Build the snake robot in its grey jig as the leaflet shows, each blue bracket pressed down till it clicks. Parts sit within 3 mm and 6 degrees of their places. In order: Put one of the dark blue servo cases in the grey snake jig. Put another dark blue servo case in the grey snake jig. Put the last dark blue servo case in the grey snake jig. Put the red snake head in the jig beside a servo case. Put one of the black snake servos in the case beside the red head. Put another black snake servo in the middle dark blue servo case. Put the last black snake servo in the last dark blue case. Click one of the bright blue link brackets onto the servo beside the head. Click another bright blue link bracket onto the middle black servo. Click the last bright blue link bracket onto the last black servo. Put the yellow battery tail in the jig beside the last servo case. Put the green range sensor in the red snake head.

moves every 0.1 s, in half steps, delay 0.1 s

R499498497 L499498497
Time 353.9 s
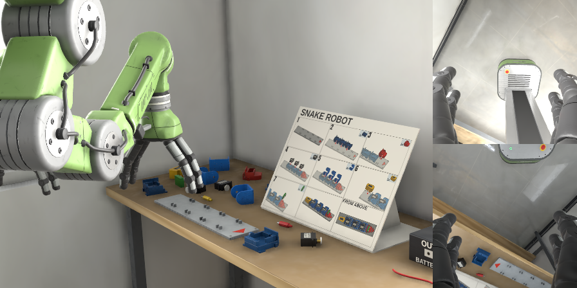C513 R467596579500600500406500535126t518426647i518574647m482574647r482426647e445561510 L388602611500600500594500465126t518574647i518426647m482426647r482574647e355564545

B502501498
B507504494
R500500500 B514507488
L499502504 B522511481
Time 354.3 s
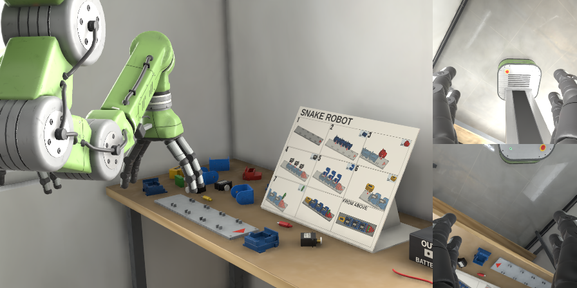C513 R468595579500600500407500536126t518426647i518574647m482574647r482426647e445561511 L389602612500600500593500464126t518574647i518426647m482426647r482574647e355564547

B529515475
B535518469
B541520464
B547522460
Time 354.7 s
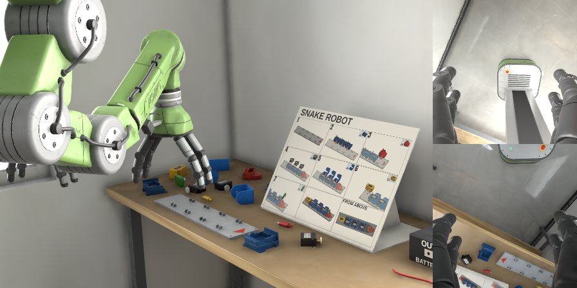C513 R474596589500600500411500545126t518426647i518574647m482574647r482426647e445561524 L399602629500600500589500455126t518574647i518426647m482426647r482574647e359564568

B551524457
B554526453
B557527450
B560528449
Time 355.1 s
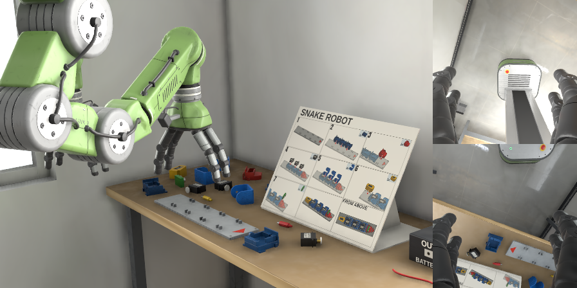C513 R485596602500600500418500557126t518426647i518574647m482574647r482426647e447561542 L416602653500600500582500443126t518574647i518426647m482426647r482574647e368564598

B560528449
B560528448
B559528449
B558528451
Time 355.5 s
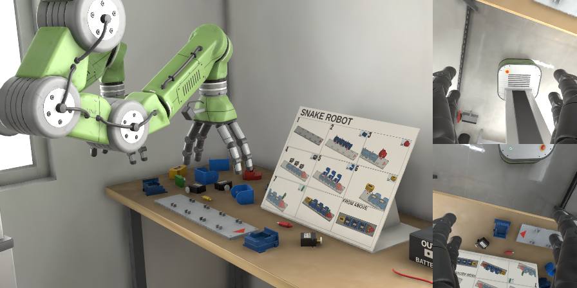C513 R499596615500600500428500569126t518426647i518574647m482574647r482426647e452561561 L439603676500600500572500431126t518574647i518426647m482426647r482574647e383564628

B555526452
B551524455
B546522460
B542521464
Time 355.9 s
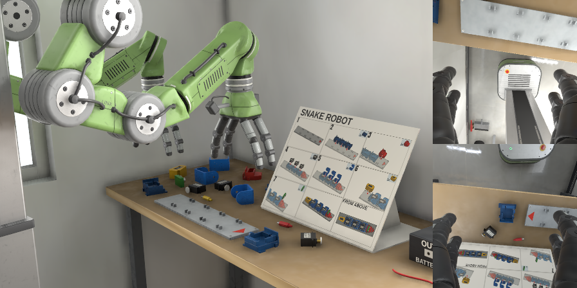C513 R512596624500600500438500578126t518426647i518574647m482574647r482426647e458561576 L461603692500600500562500422126t518574647i518426647m482426647r482574647e399564652

B536518469
B529514475
B522511481
B515508486
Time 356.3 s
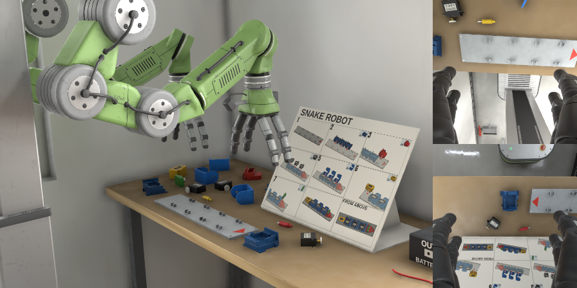C513 R521596629500600500444500583126t518426647i518574647m482574647r482426647e463561585 L476603701500600500556500417126t518574647i518426647m482426647r482574647e410564666

B508504493
hold
hold
hold
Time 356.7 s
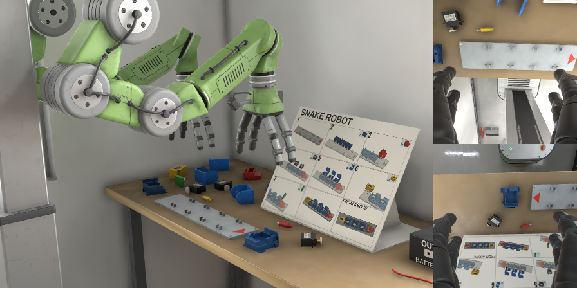C513 R522596629500600500445500584126t518426647i518574647m482574647r482426647e464561586 L477602701500600500555500416126t518574647i518426647m482426647r482574647e412564668

hold
hold
hold
R498510499e500510500 L498510499e500510500
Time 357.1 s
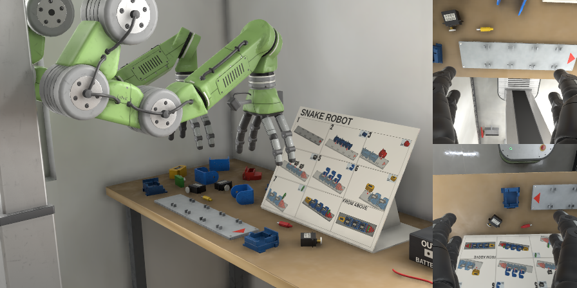C513 R522596629500600500445500584126t518426647i518574647m482574647r482426647e464561587 L478603701500600500555500416126t518574647i518426647m482426647r482574647e412564668

R497526497e500528500 L497524497e500526500
R497540497e500542500 L497540497e500542500
R498546499e502546501 L498546499e500548500
R498546499e502546501 L500546500e500546500
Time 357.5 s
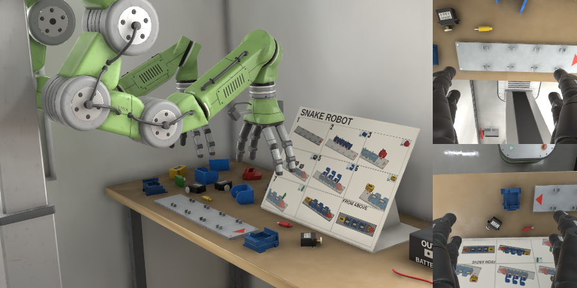C513 R522604628500600500445500584126t518426647i518574647m482574647r482426647e464569586 L477611701500600500555500416126t518574647i518426647m482426647r482574647e412572668

R498538499e502540501 L500538500e502540501
R498522499e502526501 L498524499e500528500
Re502510501
hold
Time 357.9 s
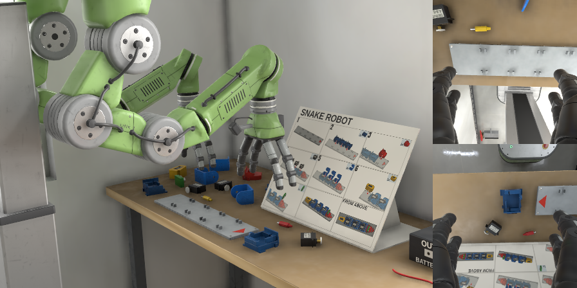C513 R522610629500600500445500584126t518426647i518574647m482574647r482426647e464575586 L478616701500600500555500416126t518574647i518426647m482426647r482574647e412577668

hold
hold
hold
R515506493500492500500 L508502484t500495500i500505500m500505500r500495500
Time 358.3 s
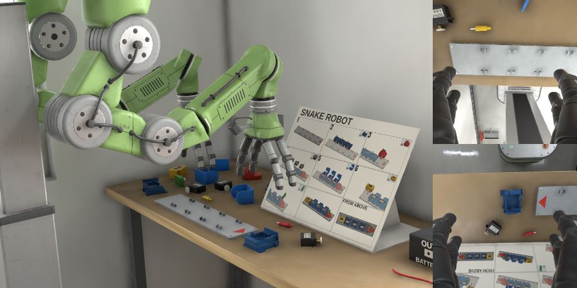C513 R522609629500600500445500584126t518426647i518574647m482574647r482426647e464575587 L478616701500600500555500416126t518574647i518426647m482426647r482574647e412578668

R536512483500482500500 L516504465t500489500i500511500m500511500r500489500
R559518465500472500500 L530508443t500488500i500512500m500512500r500488500
R577524449500462500500 L543512424t500490500i500511500m500511500r500489500
R585528432501454498500 L551516410500498500500t500493500i500511500m500511500r500489500
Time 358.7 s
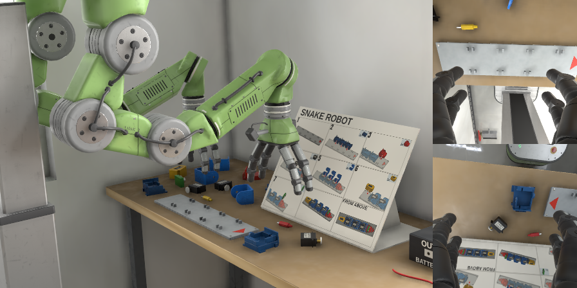C513 R534613622499600500429499571126t518426647i518574647m482574647r482426647e471576588 L484618690500600500555500416106t518561647i518439647m482439647r482561647e415580666

R584532417501448498500 L553516402t500495500i500511500m500511500r500489500e532508488
R571532404501448498500 L554516400t500495500i500511500m500511500r500489500e535500485
R558530395501448496500 L554516400t500494500i500511500m500511500r500489500e538500482
R539528393499452496500 L554520400t500493500i500511500m500511500r500489500
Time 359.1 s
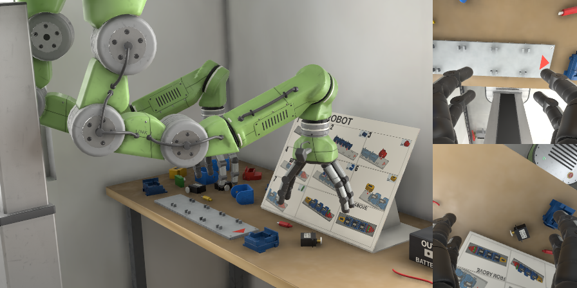C513 R549620605498600501410498543126t518426647i518574647m482574647r482426647e477576586 L495622671499600501556501417089t518555647i518450647m482450647r482550647e420580664

R524526400499456497500 L554524400499498497500t500492500i500504500m500504500r500496500
R512520424499466497500 L554528400t500491500i500504500m500504500r500496500
R505512449499478497500e498494489 L553534402t500491500
R500504475 L551534410t500495499i500514498m500514498r500486498
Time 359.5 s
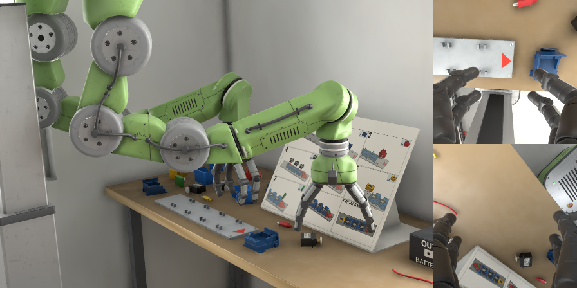C513 R555625585500600501401500514126t518426647i518574647m482574647r482426647e479576580 L509629647499600501556502417069t518543647i518458647m482458647r482542647e435583656

R496500492498496499500 L545532418497498497500t500501500i500501500m500501500r500499500
L532524437t500499500i500501500m500501500r500499500
L521516459i500494500m500494500r500506500
L509506480i500497500m500497500r500503500
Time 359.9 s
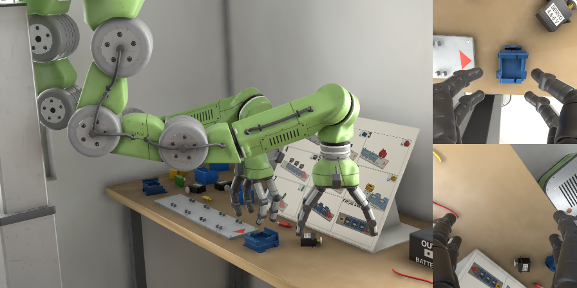C513 R555626584500600500401500512126t518426647i518574647m482574647r482426647e479576580 L517635633499600501557501418064t518541647i518462647m482462647r482538647e443583650

hold
R497498501 L497500501
hold
hold
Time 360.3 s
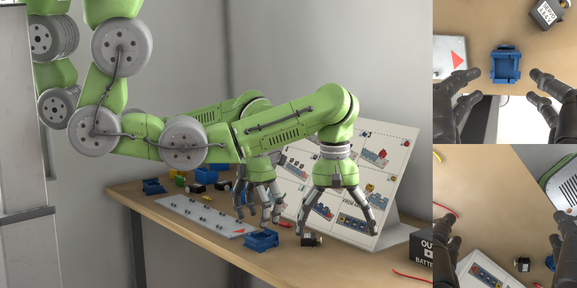C513 R555626584500600500401500512126t518426647i518574647m482574647r482426647e479576580 L517635632500600500557500418065t518541647i518460646m482460646r482540647e443584650

hold
R496498501 L497498501
L495498502
hold
hold
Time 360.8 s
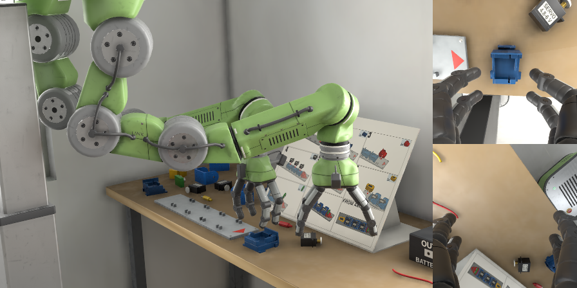C513 R554626584500600500401500512126t518426647i518574647m482574647r482426647e478576580 L517635632500600500557500418065t518541647i518460647m482460647r482540647e443584650

hold
L499510502t500497500i500503500m500503500r500497500
L501522503i500505500m500505500r500495500
L499532502t500492499i500512499m500512499r500488499
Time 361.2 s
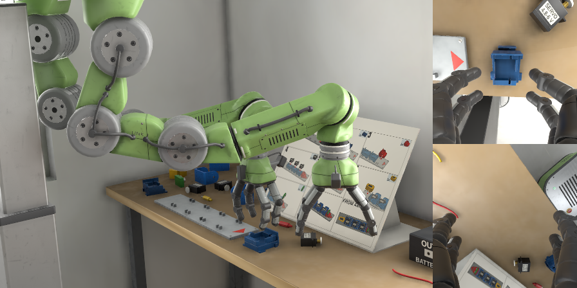C513 R554626584500600500401500512126t518426647i518574647m482574647r482426647e478576580 L517637632500600500557500418061t518539647i518462647m482462647r482538647e443585650

L497538501t500498500i500503500m500503500r500497500
L497538501t500501500i500498500m500498500r500502500
L498532499t500498500i500502500m500502500r500498500
L498520499t500491500i500505500m500505500r500495500
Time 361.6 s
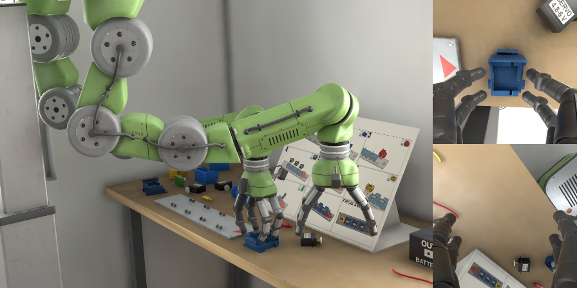C513 R554626584500600500401500512126t518426647i518574647m482574647r482426647e478576580 L517646632500600500557500418055t518536647i518465646m482465646r482535646e443587651

L497508501t500489500i500505500m500505500r500492500
L497502501t500495500i500505500m500505500r500495500
Lt500501500i500501500m500505500r500495500
Lt500496499i500505499m500505499r500496499
Lt500490497i500513497m500512497r500488497
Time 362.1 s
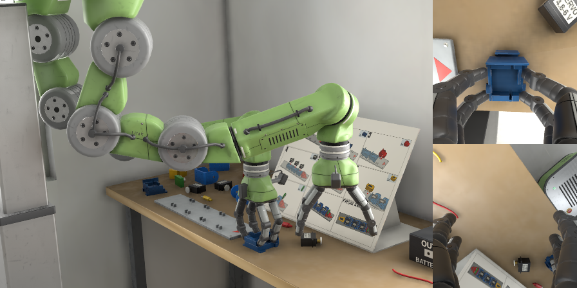C513 R554626584500600500401500512126t518426647i518574647m482574647r482426647e478576580 L517647632500600500557500418042t518528647i518470646m482471646r482529647e442588651

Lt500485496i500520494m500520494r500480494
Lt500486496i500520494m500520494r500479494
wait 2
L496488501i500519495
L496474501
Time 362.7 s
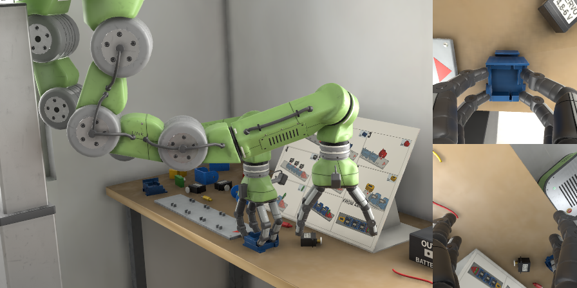C513 R554626584500600500401500512126t518426647i518574647m482574647r482426647e478576580 L517647632500600500557500418040t518527646i518471646m482472646r482528646e442588651

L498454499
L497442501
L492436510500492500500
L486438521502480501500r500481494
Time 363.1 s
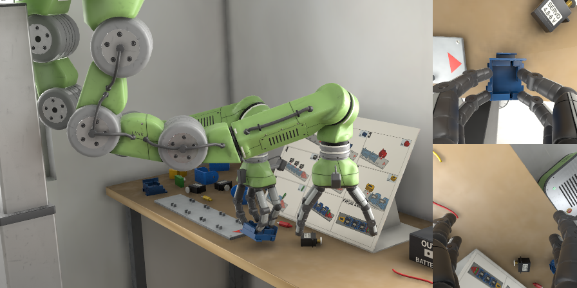C513 R555626584500600500401500512126t518426647i518574647m482574647r482426647e478576580 L517637632501600500558499418020t518518644i518482643m482481644r482518644e442585651

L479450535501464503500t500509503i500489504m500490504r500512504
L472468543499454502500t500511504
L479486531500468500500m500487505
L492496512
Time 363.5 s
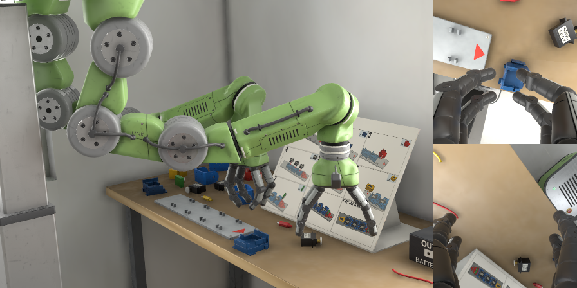C513 R554626584500600500401500512126t518426647i518574647m482574647r482426647e478576580 L513627640501600500577499436030t518523646i518478646m482478646r482522646e439583653

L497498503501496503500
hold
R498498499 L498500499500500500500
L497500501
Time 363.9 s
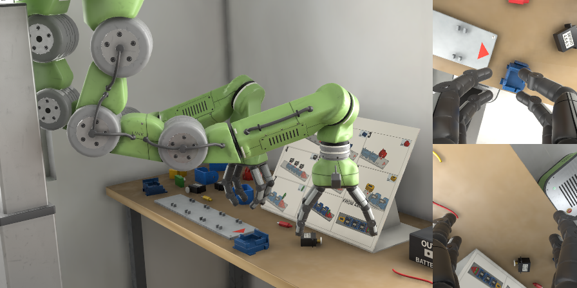C513 R555626584500600500401500512126t518426647i518574647m482574647r482426647e479576580 L513627640500600500578500438034t518525647i518475646m482475647r482525646e439583654

hold
L496502494500504500500t500504500i500496500m500496500r500504500
L494516475500518500500t500510500i500490500m500490500r500510500
L494528458500532500500t500514500i500485500m500485500r500515500
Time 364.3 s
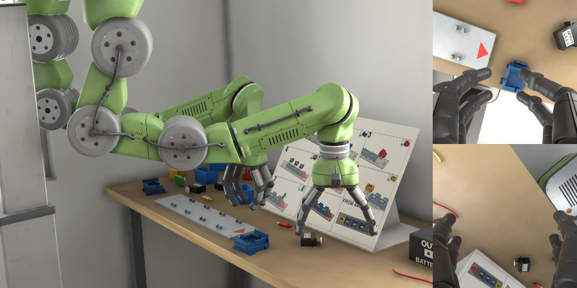C513 R554626584500600500401500512126t518426647i518574647m482574647r482426647e478576580 L512629638500600500575500433042t518529647i518472646m482472647r482528646e439584653

L492532451500538500500t500511500
L492528457501532498500
L493516477499518497500
hold
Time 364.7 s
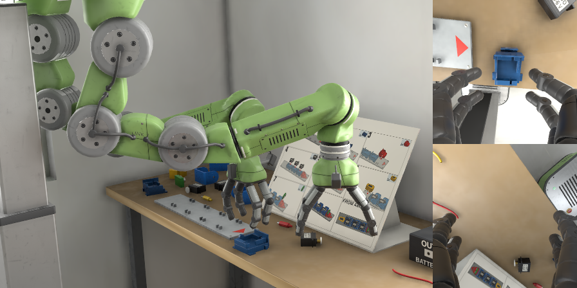C513 R555626584500600500401500512126t518426647i518574647m482574647r482426647e479576580 L511635629500600501558500419064t518540647i518460646m482460647r482540646e438586650

hold
L497498501
L497502501t500499500i500501500m500501500r500499500
L498512499t500495500i500507500m500507500r500493500
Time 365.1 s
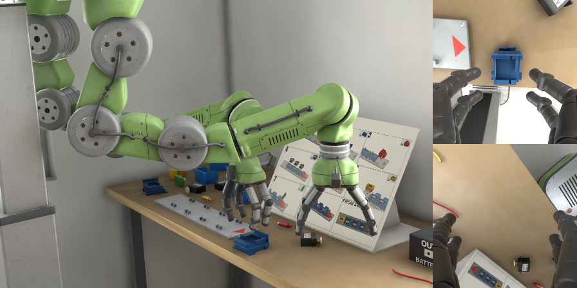C513 R554626584500600500401500512126t518426647i518574647m482574647r482426647e479576580 L511635629500600500558500419064t518540647i518460646m482460647r482540646e438586650

L498522499t500498500i500502500m500503500r500497500
L497534501t500494499i500508499m500508499r500492499
L497540501t500501500i500499500m500499500r500501500
L497538501t500501500
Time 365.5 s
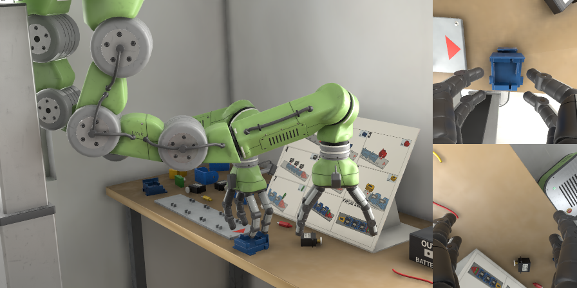C513 R555626584500600500401500512126t518426647i518574647m482574647r482426647e479576580 L511642629500600500558500419053t518535646i518466646m482466646r482534646e437589650

L497530501t500497501i500502501m500503501r500497501
L497518501t500490500i500510500m500508500r500491500
L497506501t500499500i500502500m500503500r500498500
L497502501500500500500t500494499i500509499m500510498r500491499
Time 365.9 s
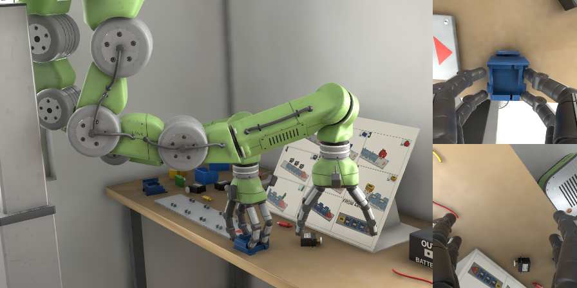C513 R555626584500600500401500512126t518426647i518574647m482574647r482426647e478576580 L511647630500600500558500419045t518530647i518470646m482470647r482530647e437590650

Lt500496500i500502500m500503500r500497500
Li500504500m500505500r500495500
Lt500498499i500504499m500505499r500495499
Lt500493498i500513497m500514497r500488497
Lt500487496i500520494m500521493r500480494
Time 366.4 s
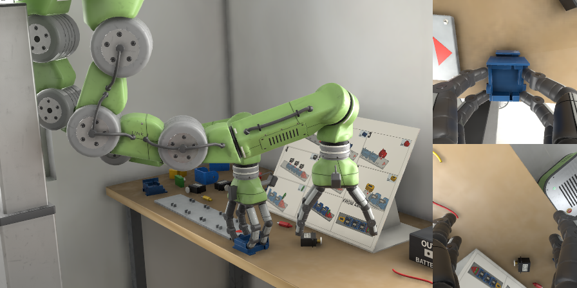C513 R555626584500600500401500512126t518426647i518574647m482574647r482426647e479576580 L511647630500600500558500419042t518529647i518471646m482471647r482529647e437590650

Li500520494m500521493r500479493
Lt500487496r500478493
L496496499m500520494
L496486499
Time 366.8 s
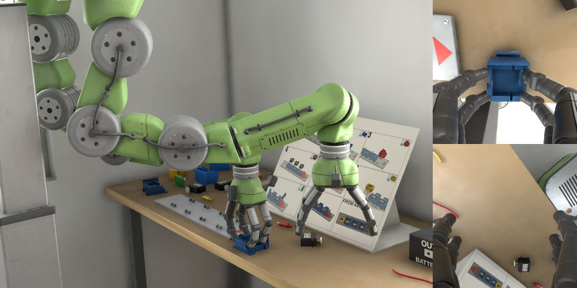C513 R555626584500600500401500512126t518426647i518574647m482574647r482426647e479576580 L511647630500600500558500419040t518528646i518473646m482473646r482529647e437590650

L497470501
L497452501
L497440503500496500500
L494436513500488500500
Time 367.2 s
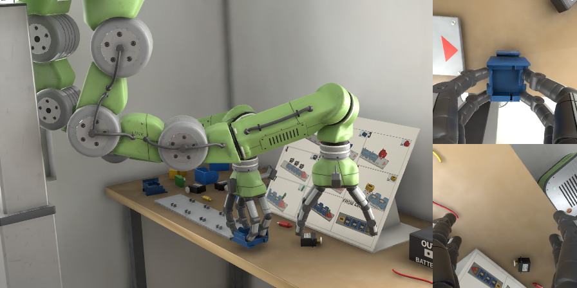C513 R555626584500600500401500512126t518426647i518574647m482574647r482426647e479576580 L511641630500600500558500419040t518528646i518473646m482473646r482529647e437588650

L490440524500478500500
L482454538499462502500
L476470551499450502500
L472486562500442500500
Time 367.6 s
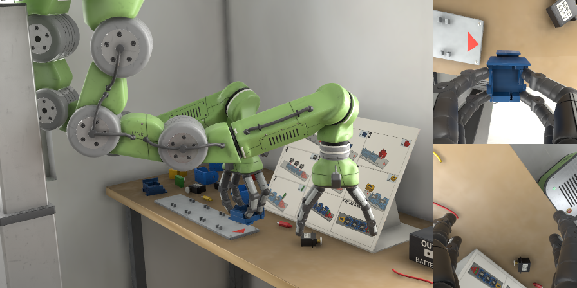C513 R555626584500600500401500512126t518426647i518574647m482574647r482426647e479576580 L509629634501600499571499430040t518528646i518473646m482473646r482529647e436585652

L471496566502438501500
L471500566501436503500
L471500564499436502500
Re502502501 L471500564500436500500e472502520
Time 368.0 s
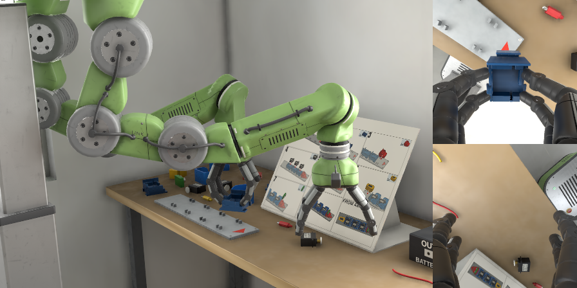C513 R554626584500600500401500512126t518426647i518574647m482574647r482426647e479576580 L503627650501600499596499474040t518528646i518473646m482473646r482529647e428588659

L471500566502436501500
L469500563502438501500
L469504563500438500500
L473512560500442500500
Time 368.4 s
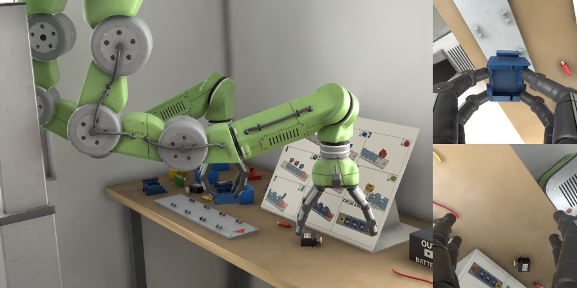C513 R555626584500600500401500512126t518426647i518574647m482574647r482426647e479576580 L497627664501600499598499521040t518528646i518473646m482473646r482529647e422590662

L475528553501450503500e482512511
L482546538501462503500e483518507
L488554523500476500500
L494544511
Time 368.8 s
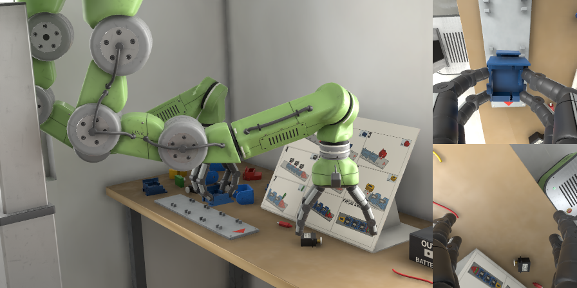C513 R554626584500600500401500512126t518426647i518574647m482574647r482426647e479577580 L492635674501600499585500553040t518528646i518473646m482473646r482529647e418594664

L497526503
hold
L498502499
hold
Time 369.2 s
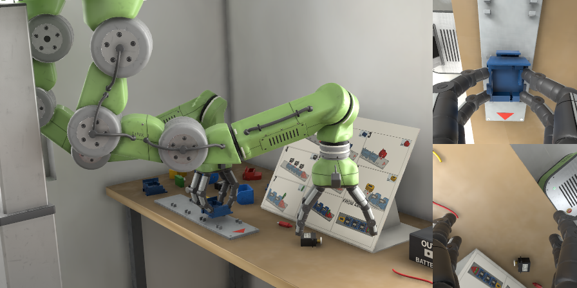C513 R554626584500600500401500512126t518426647i518574647m482574647r482426647e479577580 L492640675501600500584499555040t518528646i518473646m482473646r482529647e417596664

hold
L498500499503500499500
L498502499
L498508499
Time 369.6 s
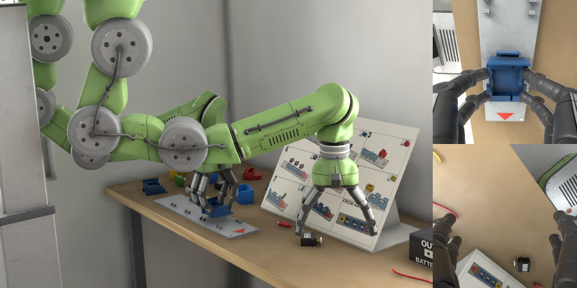C513 R555626584500600500401500512126t518426647i518574647m482574647r482426647e479577580 L492641675501600501584499555040t518528646i518473646m482473646r482529647e417596664

L497510501
L497512501
L498512499
L498512499
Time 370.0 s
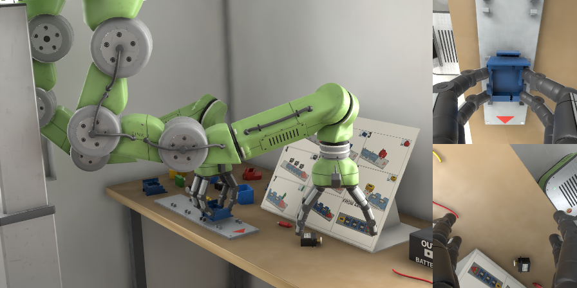C513 R554626584500600500401500512126t518426647i518574647m482574647r482426647e479577580 L492643675501600501584499555040t518528646i518473646m482473646r482529647e417597664

L497510501
L497506501
hold
hold
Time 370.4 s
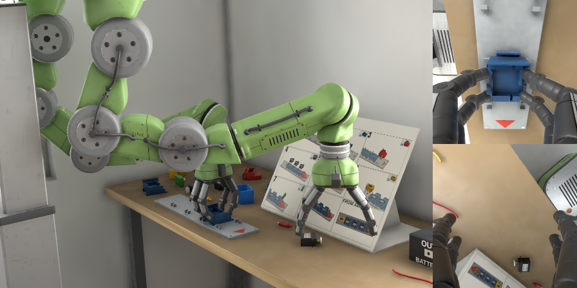C513 R555626584500600500401500512126t518426647i518574647m482574647r482426647e479577580 L492645675502600501584498555040t518528646i518473646m482473646r482529647e416598664

Lt500490498i500514497m500515496r500483495
Lt500497499i500505499m500505499r500494499
Lt500501500i500499500m500499500r500501500
Lt500501500i500499500m500499500
Lt500502500i500498500m500498500r500502500
Lt500502500i500498500m500498500r500503500
Lt500506500i500494500m500493500r500506500
Li500493500m500493500r500506500
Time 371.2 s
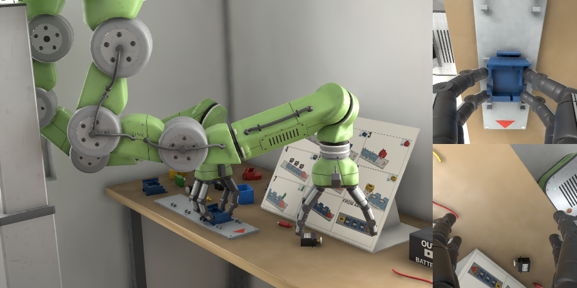C513 R555626584500600500401500512126t518426647i518574647m482574647r482426647e479577580 L492645675501600501584498555046t518532646i518470646m482470646r482532647e416598664

hold
hold
Lt500501500
Li500499501
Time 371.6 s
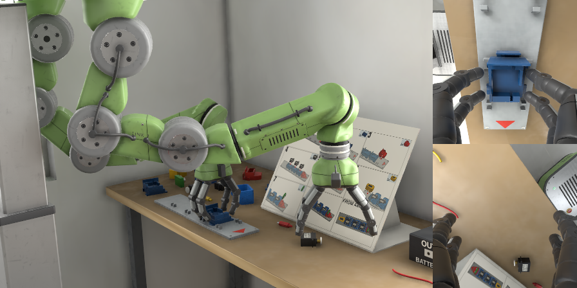C513 R554626584500600500401500512126t518426647i518574647m482574647r482426647e479577580 L492645675501600501584498555058t518537646i518463646m482464646r482537647e416598664

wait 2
L498466499
L497432503t500503500i500498500m500497500r500503500
L494422517t500504500i500497500m500496500
L490428535500502500500t500503500r500503500
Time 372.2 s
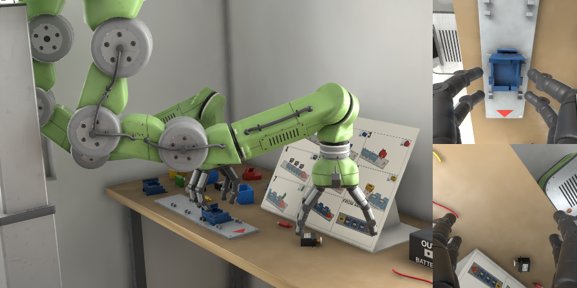C513 R555626584500600500401500512126t518426647i518574647m482574647r482426647e479577580 L492634676502600501584498555062t518539646i518462647m482462646r482539647e418593664

L483454562499504502500
Re502502501 L474484586499506502500e496472518
L468498599499506502500
L461500605502506501500
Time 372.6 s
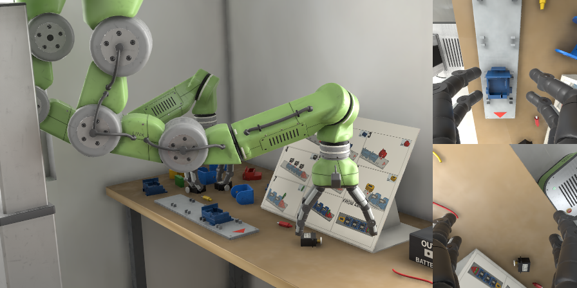C513 R555625584500600500401500512126t518426647i518574647m482574647r482426647e479577580 L487628693501600500586499551064t518540646i518460647m482460646r482540647e417587668

L454500607502506501500
L449498603502506501500
L444498599502506501500
L439500597502508501500
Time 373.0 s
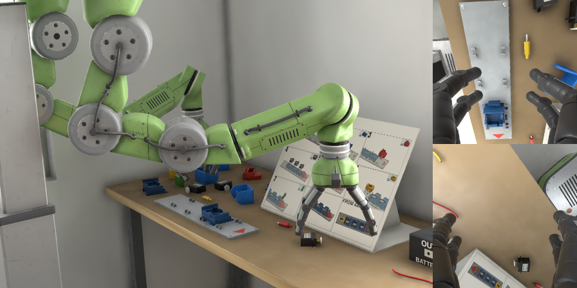C513 R554626584500600500401500512126t518426647i518574647m482574647r482426647e479577580 L478628713501600500588499548064t518540646i518460647m482460646r482540647e416586671

L433504595502508501500
L430506592502506501500
L425512588502506501500
L420516582502506501500
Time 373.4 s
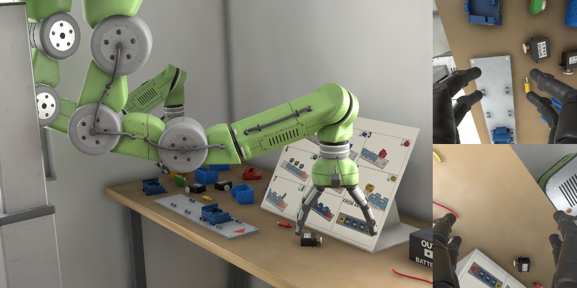C513 R554626584500600500401500512126t518426647i518574647m482574647r482426647e479577580 L464629733501600499590499543064t518540646i518460647m482460646r482540647e414585677

L422518572501506503500
L425520563501506503500
L441514547
L462508529502502501500
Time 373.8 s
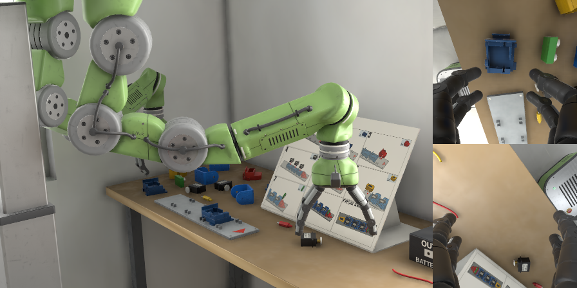C513 R554625584500600500401500512126t518426647i518574647m482574647r482426647e479577580 L447634749501600499592500539064t518540646i518460647m482460646r482540647e411585683

L481504512
hold
L498500499502500501500
hold
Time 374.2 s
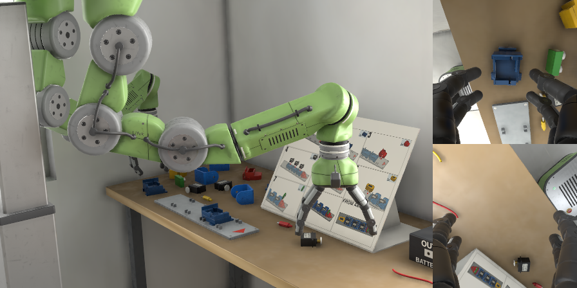C513 R554625584500600500401500512126t518426647i518574647m482574647r482426647e479577580 L444635751500600500592500538064t518540646i518460647m482460646r482540647e410585683

L498500499t500497500i500502500m500503500r500497500
L499510497t500496500i500506500m500506500r500494500
L501524496t500498500i500502500m500502500r500498500
L501534498t500496500i500506499m500506500r500494499
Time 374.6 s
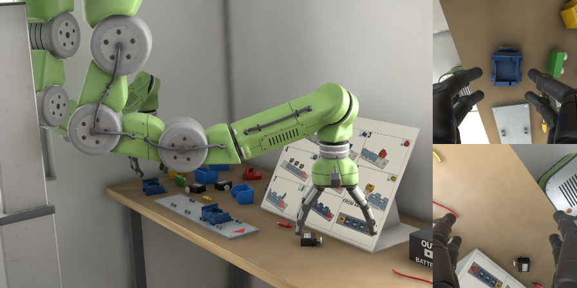C513 R554625584500600500401500512126t518426647i518574647m482574647r482426647e479577580 L445637751500600500592500538058t518537646i518464647m482463646r482536647e410586683

L499540497t500501500i500499500m500499500r500501500
L499538497t500501500
L498532499t500497500i500502500m500502500r500498500
L498520499t500491500i500509500m500509500r500491500
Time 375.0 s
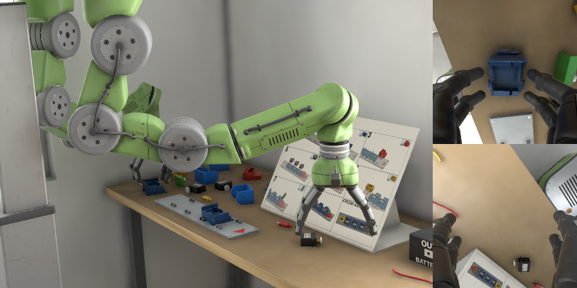C513 R554625584500600500401500512126t518426647i518574647m482574647r482426647e479577580 L445646751500600500592500538057t518537647i518464647m482464646r482536647e410590683

L498510499t500488500i500511500m500511500r500489500
Lt500496499i500506499m500506499r500494499
Lt500499500i500501500m500501500r500499500
Lt500494499i500509498m500508498r500492498
Lt500488497i500516496m500516496r500484496
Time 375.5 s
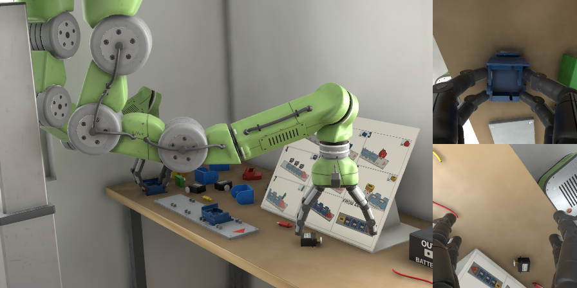C513 R554625584500600500401500512126t518426647i518574647m482574647r482426647e479577580 L445647751500600500592500538041t518528647i518471647m482471646r482529646e410590682

Lt500485496i500521494m500521494r500479494
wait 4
L499498497
hold
hold
hold
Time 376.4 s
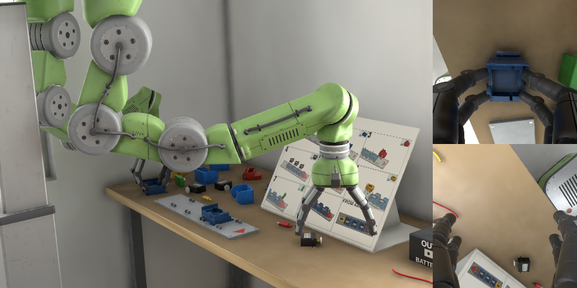C513 R554625584500600500401500512126t518426647i518574647m482574647r482426647e479577580 L445647751500600500592500538040t518528646i518472646m482472646r482529646e410590682

L499488497
L499472497
L498454499
L501438498
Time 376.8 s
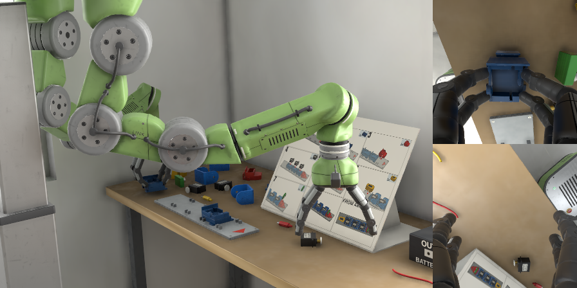C513 R554625584500600500401500512126t518426647i518574647m482574647r482426647e479577580 L445643750500600500592500538040t518528646i518472646m482472646r482529646e410589682

L512432491500498500500
L526434479
L546450465499496502500
L564468450499494502500
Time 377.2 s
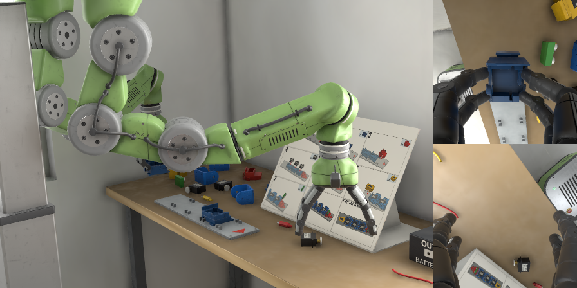C513 R554625584500600500401500512126t518426647i518574647m482574647r482426647e479577580 L451628746500600501592500540040t518528646i518472646m482472646r482529646e411583682

L570484438500494500500
L571494429499492497500
L567498422499492497500
L561500417498492499500
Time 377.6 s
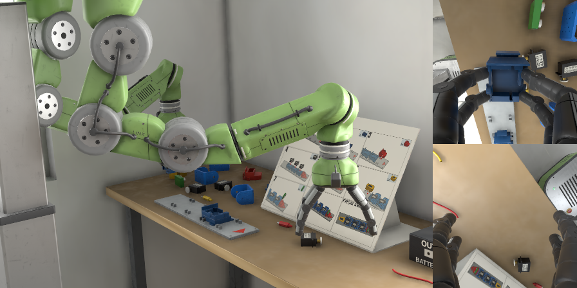C513 R554626584500600500401500512126t518426647i518574647m482574647r482426647e479577580 L466626732500600501589499545040t518528646i518472646m482472646r482529646e414584677

L552500410498492499500
L547500406499494497500
L540500404499494497500
L532502403498492499500
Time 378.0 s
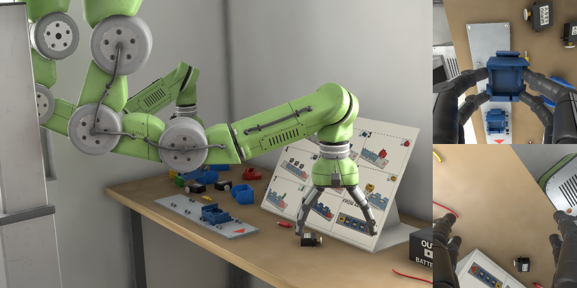C513 R554626584500600500401500512126t518426647i518574647m482574647r482426647e479577580 L477626711501600501587499550040t518528646i518472646m482472646r482529646e415586671

L524512407498492499500
L517526415498494499500
L510546434498496499500
L504558457
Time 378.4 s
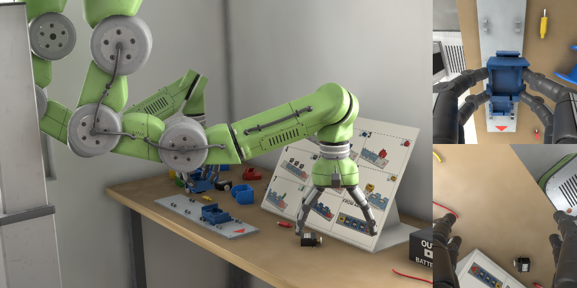C513 R554626584500600500401500512126t518426647i518574647m482574647r482426647e479577580 L482632693500600501584499554040t518528646i518472646m482472646r482529646e412591666

L499552478
L498534495
L497516501
hold
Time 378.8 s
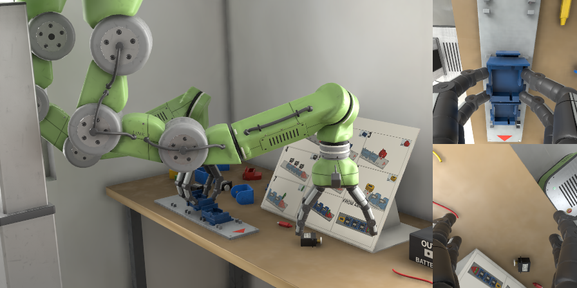C513 R555626584500600500401500512126t518426647i518574647m482574647r482426647e479577580 L482641691500600501584500554040t518528646i518472646m482472646r482529646e411595665

L498498499
hold
L498500499501500498500
L497500501
L497502501501498498500
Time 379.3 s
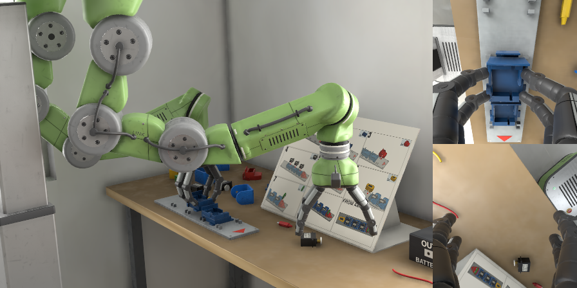C513 R554626584500600500401500512126t518426647i518574647m482574647r482426647e479577580 L482641691501600501584499554040t518528646i518472646m482472646r482529646e410595665

L497508501
L498510499
L498510499
L498512499
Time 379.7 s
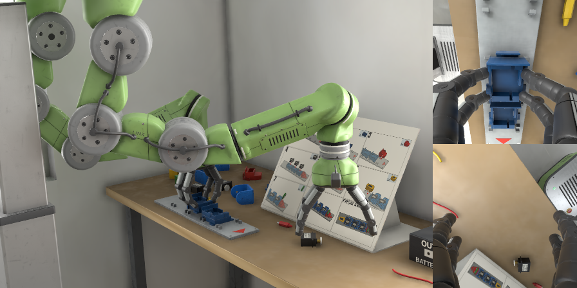C513 R554626584500600500401500512126t518426647i518574647m482574647r482426647e479577580 L482642691502600501583498555040t518528646i518472646m482472646r482529646e410596665

L497512501
L497510501
L496506499
hold
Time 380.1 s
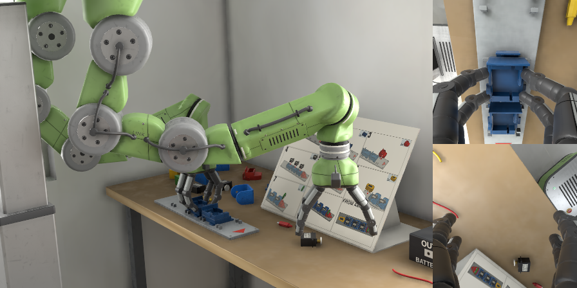C513 R554626584500600500401500512126t518426647i518574647m482574647r482426647e479577580 L482645691502600501583498555040t518528646i518472646m482472646r482529646e410597665

L498500499
hold
Lt500490497i500515496m500514496r500484495
Lt500496499i500505499m500505499r500494499
Lt500501500i500499500m500499500r500501500
Lt500501500i500499500m500499500r500502500
Lt500502500i500498500m500498500r500503500
Lt500502500i500498500m500498500r500503500
Lt500506500i500494500m500494500r500505500
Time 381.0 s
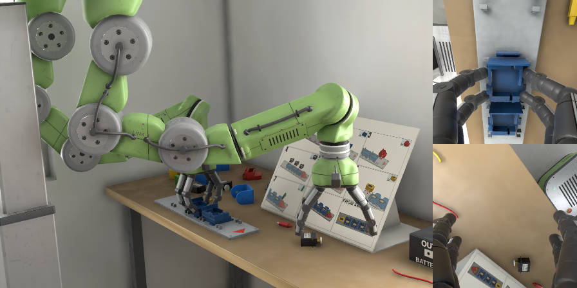C513 R554626584500600500401500512126t518426647i518574647m482574647r482426647e479577580 L482645691502600501583498555045t518530646i518470646m482470646r482531646e409597665

Lt500506500i500493500m500494500r500505500
hold
Li500497500
hold
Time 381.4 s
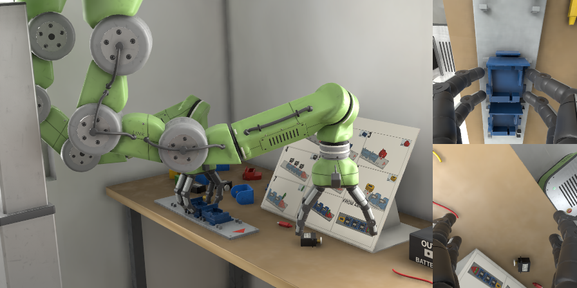C513 R554626584500600500401500512126t518426647i518574647m482574647r482426647e479577580 L482645691502600501583498555057t518536646i518463646m482464646r482536646e409597665

Lr500501500
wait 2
R498496499500510500500 L498470499
R498496499500522500500 L498440499
R498496499500538500500e500498500 L498430499e508486503
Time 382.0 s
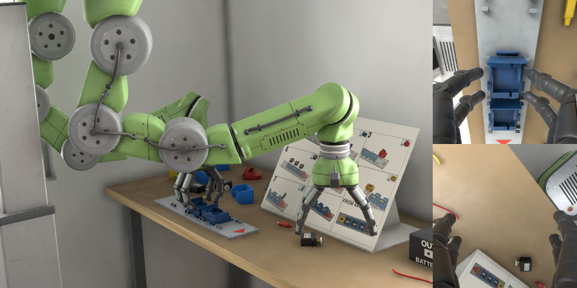C513 R555625584500600500402500520126t518426647i518574647m482574647r482426647e479577580 L482639691502600501583498555058t518537646i518463646m482464646r482537646e410595665

R498498499500552500500 L498436499
R497498501500560500500 L498460499
R497498501500564500500
R498498499500562500500
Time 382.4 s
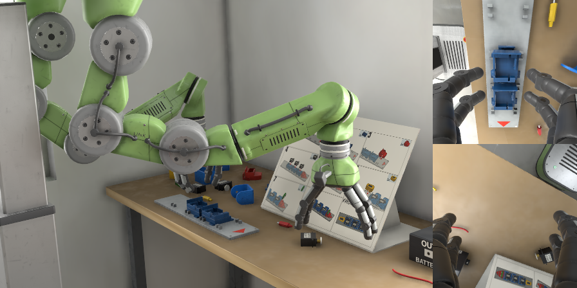C513 R554625584500600500419500559126t518426647i518574647m482574647r482426647e479578580 L482630690502600501583498555058t518537646i518463646m482464646r482537646e412592666

R498498499500556500500 L499498502
R498498499500542500500
R497498501500528500500
R498498499500514500500
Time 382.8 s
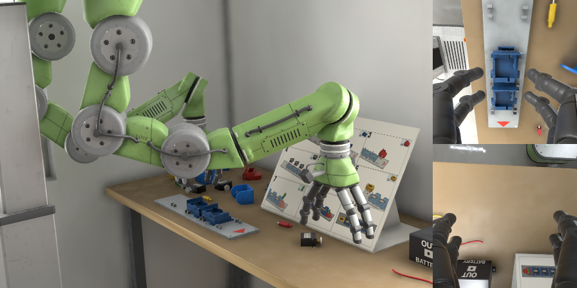C513 R555625584500600500442500581126t518426647i518574647m482574647r482426647e480580580 L482630691502600501583498555058t518537646i518463646m482464646r482537646e412592666

hold
hold
hold
B503503500
B511511500
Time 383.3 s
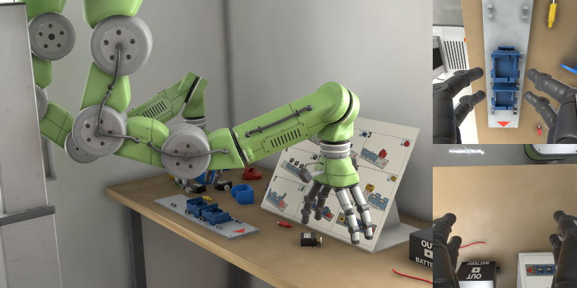C513 R555625584500600500445499583126t518426647i518574647m482574647r482426647e480580581 L482630691502600501583498555058t518537646i518463646m482464646r482537646e412592666

B521522499
R500498511498500499500 B530532498
R501500515 B536538498
R500500511 B538539499
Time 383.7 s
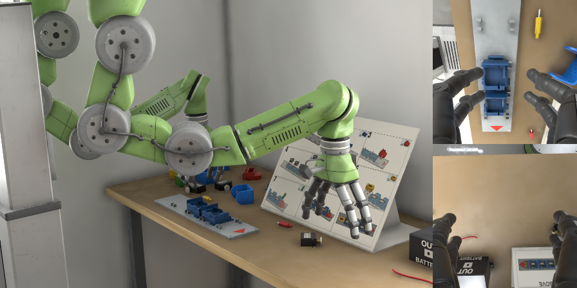C513 R557625597500600501445500584126t518426647i518574647m482574647r482426647e483580597 L485630704502600501584498555058t518537646i518463646m482464646r482537646e415592683

B535536499
B528529499
B518518499
B507507500
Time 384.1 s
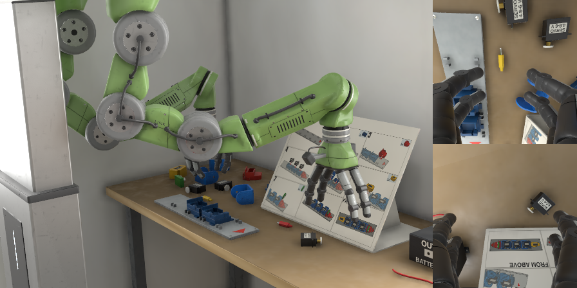C513 R561625619500600499445500584126t518426647i518574647m482574647r482426647e486580614 L489631726502600500584498555058t518537646i518463646m482464646r482537646e419592701

hold
hold
hold
hold
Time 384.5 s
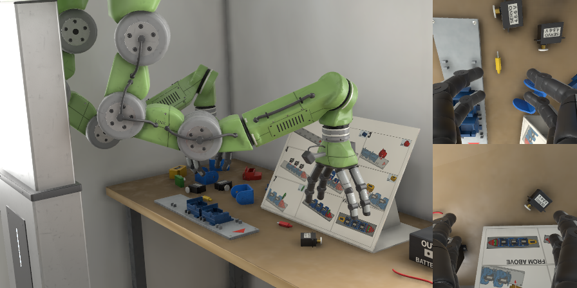C513 R561625617500600500445500584126t518426647i518574647m482574647r482426647e486581614 L489630724502600501584498554058t518537646i518463646m482464646r482537646e419592701

hold
hold
hold
hold
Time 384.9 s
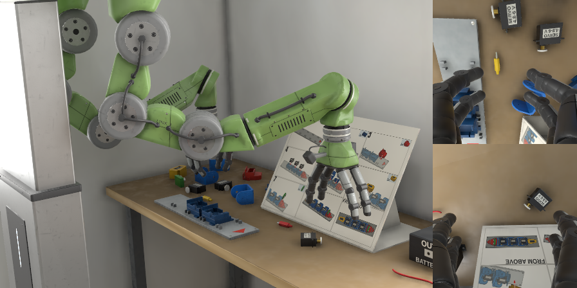C513 R561625619500600500445500584126t518426647i518574647m482574647r482426647e486580615 L489630726502600501584498555058t518537646i518463646m482464646r482537646e419592701

hold
L513496505500506500500t500504500i500497500m500496500r500503500
Re502502501 L532492511500514500500i500496500r500504500e532482511
L555494517500522500500e555478519
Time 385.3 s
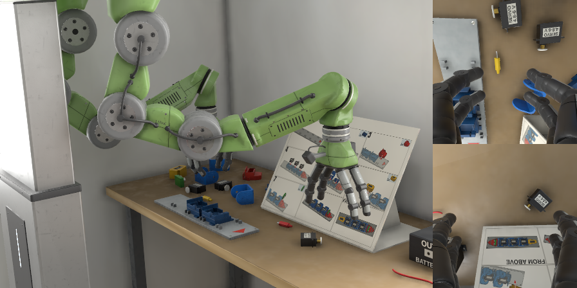C513 R561625618500600500445500584126t518426647i518574647m482574647r482426647e486581615 L491630726502600501586498552061t518538646i518462646m482462646r482538646e422591702

L576498520500530500500e572482523
L590502523500536500500e584480527
L595504525500538500500
L599508526501540498500
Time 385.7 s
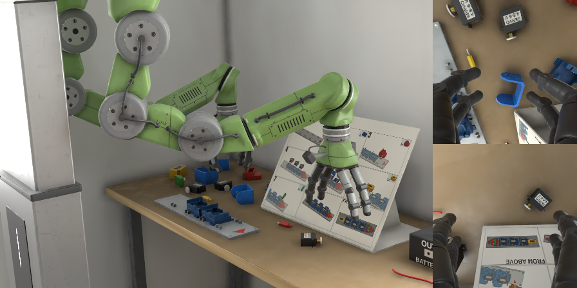C513 R561625618500600500445500584126t518426647i518574647m482574647r482426647e486581615 L509630730500600500595500530065t518540646i518460646m482460646r482540646e440585708

L599512526501540498500
L591514525501538498500
L583512523499534496500
L562510517499526496500
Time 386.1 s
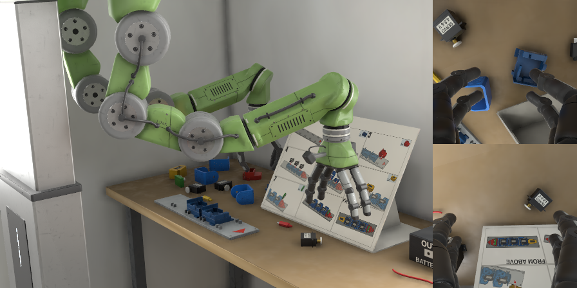C513 R561625618500600500445500584126t518426647i518574647m482574647r482426647e486581615 L527633735498600500600502505065t518540646i518459646m482460646r482540646e455580712

L540506512501516496500
L517502506501508496500
hold
hold
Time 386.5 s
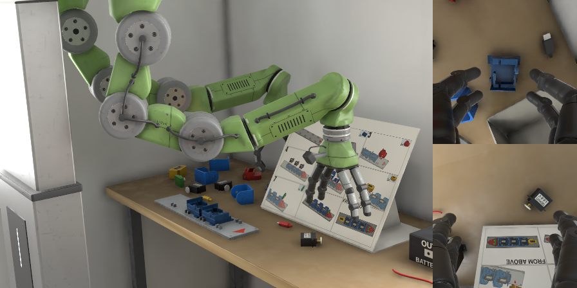C513 R561625618500600500445500584126t518426647i518574647m482574647r482426647e486581615 L538634738499600500600501491065t518540646i518459646m482460646r482540646e464574715

hold
hold
hold
L497500501
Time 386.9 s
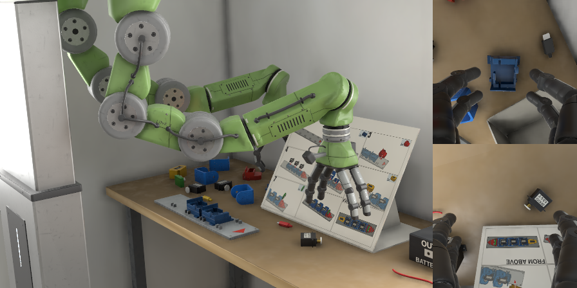C513 R561625618500600500445500584126t518426647i518574647m482574647r482426647e486581615 L538634738500600500600500491065t518540646i518459646m482460646r482540646e464575715

L497500501
hold
L497498501
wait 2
L496512501t500498500i500502500m500502500r500498500
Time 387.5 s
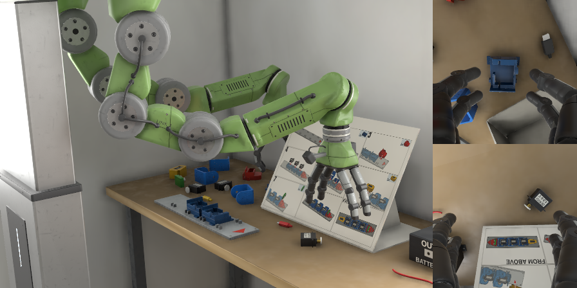C513 R561625618500600500445500584126t518426647i518574647m482574647r482426647e486581615 L538635738500600500600500491065t518540646i518459646m482460646r482540646e464575715

L496524501t500493499i500509499m500509499r500491499
L496534501t500498500i500503500m500502500r500497500
L497538501t500493499i500510499m500510499r500490499
L497538501t500502501i500498501m500497501r500502501
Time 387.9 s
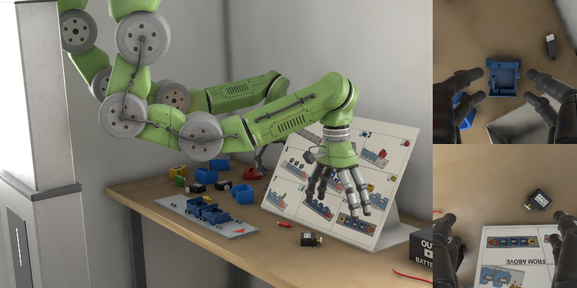C513 R561625618500600500445500584126t518426647i518574647m482574647r482426647e486581615 L537641738500600500600500491056t518536646i518465646m482465646r482535646e464577715

L498532499t500498501i500502501m500501501r500498501
L498520499t500494501i500504501m500503501r500496501
L498508499t500489500i500505500m500505500r500495500
Lt500494500i500505500m500505500r500495500
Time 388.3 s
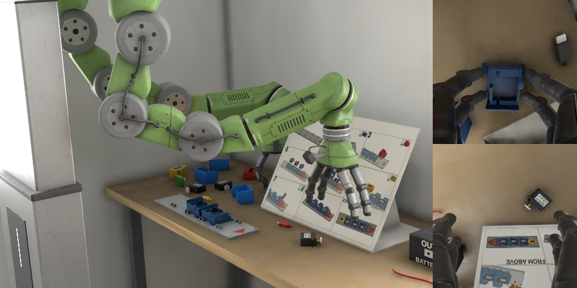C513 R561625618500600500445500584126t518426647i518574647m482574647r482426647e486581615 L538647738500600500600500491047t518531647i518468647m482468647r482532647e464578715

L496500501t500496500i500506500m500505500r500494500
Lt500498499i500502499m500501500r500498499
Lt500492498i500509498m500508499r500491498
Lt500486496i500517495m500516496r500484495
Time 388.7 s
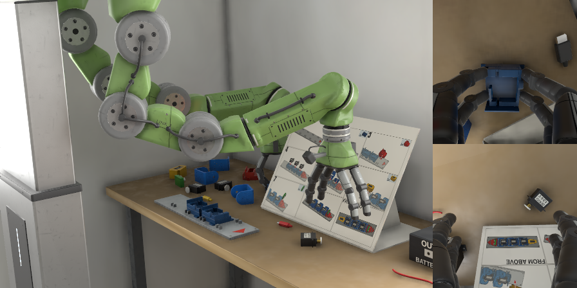C513 R561625618500600500445500584126t518426647i518574647m482574647r482426647e486581615 L538647738500600500600500491042t518528647i518470647m482470647r482529647e464578715

Lt500484495i500521494m500521494r500480494
Li500522494
hold
L497496501
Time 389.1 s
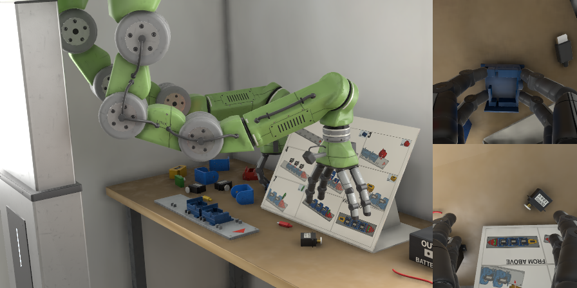C513 R561625618500600500445500584126t518426647i518574647m482574647r482426647e486581615 L538647738500600500600500491041t518526646i518470647m482470647r482527646e464578715

L497486501
L498474499
L498454499
L494440498
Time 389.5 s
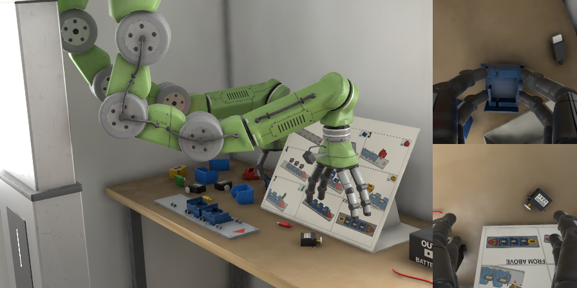C513 R561625618500600500445500584126t518426647i518574647m482574647r482426647e486581615 L538643738500600500600500491040t518526646i518470647m482470647r482527646e464578715

L491432497500490500500
L485434495500478500500
L474448489499462502500
L465466486499448502500
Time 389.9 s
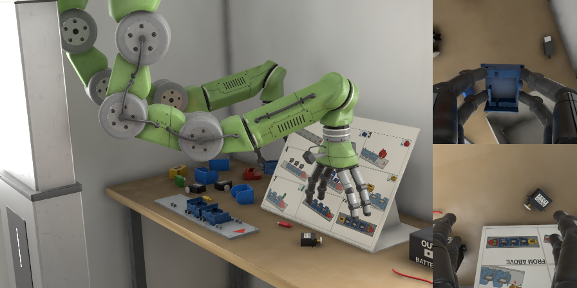C513 R561625618500600500445500584126t518426647i518574647m482574647r482426647e486581615 L535628737501600500600499507040t518526646i518470647m482470647r482527646e461576714

L460484482499436502500
L456494480499432502500
L454498480499430502500
L454500480499430502500
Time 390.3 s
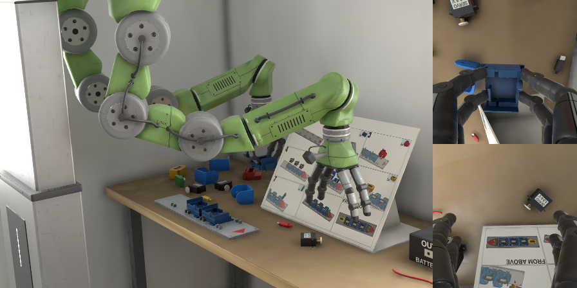C513 R561625618500600500445500584126t518426647i518574647m482574647r482426647e486581615 L527626734501600500588499548040t518526646i518470647m482470647r482527646e455579712

L456502480499430502500
L456502480497430501500
L457500479497430501500
L454500480499428502500
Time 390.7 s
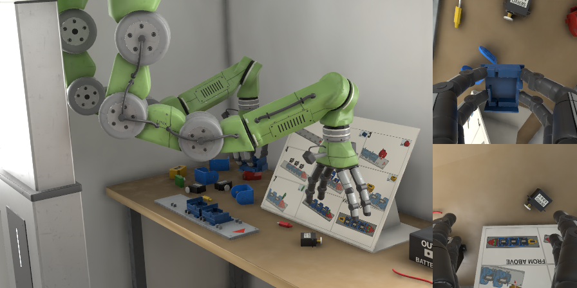C513 R561625618500600500445500584126t518426647i518574647m482574647r482426647e486581615 L518626729501600500552500586040t518526646i518470647m482470647r482527646e447585709

L454500480499428502500
L456502480499430502500
L456502480499430502500
L456500480497430501500
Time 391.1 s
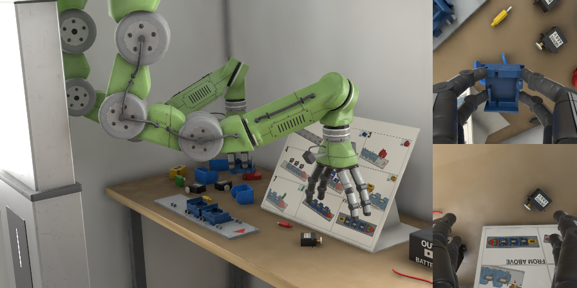C513 R561625618500600500445500584126t518426647i518574647m482574647r482426647e486581615 L507626724501600500494500600040t518526646i518470647m482470647r482527646e437591705

L456500480498430499500
L455500478500430500500t500486496i500523493m500522493r500483495
L455500478499430502500
L456500480499430502500
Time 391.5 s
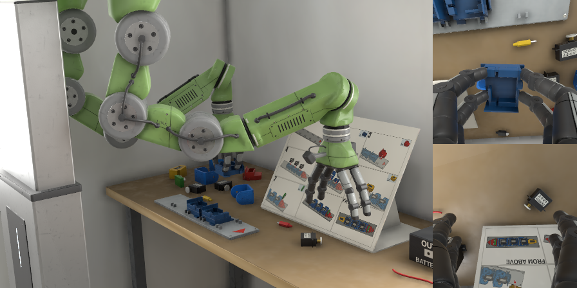C513 R561625618500600500445500584126t518426647i518574647m482574647r482426647e486581615 L498626719501600500444501583040t518526646i518470647m482470647r482527646e428593702

L456500480499432502500
L456500480498430499500
L456500480498430499500
L456500480499432502500
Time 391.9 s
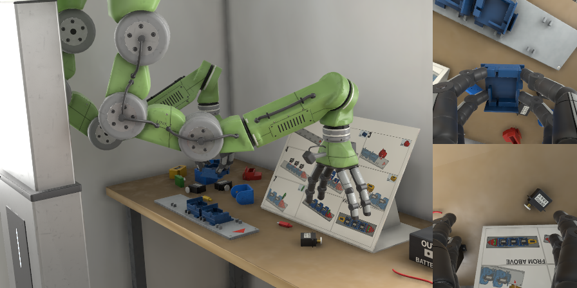C513 R561625618500600500445500584126t518426647i518574647m482574647r482426647e486581615 L490626716502600500413501549040t518526646i518470647m482470647r482527646e421593700

L456500480499432502500
L456500480500430500500
L456500480500430500500
L458502481500432500500
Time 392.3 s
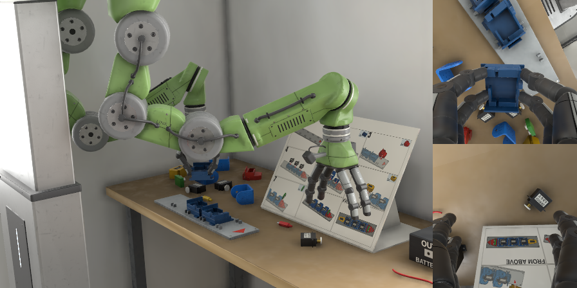C513 R561625618500600500445500584126t518426647i518574647m482574647r482426647e486581615 L481626711501600501400501499040t518526646i518470647m482470647r482527646e411593697

L460512482500434500500
L464526483500440500500
L472546488500456500500
L480560491497470501500
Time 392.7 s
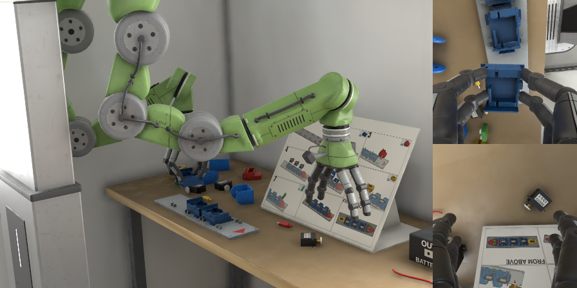C513 R561625618500600500445500584126t518426647i518574647m482574647r482426647e487581615 L472632707501600502412502452040t518526646i518470647m482470647r482527646e401598696

L489552494497486501500
L496534499500496500500
L498516499
hold
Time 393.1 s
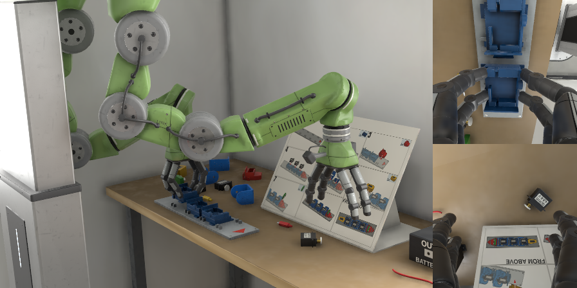C513 R561625618500600500445500584126t518426647i518574647m482574647r482426647e487581615 L471640707500600501416501446040t518526646i518470647m482470647r482527646e399604695

hold
L498502499
L499504497501500498500
L499508497
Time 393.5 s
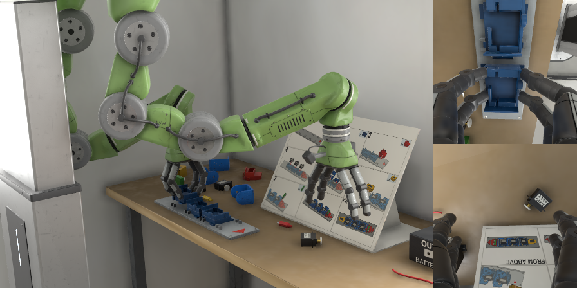C513 R561625618500600500445500584126t518426647i518574647m482574647r482426647e486581615 L471641707501600502416501446040t518526646i518470647m482470647r482527646e399604695

L499510497
L498512499
L498512499
L497512501
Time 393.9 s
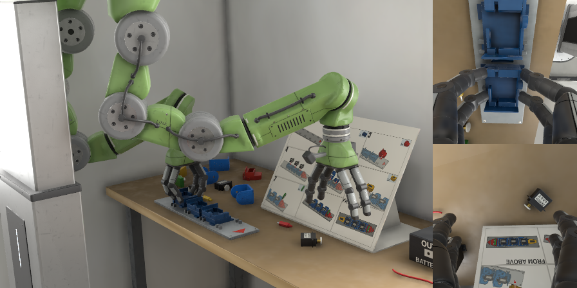C513 R561625618500600500445500584126t518426647i518574647m482574647r482426647e487581615 L472643706501600502416502446040t518526646i518470647m482470647r482527646e398605695

L498512499
L498506499
hold
hold
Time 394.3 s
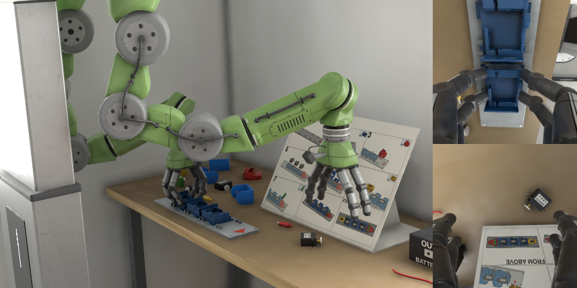C513 R561625618500600500445500584126t518426647i518574647m482574647r482426647e487581615 L472645706502600502416502446041t518526646i518470647m482470647r482527646e398606695

Lt500490497i500517495m500517495r500487497
Lt500497499i500506499m500506499r500496499
Lt500501500i500499500m500499500r500501500
Lt500501500r500501500
Lt500502500i500498500m500498500r500502500
Lt500502500i500497500m500497500r500502500
Lt500507500i500494500m500494500r500506500
Lt500508500i500492500m500493500r500507500
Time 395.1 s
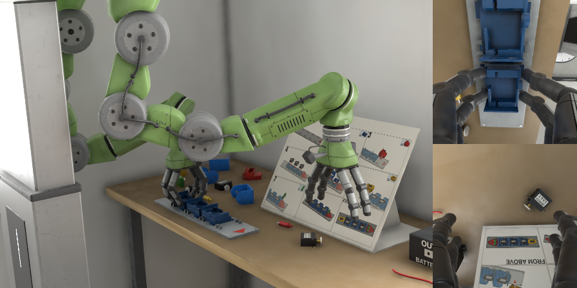C513 R561625618500600500445500584126t518426647i518574647m482574647r482426647e487581615 L471645706501600502416502446048t518530646i518466647m482466647r482530646e398606695

Lm500496500r500506500
Li500499500m500499500
Lr500502500
Li500502500
hold
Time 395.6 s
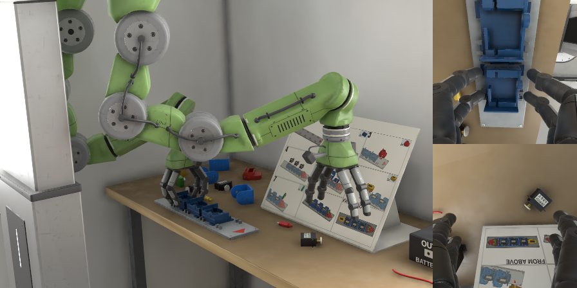C513 R561625618500600500445500584126t518426647i518574647m482574647r482426647e487581615 L471645706501600502416502446059t518537646i518462647m482463647r482536646e398606695

hold
L497466501
L499434502500502500500t500503500i500498500m500497500r500503500
L507422509500510500500t500507500i500494500m500494500r500507500
L514428520500520500500
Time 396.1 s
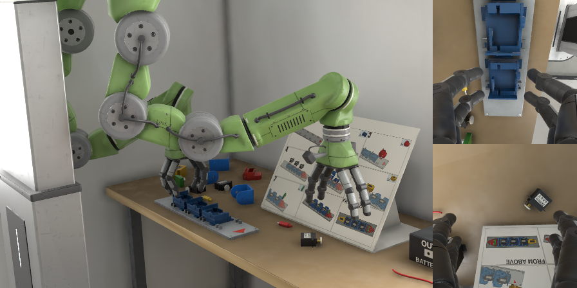C513 R561625618500600500445500584126t518426647i518574647m482574647r482426647e487581615 L472634707502600502414502449063t518540646i518461647m482461647r482539646e401600696

L527456537500534500500
L537484551501548503500
L546496563502558501500
L551498566503564499500
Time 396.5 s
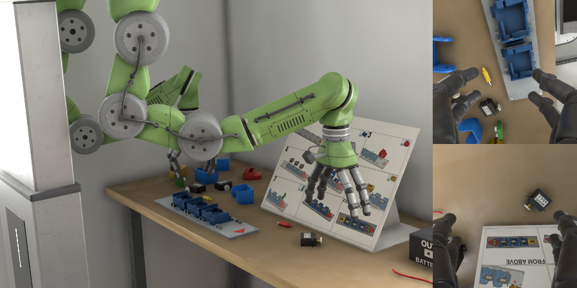C513 R561625618500600500445500584126t518426647i518574647m482574647r482426647e487581615 L479628716500600501403501475071t518544646i518457647m482457647r482543646e407594697

L551498566504564499500
L549498566504564499500
L549498566503566497500
L550498568503566497500
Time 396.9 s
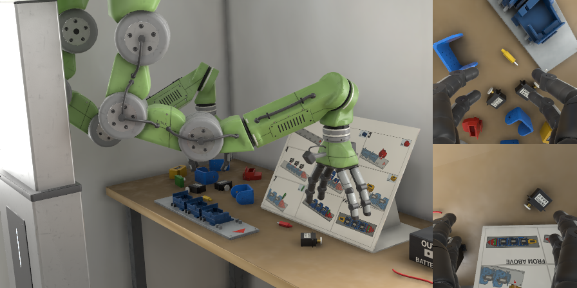C513 R561625618500600500445500584126t518426647i518574647m482574647r482426647e486581615 L490629730501600502403500523071t518544646i518457647m482457647r482543646e420591701

L550498568503564497500
L551498566503564497500
L551498566503564497500
L551498566503564497500
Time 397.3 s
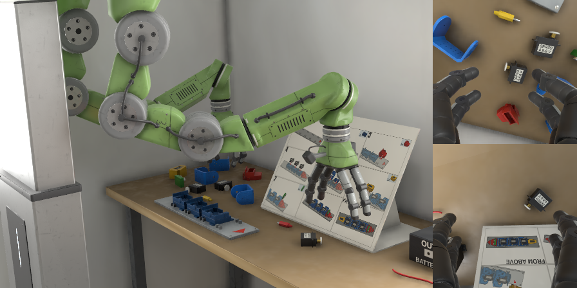C513 R561625618500600500445500584126t518426647i518574647m482574647r482426647e486581615 L503629747503600502429501571071t518544646i518457647m482457647r482543646e435586711

L550502568504566495500
L551506566504566495500
L551510566504564495500
L551514566501564496500
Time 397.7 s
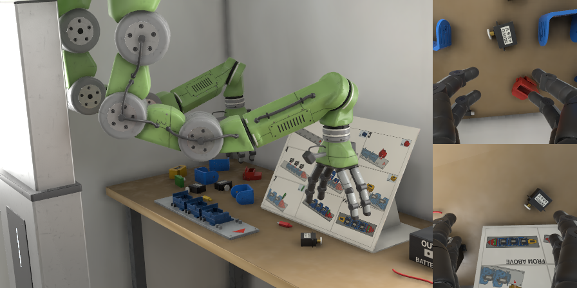C513 R561625618500600500445500584126t518426647i518574647m482574647r482426647e486581615 L514630761505600501471501596071t518544646i518457647m482457647r482543646e446581721

L548518563501560496500
L542518557502554494500
L532514541502542494500
L522506527502528494500
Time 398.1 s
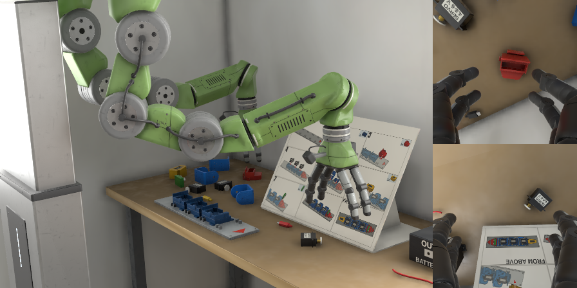C513 R561625618500600500445500584126t518426647i518574647m482574647r482426647e486581615 L524634773506600498511501599071t518544646i518457647m482457647r482543646e456574731

L510502514503514497500
hold
hold
hold
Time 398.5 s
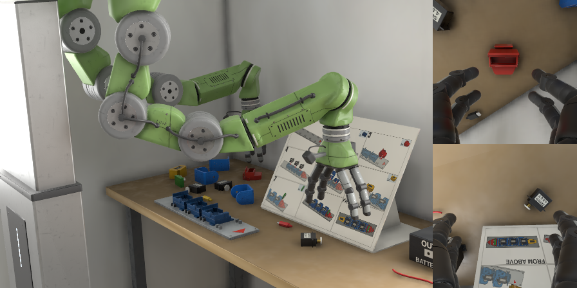C513 R561625618500600500445500584126t518426647i518574647m482574647r482426647e486581615 L525635775507600499517500599071t518544646i518457647m482457647r482543646e457573732

hold
hold
L499498497
hold
hold
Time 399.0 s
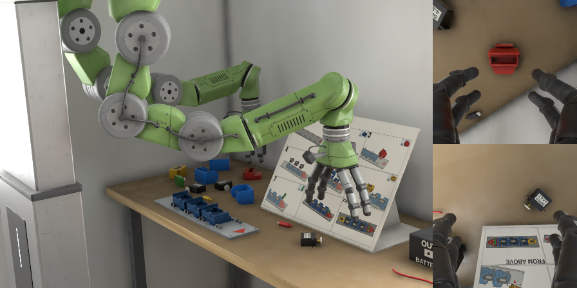C513 R561625618500600500445500584126t518426647i518574647m482574647r482426647e486581615 L525635775508600499517500599071t518544646i518457647m482457647r482543646e457573732

hold
L494510498t500498500i500502500m500502500r500497500
L492524497498498499500t500493500i500509499m500509499r500490500
L494536498t500498500i500502500m500502500r500497500
L498540499t500492499i500510499m500510499r500490499
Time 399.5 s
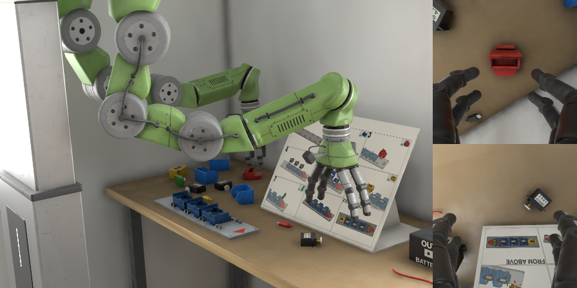C513 R561625618500600500445500584126t518426647i518574647m482574647r482426647e486581615 L525638775508600498516501599063t518540646i518461646m482461646r482538646e456575732

L499538497t500501500i500498500m500497500r500503500
L499532497t500498500i500502500m500502500r500498500
L498520499t500495501i500505501m500506501r500495501
L496508499t500488500i500512500m500512500r500488500
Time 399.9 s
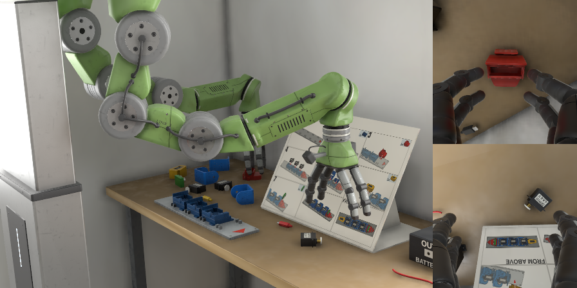C513 R561625618500600500445500584126t518426647i518574647m482574647r482426647e486581615 L525646775507600498516501599059t518538646i518463646m482463646r482536646e457576732

Lt500489500
Lt500497499i500505499m500505499r500495499
Lt500493497i500513496m500509497r500491497
Lt500487496i500521494m500515495r500485495
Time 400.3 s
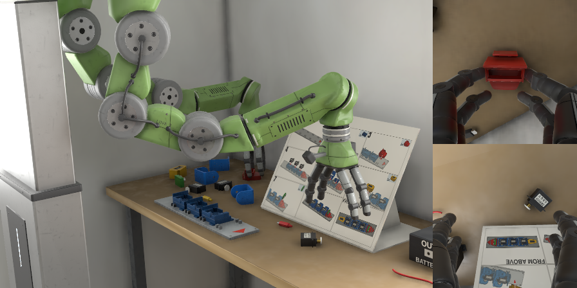C513 R561625618500600500445500584126t518426647i518574647m482574647r482426647e486581615 L525647774508600498516501599048t518532647i518468647m482474646r482526646e456577732

hold
Lt500483496i500522494m500512497r500489497
Lm500506499
hold
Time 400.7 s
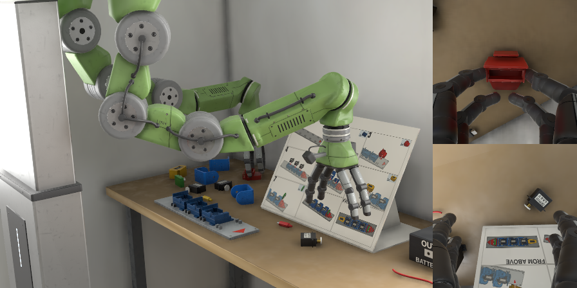C513 R561625618500600500445500584126t518426647i518574647m482574647r482426647e486581615 L525647774508600498516501599046t518531646i518470646m482489641r482511641e456577731

Li500523494r500499500
hold
L498492499
L498482499
L498464499
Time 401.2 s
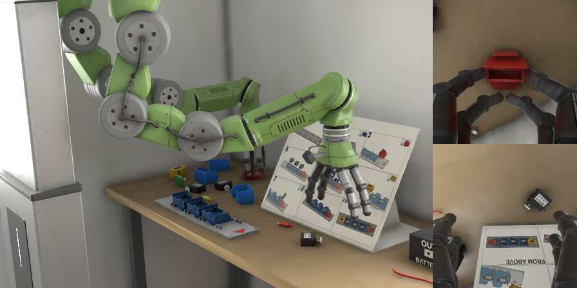C513 R561625618500600500445500584126t518426647i518574647m482574647r482426647e486581615 L525646774508600498516501599046t518531646i518469646m482491641r482509641e456577731

L496446499
L495434490
L493430477500504500500
L489440452500510500500
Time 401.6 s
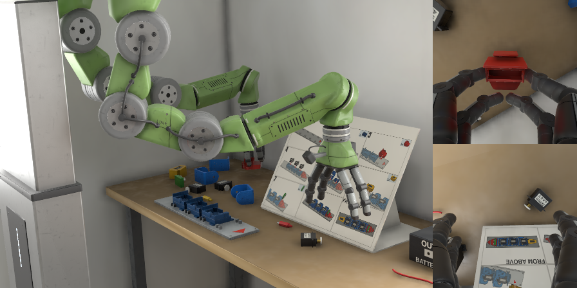C513 R561625618500600500445500584126t518426647i518574647m482574647r482426647e486581615 L524634773508600499516500599046t518531646i518469646m482491641r482509641e455574730

L482456424499516502500
L479474402499522502500
L479490391499524502500
L478498386499524502500
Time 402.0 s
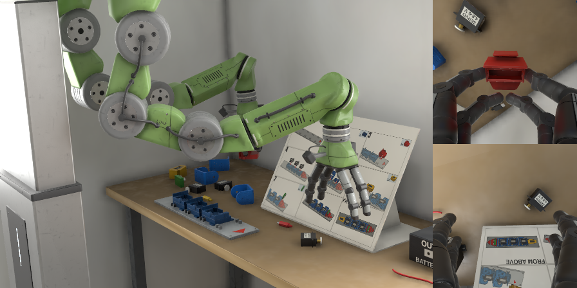C513 R561625618500600500445500584126t518426647i518574647m482574647r482426647e486581615 L522626759509600498527499596046t518531646i518469646m482491641r482509641e450577722

L476500386497524501500
L476502386497524501500
L476502388497524501500
L476500386497524501500
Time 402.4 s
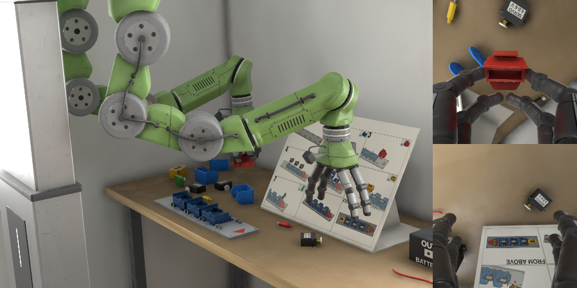C513 R561625618500600500445500584126t518426647i518574647m482574647r482426647e486581615 L517626734508600497543499590046t518531646i518469646m482491641r482509641e442581710

L476500386497526501500
L478500386499526502500
L478500386499524502500
L476500386497524501500e481500470
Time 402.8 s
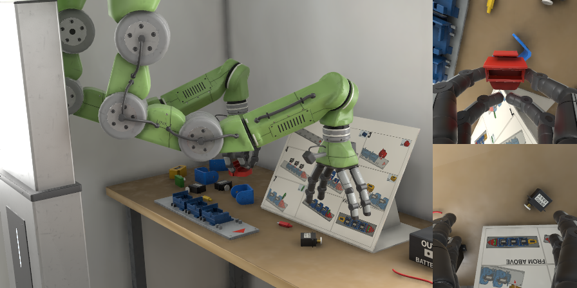C513 R561625618500600500445500584126t518426647i518574647m482574647r482426647e486581615 L513626710507600496559499581046t518531646i518469646m482491641r482509641e435584701

L476500386497524501500e482500473
L476500388497524501500e488502475
L476502388497524501500e492502474
L479506391498524499500e494504475
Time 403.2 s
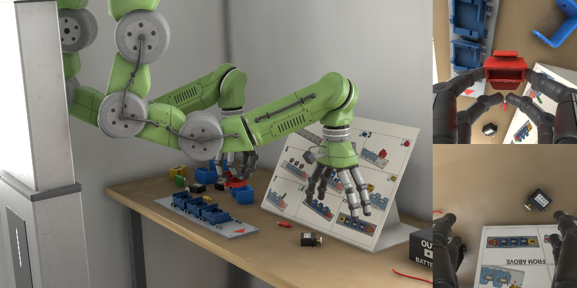C513 R561625618500600500445500584126t518426647i518574647m482574647r482426647e486581615 L508626685505600494573500569046t518531646i518469646m482491641r482509641e430584694

L479514397498522499500e498506476
L480530417497518501500
L486548442497512501500
L492550468498508499500
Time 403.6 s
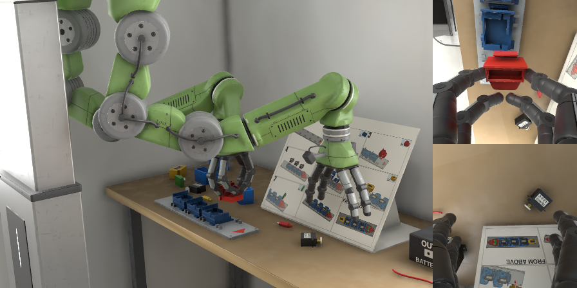C513 R561625618500600500445500584126t518426647i518574647m482574647r482426647e486581615 L504631662504600493583501555046t518531646i518469646m482491641r482509641e430587688

L494538487
L497520497
L497508501
hold
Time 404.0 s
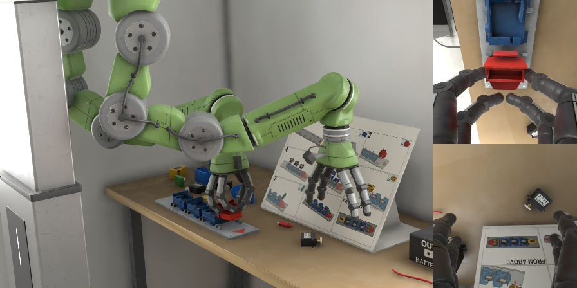C513 R561625618500600500445500584126t518426647i518574647m482574647r482426647e486581615 L503638659504600493585501553046t518531646i518469646m482491641r482509641e429589688

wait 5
L497498501
hold
hold
L497502503
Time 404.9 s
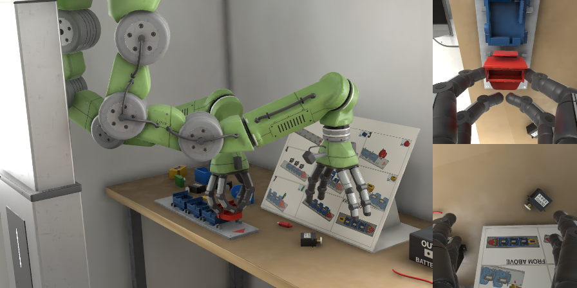C513 R561625618500600500445500584126t518426647i518574647m482574647r482426647e486581615 L503638659504600492585501553046t518531646i518469646m482491641r482509641e429589688

L499506504
L497508501
L497510501
L497512501
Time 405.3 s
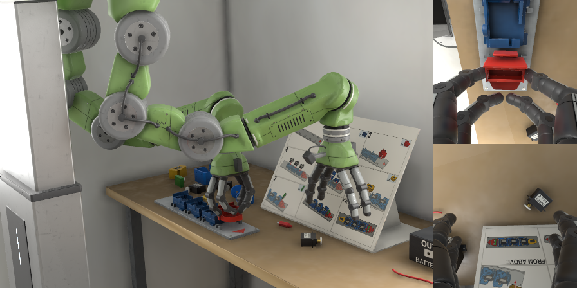C513 R561625618500600500445500584126t518426647i518574647m482574647r482426647e486581615 L503640659504600493585501553046t518531646i518469646m482491641r482509641e429590689

L497512501
L498514499
L498514499
L497512501
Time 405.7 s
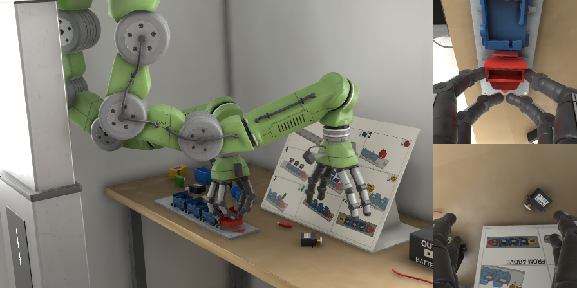C513 R561625618500600500445500584126t518426647i518574647m482574647r482426647e486581615 L503643659504600493585501553046t518531646i518469646m482491641r482509641e428591689

L497510501
L497506501
hold
hold
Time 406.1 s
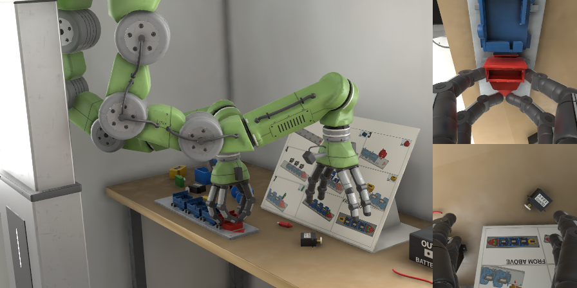C513 R561625618500600500445500584126t518426647i518574647m482574647r482426647e486581615 L503645659504600492585501553045t518531646i518469646m482491641r482509641e428592689

Lt500492499i500512498
Lt500501500i500501500
Li500499500m500499500r500501500
Lt500501499i500499499m500498500r500502500
Lt500501500i500498500m500497501r500503501
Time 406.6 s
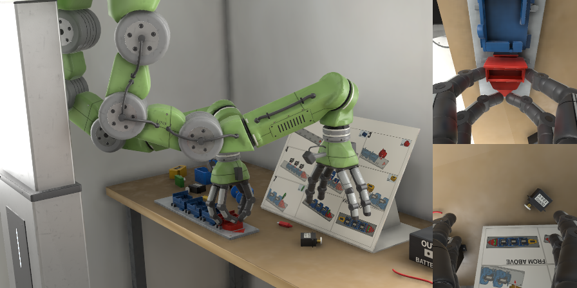C513 R561625618500600500445500584126t518426647i518574647m482574647r482426647e486581615 L503645659504600492585501553050t518533646i518467647m482490641r482510641e428592689

Lt500502500i500498500m500496501r500504501
Lt500509500i500492500m500483503r500517503
Lt500510500i500491500m500475504r500524504
Lt500506500i500494500m500477504r500523504
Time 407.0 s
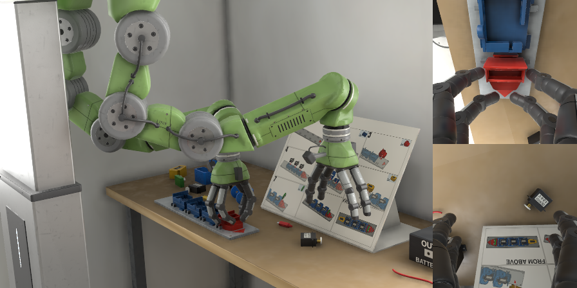C513 R561625618500600500445500584126t518426647i518574647m482574647r482426647e486581615 L503645659504600492585501553059t518538646i518463647m482481644r482519643e428592689

Lt500501500i500499500m500485502r500515502
Lt500498500m500492501r500508501
hold
hold
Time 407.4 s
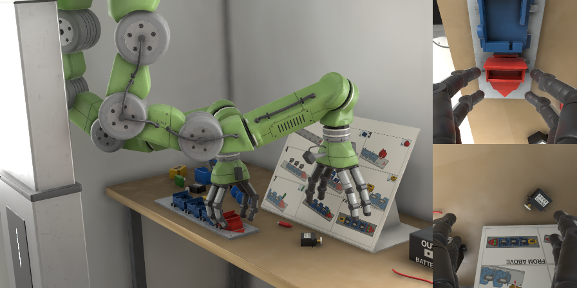C513 R561625618500600500445500584126t518426647i518574647m482574647r482426647e486581615 L503645659504600492585501553065t518540646i518460647m482461647r482539647e428592689

hold
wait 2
L498470499
L498440499
L496430501
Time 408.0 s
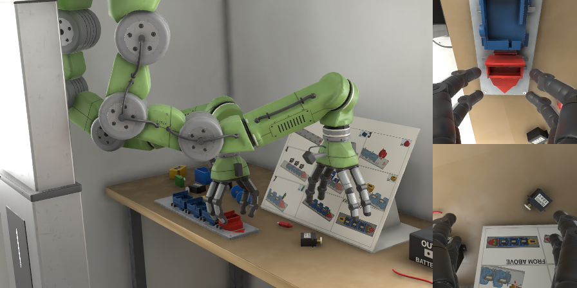C513 R561625618500600500445500584126t518426647i518574647m482574647r482426647e486581615 L504641659504600492585501553065t518540646i518460647m482461647r482539647e428591689

L496438501
L498460499
hold
hold
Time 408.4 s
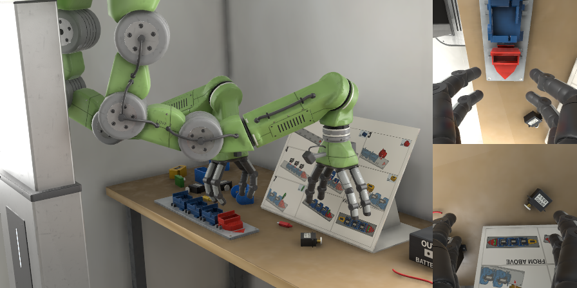C513 R561625618500600500445500584126t518426647i518574647m482574647r482426647e486581615 L503630659504600492585501553065t518540646i518460647m482461647r482539647e430586688

hold
B499500500
B492495500
L496498501 B479488500
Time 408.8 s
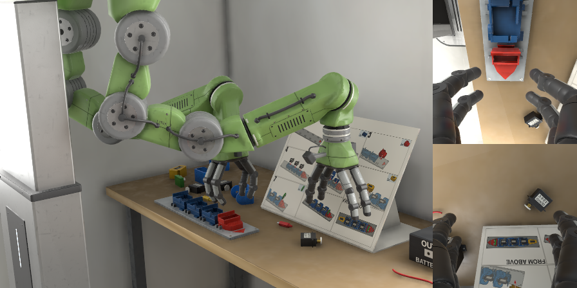C513 R561625618500600500445500584126t518426647i518574647m482574647r482426647e486581613 L503630659504600492585501553065t518540646i518460647m482461647r482539647e429586687

B467481501
B462478501
B464479500
B473485500
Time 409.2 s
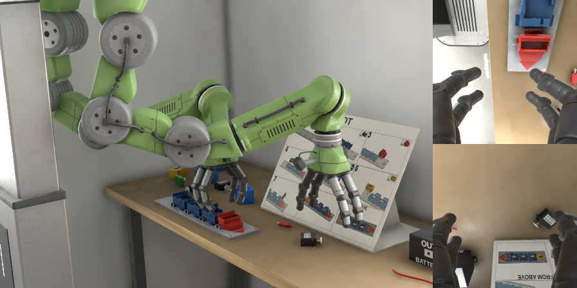C513 R553625603500600500445500584126t518426647i518574647m482574647r482426647e479581602 L495630644504600493585500553065t518540646i518460647m482461647r482539647e423586676

B488493500
hold
hold
hold
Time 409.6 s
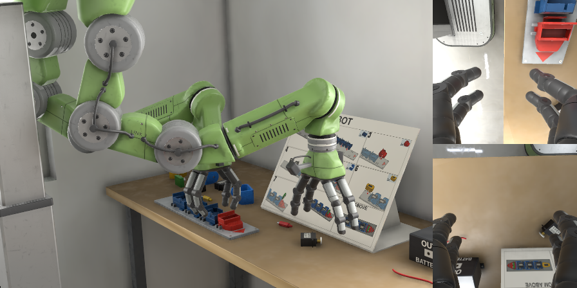C513 R551625599500600500445500584126t518426647i518574647m482574647r482426647e476581595 L493630640504600493585501553065t518540646i518460647m482461647r482539647e419586668

hold
hold
hold
hold
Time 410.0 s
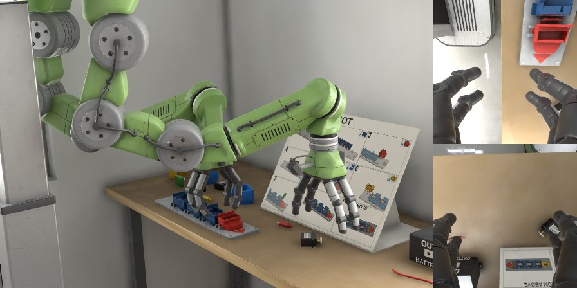C513 R551625598500600500445500584126t518426647i518574647m482574647r482426647e476581595 L493630640504600493585501553065t518540646i518460647m482461647r482539647e420586669

hold
hold
R496500518501490498500t500503500i500497500m500497500r500503500 L496488518
R493502533503478497500t500508500i500492500m500492500r500508500 L492476535500498500500
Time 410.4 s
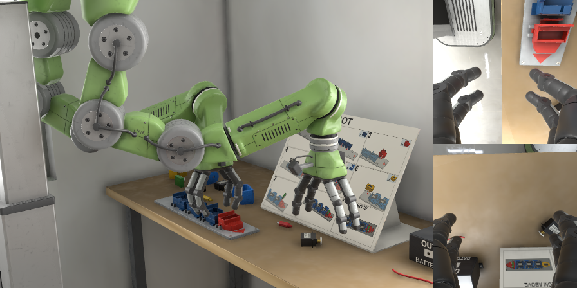C513 R551625599500600500444500583126t518426647i518574647m482574647r482426647e476581595 L493630640504600492585501553065t518540646i518460647m482461647r482539647e420586669

R490508560504462495500t500512500i500488500m500488500r500512500 L489480562501496498500
R490514583505450493500t500511500i500489500m500489500r500511500 L489492587501496498500
R489520600506442494500t500508500i500489500m500489500r500511500 L487500604498496499500
R488526606508436494500t500506500i500489500m500489500r500511500 L487502612498494499500
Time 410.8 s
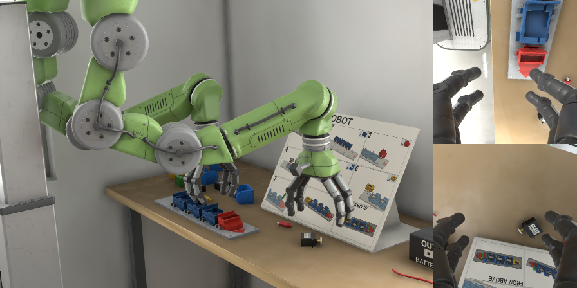C513 R550628614503600503422500562105t518439647i518561647m482561647r482439647e474583598 L491627655505600492583500555065t518540646i518460647m482461647r482539647e416585673

R490528602510438495500t500505500i500489500m500489500r500511500 L488500614500494500500
R490526590510444497500t500505500i500489500m500489500r500511500 L486500614502494501500
R492520567507456498500t500507500i500489500m500489500r500511500 L487500612500494500500
R495512545507472498500t500508500i500489500m500489500r500511500 L487500612500494500500
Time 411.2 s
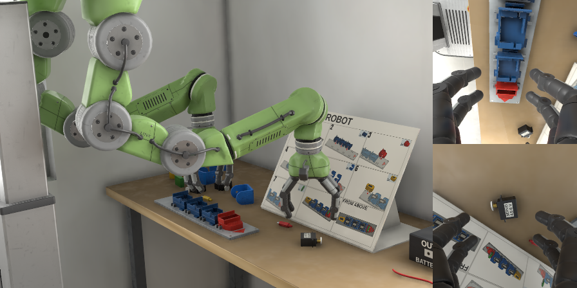C513 R548634635502599510402500522086t518446647i518548647m482548647r482452647e475585602 L489627680506599491581501559065t518540646i518460647m482461647r482539647e411585678

R497504522505486498500t500509500i500490500m500490500r500510500 L486500614503494499500
Rt500509500i500495500m500495500r500505500 L488498614503494499500
Rt500509500i500496500m500496500r500504500 L488500614501494498500
R498498499t500508500 L488500614501494498500
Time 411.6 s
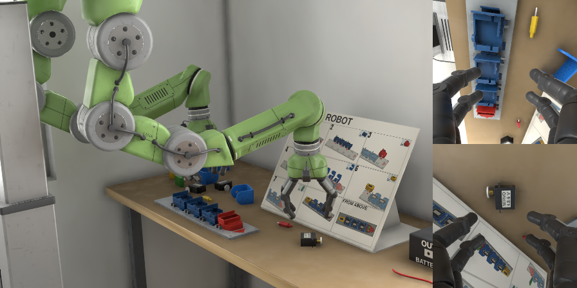C513 R548635639502599513401500513063t518459647i518537647m482537647r482463647e475586604 L486627708507599490578501563065t518540646i518460647m482461647r482539647e413583684

Rt500506499i500486498m500486498r500514498 L487502612502494501500
Rt500502500i500499500m500499500r500501500 L487502612502494501500
Rt500501500i500502500m500502500r500498500 L488500608501494498500
L490500596
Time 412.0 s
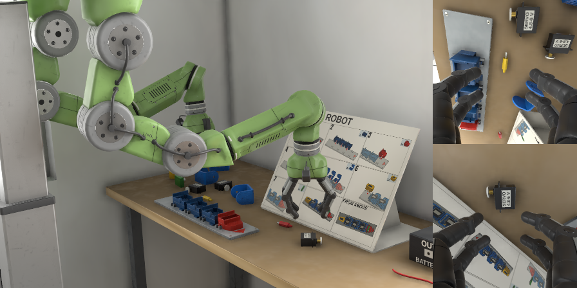C513 R548635639502599513401500513051t518464647i518531646m482531646r482469646e475586604 L484628729508599489575501566065t518540646i518460647m482461647r482539647e417582691

L491500573503496499500
R498498499 L494500547
L497498522
hold
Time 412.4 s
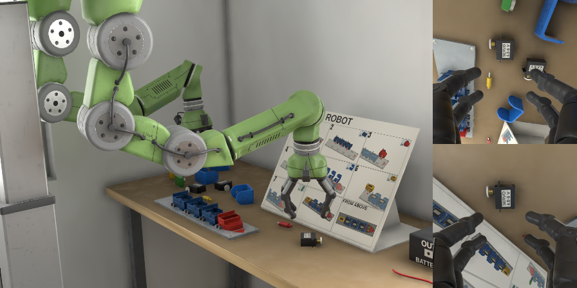C513 R548635640502599513401500513056t518464647i518536647m482536647r482464647e475586604 L482628743509599490574501568065t518540646i518460647m482461647r482539647e420580699

L498498499
hold
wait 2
L499500497
L499498496
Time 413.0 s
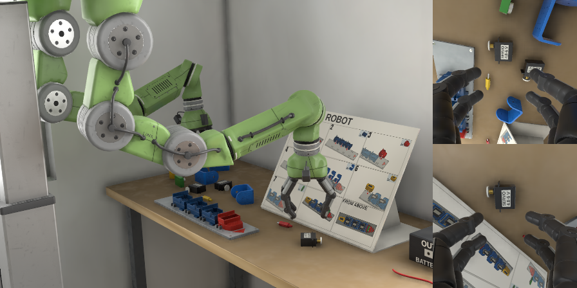C513 R548635639502599513401500513056t518464647i518536647m482536647r482464647e475586604 L482628744509599490574500568065t518540646i518460647m482461647r482539647e420580699

hold
hold
hold
R497510497t500502500i500498500m500498500r500502500
R496524494t500507499i500491499m500491499r500509499
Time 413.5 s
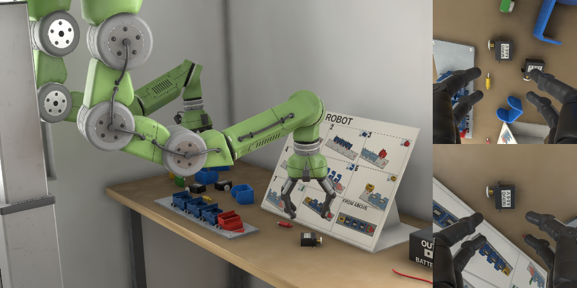C513 R548635639502599513401500513056t518464647i518536647m482536647r482464647e475586604 L483628743509599490574500568065t518540646i518460647m482461647r482539647e420580699

R496536494t500502500i500497500m500497500r500503500
R497540497t500507499i500490498m500490498r500510498
R498538499t500499500i500503500m500503500r500497500
R498530499t500502500i500498500m500498500r500502500
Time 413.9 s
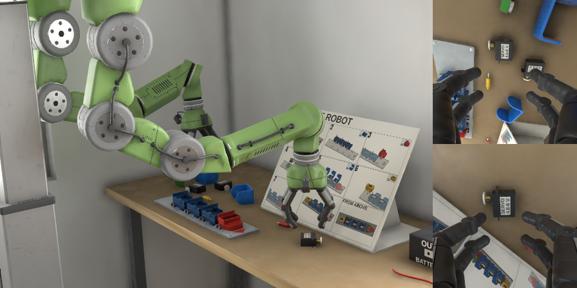C513 R547643639502599513401500513042t518470646i518528646m482528646r482472646e474589603 L483628743509599490574500568065t518540646i518460647m482461647r482539647e420580699

R498518499t500506500i500495501m500495501r500505501
R499510497t500511501i500489501m500489501r500511501
Rt500511500i500489500m500489500r500511500
Rt500500499i500498499m500499499r500501499
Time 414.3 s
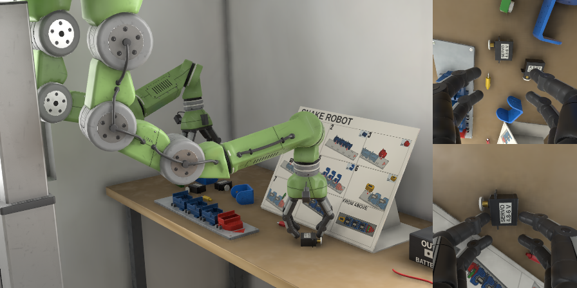C513 R547647639502599513401500513034t518475647i518525647m482525647r482475647e474590603 L483628743509599490574500568065t518540646i518460647m482461647r482539647e420580699

R498500499t500504497i500491496m500495497r500505497
Rt500510496i500483494m500489495r500511495
R500498500502498501500t500514495i500481493m500485494r500515494
Rt500515495i500481493m500487495r500513495
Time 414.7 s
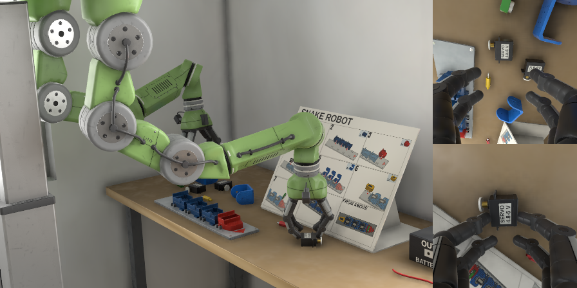C513 R547648639502599513401500513031t518476646i518523646m482514643r482486643e474590603 L483628743509599490574500568065t518540646i518460647m482461647r482539647e420580699

R498498499500500500500t500516496i500480494m500492498r500508498
Rt500515496
R498496499m500497500r500503500
R498488499i500478492m500497499r500503499
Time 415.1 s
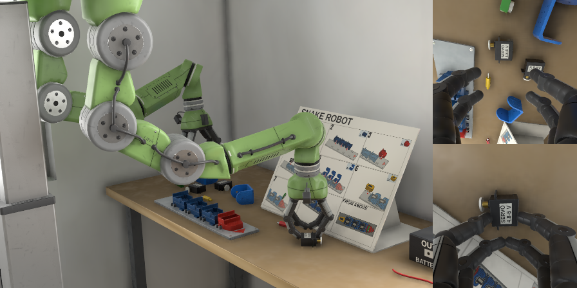C513 R547647639501599513401500513031t518477646i518523647m482507641r482493641e474590603 L483628743509599490574500568065t518540646i518460647m482461647r482539647e420580699

R498474499
R498454499
R496438501
R487432508500496500500
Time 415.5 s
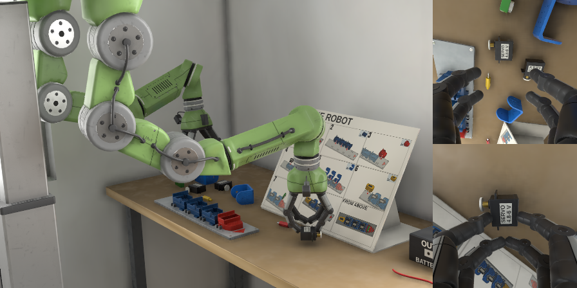C513 R547640639502599513401500513030t518477646i518523646m482507642r482493642e474588603 L483628743509599490574500568065t518540646i518460647m482461647r482539647e420580699

R473434518497490501500
R452448534496484501500 L498500499
R433464547496478501500
R421482555495474502500e468484508 Le502502501
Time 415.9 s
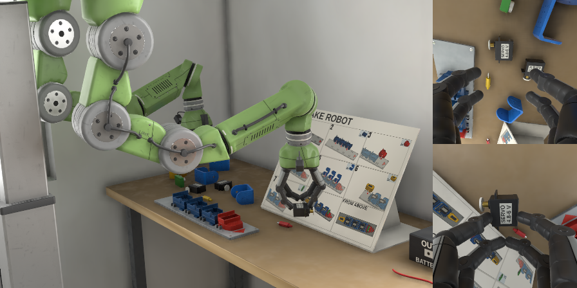C513 R542629643501599512400501506030t518477646i518523646m482507642r482493642e472584604 L483628743509599490574500568065t518540646i518460647m482461647r482539647e420580699

R416494560493472502500
R413500561494470500500
R413500561496470501500
R415498561496470501500
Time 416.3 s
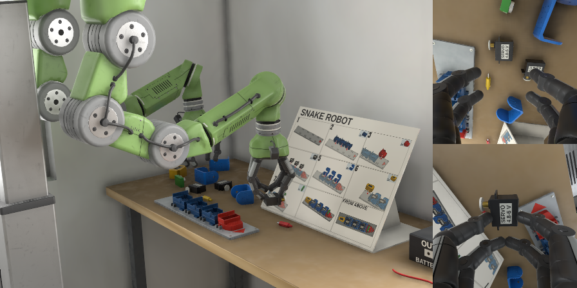C513 R522627657500600507402501482030t518477646i518523646m482507642r482493642e463582606 L482628743509599490574500568065t518540646i518460647m482461647r482539647e421580699

R415498561496470501500
R414498559496472501500
R414500559496472501500
R419508556496472499500
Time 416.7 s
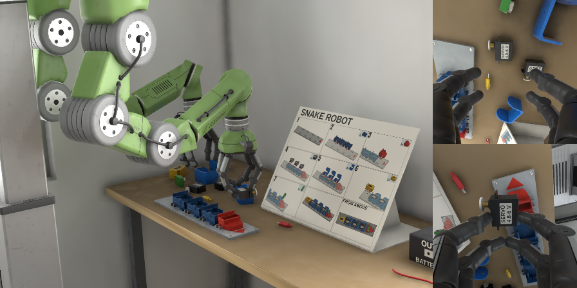C513 R503626671499600502408500462030t518477646i518523646m482507642r482493642e460582609 L483628743509599490574500568065t518540646i518460647m482461647r482539647e421580699

R427520551498476499500
R444534538500482500500
R464544524500488500500
R483538511500494500500
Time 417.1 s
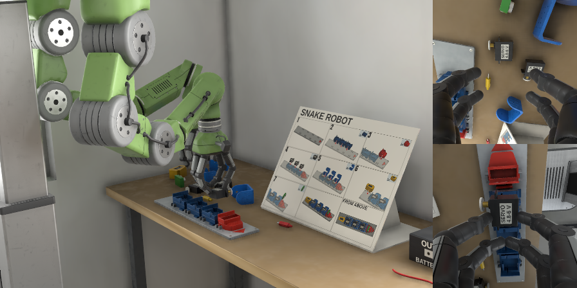C513 R490631680500600500415500448030t518477646i518523646m482507642r482493642e458584612 L482628744509599490574500568065t518540646i518460647m482461647r482539647e421580699

R496526501
R499512497
hold
hold
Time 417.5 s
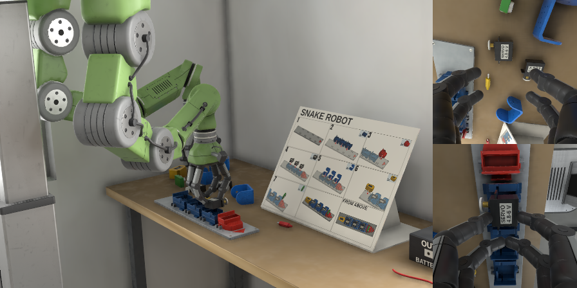C513 R488637682500600499416500445030t518477646i518523646m482507642r482493642e457586612 L483628744509599490574500568065t518540646i518460647m482461647r482539647e421580699

hold
hold
R501500496
hold
hold
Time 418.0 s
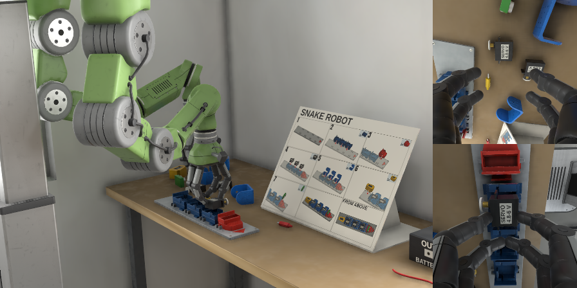C513 R488637681500600500416500446030t518477646i518523646m482507642r482493642e457586612 L483628744509599490574500568065t518540646i518460647m482461647r482539647e421580699

hold
R499504496503500499500
R499510496
R499510496
R499506497
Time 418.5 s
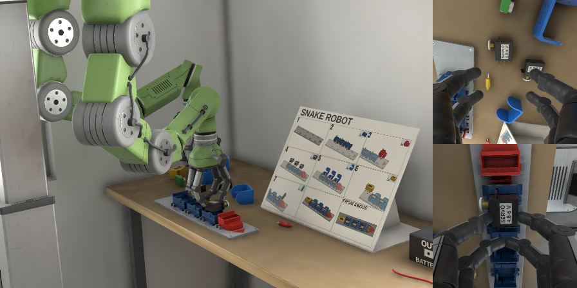C513 R488639681500600501416501446030t518477646i518523646m482507642r482493642e457588611 L482628743509599490574500568065t518540646i518460647m482461647r482539647e421580699

R497506501
hold
R498502499504500501500
R499504496509500505500
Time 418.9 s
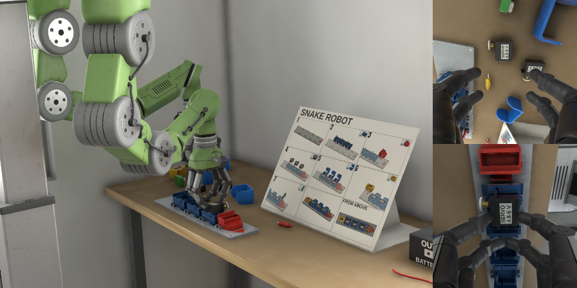C513 R488640681500600501416501446030t518477646i518523646m482507642r482493642e457588611 L483628744509599490574500568065t518540646i518460647m482461647r482539647e421580699

R503508492514500509500
R503508492516500510500
R502504494511500506500
hold
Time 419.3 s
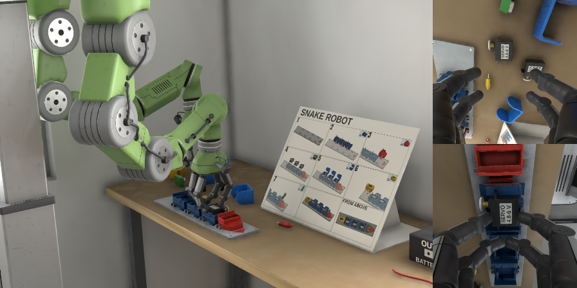C513 R488642681494599511416501446030t518477646i518523646m482507642r482493642e456591606 L483628743509599490574500568065t518540646i518460647m482461647r482539647e421580699

hold
hold
Rt500507498i500489497m500498499r500502499
R499498497t500501500i500499500m500499500r500501500
Rt500499500i500501500m500501500r500499500
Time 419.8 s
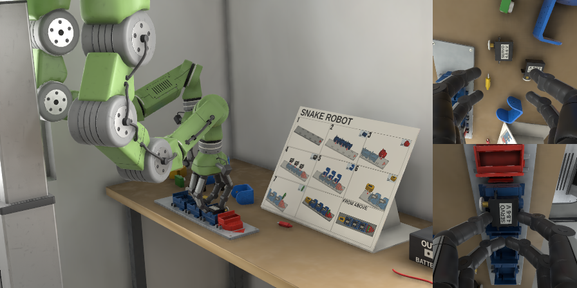C513 R488642681494599511416501446032t518476647i518524647m482507642r482493642e456591606 L483628743509599490574500568065t518540646i518460647m482461647r482539647e421580699

Rt500499500i500502500m500502500r500498500
Rt500498500i500502500m500503500r500497500
Rt500498499i500502499m500503500r500497500
Rt500492500i500507500m500516503r500484503
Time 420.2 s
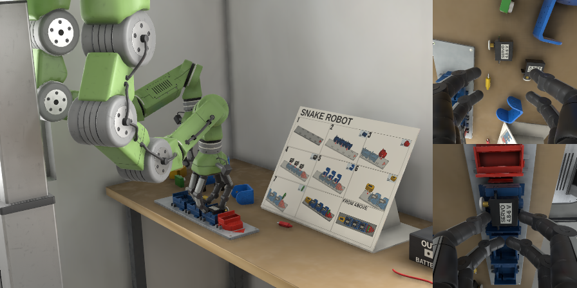C513 R488642680494599511416501446037t518474647i518526647m482509642r482491642e456591606 L483628743509599490574500568065t518540646i518460647m482461647r482539647e421580699

Ri500507500m500520504r500480504
Rt500496500i500505500m500518504r500482504
Rm500511502r500489502
Rm500506501r500494501
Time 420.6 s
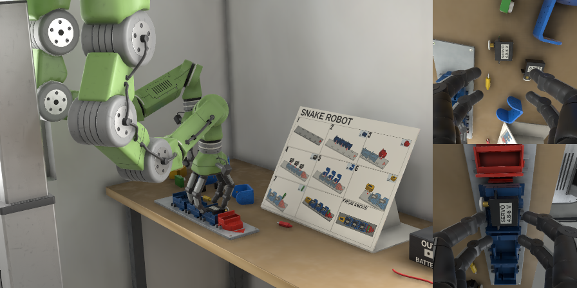C513 R488642680494599511416501446049t518467647i518532647m482528646r482472646e456591606 L483628743509599490574500568065t518540646i518460647m482461647r482539647e421580699

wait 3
Rm500501500r500499500
hold
hold
R499466497e502502501 L497526497m500501500r500499500e497504497
R501434496 L498548495t500495500i500507499m500507499r500493499
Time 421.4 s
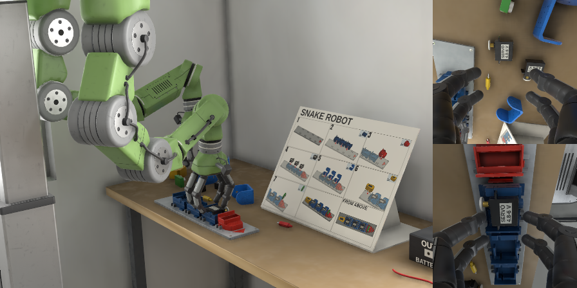C513 R488642680494599511416501446049t518468647i518533646m482532646r482468646e456591606 L483628743509599490574500568065t518540646i518460647m482461647r482539647e421580699

R512422489 L498536495t500498500i500502500m500502500r500498500
R526426475498500499500 L499510497t500497500i500504500m500504500r500496500
R545454456496500499500 Lt500492499i500511499m500511499r500489499
R563484441 Lt500498500i500503500m500504500r500497500
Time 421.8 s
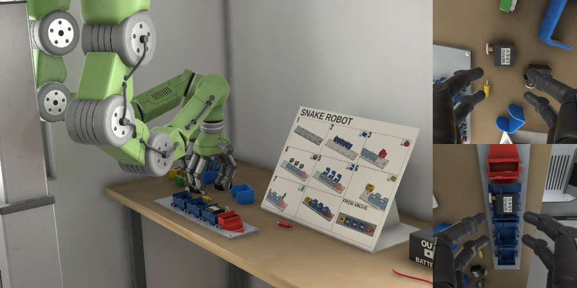C513 R491627678495599511416502446049t518468647i518533646m482532646r482468646e457586607 L482635743509599490574500568058t518538646i518463646m482464647r482536646e420582698

R576498429496500499500 Li500498500m500497500r500503500
R582500423494500498500 Lt500503501
R581500420494500498500 Lm500495500
R579498419495500496500
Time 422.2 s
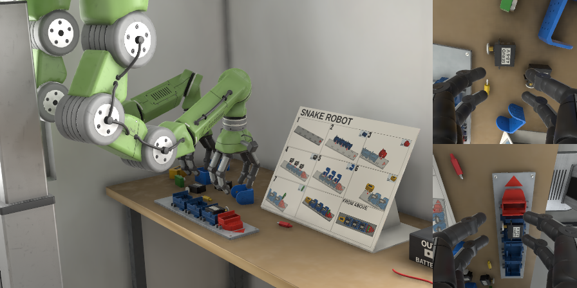C513 R509625662495600508416501446049t518468647i518533646m482532646r482468646e460583604 L482635743509599490574500568055t518535647i518465646m482465646r482535646e420582698

R578498415
R575500414495500496500
R573500411
R571498410495500496500
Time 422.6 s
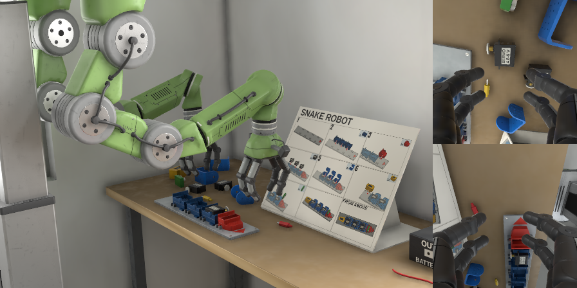C513 R526625644497600506416500445049t518468647i518533646m482532646r482468646e464580602 L482635743509599490574500568056t518536647i518464646m482464646r482536646e420582698

R566498407495500496500
R563500405495500496500
R557498403495500496500
R551498401494500498500
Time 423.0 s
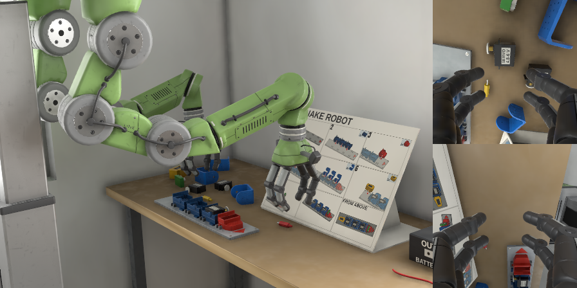C513 R541625624498600504416500446049t518468647i518533646m482532646r482468646e470578599 L482635743509599490574500568056t518536647i518464646m482464646r482536646e420582698

R542498403494500498500
R534498408
R520498431497500497500e509488486 Le502502501
R510498453
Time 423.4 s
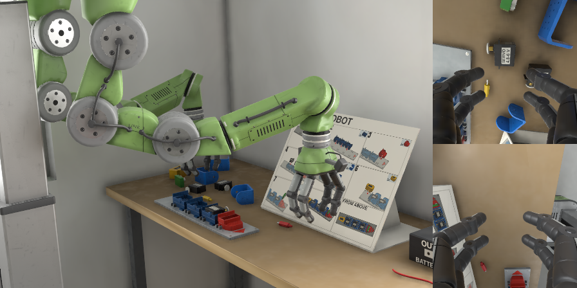C513 R550625603499600501416500446049t518468647i518533646m482532646r482468646e475576596 L482635743509599490574500568056t518536647i518464646m482464646r482536646e420583698

R502498477
R498500493
hold
hold
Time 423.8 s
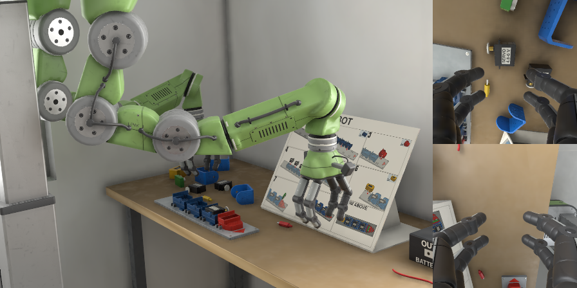C513 R550625599499600501416500445049t518468647i518533646m482532646r482468646e475576595 L482635743509599490574500568056t518536647i518464646m482464646r482536646e420583698

hold
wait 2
R497498501
hold
R498498499
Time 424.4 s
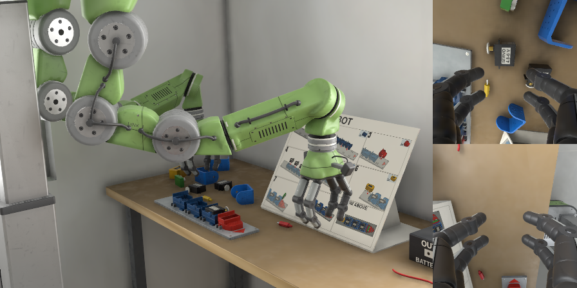C513 R550625599500600500416500445049t518468647i518533646m482532646r482468646e475576595 L482635743509599490574500568056t518536647i518464646m482464646r482536646e420583698

hold
hold
L496512499t500499500i500501500m500502500r500499500
L496526499t500494499i500507499m500507499r500493499
L496536499t500498500i500502500m500502500r500498500
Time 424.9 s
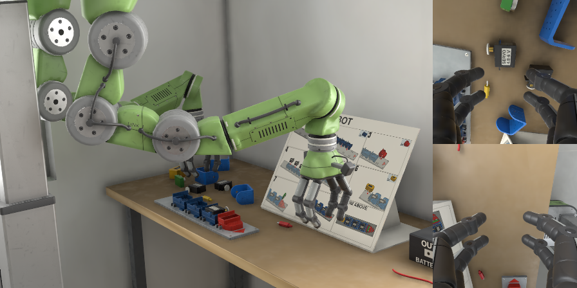C513 R550625599500600500416500445049t518468647i518533646m482532646r482468646e475576595 L482638743509599490574500568053t518534647i518466646m482466646r482535646e419584698

L498540499t500496500i500505500m500505500r500495500
L498538499t500501500i500499501m500499501r500501501
L498530499t500498500i500502501m500502501r500498501
L498520499t500493500i500506500m500507500r500494500
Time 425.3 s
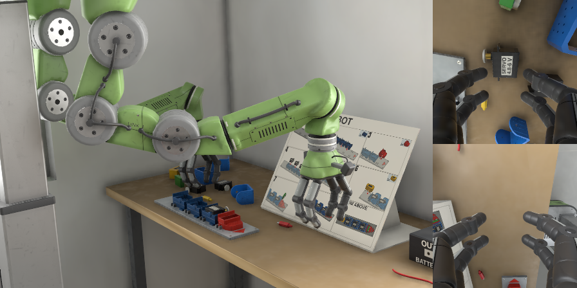C513 R550625599500600500416500445049t518468647i518533646m482532646r482468646e475576595 L482646743508599490574500568048t518532646i518468647m482468647r482532647e419587698

L498510499t500488500i500512500m500512500r500488500
Lt500488500i500512500m500513500r500488500
L498500499t500496500i500508500m500507500
Lt500496498i500507498m500504498r500496498
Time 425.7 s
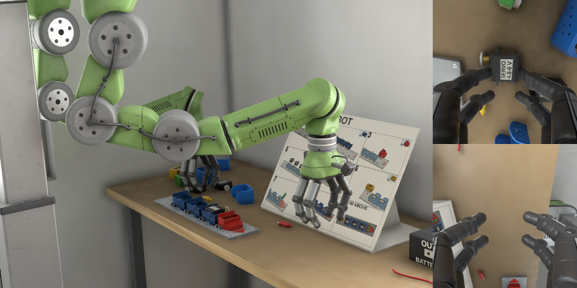C513 R550625599500600500416500445049t518468647i518533646m482532646r482468646e475576595 L482647743509599490574500568032t518523647i518475647m482480647r482521647e419587697

Lt500491496i500514494m500509495r500491495
Lt500486494i500519492m500514493r500487493
Lr500489495
Lt500484495i500521493m500509497r500491498
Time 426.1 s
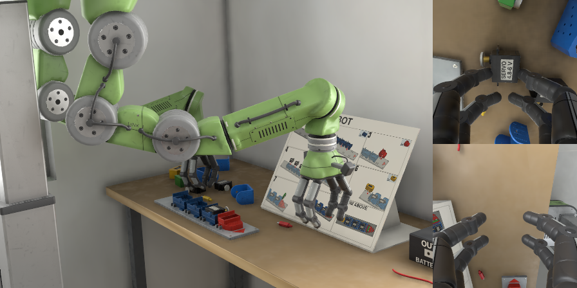C513 R550625599500600500416500445049t518468647i518533646m482532646r482468646e475576595 L482648743509599490574500568031t518523646i518476646m482492641r482509641e419587697

Lr500496500
Lm500503500
hold
L498492499
L498482499
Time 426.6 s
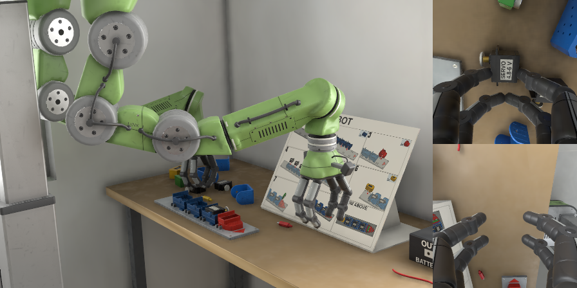C513 R550625599500600500416500445049t518468647i518533646m482532646r482468646e475576595 L482648743509599490574500568031t518522646i518476646m482494641r482507641e419587697

L498466499
L498448499
L497438497500494500500
L497434490500486500500
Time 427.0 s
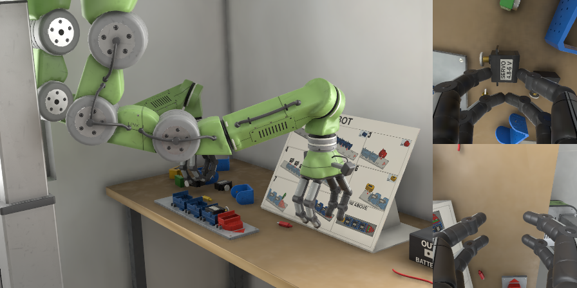C513 R550625599500600500416500445049t518468647i518533646m482532646r482468646e475576595 L482639743509599491573500568031t518522646i518476646m482494641r482507642e419584697

L498444482499470502500
L496458475499454502500
L496474469501442503500
L495490465501436504500
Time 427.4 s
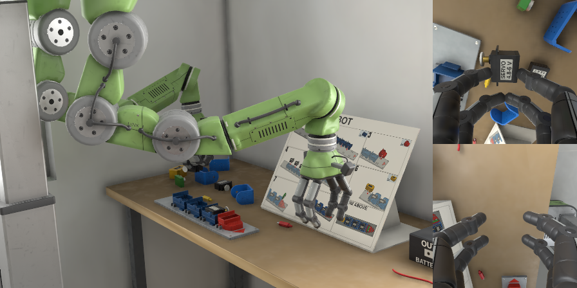C513 R550625599500600500416500445049t518468647i518533646m482532646r482468646e475576595 L482629739511599493557500582031t518522646i518476646m482494641r482507642e417583695

L494498462499432504500
L494500462499432502500
L496500463499432502500
L494500462499432504500
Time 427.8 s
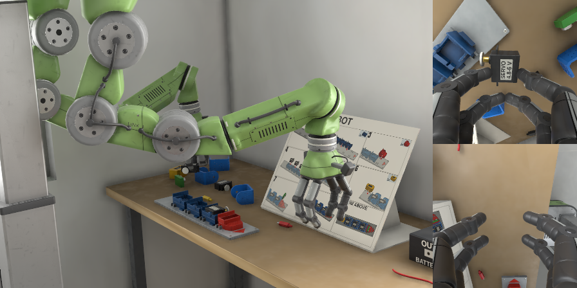C513 R550625599500600500416500445049t518468647i518533646m482532646r482468646e475576595 L481628732511599499510500599031t518522646i518476646m482494641r482507642e414587689

Re502502501 L496498463499432504500e491506484
L496500463499430502500e493508485
L495498465497430501500e492508487
L494500464497432501500
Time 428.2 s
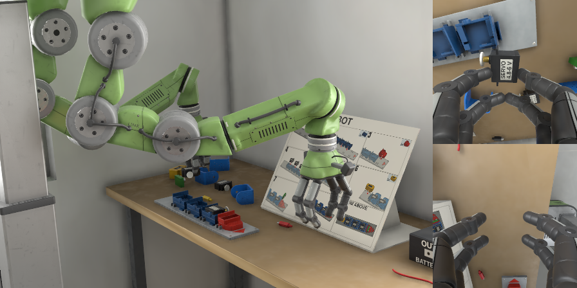C513 R550625599500600500416500446049t518468647i518533646m482532646r482468646e475576595 L480628724508600504459500591031t518522646i518476646m482494641r482507642e411589685

L495498465497432501500
L494500462497432503500
L496500463497430503500
Re502502501 L495500465497430501500e496496492
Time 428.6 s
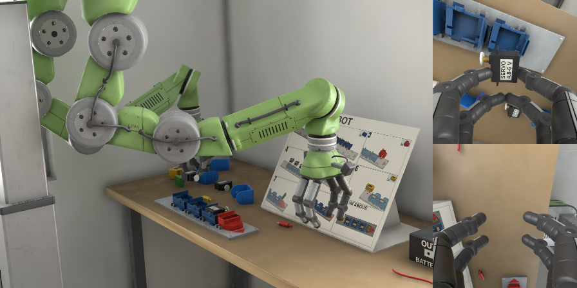C513 R550625599500600500416500445049t518468647i518533646m482532646r482468646e475576595 L479628715504600506416500554031t518522646i518476646m482494641r482507642e410592683

L495498465498432499500
L494498464496432499500
L494498464496432501500
Re497492501 L495500465496432501500
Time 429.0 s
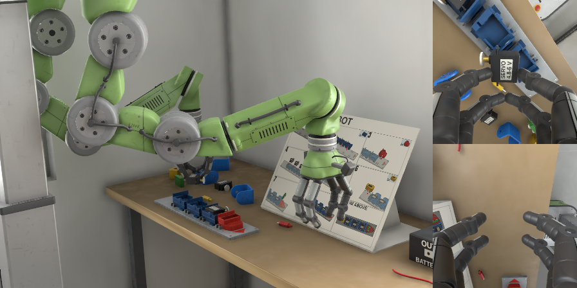C513 R550625599500600500416500445049t518468647i518533646m482532646r482468646e475577595 L478628707501600505400501504031t518522646i518476646m482494641r482507642e409592681

L495504465498432499500
L495512466498438499500
L495522473498450499500
L496536482498464499500
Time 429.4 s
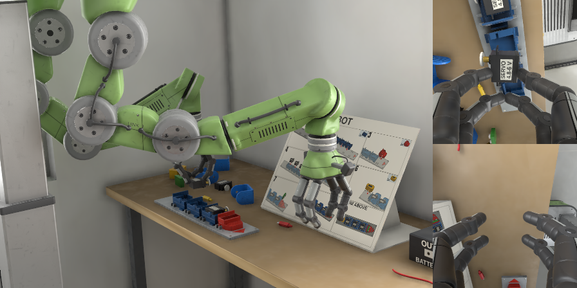C513 R550625599500600500416500445049t518468647i518533646m482532646r482468646e475576595 L478629700499600504408501461031t518522646i518476646m482494641r482507642e409594680

L498538489498478499500
L498528495
L498516499
hold
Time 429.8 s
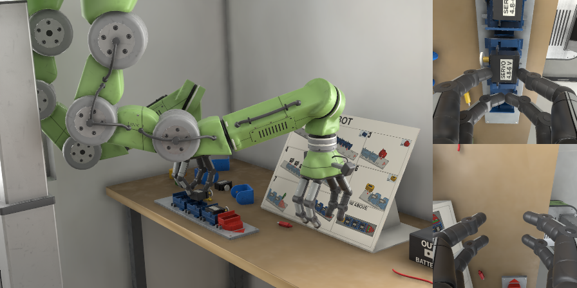C513 R551625599500600500416500445049t518468647i518533646m482532646r482468646e475576595 L478637697498600503417500445031t518522646i518476646m482494641r482507642e408601679

hold
hold
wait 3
L497500503
hold
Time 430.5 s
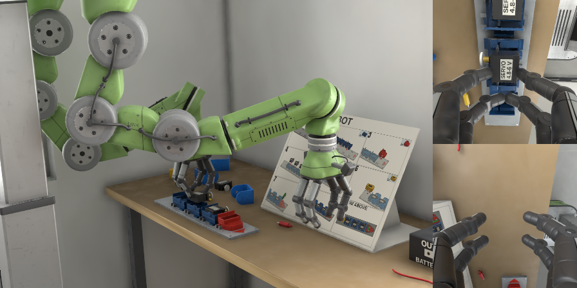C513 R550625599500600500416500445049t518468647i518533646m482532646r482468646e475576595 L478637697499600503416500445031t518522646i518476646m482494641r482507642e408601679

hold
hold
L499504497496500499500
L499510496492500497500
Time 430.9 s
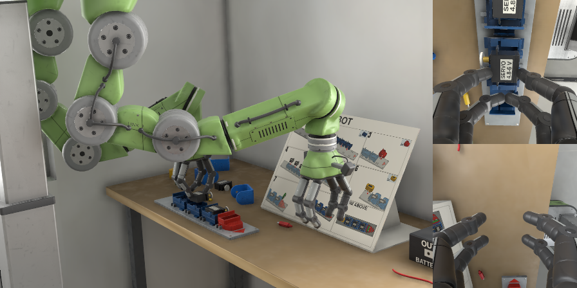C513 R550625599500600500416500445049t518468647i518533646m482532646r482468646e475576595 L478638697499600502416500445031t518522646i518476646m482494641r482507642e408601679

L499512497
L497508501499500497500
L495506502e496498501
L495504502e498496499
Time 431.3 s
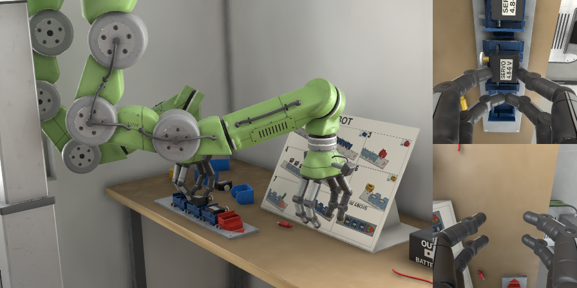C513 R550625599499600500416500445049t518468647i518533646m482532646r482468646e475575595 L478640697500600499416500445031t518522646i518476646m482494641r482507642e407602679

L496504501504500501500e502498501
L499504497507500505500e505498498
L502506494512500508500
L502506494516500510500
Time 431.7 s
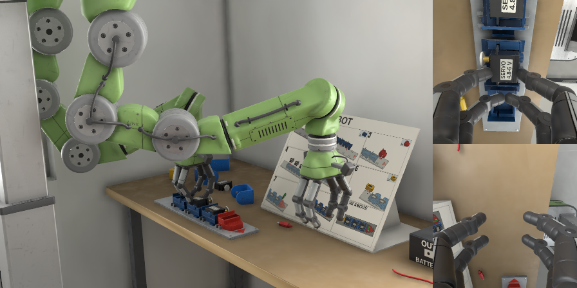C513 R550625599499600500416500446049t518468647i518533646m482532646r482468646e475575595 L478641697498600503416500445031t518522646i518476646m482494641r482507642e407602679

L501502496
L499500497
hold
L497498501500500500500
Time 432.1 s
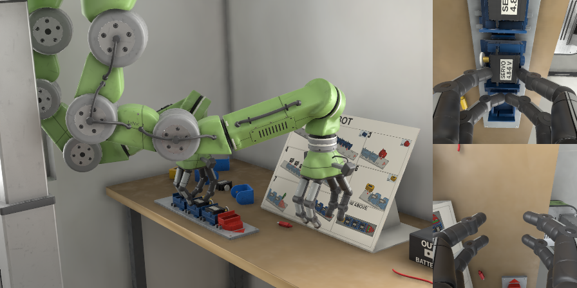C513 R550625599500600500416500445049t518468647i518533646m482532646r482468646e475575595 L478642696494599509416500445031t518522646i518476646m482494641r482507642e408601679

hold
hold
L498500499t500489497i500517495m500502499r500498499
Lt500496499i500506499m500501500r500499500
Lt500501500i500499500m500499500r500501500
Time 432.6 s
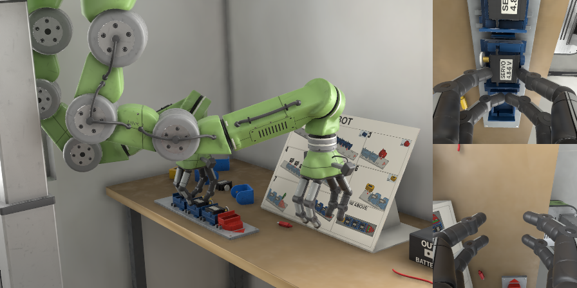C513 R550625599500600500416500445049t518468647i518533646m482532646r482468646e475575595 L478642697494599509416500445031t518523647i518476646m482494641r482507642e409601679

hold
Lt500502500i500498500m500498500r500502500
Lt500502500i500498500m500497500r500503500
Lt500506500i500494500m500491502r500509502
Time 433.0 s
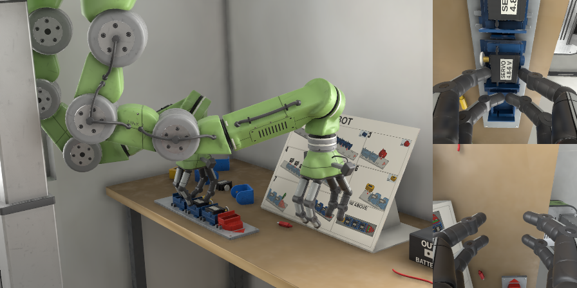C513 R550625599500600500416500445049t518468647i518533646m482532646r482468646e475575595 L478642697494599509416500445036t518525647i518473647m482492642r482509642e409601679

Lt500509500i500491500m500480504r500518504
Lt500506500i500494500m500480504r500519504
Li500498500m500484503r500515503
Li500501500
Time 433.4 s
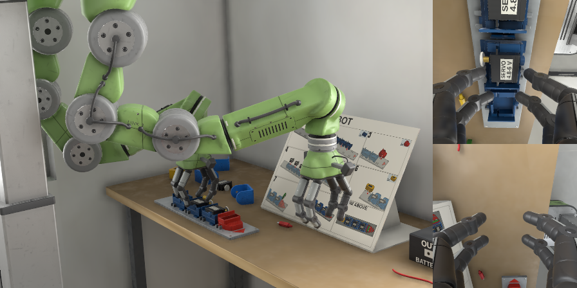C513 R550625599500600500416500445049t518468647i518533646m482532646r482468646e475575595 L478642697494599509416500445051t518533647i518466647m482474646r482526646e409601679

Lm500496501r500504501
Lr500502500
hold
Lm500499500r500501500
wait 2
L498472499t500503500i500497500m500496500r500504500
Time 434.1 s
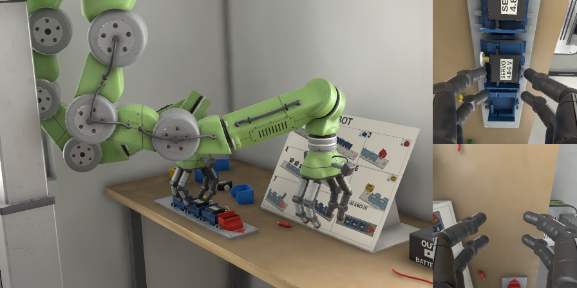C513 R550625599500600500416500445049t518468647i518533646m482532646r482468646e475575595 L478642697494599509416500445050t518533647i518467647m482468647r482532647e409601679

L499446502500502500500
L504436514500510500500
L510442533500522500500
L521464556502538501500
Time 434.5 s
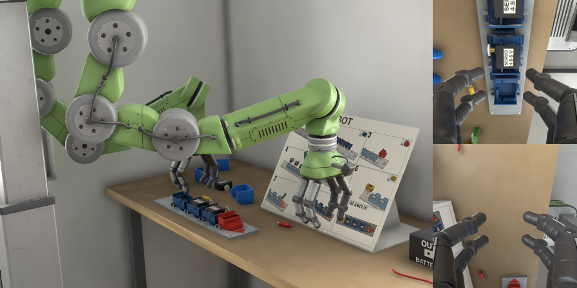C513 R550625599500600500416500445049t518468647i518533646m482532646r482468646e475575595 L479630700495599509412500452055t518535647i518465647m482465647r482536647e411594680

L529488576502554501500
L536498591500564500500
L538500598502568501500
L539502600503570499500
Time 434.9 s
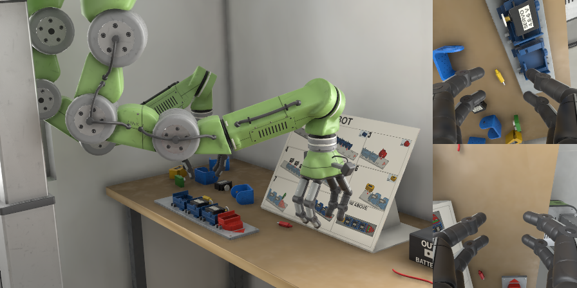C513 R551625599500600500416500445049t518468647i518533646m482532646r482468646e475575595 L487628719499599511400499496055t518535647i518465647m482464647r482536647e420592686

L537506600501572496500
L537512600501572496500
L537518600503572497500
L537520595503568497500
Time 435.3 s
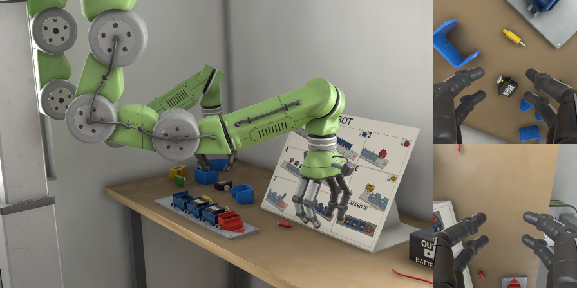C513 R550625599500600500416500445049t518468647i518533646m482532646r482468646e474575595 L495631738504599510409500542055t518535647i518465647m482464647r482536647e426590693

L534520586503560497500
L524514564501546496500
L515508541501530496500
L508504520503516497500
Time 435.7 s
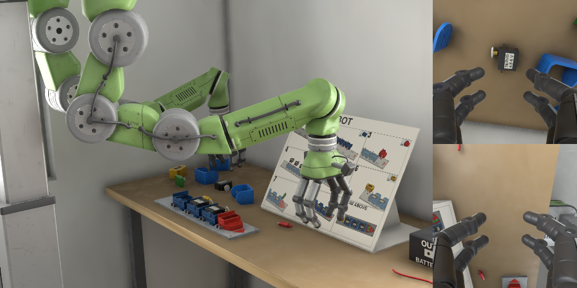C513 R551625599500600500416500445049t518468647i518533646m482532646r482468646e474575595 L502635754509599508433500574055t518535647i518465647m482464647r482536647e434586704

L501500504
hold
hold
hold
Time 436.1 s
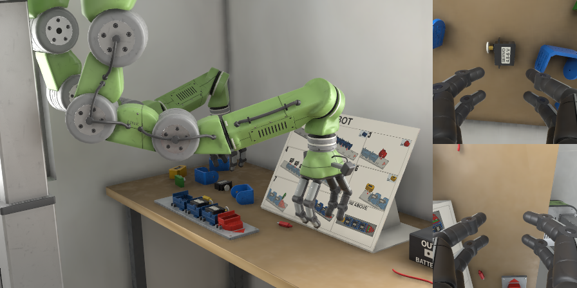C513 R550625599500600500416500445049t518468647i518533646m482532646r482468646e474575595 L502635756510599509436500577055t518535647i518465647m482464647r482536647e434585705

hold
L498512499t500498500i500502500m500502500r500498500
L497526497t500493499i500509499m500509499r500491499
L495536496499500502500t500498500i500503500m500503500r500498500
L497538497t500493498i500510498m500510498r500490498
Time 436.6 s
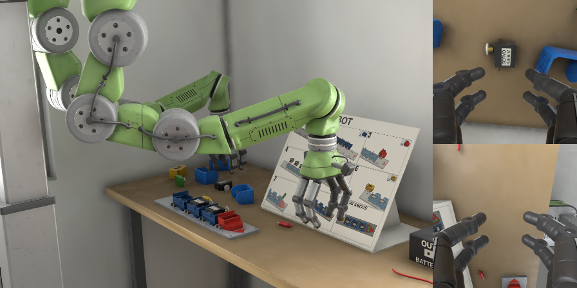C513 R550625599500600500416500445049t518468647i518533646m482532646r482468646e474575595 L502639755510599508436500577047t518532646i518469646m482469646r482532646e434587705

L498538499t500502500i500497500m500498500r500502500
L499530502501500498500t500498500i500502500m500502500r500499500
L498520499t500494501i500505501m500505501r500495501
L496510499t500489501i500511501m500511501r500489501
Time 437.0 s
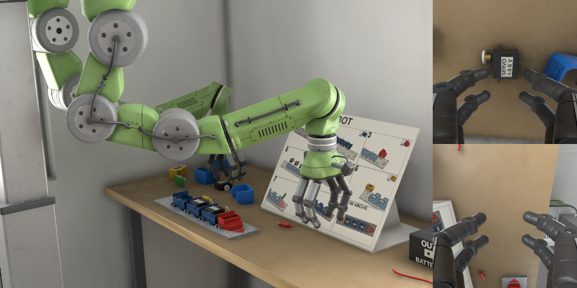C513 R550625599500600500416500445049t518468647i518533646m482532646r482468646e474575595 L502647756509599508436500577044t518530646i518471646m482471646r482530646e434588705

Lt500489500i500511500m500511500r500489500
Lt500499499i500502499m500502499r500499499
L498500499t500494497i500510496m500506497r500495497
Lt500489495i500518493m500512495r500488495
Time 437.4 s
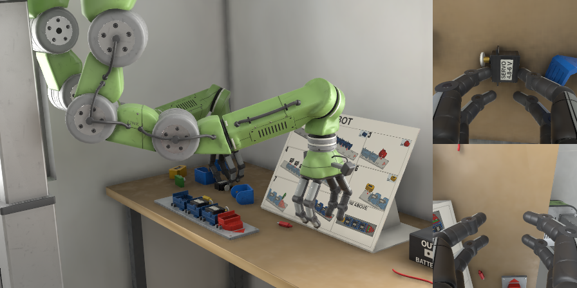C513 R550625599500600500416500445049t518468647i518533646m482532646r482468646e474575595 L502647755510599508436500577033t518524647i518475648m482481646r482520646e434588704

Lt500486495i500520493m500515494r500485495
Lt500485495i500521493m500513495r500487496
Li500522493m500507498
Lm500503500r500497499
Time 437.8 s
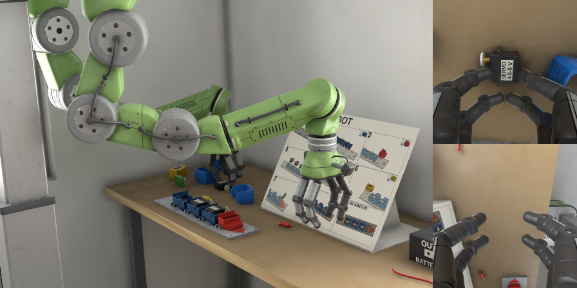C513 R550625599500600500416500445049t518468647i518533646m482532646r482468646e474575595 L502648755510599508436500577031t518523646i518477646m482493641r482508641e434589704

hold
hold
L498486499
L498472499
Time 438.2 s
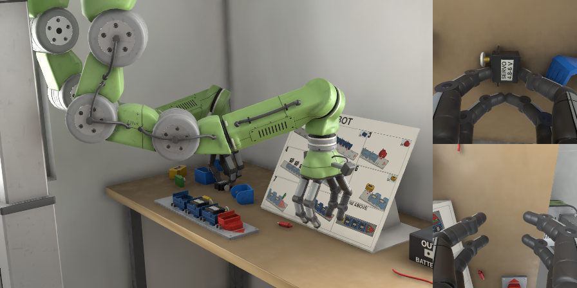C513 R550625599500600500416500445049t518468647i518533646m482532646r482468646e474575595 L502647755510599508436500577031t518523646i518477646m482494641r482507641e434588704

L498454499
L496442499500498500500
L489434490497490501500
L481436476497478501500
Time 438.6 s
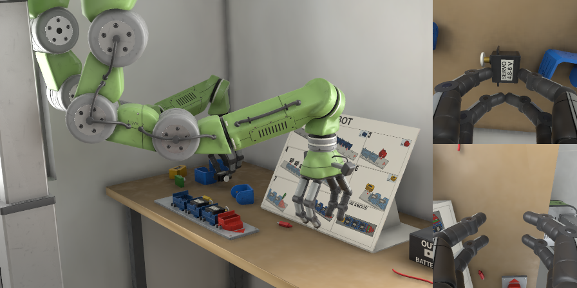C513 R550625599500600500416500445049t518468647i518533646m482532646r482468646e474575595 L502637755510599509435500576031t518523646i518477646m482494641r482507641e433586704

L468448459497460503500
L453466446494446504500
L446484435494436504500
L442496429494430504500
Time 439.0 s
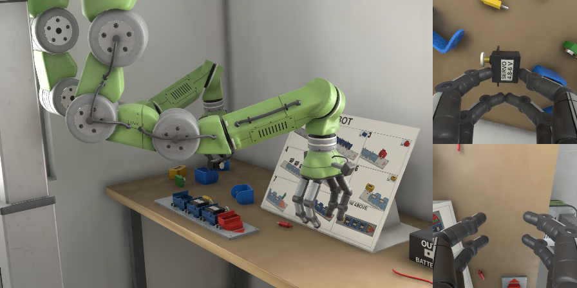C513 R550625599499600500416500445049t518468647i518533646m482532646r482468646e474575595 L495628747507599509417501556031t518523646i518477646m482494641r482507641e430587700

L440500428492428504500
L438500428490428503500
L438500428491428501500
L440502430491428501500
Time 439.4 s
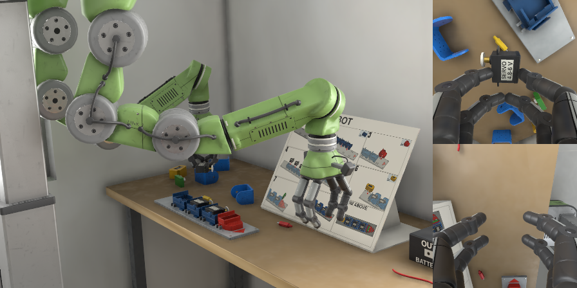C513 R550625599499600500416500445049t518468647i518533646m482532646r482468646e475575595 L481627730501600506400501500031t518523646i518477646m482494641r482507641e416592689

L443510433493432502500
L447520439494440500500
L459536454494454500500
L473546469496468501500
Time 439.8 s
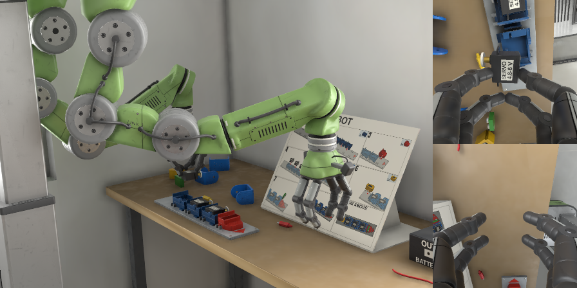C513 R550625599500600500416500445049t518468647i518533646m482532646r482468646e475575595 L470630716501600502411502455031t518523646i518477646m482494641r482507641e405597682

L486540485497484501500
L496526494
hold
L496502499
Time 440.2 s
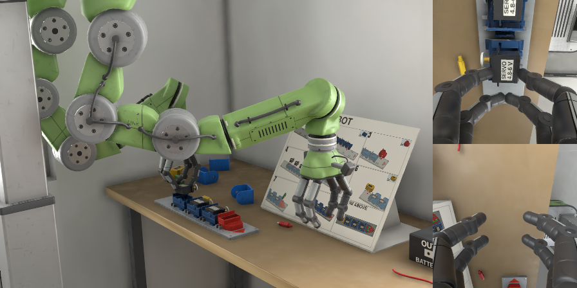C513 R551625599500600500416500445049t518468647i518533646m482532646r482468646e475575595 L468637713500600500416500446031t518523646i518477646m482494641r482507641e403601680

hold
hold
L498506499
L500512500503500499500
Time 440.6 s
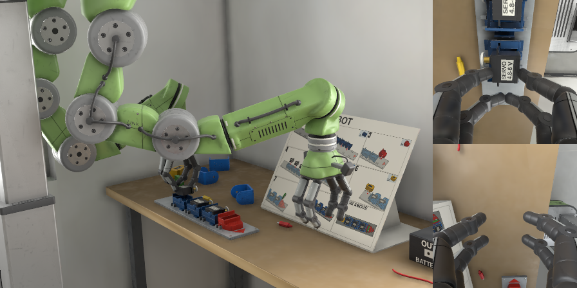C513 R550625599500600500416500445049t518468647i518533646m482532646r482468646e475575595 L467637713500600500416500446031t518523646i518477646m482494641r482507641e403602680

L500510500
L498508499
L496506501e496498499
L495502502e498496499
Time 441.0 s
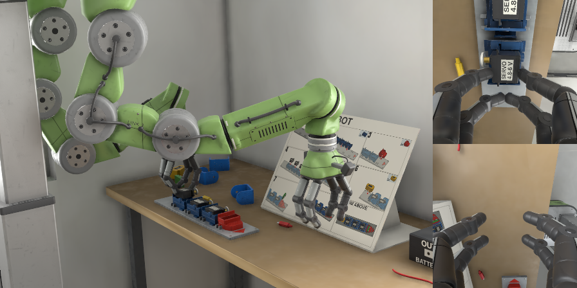C513 R550625599500600500416500445049t518468647i518533646m482532646r482468646e475575595 L468640713500600502416501446031t518523646i518477646m482494641r482507641e402603680

L496502501504500501500e500498500
L499506497509500505500e503500499
L502508494514500509500
L502506494516500510500
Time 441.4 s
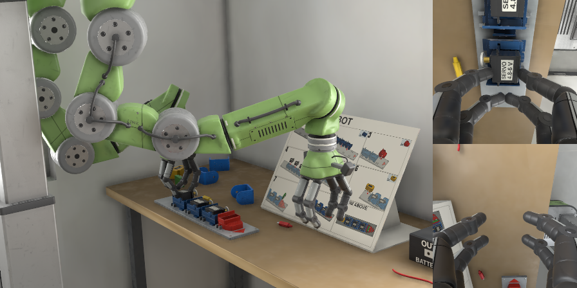C513 R550625599500600500416500445049t518468647i518533646m482532646r482468646e475575595 L467641713499600505416501446031t518523646i518477646m482494641r482507641e402602679

L501504496511500506500
hold
hold
hold
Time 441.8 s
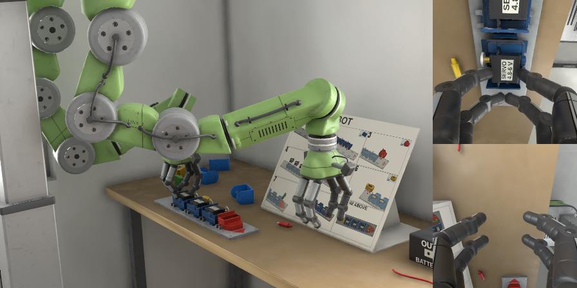C513 R550625599500600500416500445049t518468647i518533646m482532646r482468646e475575595 L468642713494599512416502446031t518523646i518477646m482494641r482507641e403602679

Lt500493498i500511496m500501499r500499499
Lt500501500i500501500m500501500r500499500
Li500499500m500499500r500501500
Lt500501500i500499500m500498500r500502500
Lt500502500i500498500m500497500r500502500
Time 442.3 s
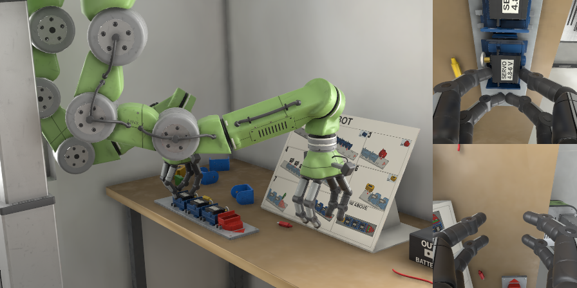C513 R550625599500600500416500445049t518468647i518533646m482532646r482468646e475575595 L468642713494599512416502446034t518525646i518476647m482494642r482508642e403602679

L498498499t500503500i500498500m500497500r500503500
Lt500509500i500492500m500484503r500516503
Li500493500m500480504r500519504
Lt500504500i500495500m500481504r500518504
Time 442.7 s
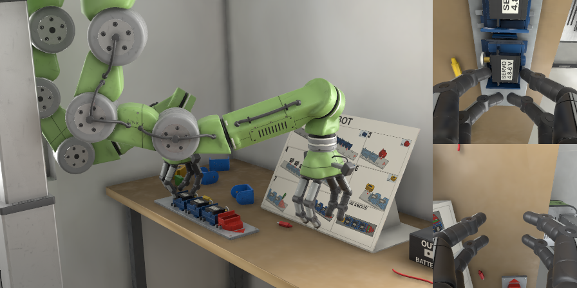C513 R550625599500600500416500445049t518468647i518533646m482532646r482468646e475575595 L468642713494599512416502446041t518529646i518472647m482489642r482513642e403602679

Lm500488502r500511502
Lt500499500m500493501r500506501
hold
hold
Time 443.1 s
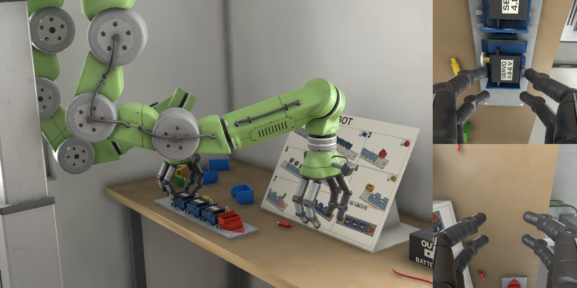C513 R550625599500600500416500445049t518468647i518533646m482532646r482468646e475575595 L468642713494599512416502446050t518533646i518468647m482469646r482531646e403602679

hold
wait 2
L498476499
L498452499t500503500i500497499m500496500r500504500
L504442499498510499500t500508500i500491499m500491500r500509500
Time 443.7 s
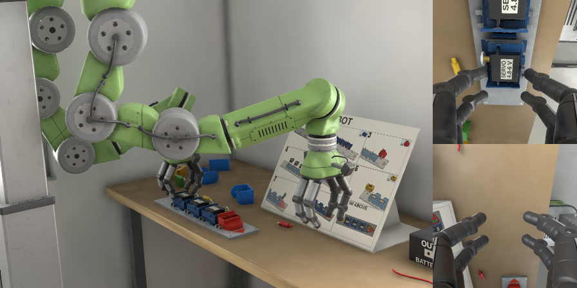C513 R550625599500600500416500445049t518468647i518533646m482532646r482468646e475575595 L468640713494599512416502446050t518533646i518468647m482468646r482532646e403602679

L514448503498522499500t500514500i500486500m500486500r500514500
L528468505498538499500t500515500i500484500m500484500r500516500
L539488505496552501500
L547498506496560501500i500494500
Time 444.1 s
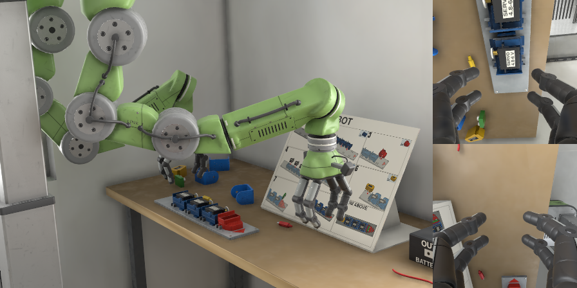C513 R550625599500600500416500445049t518468647i518533646m482532646r482468646e475575595 L472630713497599512406501465079t518548646i518453647m482453646r482547646e408596681

L551500507496566499500
L551498507494568498500
L550496509494568498500
L550498509496568501500
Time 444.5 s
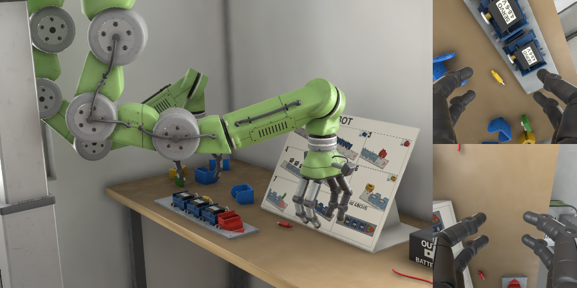C513 R551625599500600500416500445049t518468647i518533646m482532646r482468646e475575595 L483630715501600508400500508086t518551646i518449647m482449646r482551646e415595684

L551500507497568501500
L551500507496568501500
L551502507496568501500
L552506508497568501500
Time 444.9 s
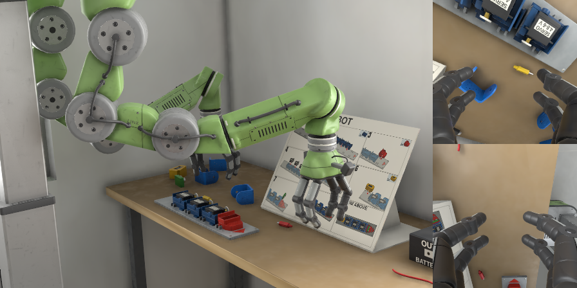C513 R550625599500600500416500445049t518468647i518533646m482532646r482468646e474575595 L496630716503600503421500562086t518551646i518449647m482449646r482551646e427591689

L551508507497566501500
L547510506497562501500
L543510504499556502500
L530508504499544502500
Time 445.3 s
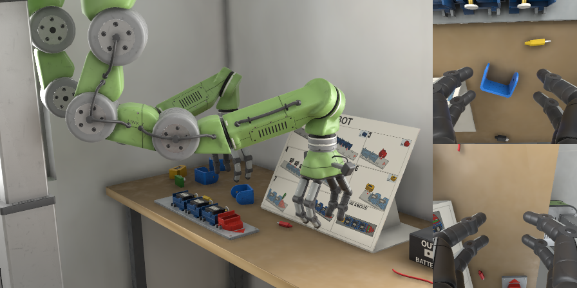C513 R551625599500600500416500445049t518468647i518533646m482532646r482468646e474575595 L506632718501600500455500589086t518551646i518449647m482449646r482551646e435587691

L518504502500528500500
L508500503501514498500
hold
hold
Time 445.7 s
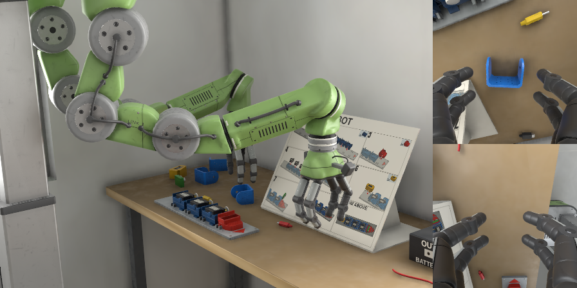C513 R551625599500600500416500445049t518468647i518533646m482532646r482468646e474575595 L511633719500600500478500597086t518551646i518449647m482449646r482551646e440585693

hold
L496512499500500500500t500497500i500503500m500503500r500497500
L494526498500502500500t500494500i500505500m500506500r500494500
L496536499t500498500i500502500m500503500r500498500
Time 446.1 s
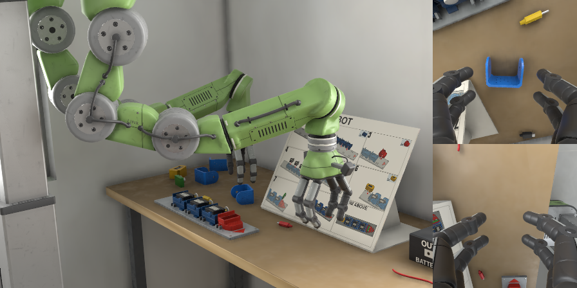C513 R550625599500600500416500445049t518468647i518533646m482532646r482468646e474575595 L511636718500600500478500598083t518549646i518450647m482450646r482550646e439586692

L496540499t500497500i500504500m500505500r500495500
L496536499t500502500i500499500m500499500r500501500
L497530501t500501500i500503500m500503500r500497500
L497520501t500495500i500507500m500508500r500492500
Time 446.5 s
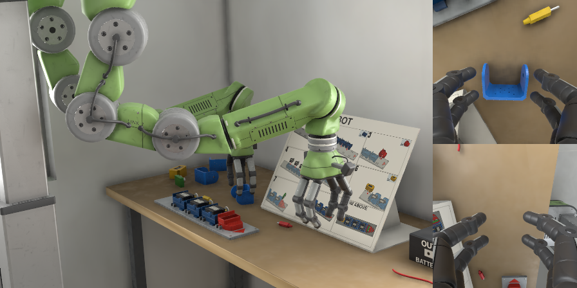C513 R550625599500600500416500445049t518468647i518533646m482532646r482468646e474575595 L511643718500600500478500598077t518546646i518453647m482454646r482546646e438588692

L498510499t500488500i500512500m500511500r500489500
L498502499i500505500m500505500r500495500
Lt500495500i500505500m500501500r500500501
Lt500494499i500511499m500511499r500489499
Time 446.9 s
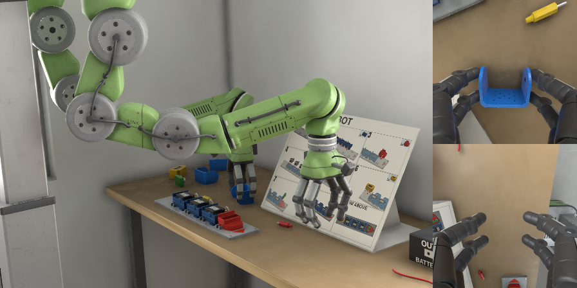C513 R550625599500600500416500445049t518468647i518533646m482532646r482468646e474575595 L511646718500600500478500598063t518539647i518460647m482460646r482540646e438589692

Lt500480496i500532493m500532493r500469493
Lt500467490i500548482m500548482r500453482
Lt500464488i500550479m500550479r500450479
Lt500466489i500546481m500547481r500453481
Lt500470491i500543484m500543484r500456484
Lt500473493i500540486m500539487r500460487
L498488499t500474493i500538487m500538488r500462488
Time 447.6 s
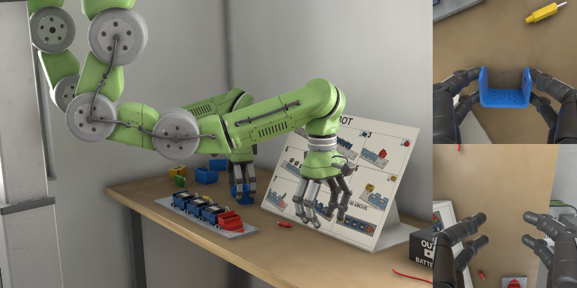C513 R550625599500600500416500445049t518468647i518533646m482532646r482468646e474575595 L511646718500600500478500598059t518538646i518463647m482463646r482538646e438589692

L498474499t500475494i500537488m500537489r500463489
L497456501i500536488m500536489
L496442499500502500500r500464489
L493434489500510500500t500476494i500536489
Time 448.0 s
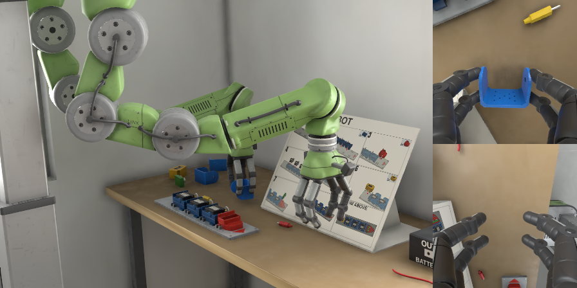C513 R551625599500600500416500445049t518468647i518533646m482532646r482468646e474575595 L511639718501600500478500598060t518538646i518462647m482462646r482538646e438587692

L490436475499518502500
L484452456499532502500
L477468439499546502500
L472484429499554502500
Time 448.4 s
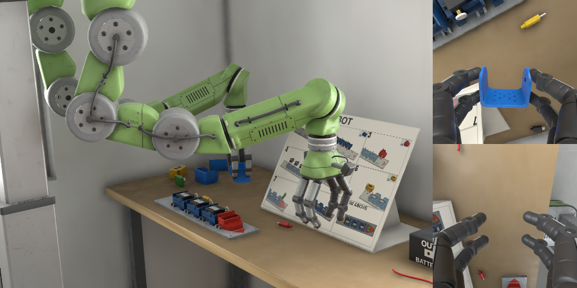C513 R550625599499600500416500445049t518468647i518533646m482532646r482468646e474575595 L508627711500600500497500600060t518538646i518462647m482462646r482538646e435584688

L472494422500558500500
L473500421500560500500
L473500421499558502500
L472500422499558502500
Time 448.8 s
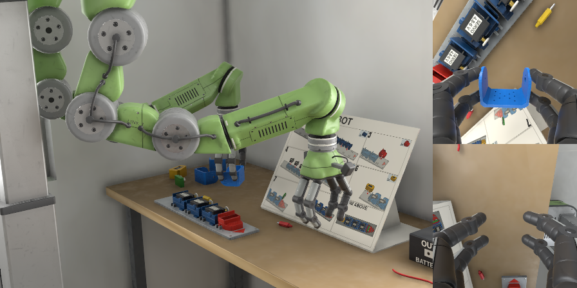C513 R550625599499600500416500445049t518468647i518533646m482532646r482468646e474575595 L503626694501600501539499592060t518538646i518462647m482462646r482538646e428584681

L471500424499558502500
L472506429499554502500
L474516434497550501500
L481528451498538499500
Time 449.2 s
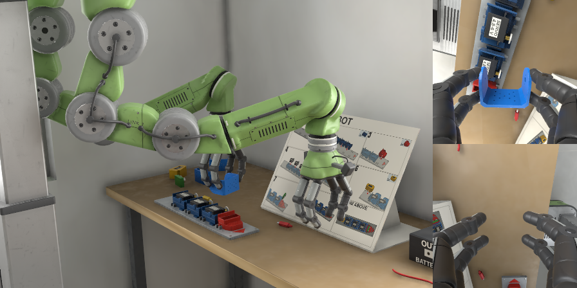C513 R550625599499600500416500445049t518468647i518533646m482532646r482468646e475575595 L498627680500600501570499571060t518538646i518462647m482462646r482538646e423585677

L488536468498524499500
R497498501 L493532485500512500500
L495520496
L496510499498500499500
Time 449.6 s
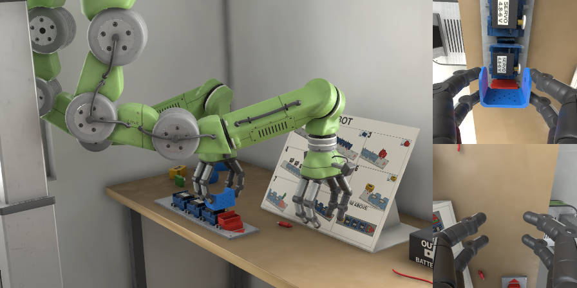C513 R550625599500600500416500445049t518468647i518533646m482532646r482468646e475575595 L495634672500600501584500555060t518538646i518462647m482462646r482538646e420588675

L497502501
hold
hold
L497502503
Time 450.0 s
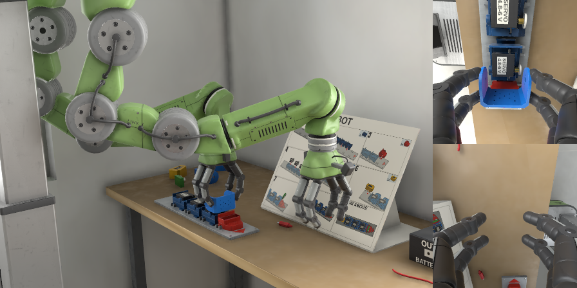C513 R550625599500600500416500445049t518468647i518533646m482532646r482468646e474575595 L495635672500600500584500555060t518538646i518462647m482462646r482538646e420588676

L495506502498500499500
L495508502
L497510501
L497512501
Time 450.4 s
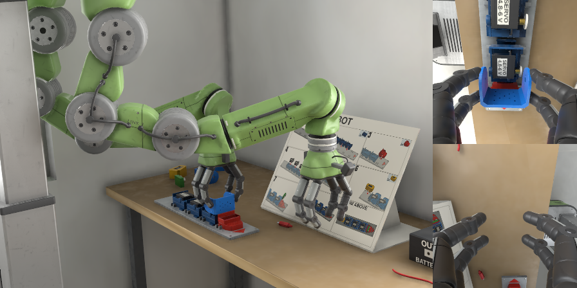C513 R550625599500600500416500445049t518468647i518533646m482532646r482468646e474575595 L495636672500600499584501555060t518538646i518462647m482462646r482538646e419589676

L497512501
L497512501
L498512499
L498512499
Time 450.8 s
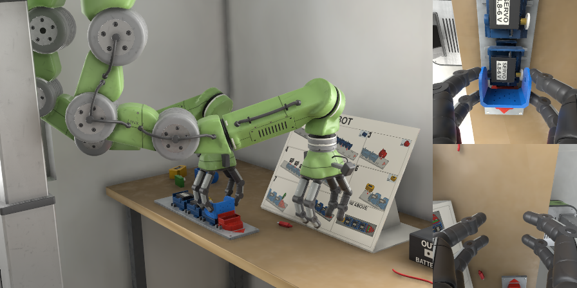C513 R550625599500600500416500445049t518468647i518533646m482532646r482468646e474575595 L495639672500600499584500555060t518538646i518462647m482462646r482538646e419591676

L497512501
L497512501
L496512501
hold
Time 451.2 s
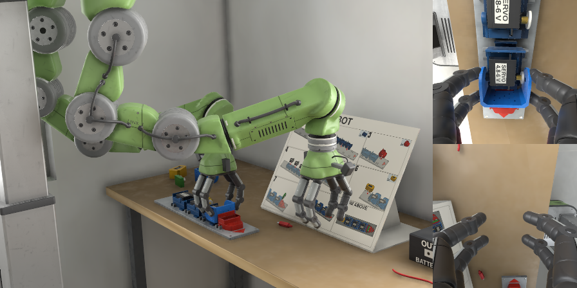C513 R550625599500600500416500445049t518468647i518533646m482532646r482468646e474575595 L495642672500600499584500555060t518538646i518462647m482462646r482538646e419591676

L497502501
hold
hold
L498506499
L498514499
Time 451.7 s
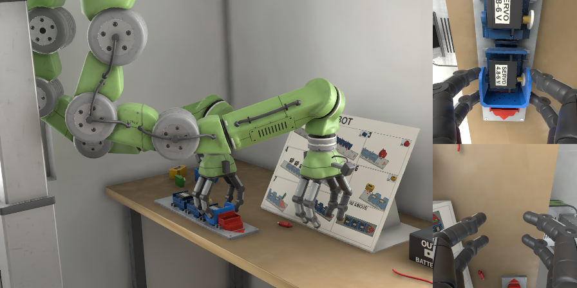C513 R550625599500600500416500445049t518468647i518533646m482532646r482468646e474575595 L495643672500600499584500555060t518538646i518462647m482462646r482538646e418592676

L497520501
L496524501
L496524501
L497526501
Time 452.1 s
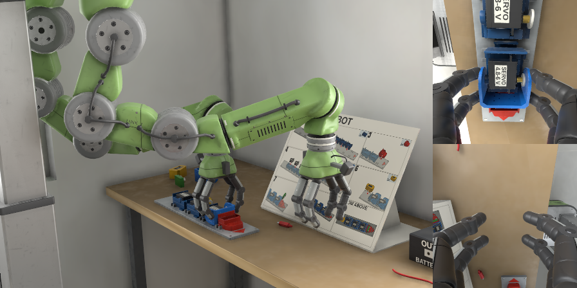C513 R550625599500600501416500445049t518468647i518533646m482532646r482468646e475575595 L495643672501600499584500555060t519538646i518462646m482462646r482538646e419592676

hold
L496524501
L496516501
L496506501
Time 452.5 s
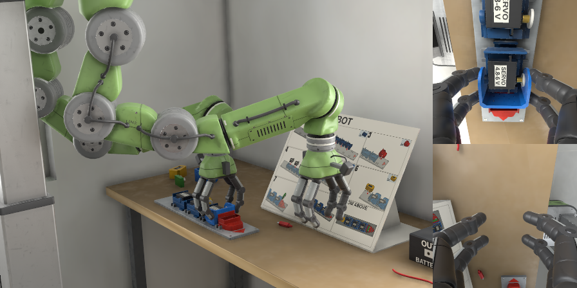C513 R550625599500600501416500445049t518468647i518533646m482532646r482468646e475575595 L495643672501600499584500555060t519537646i518462646m482462646r482537646e419592676

L496498501
L496490501
L496490499t500475494i500537489m500537489r500463489
hold
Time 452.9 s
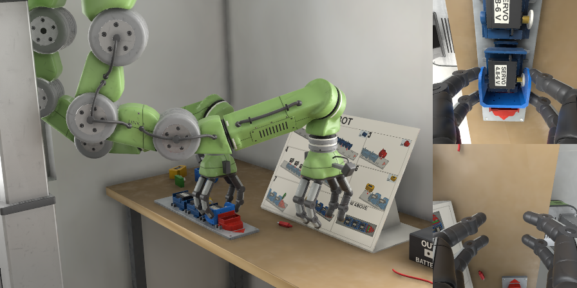C513 R551625599499600500416500445049t518468647i518533646m482532646r482468646e475575595 L495642672500600499584501555060t518537646i518462646m482462646r482537646e418592676

L496496501
hold
hold
L498504499
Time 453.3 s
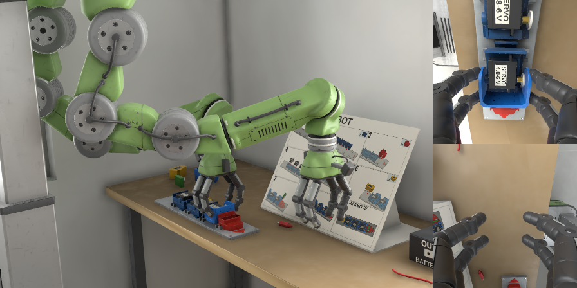C513 R550625599500600500416500445049t518468647i518533646m482532646r482468646e474575595 L495642672500600499584500555060t518537646i518462646m482462646r482537646e418592676

L498508499t500481496i500529493m500529493r500472493
Lt500493499i500510499m500510499r500490499
Lt500501500i500499500m500499500r500501500
Lt500501500i500499500m500499500r500501500
Lt500501500i500498500m500498500r500501500
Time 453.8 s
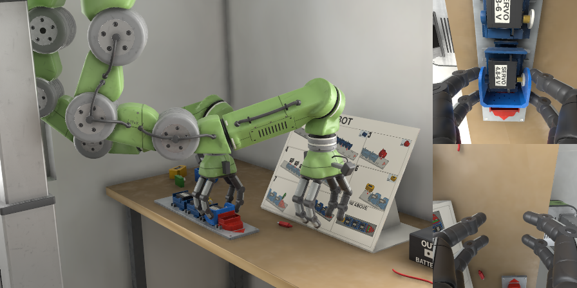C513 R550625599500600500416500445049t518468647i518533646m482532646r482468646e474575595 L495643672500600499584500555063t518539646i518460646m482460646r482539646e418592676

Lt500502500i500498500m500498500r500501500
Lt500505500i500495500m500495500r500505500
Lt500508500i500493500m500493500r500508500
Lt500506500
Li500497500m500497500r500504500
Lr500501500
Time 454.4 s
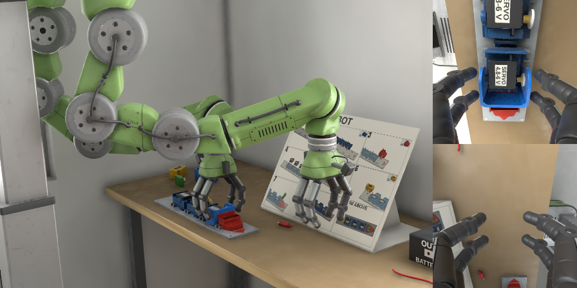C513 R550625599500600500416500445049t518468647i518533646m482532646r482468646e474575595 L495643672500600499584500555078t518547646i518454646m482454646r482547646e418592676

hold
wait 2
L497470501t500503500i500496500m500496500r500504500
L497442503
L496432518500492500500r500503500
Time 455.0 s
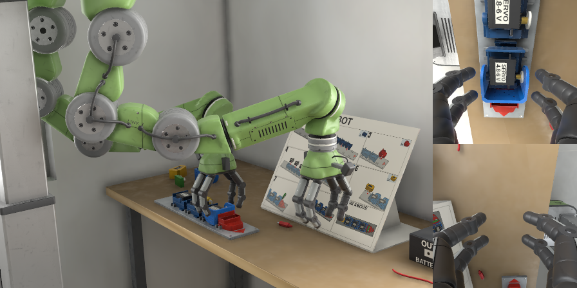C513 R550625599499600500416500445049t518468647i518533646m482532646r482468646e474575595 L495637673500600499584500555084t519550646i518450647m482450646r482550647e419590676

L494436534499484502500
L492460561499474502500
L491486586502464501500
L490498602502456501500
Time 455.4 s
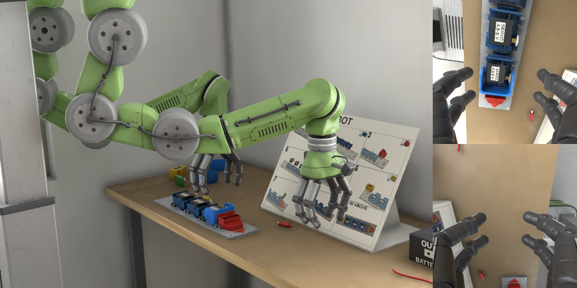C513 R550625599500600501416500445049t518468647i518533646m482532646r482468646e475575595 L494628682500600499575501567085t519550646i518449646m482449646r482551646e419586678

L488498608500452500500
L485498609500452500500
L487498610502452501500
L487500610502450501500
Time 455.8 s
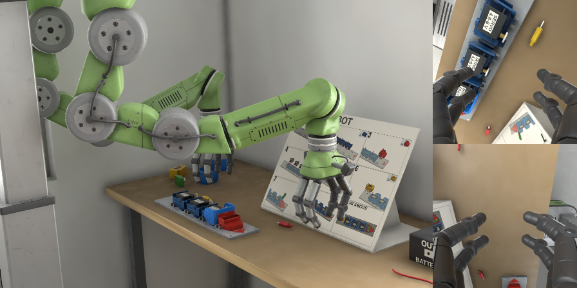C513 R550625599500600500416500445049t518468647i518533646m482532646r482468646e474575595 L491628706500600498547501588085t519550646i518449646m482449646r482551646e420587683

L487500610502450501500
L487500610502452501500
L488498608502452501500
L488502608502452501500
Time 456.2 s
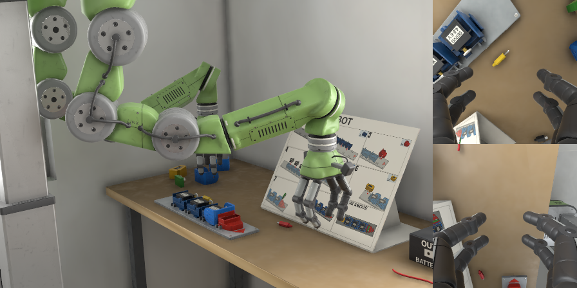C513 R550625599500600500416500445049t518468647i518533646m482532646r482468646e474575595 L489628733500600498507502600085t519550646i518449646m482449646r482551646e425586695

L487504610504452501500e520488551
L488510608504452499500e518484553
L488514606503452499500
L488516602503456499500
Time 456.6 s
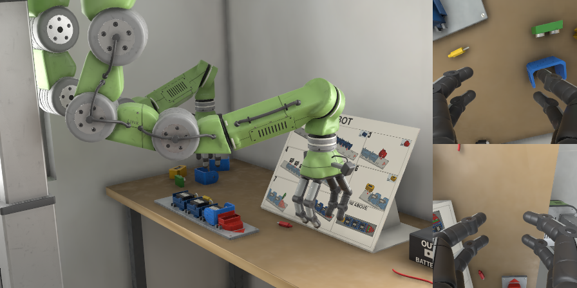C513 R550625599500600500416500445049t518468647i518533646m482532646r482468646e474575595 L487631756500600499470501595085t519550646i518449646m482449646r482551646e430583707

L489512593503460499500
L491510569503470499500
L495506545503480499500
L498502518503490499500
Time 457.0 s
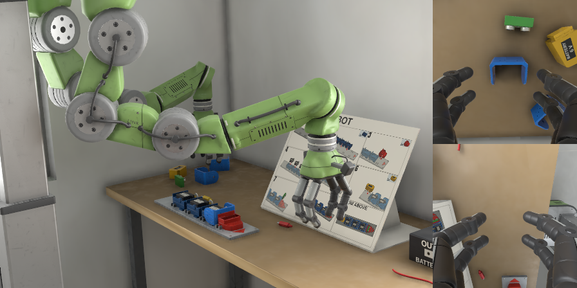C513 R550625600500600500416500445049t518468647i518533646m482532646r482468646e474575595 L485633772500600499450501587085t519550646i518449646m482449646r482551646e432580715

L499498504
L499498497
hold
L498500499500500500500
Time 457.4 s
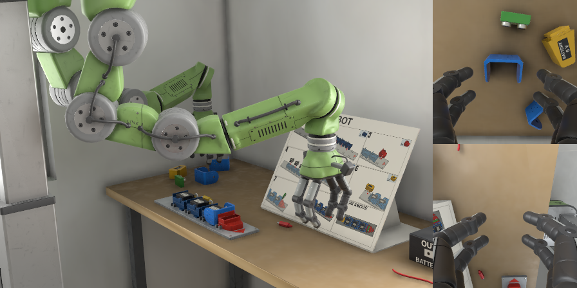C513 R550625599500600500416500445049t518468647i518533646m482532646r482468646e474575595 L485634773500600500448500585085t519550646i518449646m482449646r482551646e433580717

L500498500
L499504497t500496500i500503500m500503500r500497500
L498516493t500492500i500509500m500510500r500491500
L498530493t500497500i500502500m500503500r500498500
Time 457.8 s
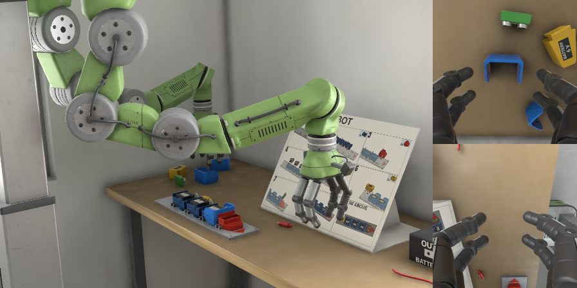C513 R550625599500600500416500445049t518468647i518533646m482532646r482468646e474575595 L485635773500600500447500585079t518547646i518452646m482452646r482548646e433580716

L499538496t500494500i500508500m500508500r500492500
L498540499t500503500i500497500m500497500r500503500
L496536499
L496526499t500500501i500504500m500505500r500496500
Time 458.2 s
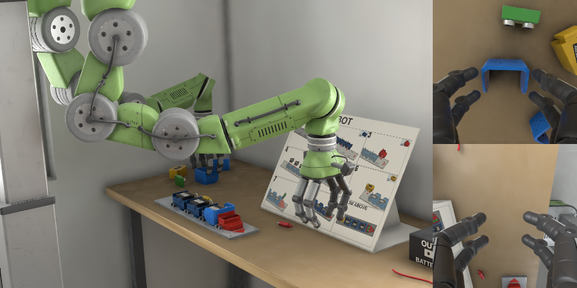C513 R550625599500600500416500445049t518468647i518533646m482532646r482468646e474575595 L485643772500600499448500585074t518545646i518455647m482456647r482545647e432582716

L498514499t500491500i500509500r500491500
Lt500498500i500502500m500502500r500498500
L499500497t500489499i500514499m500514499r500486499
Lt500477495i500532492m500532492r500468492
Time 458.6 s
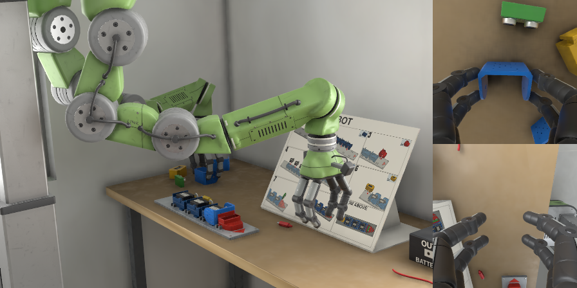C513 R550625599500600500416500445049t518468647i518533646m482532646r482468646e474575595 L485646773500600500448500585067t518542646i518459647m482459647r482541647e432583716

Lt500464489i500549481m500549481r500451481
Lt500464488i500549480m500550479r500450479
Lt500467490i500546482m500547482r500453482
Lt500470492i500543485m500543485r500457485
Lt500472492i500540486m500541486r500460486
Lt500473493i500539487m500539487r500461487
Lt500474493i500538488m500538488r500462488
Lt500474494i500537489r500463489
Lt500475494m500537489
hold
Li500536489r500464489
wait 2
L499486497
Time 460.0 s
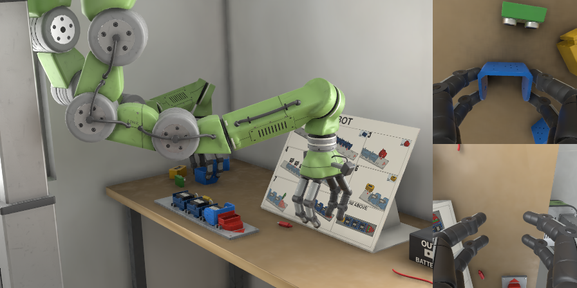C513 R550625599500600500416500445049t518468647i518533646m482532646r482468646e474575595 L485646772500600500448500585060t519538646i518462646m482462646r482538646e432583716

L499470497
L498452499
L497440497
L498432480499490502500
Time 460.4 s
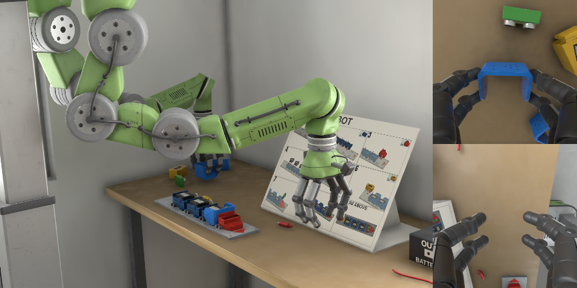C513 R550625599500600500416500445049t518468647i518533646m482532646r482468646e474575595 L485640772500600500447500585060t519538646i518462646m482462646r482538646e432582716

L499434460499478502500
L498448432499464502500
L499466406499450502500
L498482389497440501500
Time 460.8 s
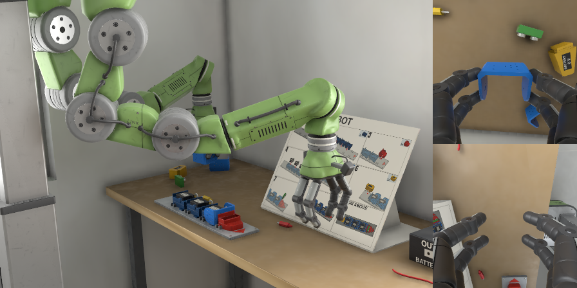C513 R550625599500600500416500445049t518468647i518533646m482532646r482468646e474575595 L485626762500600501431500573060t519538646i518462646m482462646r482538646e430583708

L499494381498436499500
L498500379497434501500
L498502379497434501500
L498502379497434501500
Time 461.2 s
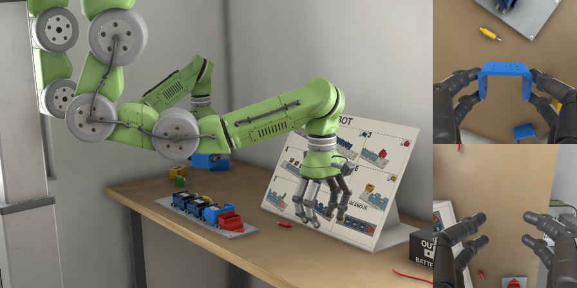C513 R550625599500600500416500445049t518468647i518533646m482532646r482468646e474575595 L485625739500600501408500538060t519538646i518462646m482462646r482538646e425587697

L498502377497434501500
L498500379497434501500
L497502380497434501500
L497510387498438499500
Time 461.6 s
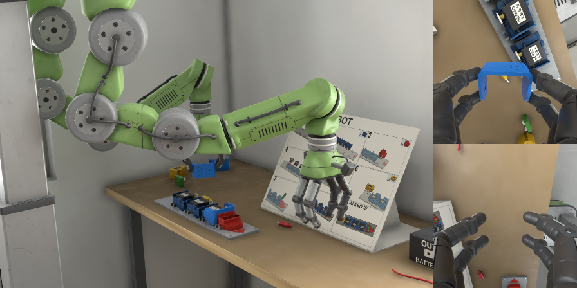C513 R550625599499600500416500445049t518468647i518533646m482532646r482468646e474575595 L485625713500600501401500490060t519538646i518462646m482462646r482538646e418590686

L498520396498444499500
L498532421498456499500
L497542448497472501500
L497536473497486501500
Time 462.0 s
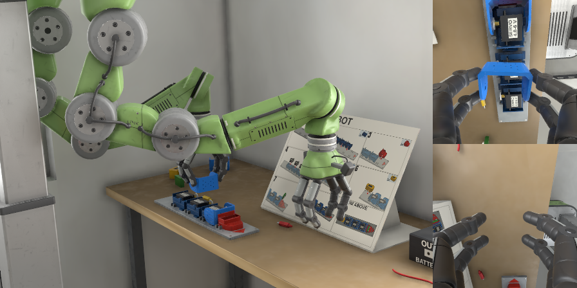C513 R550625599500600500416500445049t518468647i518533646m482532646r482468646e475575595 L485630690500600501414501449060t519538646i518462646m482462646r482538646e414596679

L497524490
L498512499
Le484464499
L497498501499500497500
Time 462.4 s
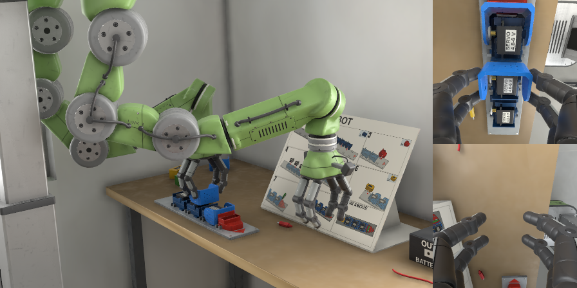C513 R550625599500600500416500445049t518468647i518533646m482532646r482468646e474575595 L485635688499600500416500445060t519538646i518462646m482462646r482538646e413599679

hold
hold
hold
hold
L496500501
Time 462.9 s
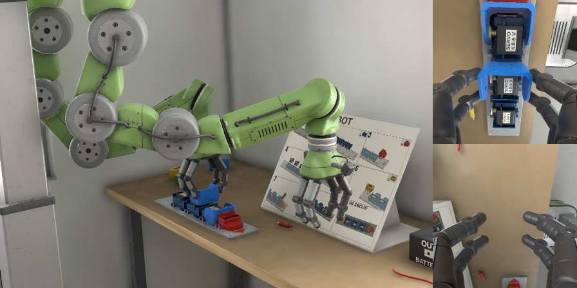C513 R550625599500600500416500445049t518468647i518533646m482532646r482468646e475575595 L485635688500600500416500445060t519538646i518462646m482462646r482538646e413599679

Le489460500
L497500501
Le492458499
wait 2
L496502499502500501500
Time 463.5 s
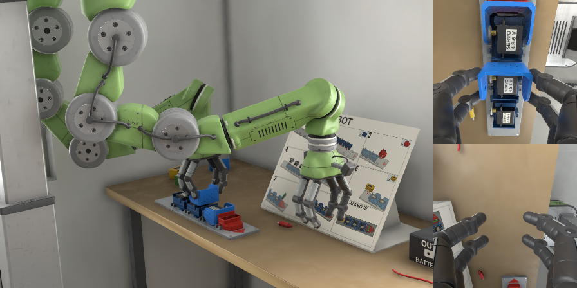C513 R550625599500600500416500445049t518468647i518533646m482532646r482468646e475575595 L485635689500600500416500445060t519538646i518462646m482462646r482538646e413599679

L496506499
L496510499
L498512499
L498512499e498502499
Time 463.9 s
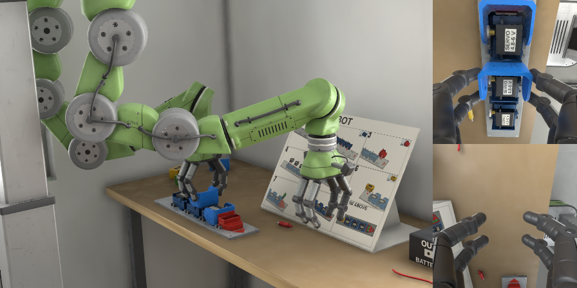C513 R550625599500600500416500445049t518468647i518533646m482532646r482468646e475575595 L485637688500600501416500445060t519538646i518462646m482462646r482538646e412600679

L498512499e497500501
L498512499e496502501
L497512501
L497512501
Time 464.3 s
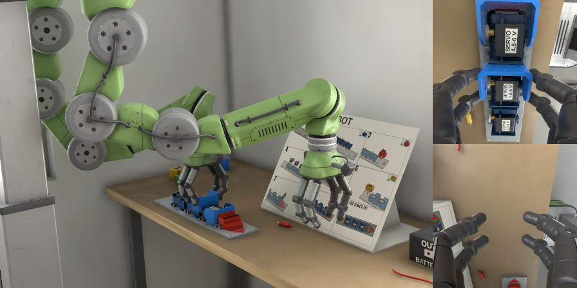C513 R550625599500600500416500445049t518468647i518533646m482532646r482468646e474575595 L485640688500600501416500446060t519538646i518462646m482462646r482538646e412600679

L498512499
L498512499
L497510501
L496506501
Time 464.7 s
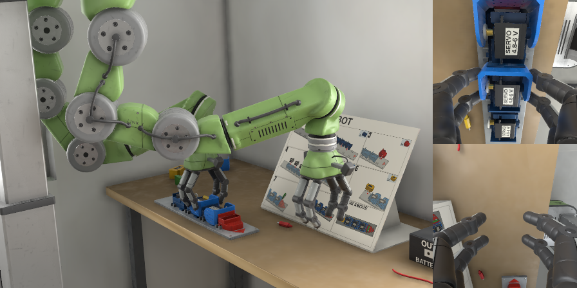C513 R550625599500600500416500445049t518468647i518533646m482532646r482468646e474575595 L485643688500600501416500445060t519538646i518462646m482462646r482538646e411601679

hold
hold
hold
L498508499
L498514499
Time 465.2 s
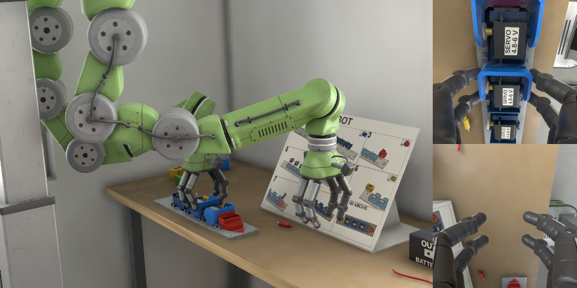C513 R550625599500600500416500445049t518468647i518533646m482532646r482468646e474575595 L485643688500600501416500445060t519538646i518462646m482462646r482538646e411602679

L496520501
L496524501
L497526501i500535490m500536490r500465490
L497526501
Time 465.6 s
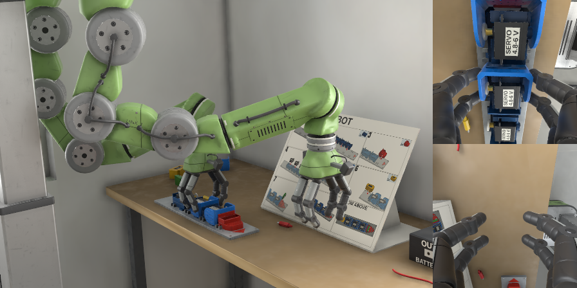C513 R550625599500600501416500445049t518468647i518533646m482532646r482468646e475575595 L485644688501600501416501445060t518538646i518463646m482463646r482538646e411602679

hold
L496524501
L496516501
L496506499
L496498499
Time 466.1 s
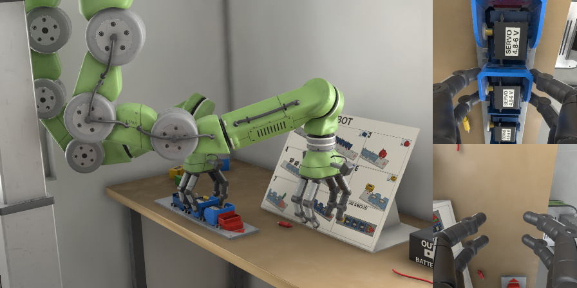C513 R550625599500600501416500445049t518468647i518533646m482532646r482468646e475575595 L485643688501600501416501445060t518538646i518463646m482463646r482538646e411602679

L496492499
L496490499
hold
L498496499
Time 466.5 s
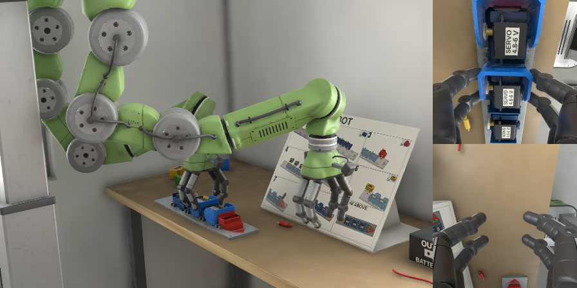C513 R551625599499600500416500446049t518468647i518533646m482532646r482468646e474575595 L485642688500600500416500446060t519538646i518462646m482462646r482538646e411602679

hold
hold
L498502499
L497506501t500481496i500527493m500528493r500472493
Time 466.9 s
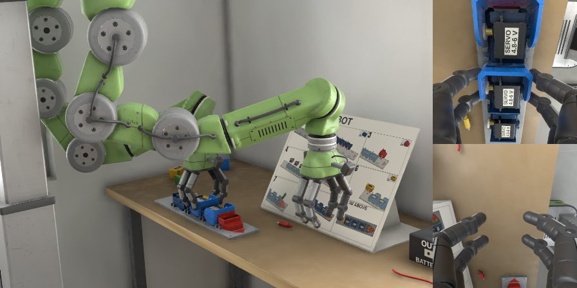C513 R550625599500600500416500445049t518468647i518533646m482532646r482468646e475575595 L485643688500600501416500445060t519538646i518462646m482462646r482538646e411602679

L497506501t500493499i500510499m500510499r500490499
Lt500501500i500499500m500499500r500501500
Lt500501500i500499500m500499500r500501500
L498500499t500502500i500499500m500499500r500501500
Lt500502500i500498500m500498500r500502500
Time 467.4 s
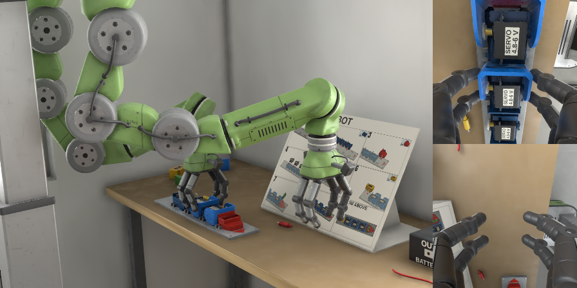C513 R550625599500600500416500445049t518468647i518533646m482532646r482468646e474575595 L485643688500600501416500445065t519540646i518460646m482460646r482540646e411602679

Lt500505500i500495500m500495500r500505500
Lt500507500i500492500m500492500r500508500
Li500494500m500494500r500506500
hold
hold
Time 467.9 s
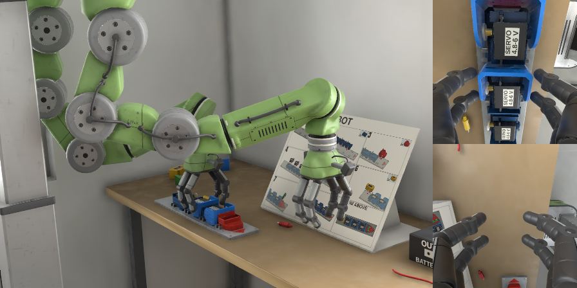C513 R550625599500600500416500445049t518468647i518533646m482532646r482468646e474575595 L485643688500600501416500445078t519547646i518454646m482453646r482547646e411602679

hold
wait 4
L497474501
L497448501
L498438499
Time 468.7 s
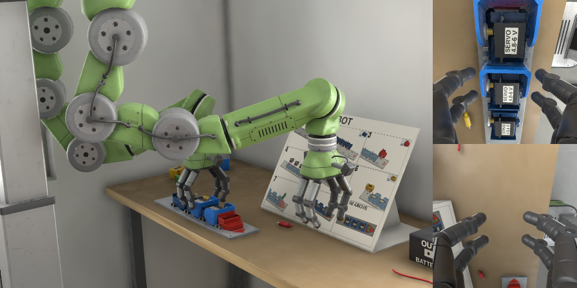C513 R550625599500600500416500445049t518468647i518533646m482532646r482468646e474575595 L485640688500600501416500445079t519548646i518453646m482453646r482547646e411601679

L498442499
L498464499
hold
hold
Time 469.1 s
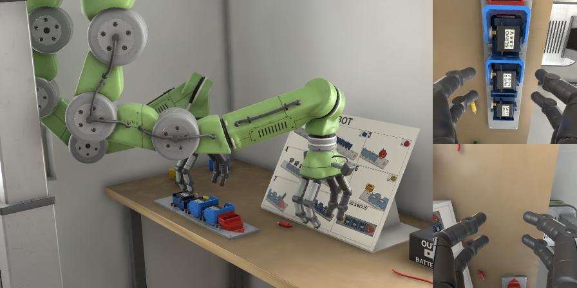C513 R550625599500600500416500445049t518468647i518533646m482532646r482468646e475575595 L484630688500600501416501445079t519548646i518453646m482453646r482547646e413596679

hold
L497498501
B508505500
B520514499
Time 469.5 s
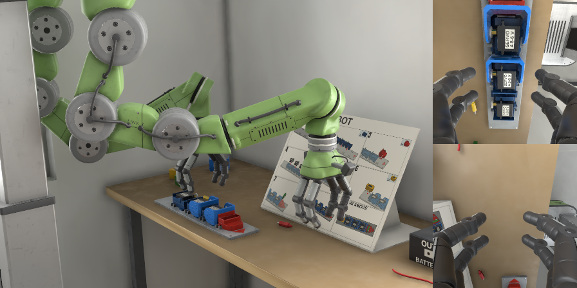C513 R550625599500600501416500445049t518468647i518533646m482532646r482468646e475575595 L485630688500600501416500445079t519548646i518453646m482453646r482547646e413596679

B530522498
B533523499
B527519500
B514510500
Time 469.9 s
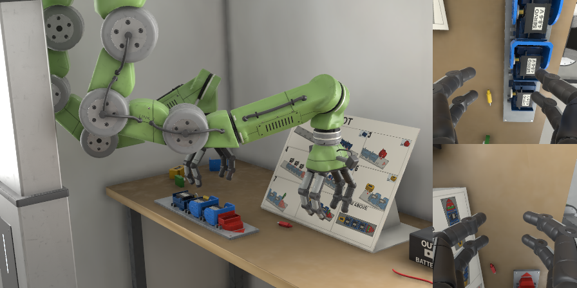C513 R557625616499600500416499446049t518468647i518533646m482532646r482468646e481575611 L491631705500600500416500446079t519548646i518453646m482453646r482547646e420596694

hold
hold
hold
hold
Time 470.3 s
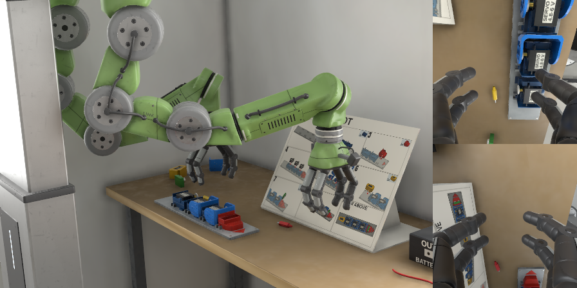C513 R556625614500600501416500446049t518468647i518533646m482532646r482468646e480575611 L491629703500600501416501446079t519548646i518453646m482453646r482547646e419595695

hold
hold
hold
hold
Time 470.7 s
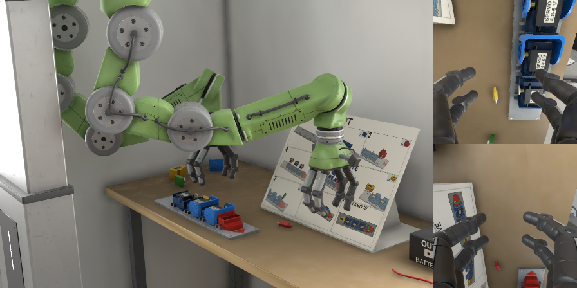C513 R557625616499600500416500446049t518468647i518533646m482532646r482468646e481575611 L492630705500600500416500446079t519548646i518453646m482453646r482547646e420596695

hold
L497490514500502500500
L501484539500506500500t500503500i500496500m500496500r500504500
L502490566500510500500
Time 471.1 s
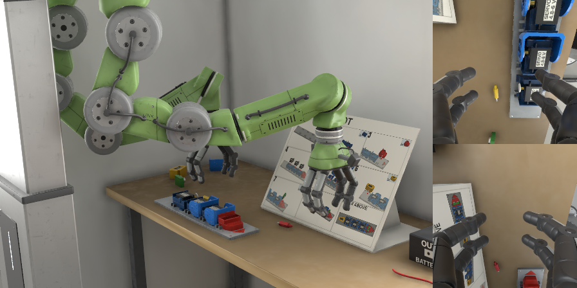C513 R557625615500600501416500446049t518468647i518533646m482532646r482468646e481575611 L491629707500600500415500447080t519548646i518453646m482453646r482548646e420595696

L501498587500514500500
L502498602500518500500
L502498609501520498500
L500498610503518499500
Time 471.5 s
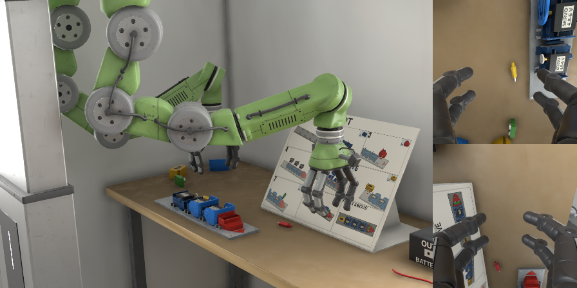C513 R557625615500600500416500446049t518468647i518533646m482532646r482468646e481575611 L493628729500600499409500459086t519551646i518449646m482449646r482551646e425592702

L502498611503518499500
L504498611502520501500
L503498613502520501500
L503498613503518499500
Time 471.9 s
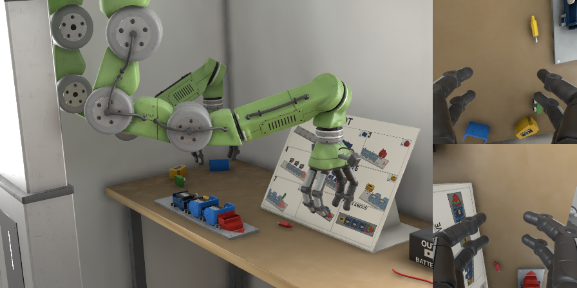C513 R557625615500600501416500446049t518468647i518533646m482532646r482468646e481575611 L493628751500600500404499471086t519551646i518449646m482449646r482551646e431590710

L504498611503518499500
L502500611501518498500
L502504611501520498500
L504508609503520499500
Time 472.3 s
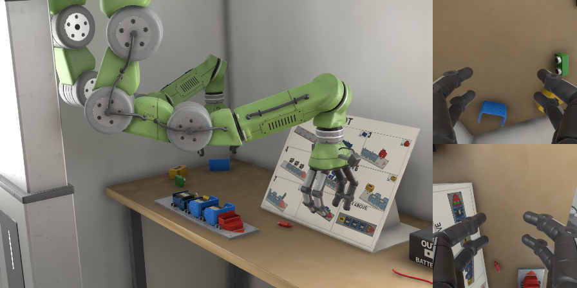C513 R557625615500600500416500446049t518468647i518533646m482532646r482468646e481575611 L494629778500600499401499486086t519551646i518449646m482449646r482551646e439583728

L504512609503518499500
L504514605503516497500
L503514594503516497500
L502510568503512499500
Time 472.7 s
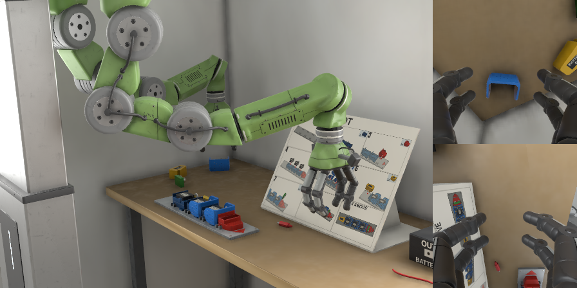C513 R557625615500600500416500446049t518468647i518533646m482532646r482468646e481575611 L495632801500600499400500499086t519551646i518449646m482449646r482551646e445572743

L501504545503508499500
L501500522
Le502476501
L499498496503500499500
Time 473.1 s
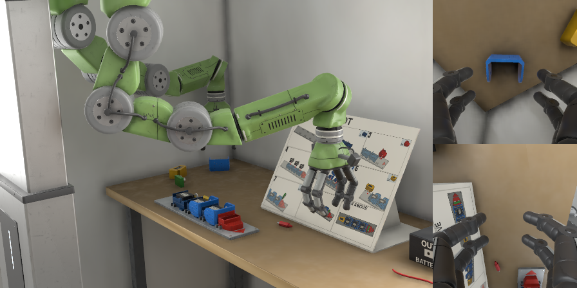C513 R557625615500600500416500446049t518468647i518533646m482532646r482468646e481575611 L495633808500600499400500503086t519551646i518449646m482449646r482551646e447567748

hold
hold
hold
hold
Re502502501 L499512497t500495501i500504501m500504501r500496501e503488503
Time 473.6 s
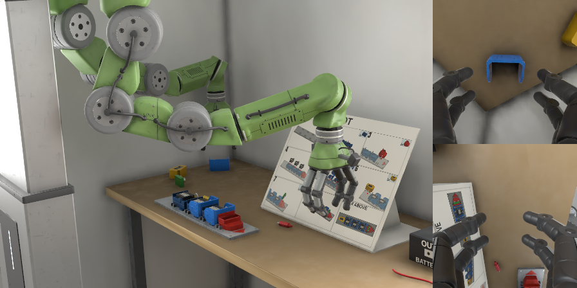C513 R557625615500600500416500446049t518468647i518533646m482532646r482468646e481575611 L496633807500600500400500503086t519551646i518449646m482449646r482551646e447567747

L497528497500502500500t500491501i500510501m500509501r500490501
L497536497t500497500i500503500m500503500r500497500
L497540497t500495500i500507500m500507500r500492500
L499538497t500504500i500497500m500497500r500503500
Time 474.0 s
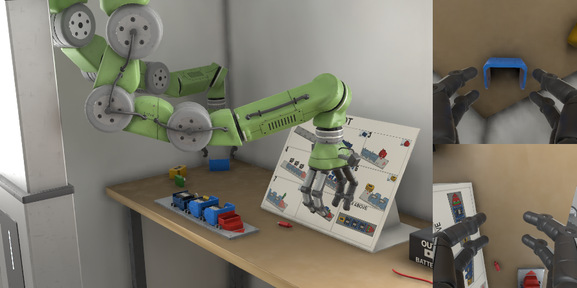C513 R557625615500600500416500446049t518468647i518533646m482532646r482468646e481575611 L495640807500600500400500504074t519545647i518455647m482455647r482545647e447566748

L499530497t500502500i500502500m500502500r500498500
L498518499t500497500i500505500m500505500r500495500
L498508499t500489500i500508500m500510500r500492500
L496502499i500505500m500505500r500495500
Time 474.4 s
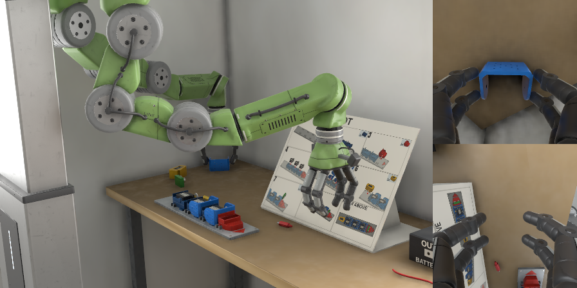C513 R557625615500600500416500446049t518468647i518533646m482532646r482468646e481575611 L496646807500600500400500504066t519542647i518460647m482459647r482541647e448565749

Lt500495500i500505500m500505500r500495500
Lt500494499i500511498m500511498r500489498
Lt500480496i500532492m500532492r500469493
L499498497t500467489i500548481m500548481r500453482
Lt500464488i500550479m500550479r500451479
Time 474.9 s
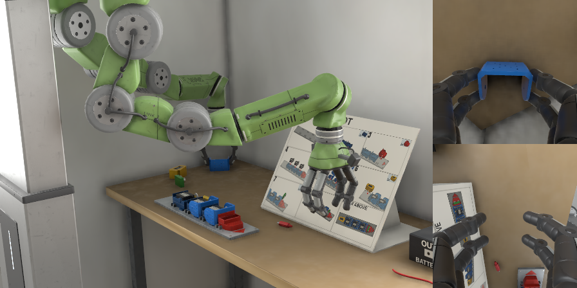C513 R557625615500600500416500446049t518468647i518533646m482532646r482468646e481575611 L495646807500600500400500504061t519538647i518462646m482462647r482538646e448566749

Lt500467489i500546482m500546482r500454482
Lt500470491i500543485m500543485r500457485
Lt500473493i500540487m500540487r500461487
Lt500474493i500538488m500538488r500463488
Lt500475494i500537489m500537489r500464489
L497496497t500476494i500536489m500536489r500465489
Li500535490r500465490
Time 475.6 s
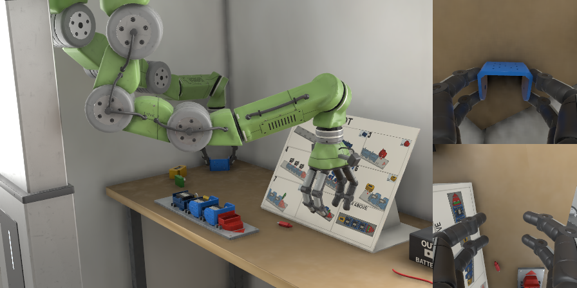C513 R557625615500600500416500446049t518468647i518533646m482532646r482468646e481575611 L496646807500600500400500504060t519538646i518462646m482462646r482537646e448566749

Lm500535490
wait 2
L499486497
L499470497
L497452497
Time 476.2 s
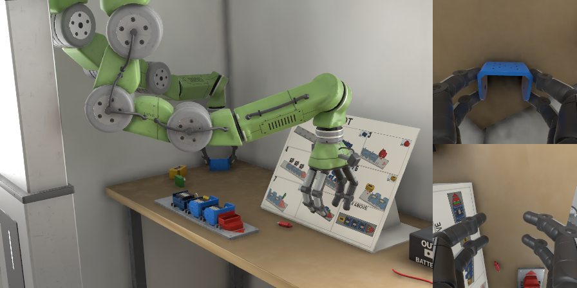C513 R557625615500600500416500446049t518468647i518533646m482532646r482468646e481575611 L496644807500600500400500504060t519538646i518462646m482462646r482537646e447566748

L496438494
L494432481500496500500
L492434461500494500500
L484450435499490502500
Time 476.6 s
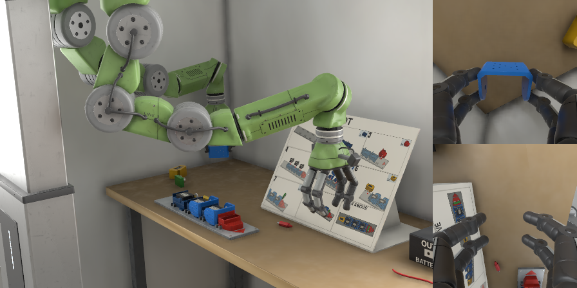C513 R557625615500600500416500446049t518468647i518533646m482532646r482468646e481575611 L495633806501600500400501503060t519538646i518462646m482462646r482537646e446568746

L480466412499486502500
L477484395497482501500
L476494388497480501500
L474500387497480501500
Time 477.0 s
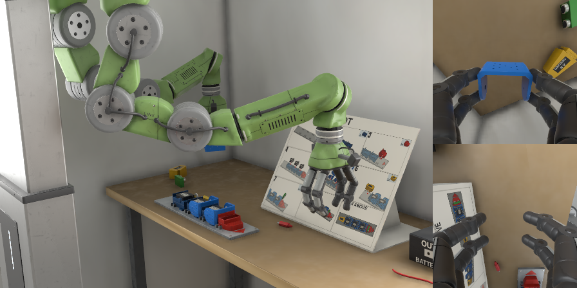C513 R557625615500600500416500446049t518468647i518533646m482532646r482468646e481575611 L491625785501600501400501491060t519538646i518462646m482462646r482537646e437579728

L474502387497480503500
L476502386497480503500
L476502386497482501500
L474502385497482501500
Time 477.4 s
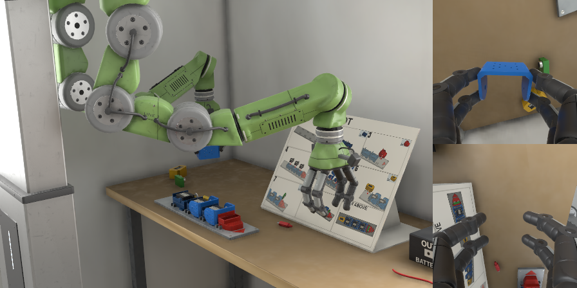C513 R557625615500600500416500446049t518468647i518533646m482532646r482468646e481575611 L486625761501600501403501476060t519538646i518462646m482462646r482537646e427586712

L474502387497480501500
L474502387497480501500
L474502387497480503500
L474502387497480503500
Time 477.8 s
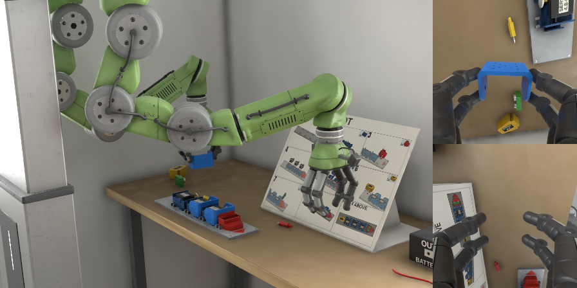C513 R557625615500600500416500446049t518468647i518533646m482532646r482468646e481575611 L481625740501600501407501464060t519538646i518462646m482462646r482537646e418589702

L476504388497480501500
L475510394497482501500
L478520405497484501500
L483534428497488501500
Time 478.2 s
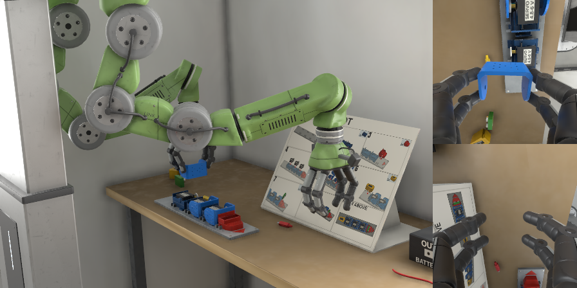C513 R557625615500600500416500446049t518468647i518533646m482532646r482468646e481575611 L476625716500600501413501451060t519538646i518462646m482462646r482537646e408591695

L487544451497492501500
L492538474
L496524492
L498512499
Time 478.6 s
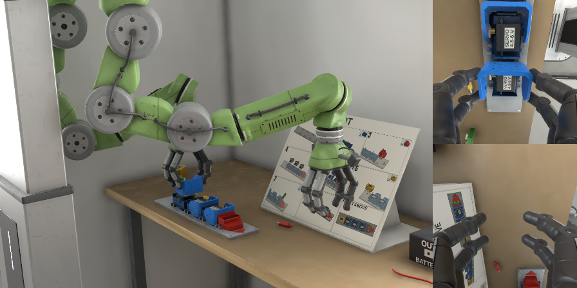C513 R557625615500600500416500446049t518468647i518533646m482532646r482468646e481575611 L474634704499600500416500446060t519538646i518462646m482462646r482537646e403598693

hold
hold
hold
hold
hold
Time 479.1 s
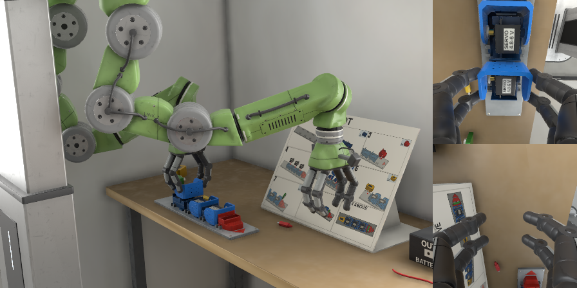C513 R557625615500600500416500446049t518468647i518533646m482532646r482468646e481575611 L474635704499600500416499446060t519538646i518462646m482462646r482537646e403598693

L497500503
hold
L497500501
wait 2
L501502498500498500500
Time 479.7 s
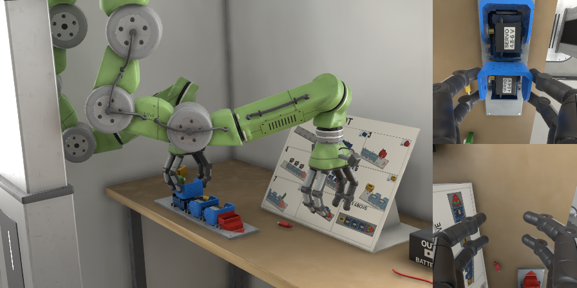C513 R557625615500600500416500446049t518468647i518533646m482532646r482468646e481575611 L474635705499600500416499446060t519538646i518462646m482462646r482537646e403599693

L501504498
L498508499
L498512499e496502501
L498512499e496502501
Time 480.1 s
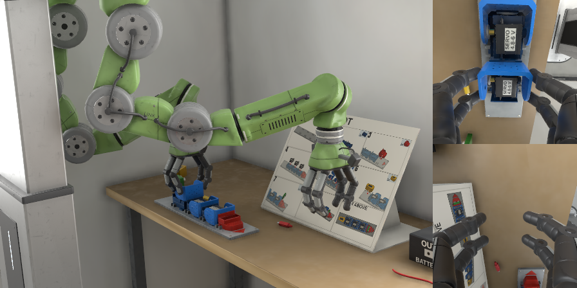C513 R557625615500600500416500446049t518468647i518533646m482532646r482468646e481575611 L474637704499600500416499445060t519538646i518462646m482462646r482537646e403599693

L496514501e494502500
L496518501
L496524501
R499500502 L496528501
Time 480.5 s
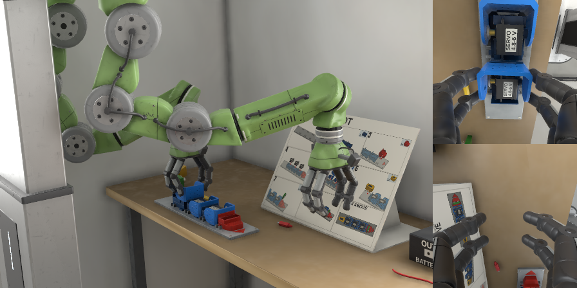C513 R557625615500600501416500446049t518468647i518533646m482532646r482468646e481575611 L475638704499600500416499445060t519537646i518462646m482462646r482537645e403599693

L496530501501500498500t500477495r500467492
L494532500
L494532500501500498500
L492530499t500476494i500538488m500538489r500465491
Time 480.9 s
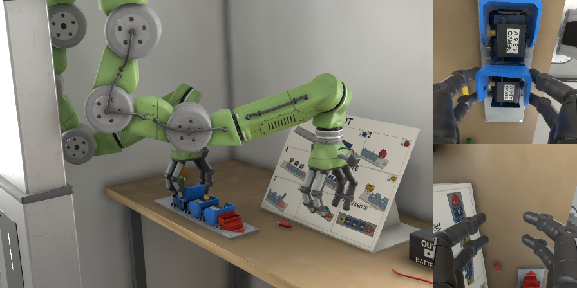C513 R557625615500600501416500446049t518468647i518533646m482532646r482468646e481575611 L475640705499600500417499445060t519537646i518461647m482461646r482537644e403600693

Lt500474494i500539488m500539488r500464491
Lt500474493i500540487m500541487r500463490
hold
L492524499
L492520499i500541487
L492514499t500473493i500541486r500463490
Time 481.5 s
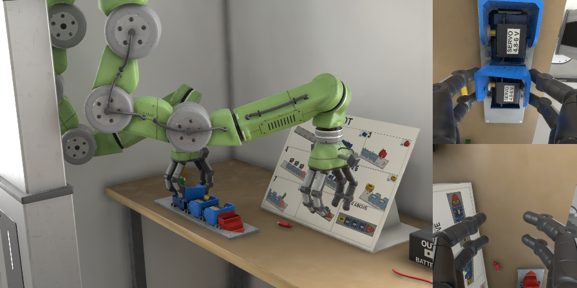C513 R557625615500600501416500446049t518468647i518533646m482532646r482468646e481575611 L475640705499600499417499444060t519537645i518461647m482461646r482536644e403600693

L494504500i500542486m500542487
L494494500
L494484500
L496476499
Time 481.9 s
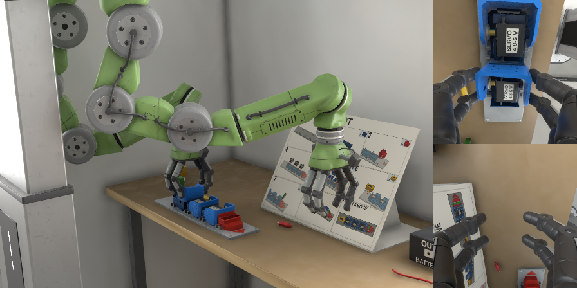C513 R557625615499600500416500446049t518468647i518533646m482532646r482468646e481575611 L474639705499600500417499445060t519537646i518461646m482461646r482537645e403600693

L496478499i500541487m500541487r500461488
Re500502500 L496486499e498486499
L497494501
hold
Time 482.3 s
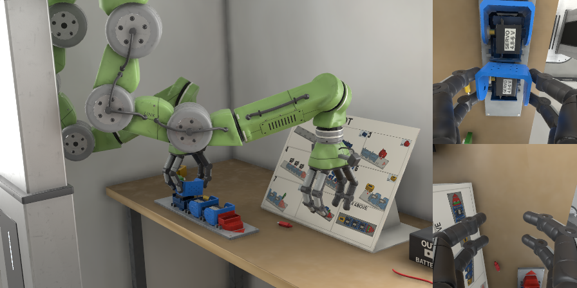C513 R557625615500600500416500446049t518468647i518533646m482532646r482468646e481575611 L474635704500600500417500445060t519537646i518461646m482461646r482537645e402597693

hold
L498498499
L498498499501500498500
L496502499505500493500
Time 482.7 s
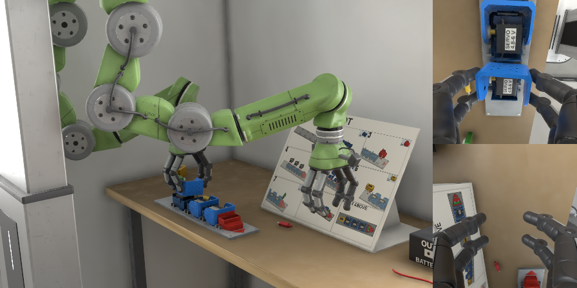C513 R557625615500600500416500446049t518468647i518533646m482532646r482468646e481575611 L474635705500600500417500445060t519537646i518461646m482461646r482537645e402597693

L494508498508500488500
L494510498511500487500
L496508499509500486500
L496508499505500491500
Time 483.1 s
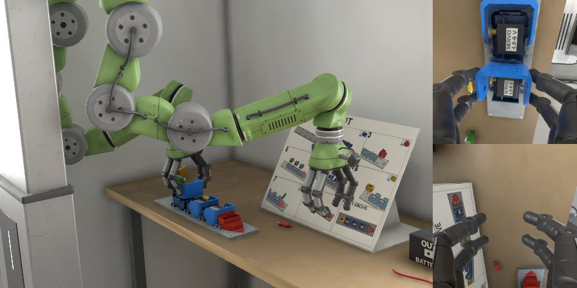C513 R557625615500600500416500446049t518468647i518533646m482532646r482468646e481575611 L474637704509599507417512445060t519537646i518461646m482461646r482537645e396600692

L498512499
L498514499
L498514499
L496518501
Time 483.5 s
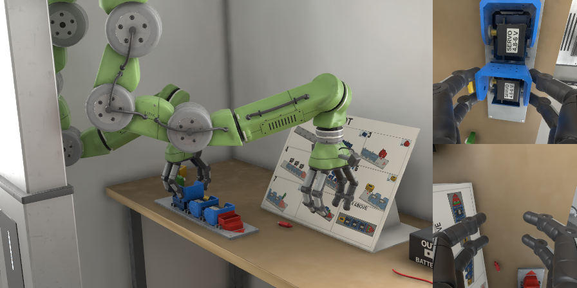C513 R557625615500600500416500446049t518468647i518533646m482532646r482468646e481575611 L474638704511599508417513445060t519537646i518461646m482461646r482537645e395601692

L496522501
L496526501r500462489
L496532501
L496536501
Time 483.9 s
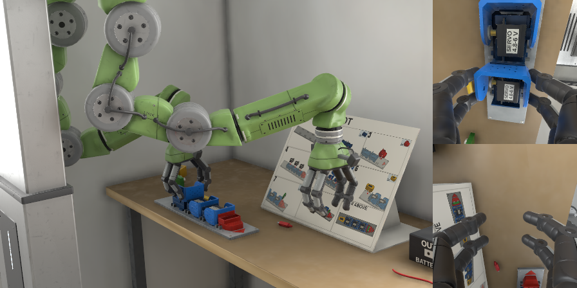C513 R557625615500600501416500446049t518468647i518533646m482532646r482468646e481575611 L474639704510599507417513445060t519537645i518461647m482460646r482536644e395601692

L495538502t500475494i500541487m500541488r500464492
L495538502
hold
Lt500475494i500543486m500543487r500465492
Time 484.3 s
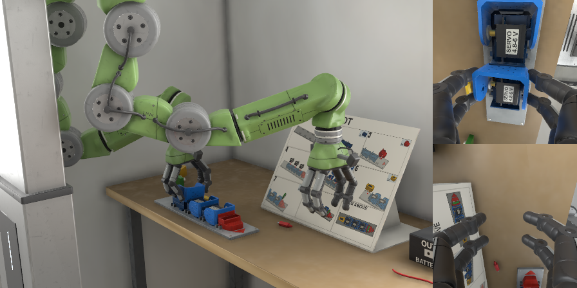C513 R556625615500600501416500446049t518468647i518533646m482532646r482468646e481575611 L474640704510599507418512445061t518536645i518459647m482459646r482535643e396601692

hold
L495532502
L495528502t500474493i500544485m500544486r500464491
L495522502
L496512501
L496502501
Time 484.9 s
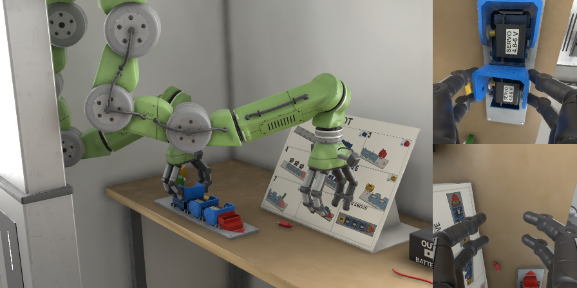C513 R557625615500600501416500446049t518468647i518533646m482532646r482468646e481575611 L474640704509599507417512445061t518536645i518459647m482459646r482535643e396601692

L496492501
L496484501
L496482499i500542486m500542487r500461488
L496484499
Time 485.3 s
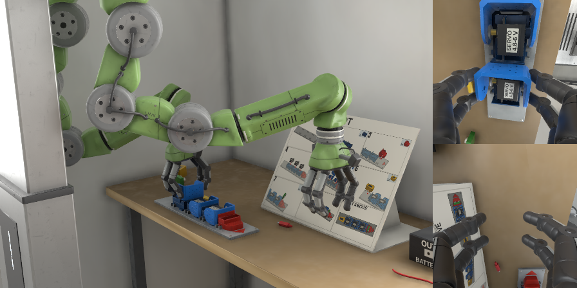C513 R557625615499600500416500446049t518468647i518533646m482532646r482468646e481575611 L474637704510599507417512445061t518537646i518461646m482460646r482537645e395601692

Lt500471493m500542487r500460487
hold
hold
hold
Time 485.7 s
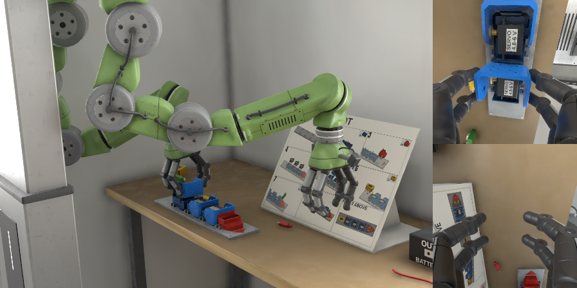C513 R557625615500600500416500446049t518468647i518533646m482532646r482468646e481575611 L474636704511599508417513445061t519537646i518461646m482460646r482537645e395600692

L497506501502500494500
L497512501503500491500t500472492i500540487m500541487r500461487
L496512499
L498512499
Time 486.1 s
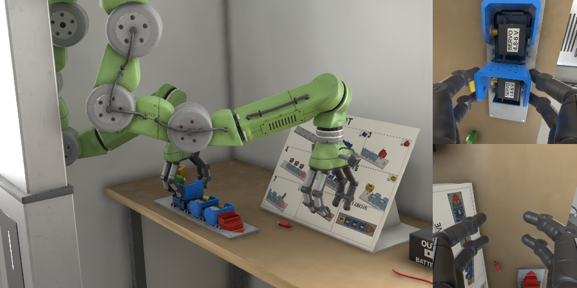C513 R557625615500600500416500446049t518468647i518533646m482532646r482468646e481575611 L474638704514599509418517445061t519537646i518461646m482460646r482537645e393601692

L497514501
L497514501
L498512499
L498512499
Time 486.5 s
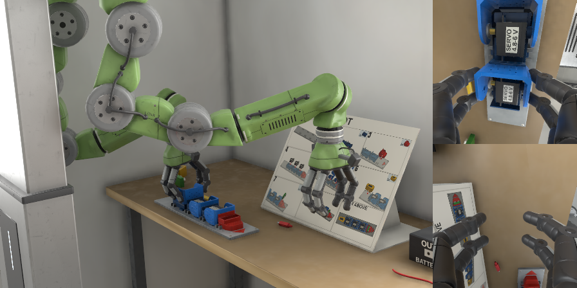C513 R557625615500600500416500446049t518468647i518533646m482532646r482468646e481575611 L474641704514599509418517445061t519537646i518461646m482460646r482537645e391601692

L498512499
L498514499
L498512499
L497512501
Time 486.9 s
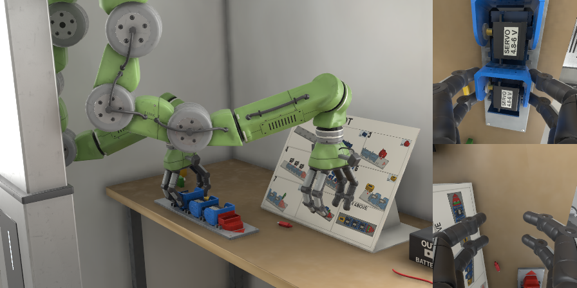C513 R557625615500600500416500446049t518468647i518533646m482532646r482468646e481575611 L474644704514599509418517445061t519537646i518461646m482460646r482537645e391602692

hold
hold
hold
L498508499
L496516499
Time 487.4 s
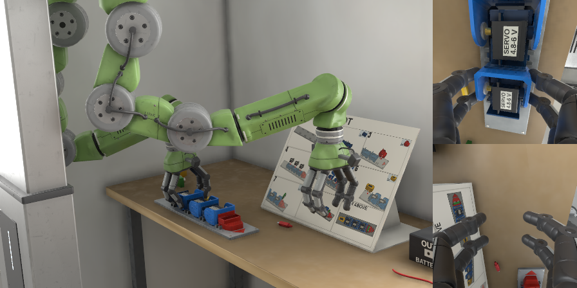C513 R557625615500600500416500446049t518468647i518533646m482532646r482468646e481575611 L474645704515599509418517445061t519537646i518461646m482460646r482537645e390602692

L496522499
L496526499t500473493i500541487m500542487r500462489
L497526501
L497526501
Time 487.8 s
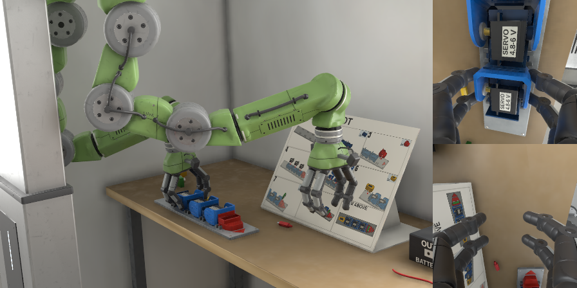C513 R556625615500600501416500446049t518468647i518533646m482532646r482468646e481575611 L474645704515598509418518445061t519537646i518461646m482460646r482536645e390602692

hold
hold
L497518501
L497508501
L498500499
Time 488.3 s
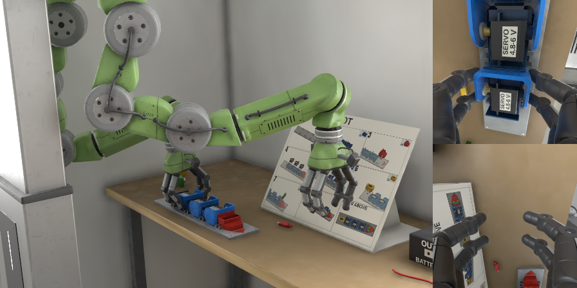C513 R557625615500600501416500446049t518468647i518533646m482532646r482468646e481575611 L474645704515599509418517445061t519537646i518461646m482460646r482537645e390602692

L498492499
L496492499
hold
L498496499
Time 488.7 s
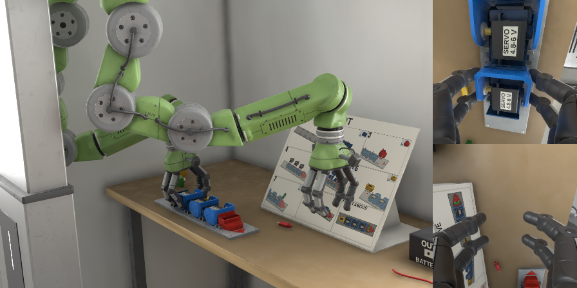C513 R557625615499600500416500446049t518468647i518533646m482532646r482468646e481575611 L474644704514599509418517445061t519538646i518461646m482461646r482537646e390602692

hold
hold
L498504499
L498508499t500479495i500531492m500532492r500470492
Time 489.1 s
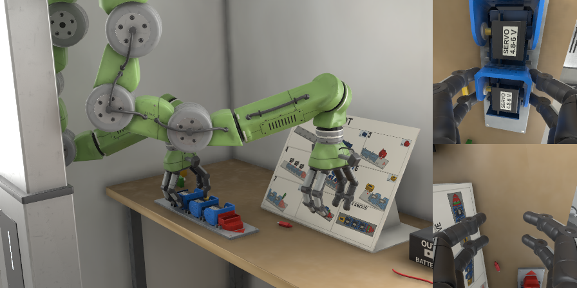C513 R557625615500600500416500446049t518468647i518533646m482532646r482468646e481575611 L474645704514599509418517445061t519538646i518461646m482461646r482537646e390602692

Lt500493499i500511499m500511499r500489499
Lt500501500i500499500m500499500r500500501
Lt500501500i500499500m500499500r500501500
Lt500502500i500499500m500499500r500502500
Lt500502500i500499500m500499500r500502500
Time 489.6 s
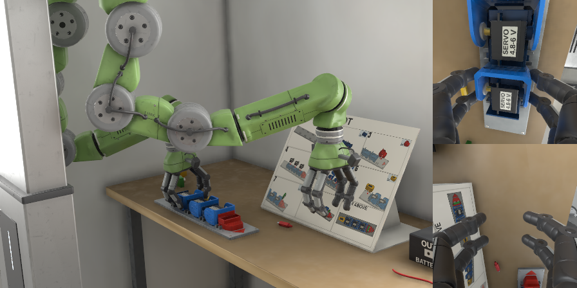C513 R557625615500600500416500446049t518468647i518533646m482532646r482468646e481575611 L474645704514599509418517445065t519540646i518459646m482458646r482539646e390602692

Lt500506500i500495500m500495500r500506500
Lt500507500i500492500m500492500r500508500
Li500495500m500495500
Lm500498500
hold
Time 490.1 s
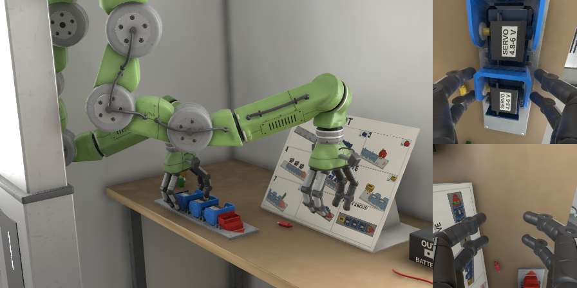C513 R557625615500600500416500446049t518468647i518533646m482532646r482468646e481575611 L474645704514599509418517445079t519547646i518452646m482452646r482546646e390602692

hold
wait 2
L498466499
L497434503t500496500i500503500m500504500r500496500
L498422518499506502500t500490500i500509500m500509500r500490500
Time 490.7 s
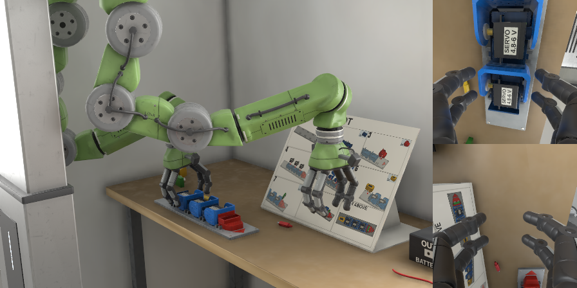C513 R557625615500600500416500446049t518468647i518533646m482532646r482468646e481575611 L474638704515598509418517445078t519547646i518453646m482452646r482547646e392601692

L499428540497514503500t500487500i500512500m500513500r500487500
L500454568495524507500t500497500i500505500m500505500r500495500
L499484595496534511500t500486498i500522497m500522497r500479497
L497498611497542514500t500497500i500503500m500503500r500497500
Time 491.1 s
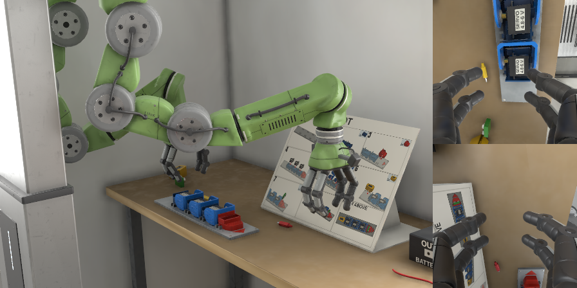C513 R557625615500600501416500446049t518468647i518533646m482532646r482468646e481575611 L474628718511599503409512460056t519536646i518465646m482465646r482535646e400597692

L496500621497544514500t500491499i500513498m500513498r500488498
L495498623499546515500t500503501i500494501m500494501r500506501
L493498623502546513500t500503501r500505501
L491502622502546513500
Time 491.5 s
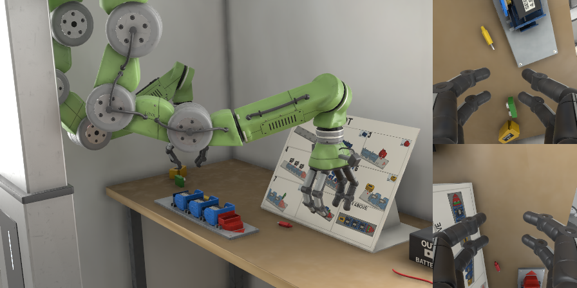C513 R557625615500600500416500446049t518468647i518533646m482532646r482468646e481575611 L473628741502600499401502489044t519531646i518471646m482471645r482529645e410592698

L490506621504546514500m500497501r500503501
L488510621505546515500
L486516620506544513500
L482518612506542513500
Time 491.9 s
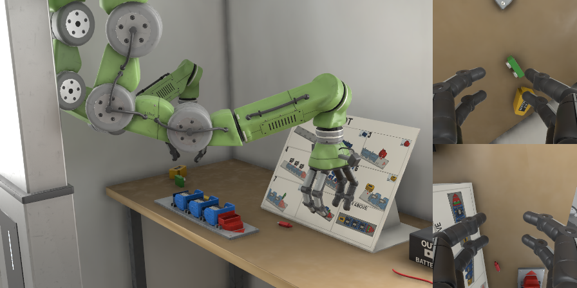C513 R557625615500600500416500446049t518468647i518533646m482532646r482468646e481575611 L471631767492600501403492523052t519534647i518466646m482466647r482534646e422586712

L478518600507540511500
L479514573508530507500
L484508547507520505500
L490504522506510502500
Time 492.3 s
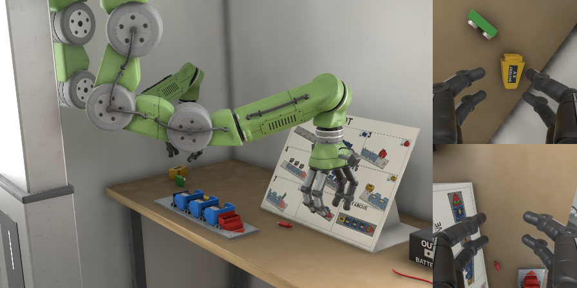C513 R557625615500600500416500446049t518468647i518533646m482532646r482468646e481575611 L466634788485599507413484547052t519534647i518466646m482466647r482534647e427583724

L496500505
hold
hold
hold
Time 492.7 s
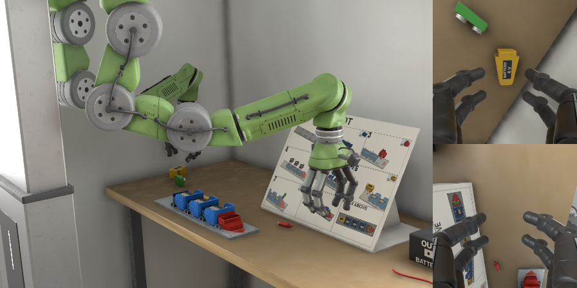C513 R557625615500600500416500446049t518468647i518533646m482532646r482468646e481575611 L466635788485599509414483548052t519534647i518466646m482466647r482534647e427584724

hold
L494512498500502500500
L492526497
L492536499500502500500
L491540501
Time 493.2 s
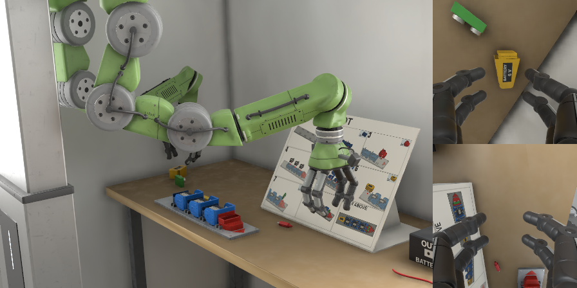C513 R557625615500600500416500446049t518468647i518533646m482532646r482468646e481575611 L465639788485598508415483549052t519534647i518466646m482466647r482534647e426586723

L490538503
L493532502t500497500i500503500m500503500r500497500
L496520501t500492500i500508500m500509500r500492500
L496508501t500488500i500512500m500512500r500488500
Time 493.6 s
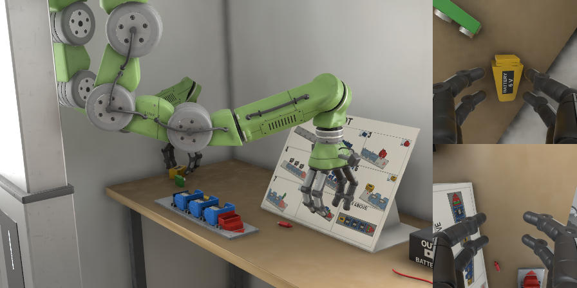C513 R557625615500600500416500446049t518468647i518533646m482532646r482468646e481575611 L464647789485598508415483549049t519532647i518467646m482467647r482533647e426588723

L496502501t500488500i500512500m500512500r500488500
L496500501t500495500i500505500m500505500r500495500
L496500501t500496498i500508498m500505498r500496498
Lt500491496i500516494m500511495r500490495
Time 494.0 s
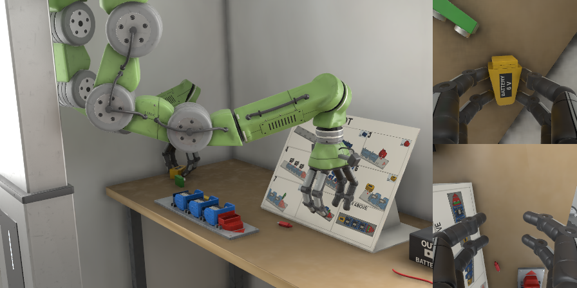C513 R557625615500600500416500446049t518468647i518533646m482532646r482468646e481575611 L463647789485599509415483549036t519524648i518473647m482478647r482522647e425588723

Lt500487495i500521493m500515494r500485494
Lm500513495
Lm500512496r500488496
hold
L498496499
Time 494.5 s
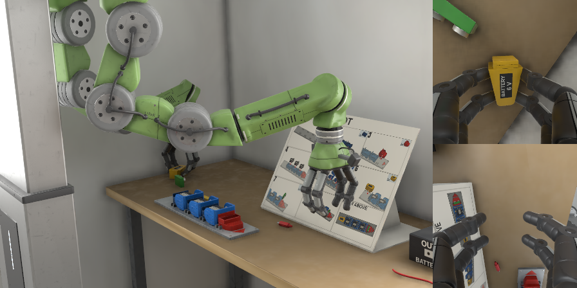C513 R557625615500600500416500446049t518468647i518533646m482532646r482468646e481575611 L463647789485599508415483549034t519524646i518474646m482481645r482520645e425588723

L498486499
L498474499
L499454497
L499438496500498500500
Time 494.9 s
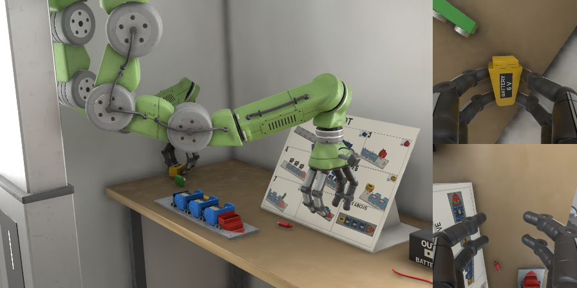C513 R557625615500600500416500446049t518468647i518533646m482532646r482468646e481575611 L463645789485599509415483549034t519524646i518474646m482481645r482520645e425588723

L503432484500492500500
L506434466499484502500
L507448437499472502500
L505464413497460501500
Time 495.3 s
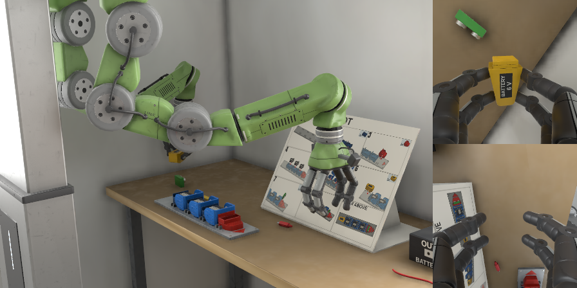C513 R557625615500600500416500446049t518468647i518533646m482532646r482468646e481575611 L464630784484598508411483542034t519524646i518474646m482481645r482520645e425583719

L502482397497452501500
L498494391497448501500
L495500388497446501500
L495500388497446501500
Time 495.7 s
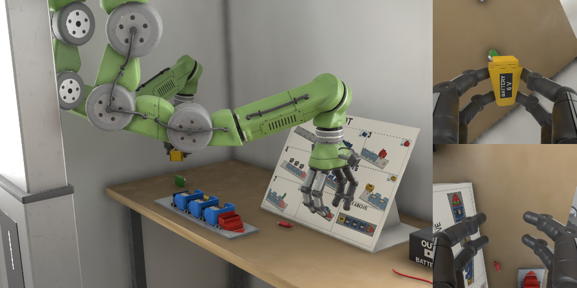C513 R557625615500600500416500446049t518468647i518533646m482532646r482468646e481575611 L464626765483599503402483513034t519524646i518474646m482481645r482520645e421583711

L493500387497446501500
L490502389497448501500
L491510393498450499500
L491520404496454499500
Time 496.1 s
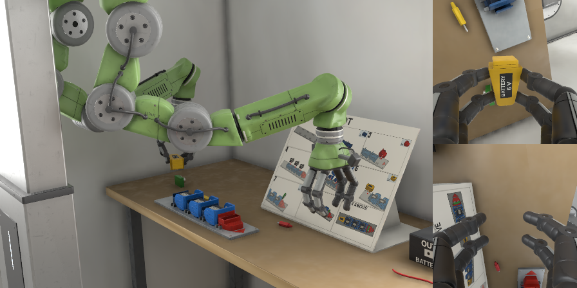C513 R557625615500600500416500446049t518468647i518533646m482532646r482468646e481575611 L463626740483599496405483474034t519524646i518474646m482481645r482520645e412581700

L491536427496464501500
L496546452497476501500
L498542476
L498528493498496499500i500520493m500511497r500489497
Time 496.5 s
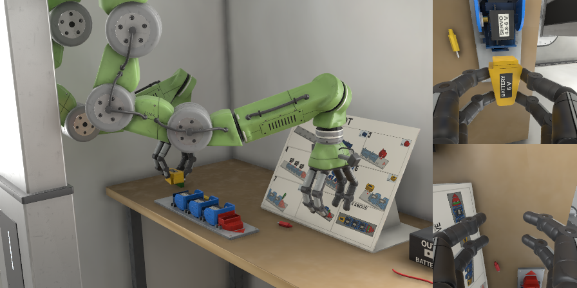C513 R557625615500600500416500446049t518468647i518533646m482532646r482468646e481575611 L462633724485598491415483450034t519524646i518474646m482481645r482520645e405587694

L497512497
L496502499
hold
hold
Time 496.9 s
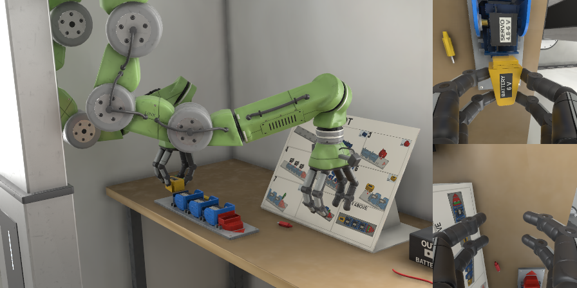C513 R557625615500600500416500446049t518468647i518533646m482532646r482468646e481575611 L462637723485598490416482449034t519524646i518474646m482481645r482520645e404590694

L500500500503502499500
L503504499504502499500
L501508498
L498512499502500501500e498502499
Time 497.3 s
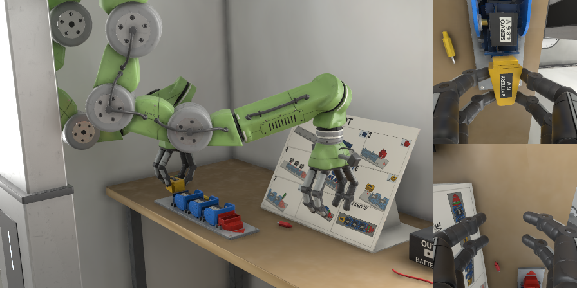C513 R557625615500600500416500446049t518468647i518533646m482532646r482468646e481575611 L463638723485599492416483449034t519524646i518474646m482481645r482520645e404591694

L496512501e498498499
L496514499e498500499
L498512499e498502499
L498512499e498502499
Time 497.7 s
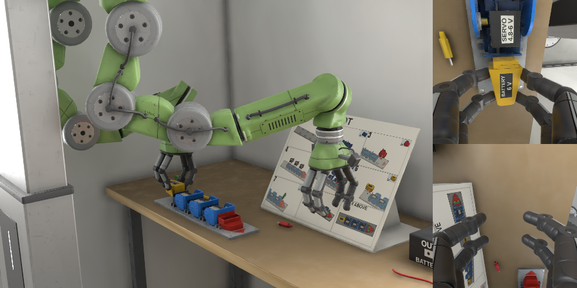C513 R557625615500600500416500446049t518468647i518533646m482532646r482468646e481575611 L462641723485599493416483449034t519524646i518475646m482481645r482520645e404591694

L498512499
L498512499
L498512499
L498512499
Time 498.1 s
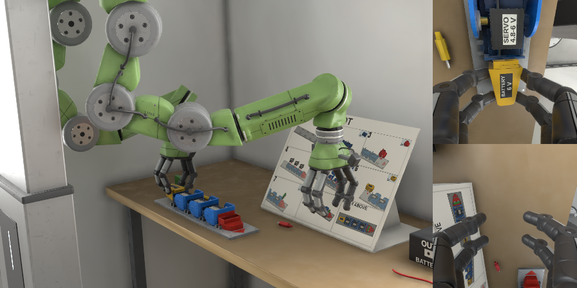C513 R557625615500600500416500446049t518468647i518533646m482532646r482468646e481575611 L462643723485599493416483449034t519524646i518475646m482481645r482520645e403592693

L500506500
hold
L498500499
hold
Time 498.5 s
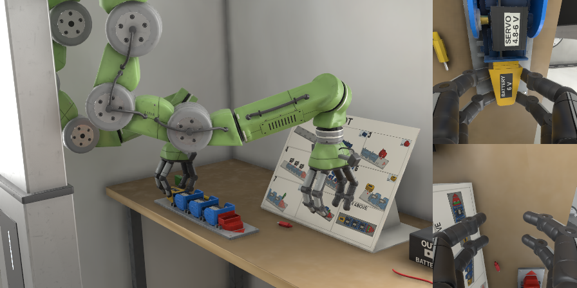C513 R557625615500600500416500446049t518468647i518533646m482532646r482468646e481575611 L462645723485599493416483449034t519524646i518475646m482481645r482520645e403593693

Lt500490496i500515495m500508497r500492497
Lt500497499i500505499m500503499r500497499
L498498499t500501500i500499500m500499500r500501500
Lt500501500i500499500m500499500r500501500
Lt500502500i500498500m500498500r500502500
Lt500502500i500498500m500498500r500502500
Lt500505500i500495500m500493500r500507500
Lt500507500i500493500m500488501r500510501
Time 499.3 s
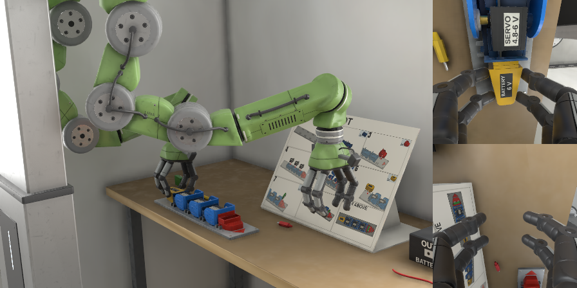C513 R557625615500600500416500446049t518468647i518533646m482532646r482468646e481575611 L462645723485599493416484449040t519527646i518472646m482479646r482523645e403593693

Li500495500m500489501r500510501
Lm500492501
hold
hold
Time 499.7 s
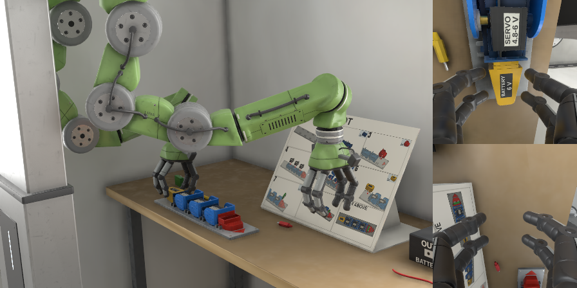C513 R557625615500600500416500446049t518468647i518533646m482532646r482468646e481575611 L462645723485599493416483449052t519534646i518466646m482468647r482533646e403593693

hold
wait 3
L498468499
L499436502500502500500t500503500i500497500m500497500r500503500
L502424511501510498500t500506500i500493500m500493500r500507500
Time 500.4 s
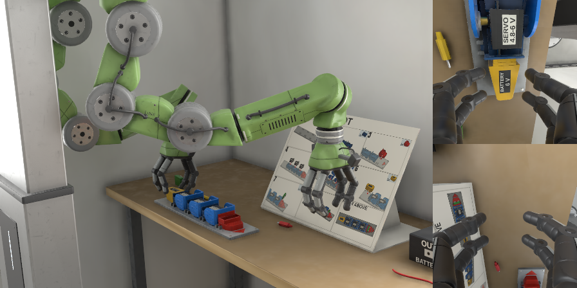C513 R557625615500600500416500446049t518468647i518533646m482532646r482468646e481575611 L463638723485599493415484449053t519535646i518466646m482466647r482534646e404589694

L507430523503522499500t500506500i500494500m500494500
L514456539503538499500
L521484554503552497500
L525498568504562495500
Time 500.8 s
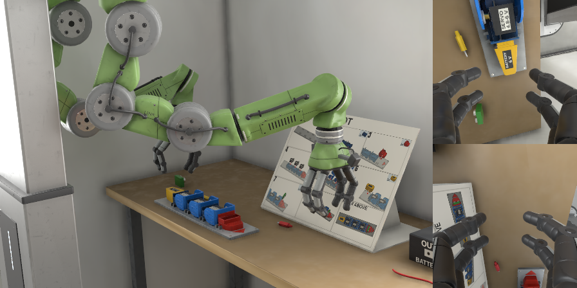C513 R557625615500600500416500446049t518468647i518533646m482532646r482468646e481575611 L465629730486599497406486468064t519540646i518460646m482460647r482540646e407583695

L525500574506566494500
L523498574505568491500
L523498574503568491500
L522502576503568491500
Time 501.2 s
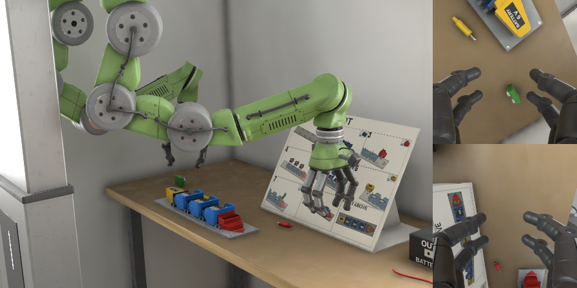C513 R557625615500600500416500446049t518468647i518533646m482532646r482468646e481575611 L472629748493600506403491523065t519540646i518460646m482460647r482540646e414583701

L520506577503570491500
L515510579503570491500
L505514576501568492500
L482516553499564491500
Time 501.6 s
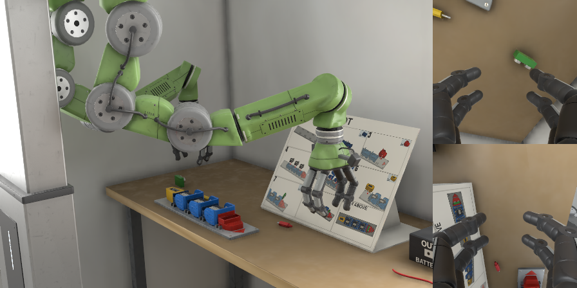C513 R557625615500600500416500446049t518468647i518533646m482532646r482468646e481575611 L475631763501600508423496564065t519540646i518460646m482460647r482540646e418583706

L462514525499558491500
L460512501500544494500
L470506488501528496500
L485502488501514498500
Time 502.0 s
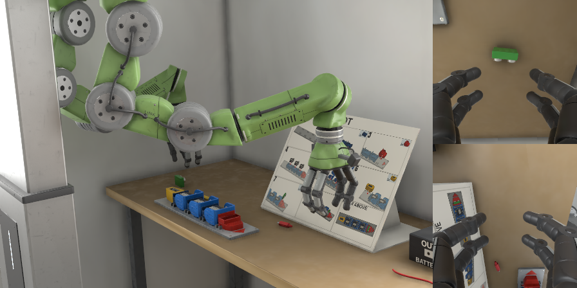C513 R557625615500600500416500446049t518468647i518533646m482532646r482468646e481575611 L468633767509599505454500589065t519540646i518460646m482460647r482540646e414584706

hold
hold
hold
L496514499500502500500t500497500i500503500m500503500r500497500
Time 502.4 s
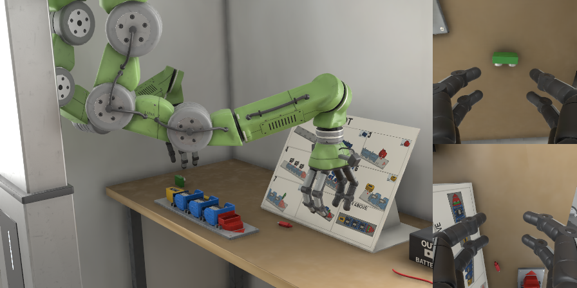C513 R557625615500600500416500446049t518468647i518533646m482532646r482468646e481575611 L468634767509599505456500590065t519540646i518460646m482460647r482540646e413584706

L492526497t500496500i500506500m500506500r500494500
L494536498t500498500i500502500m500502500r500498500
L498540499500500500500t500496500i500506500m500506499r500494500
L499538497t500500501i500499500m500499500r500501500
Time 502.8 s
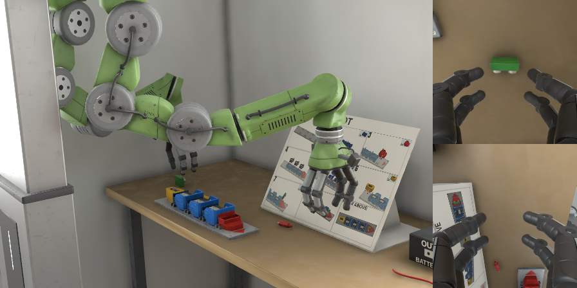C513 R557625615500600500416500446049t518468647i518533646m482532646r482468646e481575611 L468641766509600504457500590058t519537646i518464646m482464647r482537647e413586705

L498532499t500498500i500502500m500503500r500498500
L498520499t500493500i500507500m500507500r500493500
L498510499t500488500i500512500m500512500r500488500
Lt500488500i500512500m500512500r500488500
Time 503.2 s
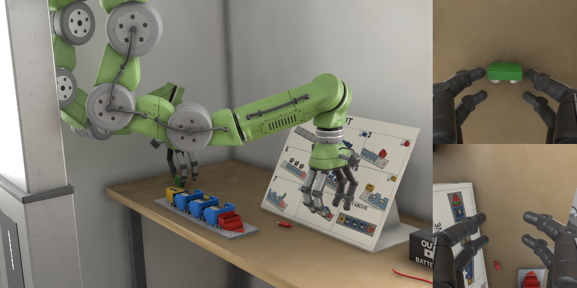C513 R557625615500600500416500446049t518468647i518533646m482532646r482468646e481575611 L468646766509600504457500590049t519532647i518468646m482468647r482532647e412588705

Lt500499500i500502500m500502500r500498500
Lt500495498i500509498m500506498r500495498
Lt500490496i500517494m500512495r500488495
Lt500486495i500520493m500516494r500484494
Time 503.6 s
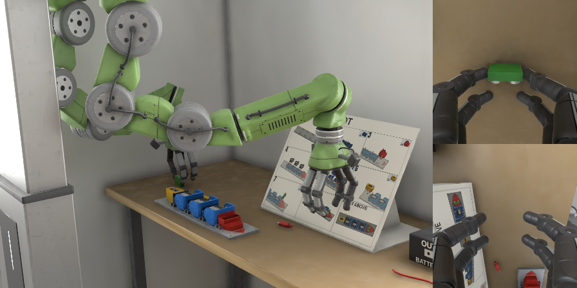C513 R557625615500600500416500446049t518468647i518533646m482532646r482468646e481575611 L468646766509600504457500590041t519529647i518472647m482477646r482524646e412588705

Li500519494r500488496
Lt500483496i500521494m500508498r500492498
hold
L498496499m500502500
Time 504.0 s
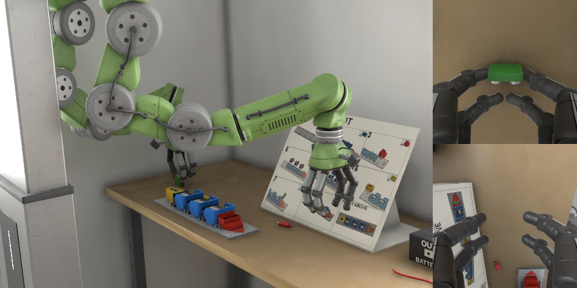C513 R557625615500600500416500446049t518468647i518533646m482532646r482468646e481575611 L468646766509600504457500590040t519528647i518472646m482492641r482509641e412588705

L498488499
L498474499
L498454499
L501440498
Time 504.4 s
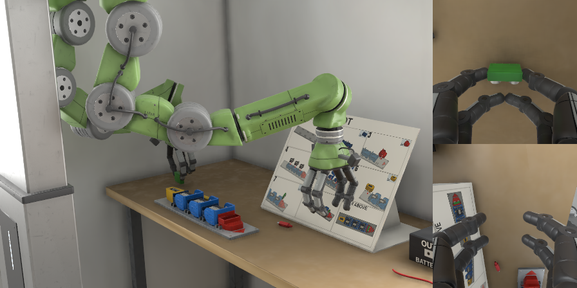C513 R557625615500600500416500446049t518468647i518533646m482532646r482468646e481575611 L468641766509599505457500590040t519527647i518472646m482493641r482508641e412586705

L513434492500506500500
L532434481500514500500
L552448465497524501500
L569466448497530501500
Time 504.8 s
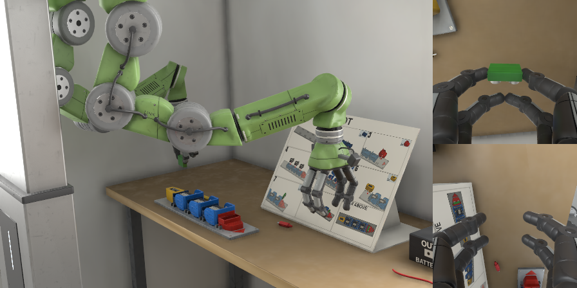C513 R557625615500600500416500446049t518468647i518533646m482532646r482468646e481575611 L473629763510599504463500593040t519527647i518472646m482493641r482508641e414583706

L576484429500536500500
L570494414500540500500
L561498405498540499500
L553498398499540497500
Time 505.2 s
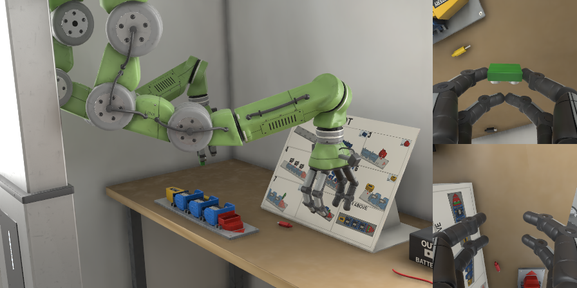C513 R557625615500600500416500446049t518468647i518533646m482532646r482468646e481575611 L489626747509600502490499600039t519527647i518472646m482493641r482508641e420580705

L542500392499540497500
L534500389498540499500
L528500389498542499500
L524500388498542499500
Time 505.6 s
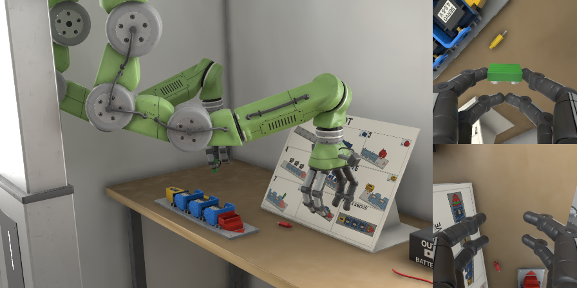C513 R557625615500600500416500446049t518468647i518533646m482532646r482468646e481575611 L499626721509600498525499597039t519527647i518472646m482493641r482508641e421581699

L519500386498540499500
L514500386498540499500
L510500387498540499500
L506498386496540499500
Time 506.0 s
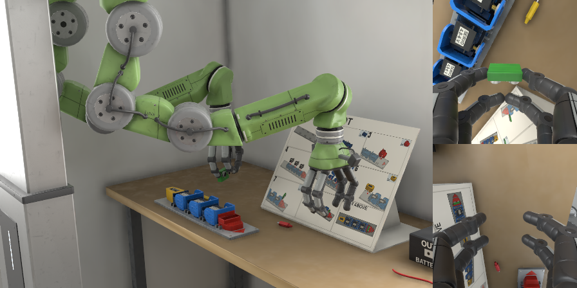C513 R557625615500600500416500446049t518468647i518533646m482532646r482468646e481575611 L503626696508600496553499585039t519527647i518472646m482493641r482508641e422581694

L504498385496540499500
L502500386498540499500
L500510392498538499500
L497520404498534499500
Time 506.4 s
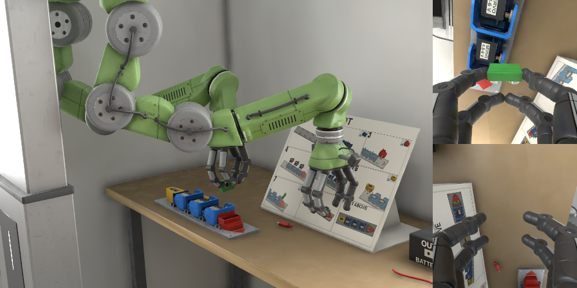C513 R557625615500600500416500446049t518468647i518533646m482532646r482468646e481575611 L503626674506600494573500568039t519527647i518472646m482493641r482508641e425580690

L498534427498526499500
L497546453498518499500
L497540478
L498526495498502499500
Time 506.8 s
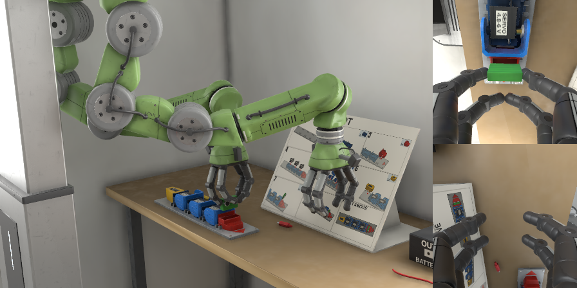C513 R557625615500600500416500446049t518468647i518533646m482532646r482468646e481575611 L503635659505600493584500555039t519527647i518472646m482493641r482508641e427583686

L497514501
L497504503
hold
hold
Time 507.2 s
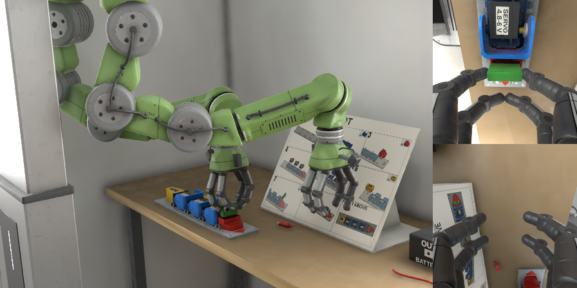C513 R557625615500600500416500446049t518468647i518533646m482532646r482468646e481575611 L503637659505600492584500554039t519527647i518472646m482493641r482508641e427584686

L497502501
L497506503499498497500
L497510503
L497516501501500498500
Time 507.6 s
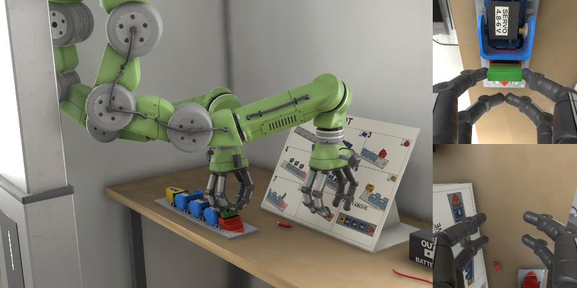C513 R557625615500600500416500446049t518468647i518533646m482532646r482468646e481575611 L503638659506599491583500555039t519527647i518472646m482493641r482508641e426585686

L497516501
L497514501
L497510501
Le503484499
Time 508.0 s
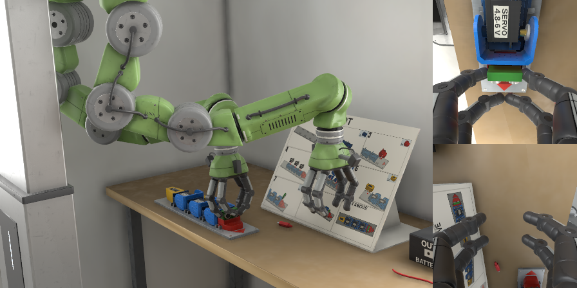C513 R557625615500600500416500446049t518468647i518533646m482532646r482468646e481575611 L503641660506600492584499555039t519527647i518472646m482493641r482508641e426586686

hold
hold
L498500499500500500500t500488497i500517496
Lt500496499i500506499
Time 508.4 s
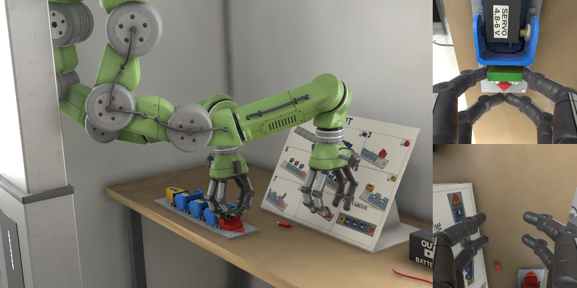C513 R557625615500600500416500446049t518468647i518533646m482532646r482468646e481575611 L503641659506600492584499555040t519527647i518472646m482493641r482508641e426585686

L497498501t500501500i500499500m500499500r500501500
Lt500501500i500499500m500498500r500502500
Lt500502500i500498500m500497500r500503500
Lt500502500i500498500
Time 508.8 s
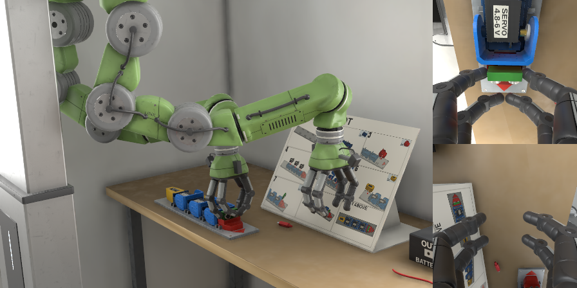C513 R557625615500600500416500446049t518468647i518533646m482532646r482468646e481575611 L503641660506600492584499555044t519529647i518470647m482492641r482509641e426585686

Lt500505500i500495500m500491502r500509502
Lt500510500i500490500m500478505r500521505
Lt500507500i500493500m500477505r500522505
Lt500503500i500497500m500482504r500518504
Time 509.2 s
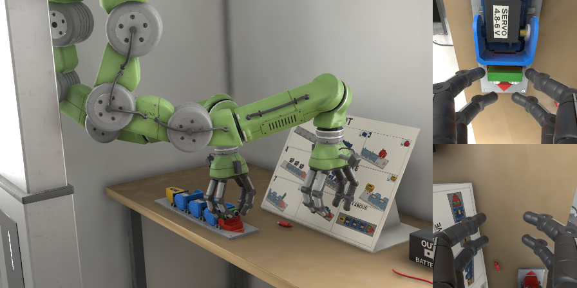C513 R557625615500600500416500446049t518468647i518533646m482532646r482468646e481575611 L503641660506600492584499555057t519537647i518463647m482478644r482522644e426585686

Li500501500m500490501r500510501
hold
Lm500497500
hold
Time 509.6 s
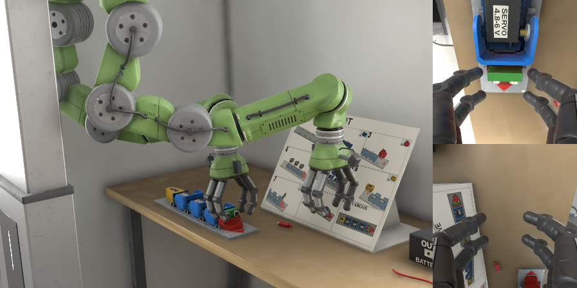C513 R557625615500600500416500446049t518468647i518533646m482532646r482468646e481575611 L503641660506600492584499555059t519538647i518463647m482464646r482536646e426585686

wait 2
L498488499
L498474499t500502500i500497500m500497500r500504501
L496458501t500508500i500492500m500491500r500509501
L493444508t500513500i500486500m500486500r500514500
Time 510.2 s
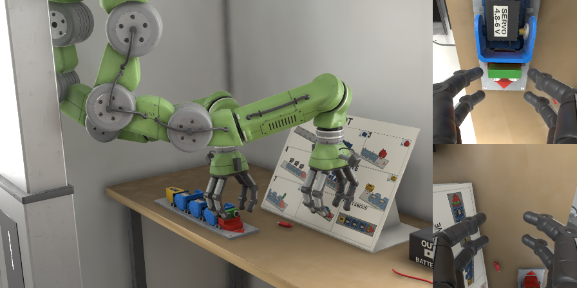C513 R557625615500600500416500446049t518468647i518533646m482532646r482468646e481575611 L503639659506600492584499555060t519538647i518463647m482463646r482537646e426584686

L471432541505500504500t500516500i500483500m500483500r500517500
L448428577508500507500t500517500i500482500m500482500r500518500
L436432592510500508500t500517500i500482500m500482500r500519500
L439438591510500508500t500518499i500482499m500481499r500518499
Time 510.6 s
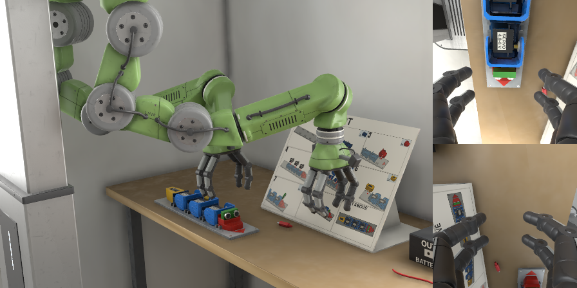C513 R557625615499600501416500446049t518468647i518533646m482532646r482468646e481575611 L496623671504600495584499555101t519558647i518442647m482442647r482558647e418577690

L461452556508500507500t500511500i500487499r500513499
L485468518t500508499
L497486501t500503500m500498500
L500496500t500501500
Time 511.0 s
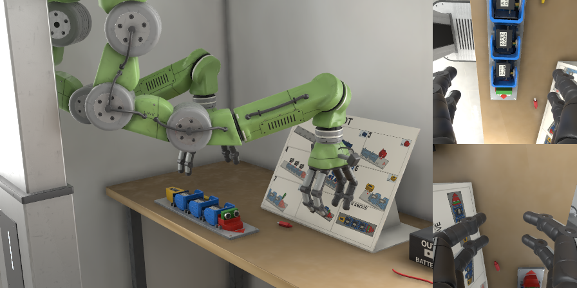C513 R557625615500600500416500446049t518468647i518533646m482532646r482468646e481575611 L489614681501600499584499555126t519573647i518427646m482426646r482574646e415573691

hold
hold
hold
hold
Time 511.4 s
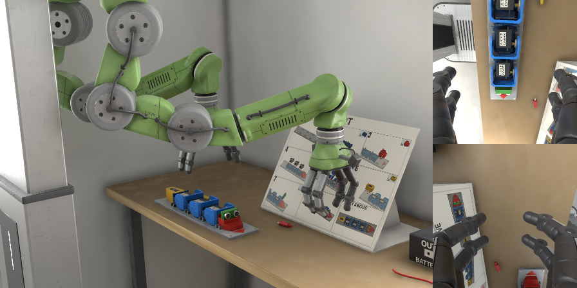C513 R557625615500600500416500446049t518468647i518533646m482532646r482468646e481575611 L490614680500600500584500555126t519574647i518426646m482426646r482574646e416572691

hold
hold
hold
hold
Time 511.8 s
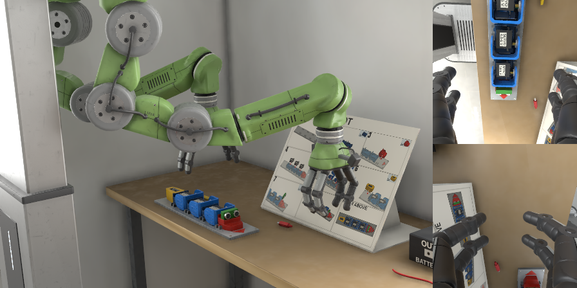C513 R557625615500600500416500446049t518468647i518533646m482532646r482468646e481575611 L490614680500600500584500555126t519574647i518426646m482426646r482574646e416572691

hold
hold
hold
hold
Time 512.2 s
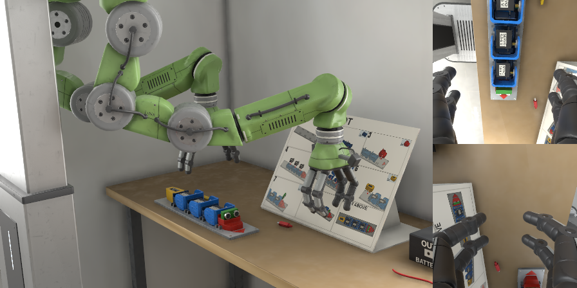C513 R557625615500600500416500446049t518468647i518533646m482532646r482468646e481575611 L490614680500600500584500555126t519574647i518426646m482426646r482574646e416572691

done
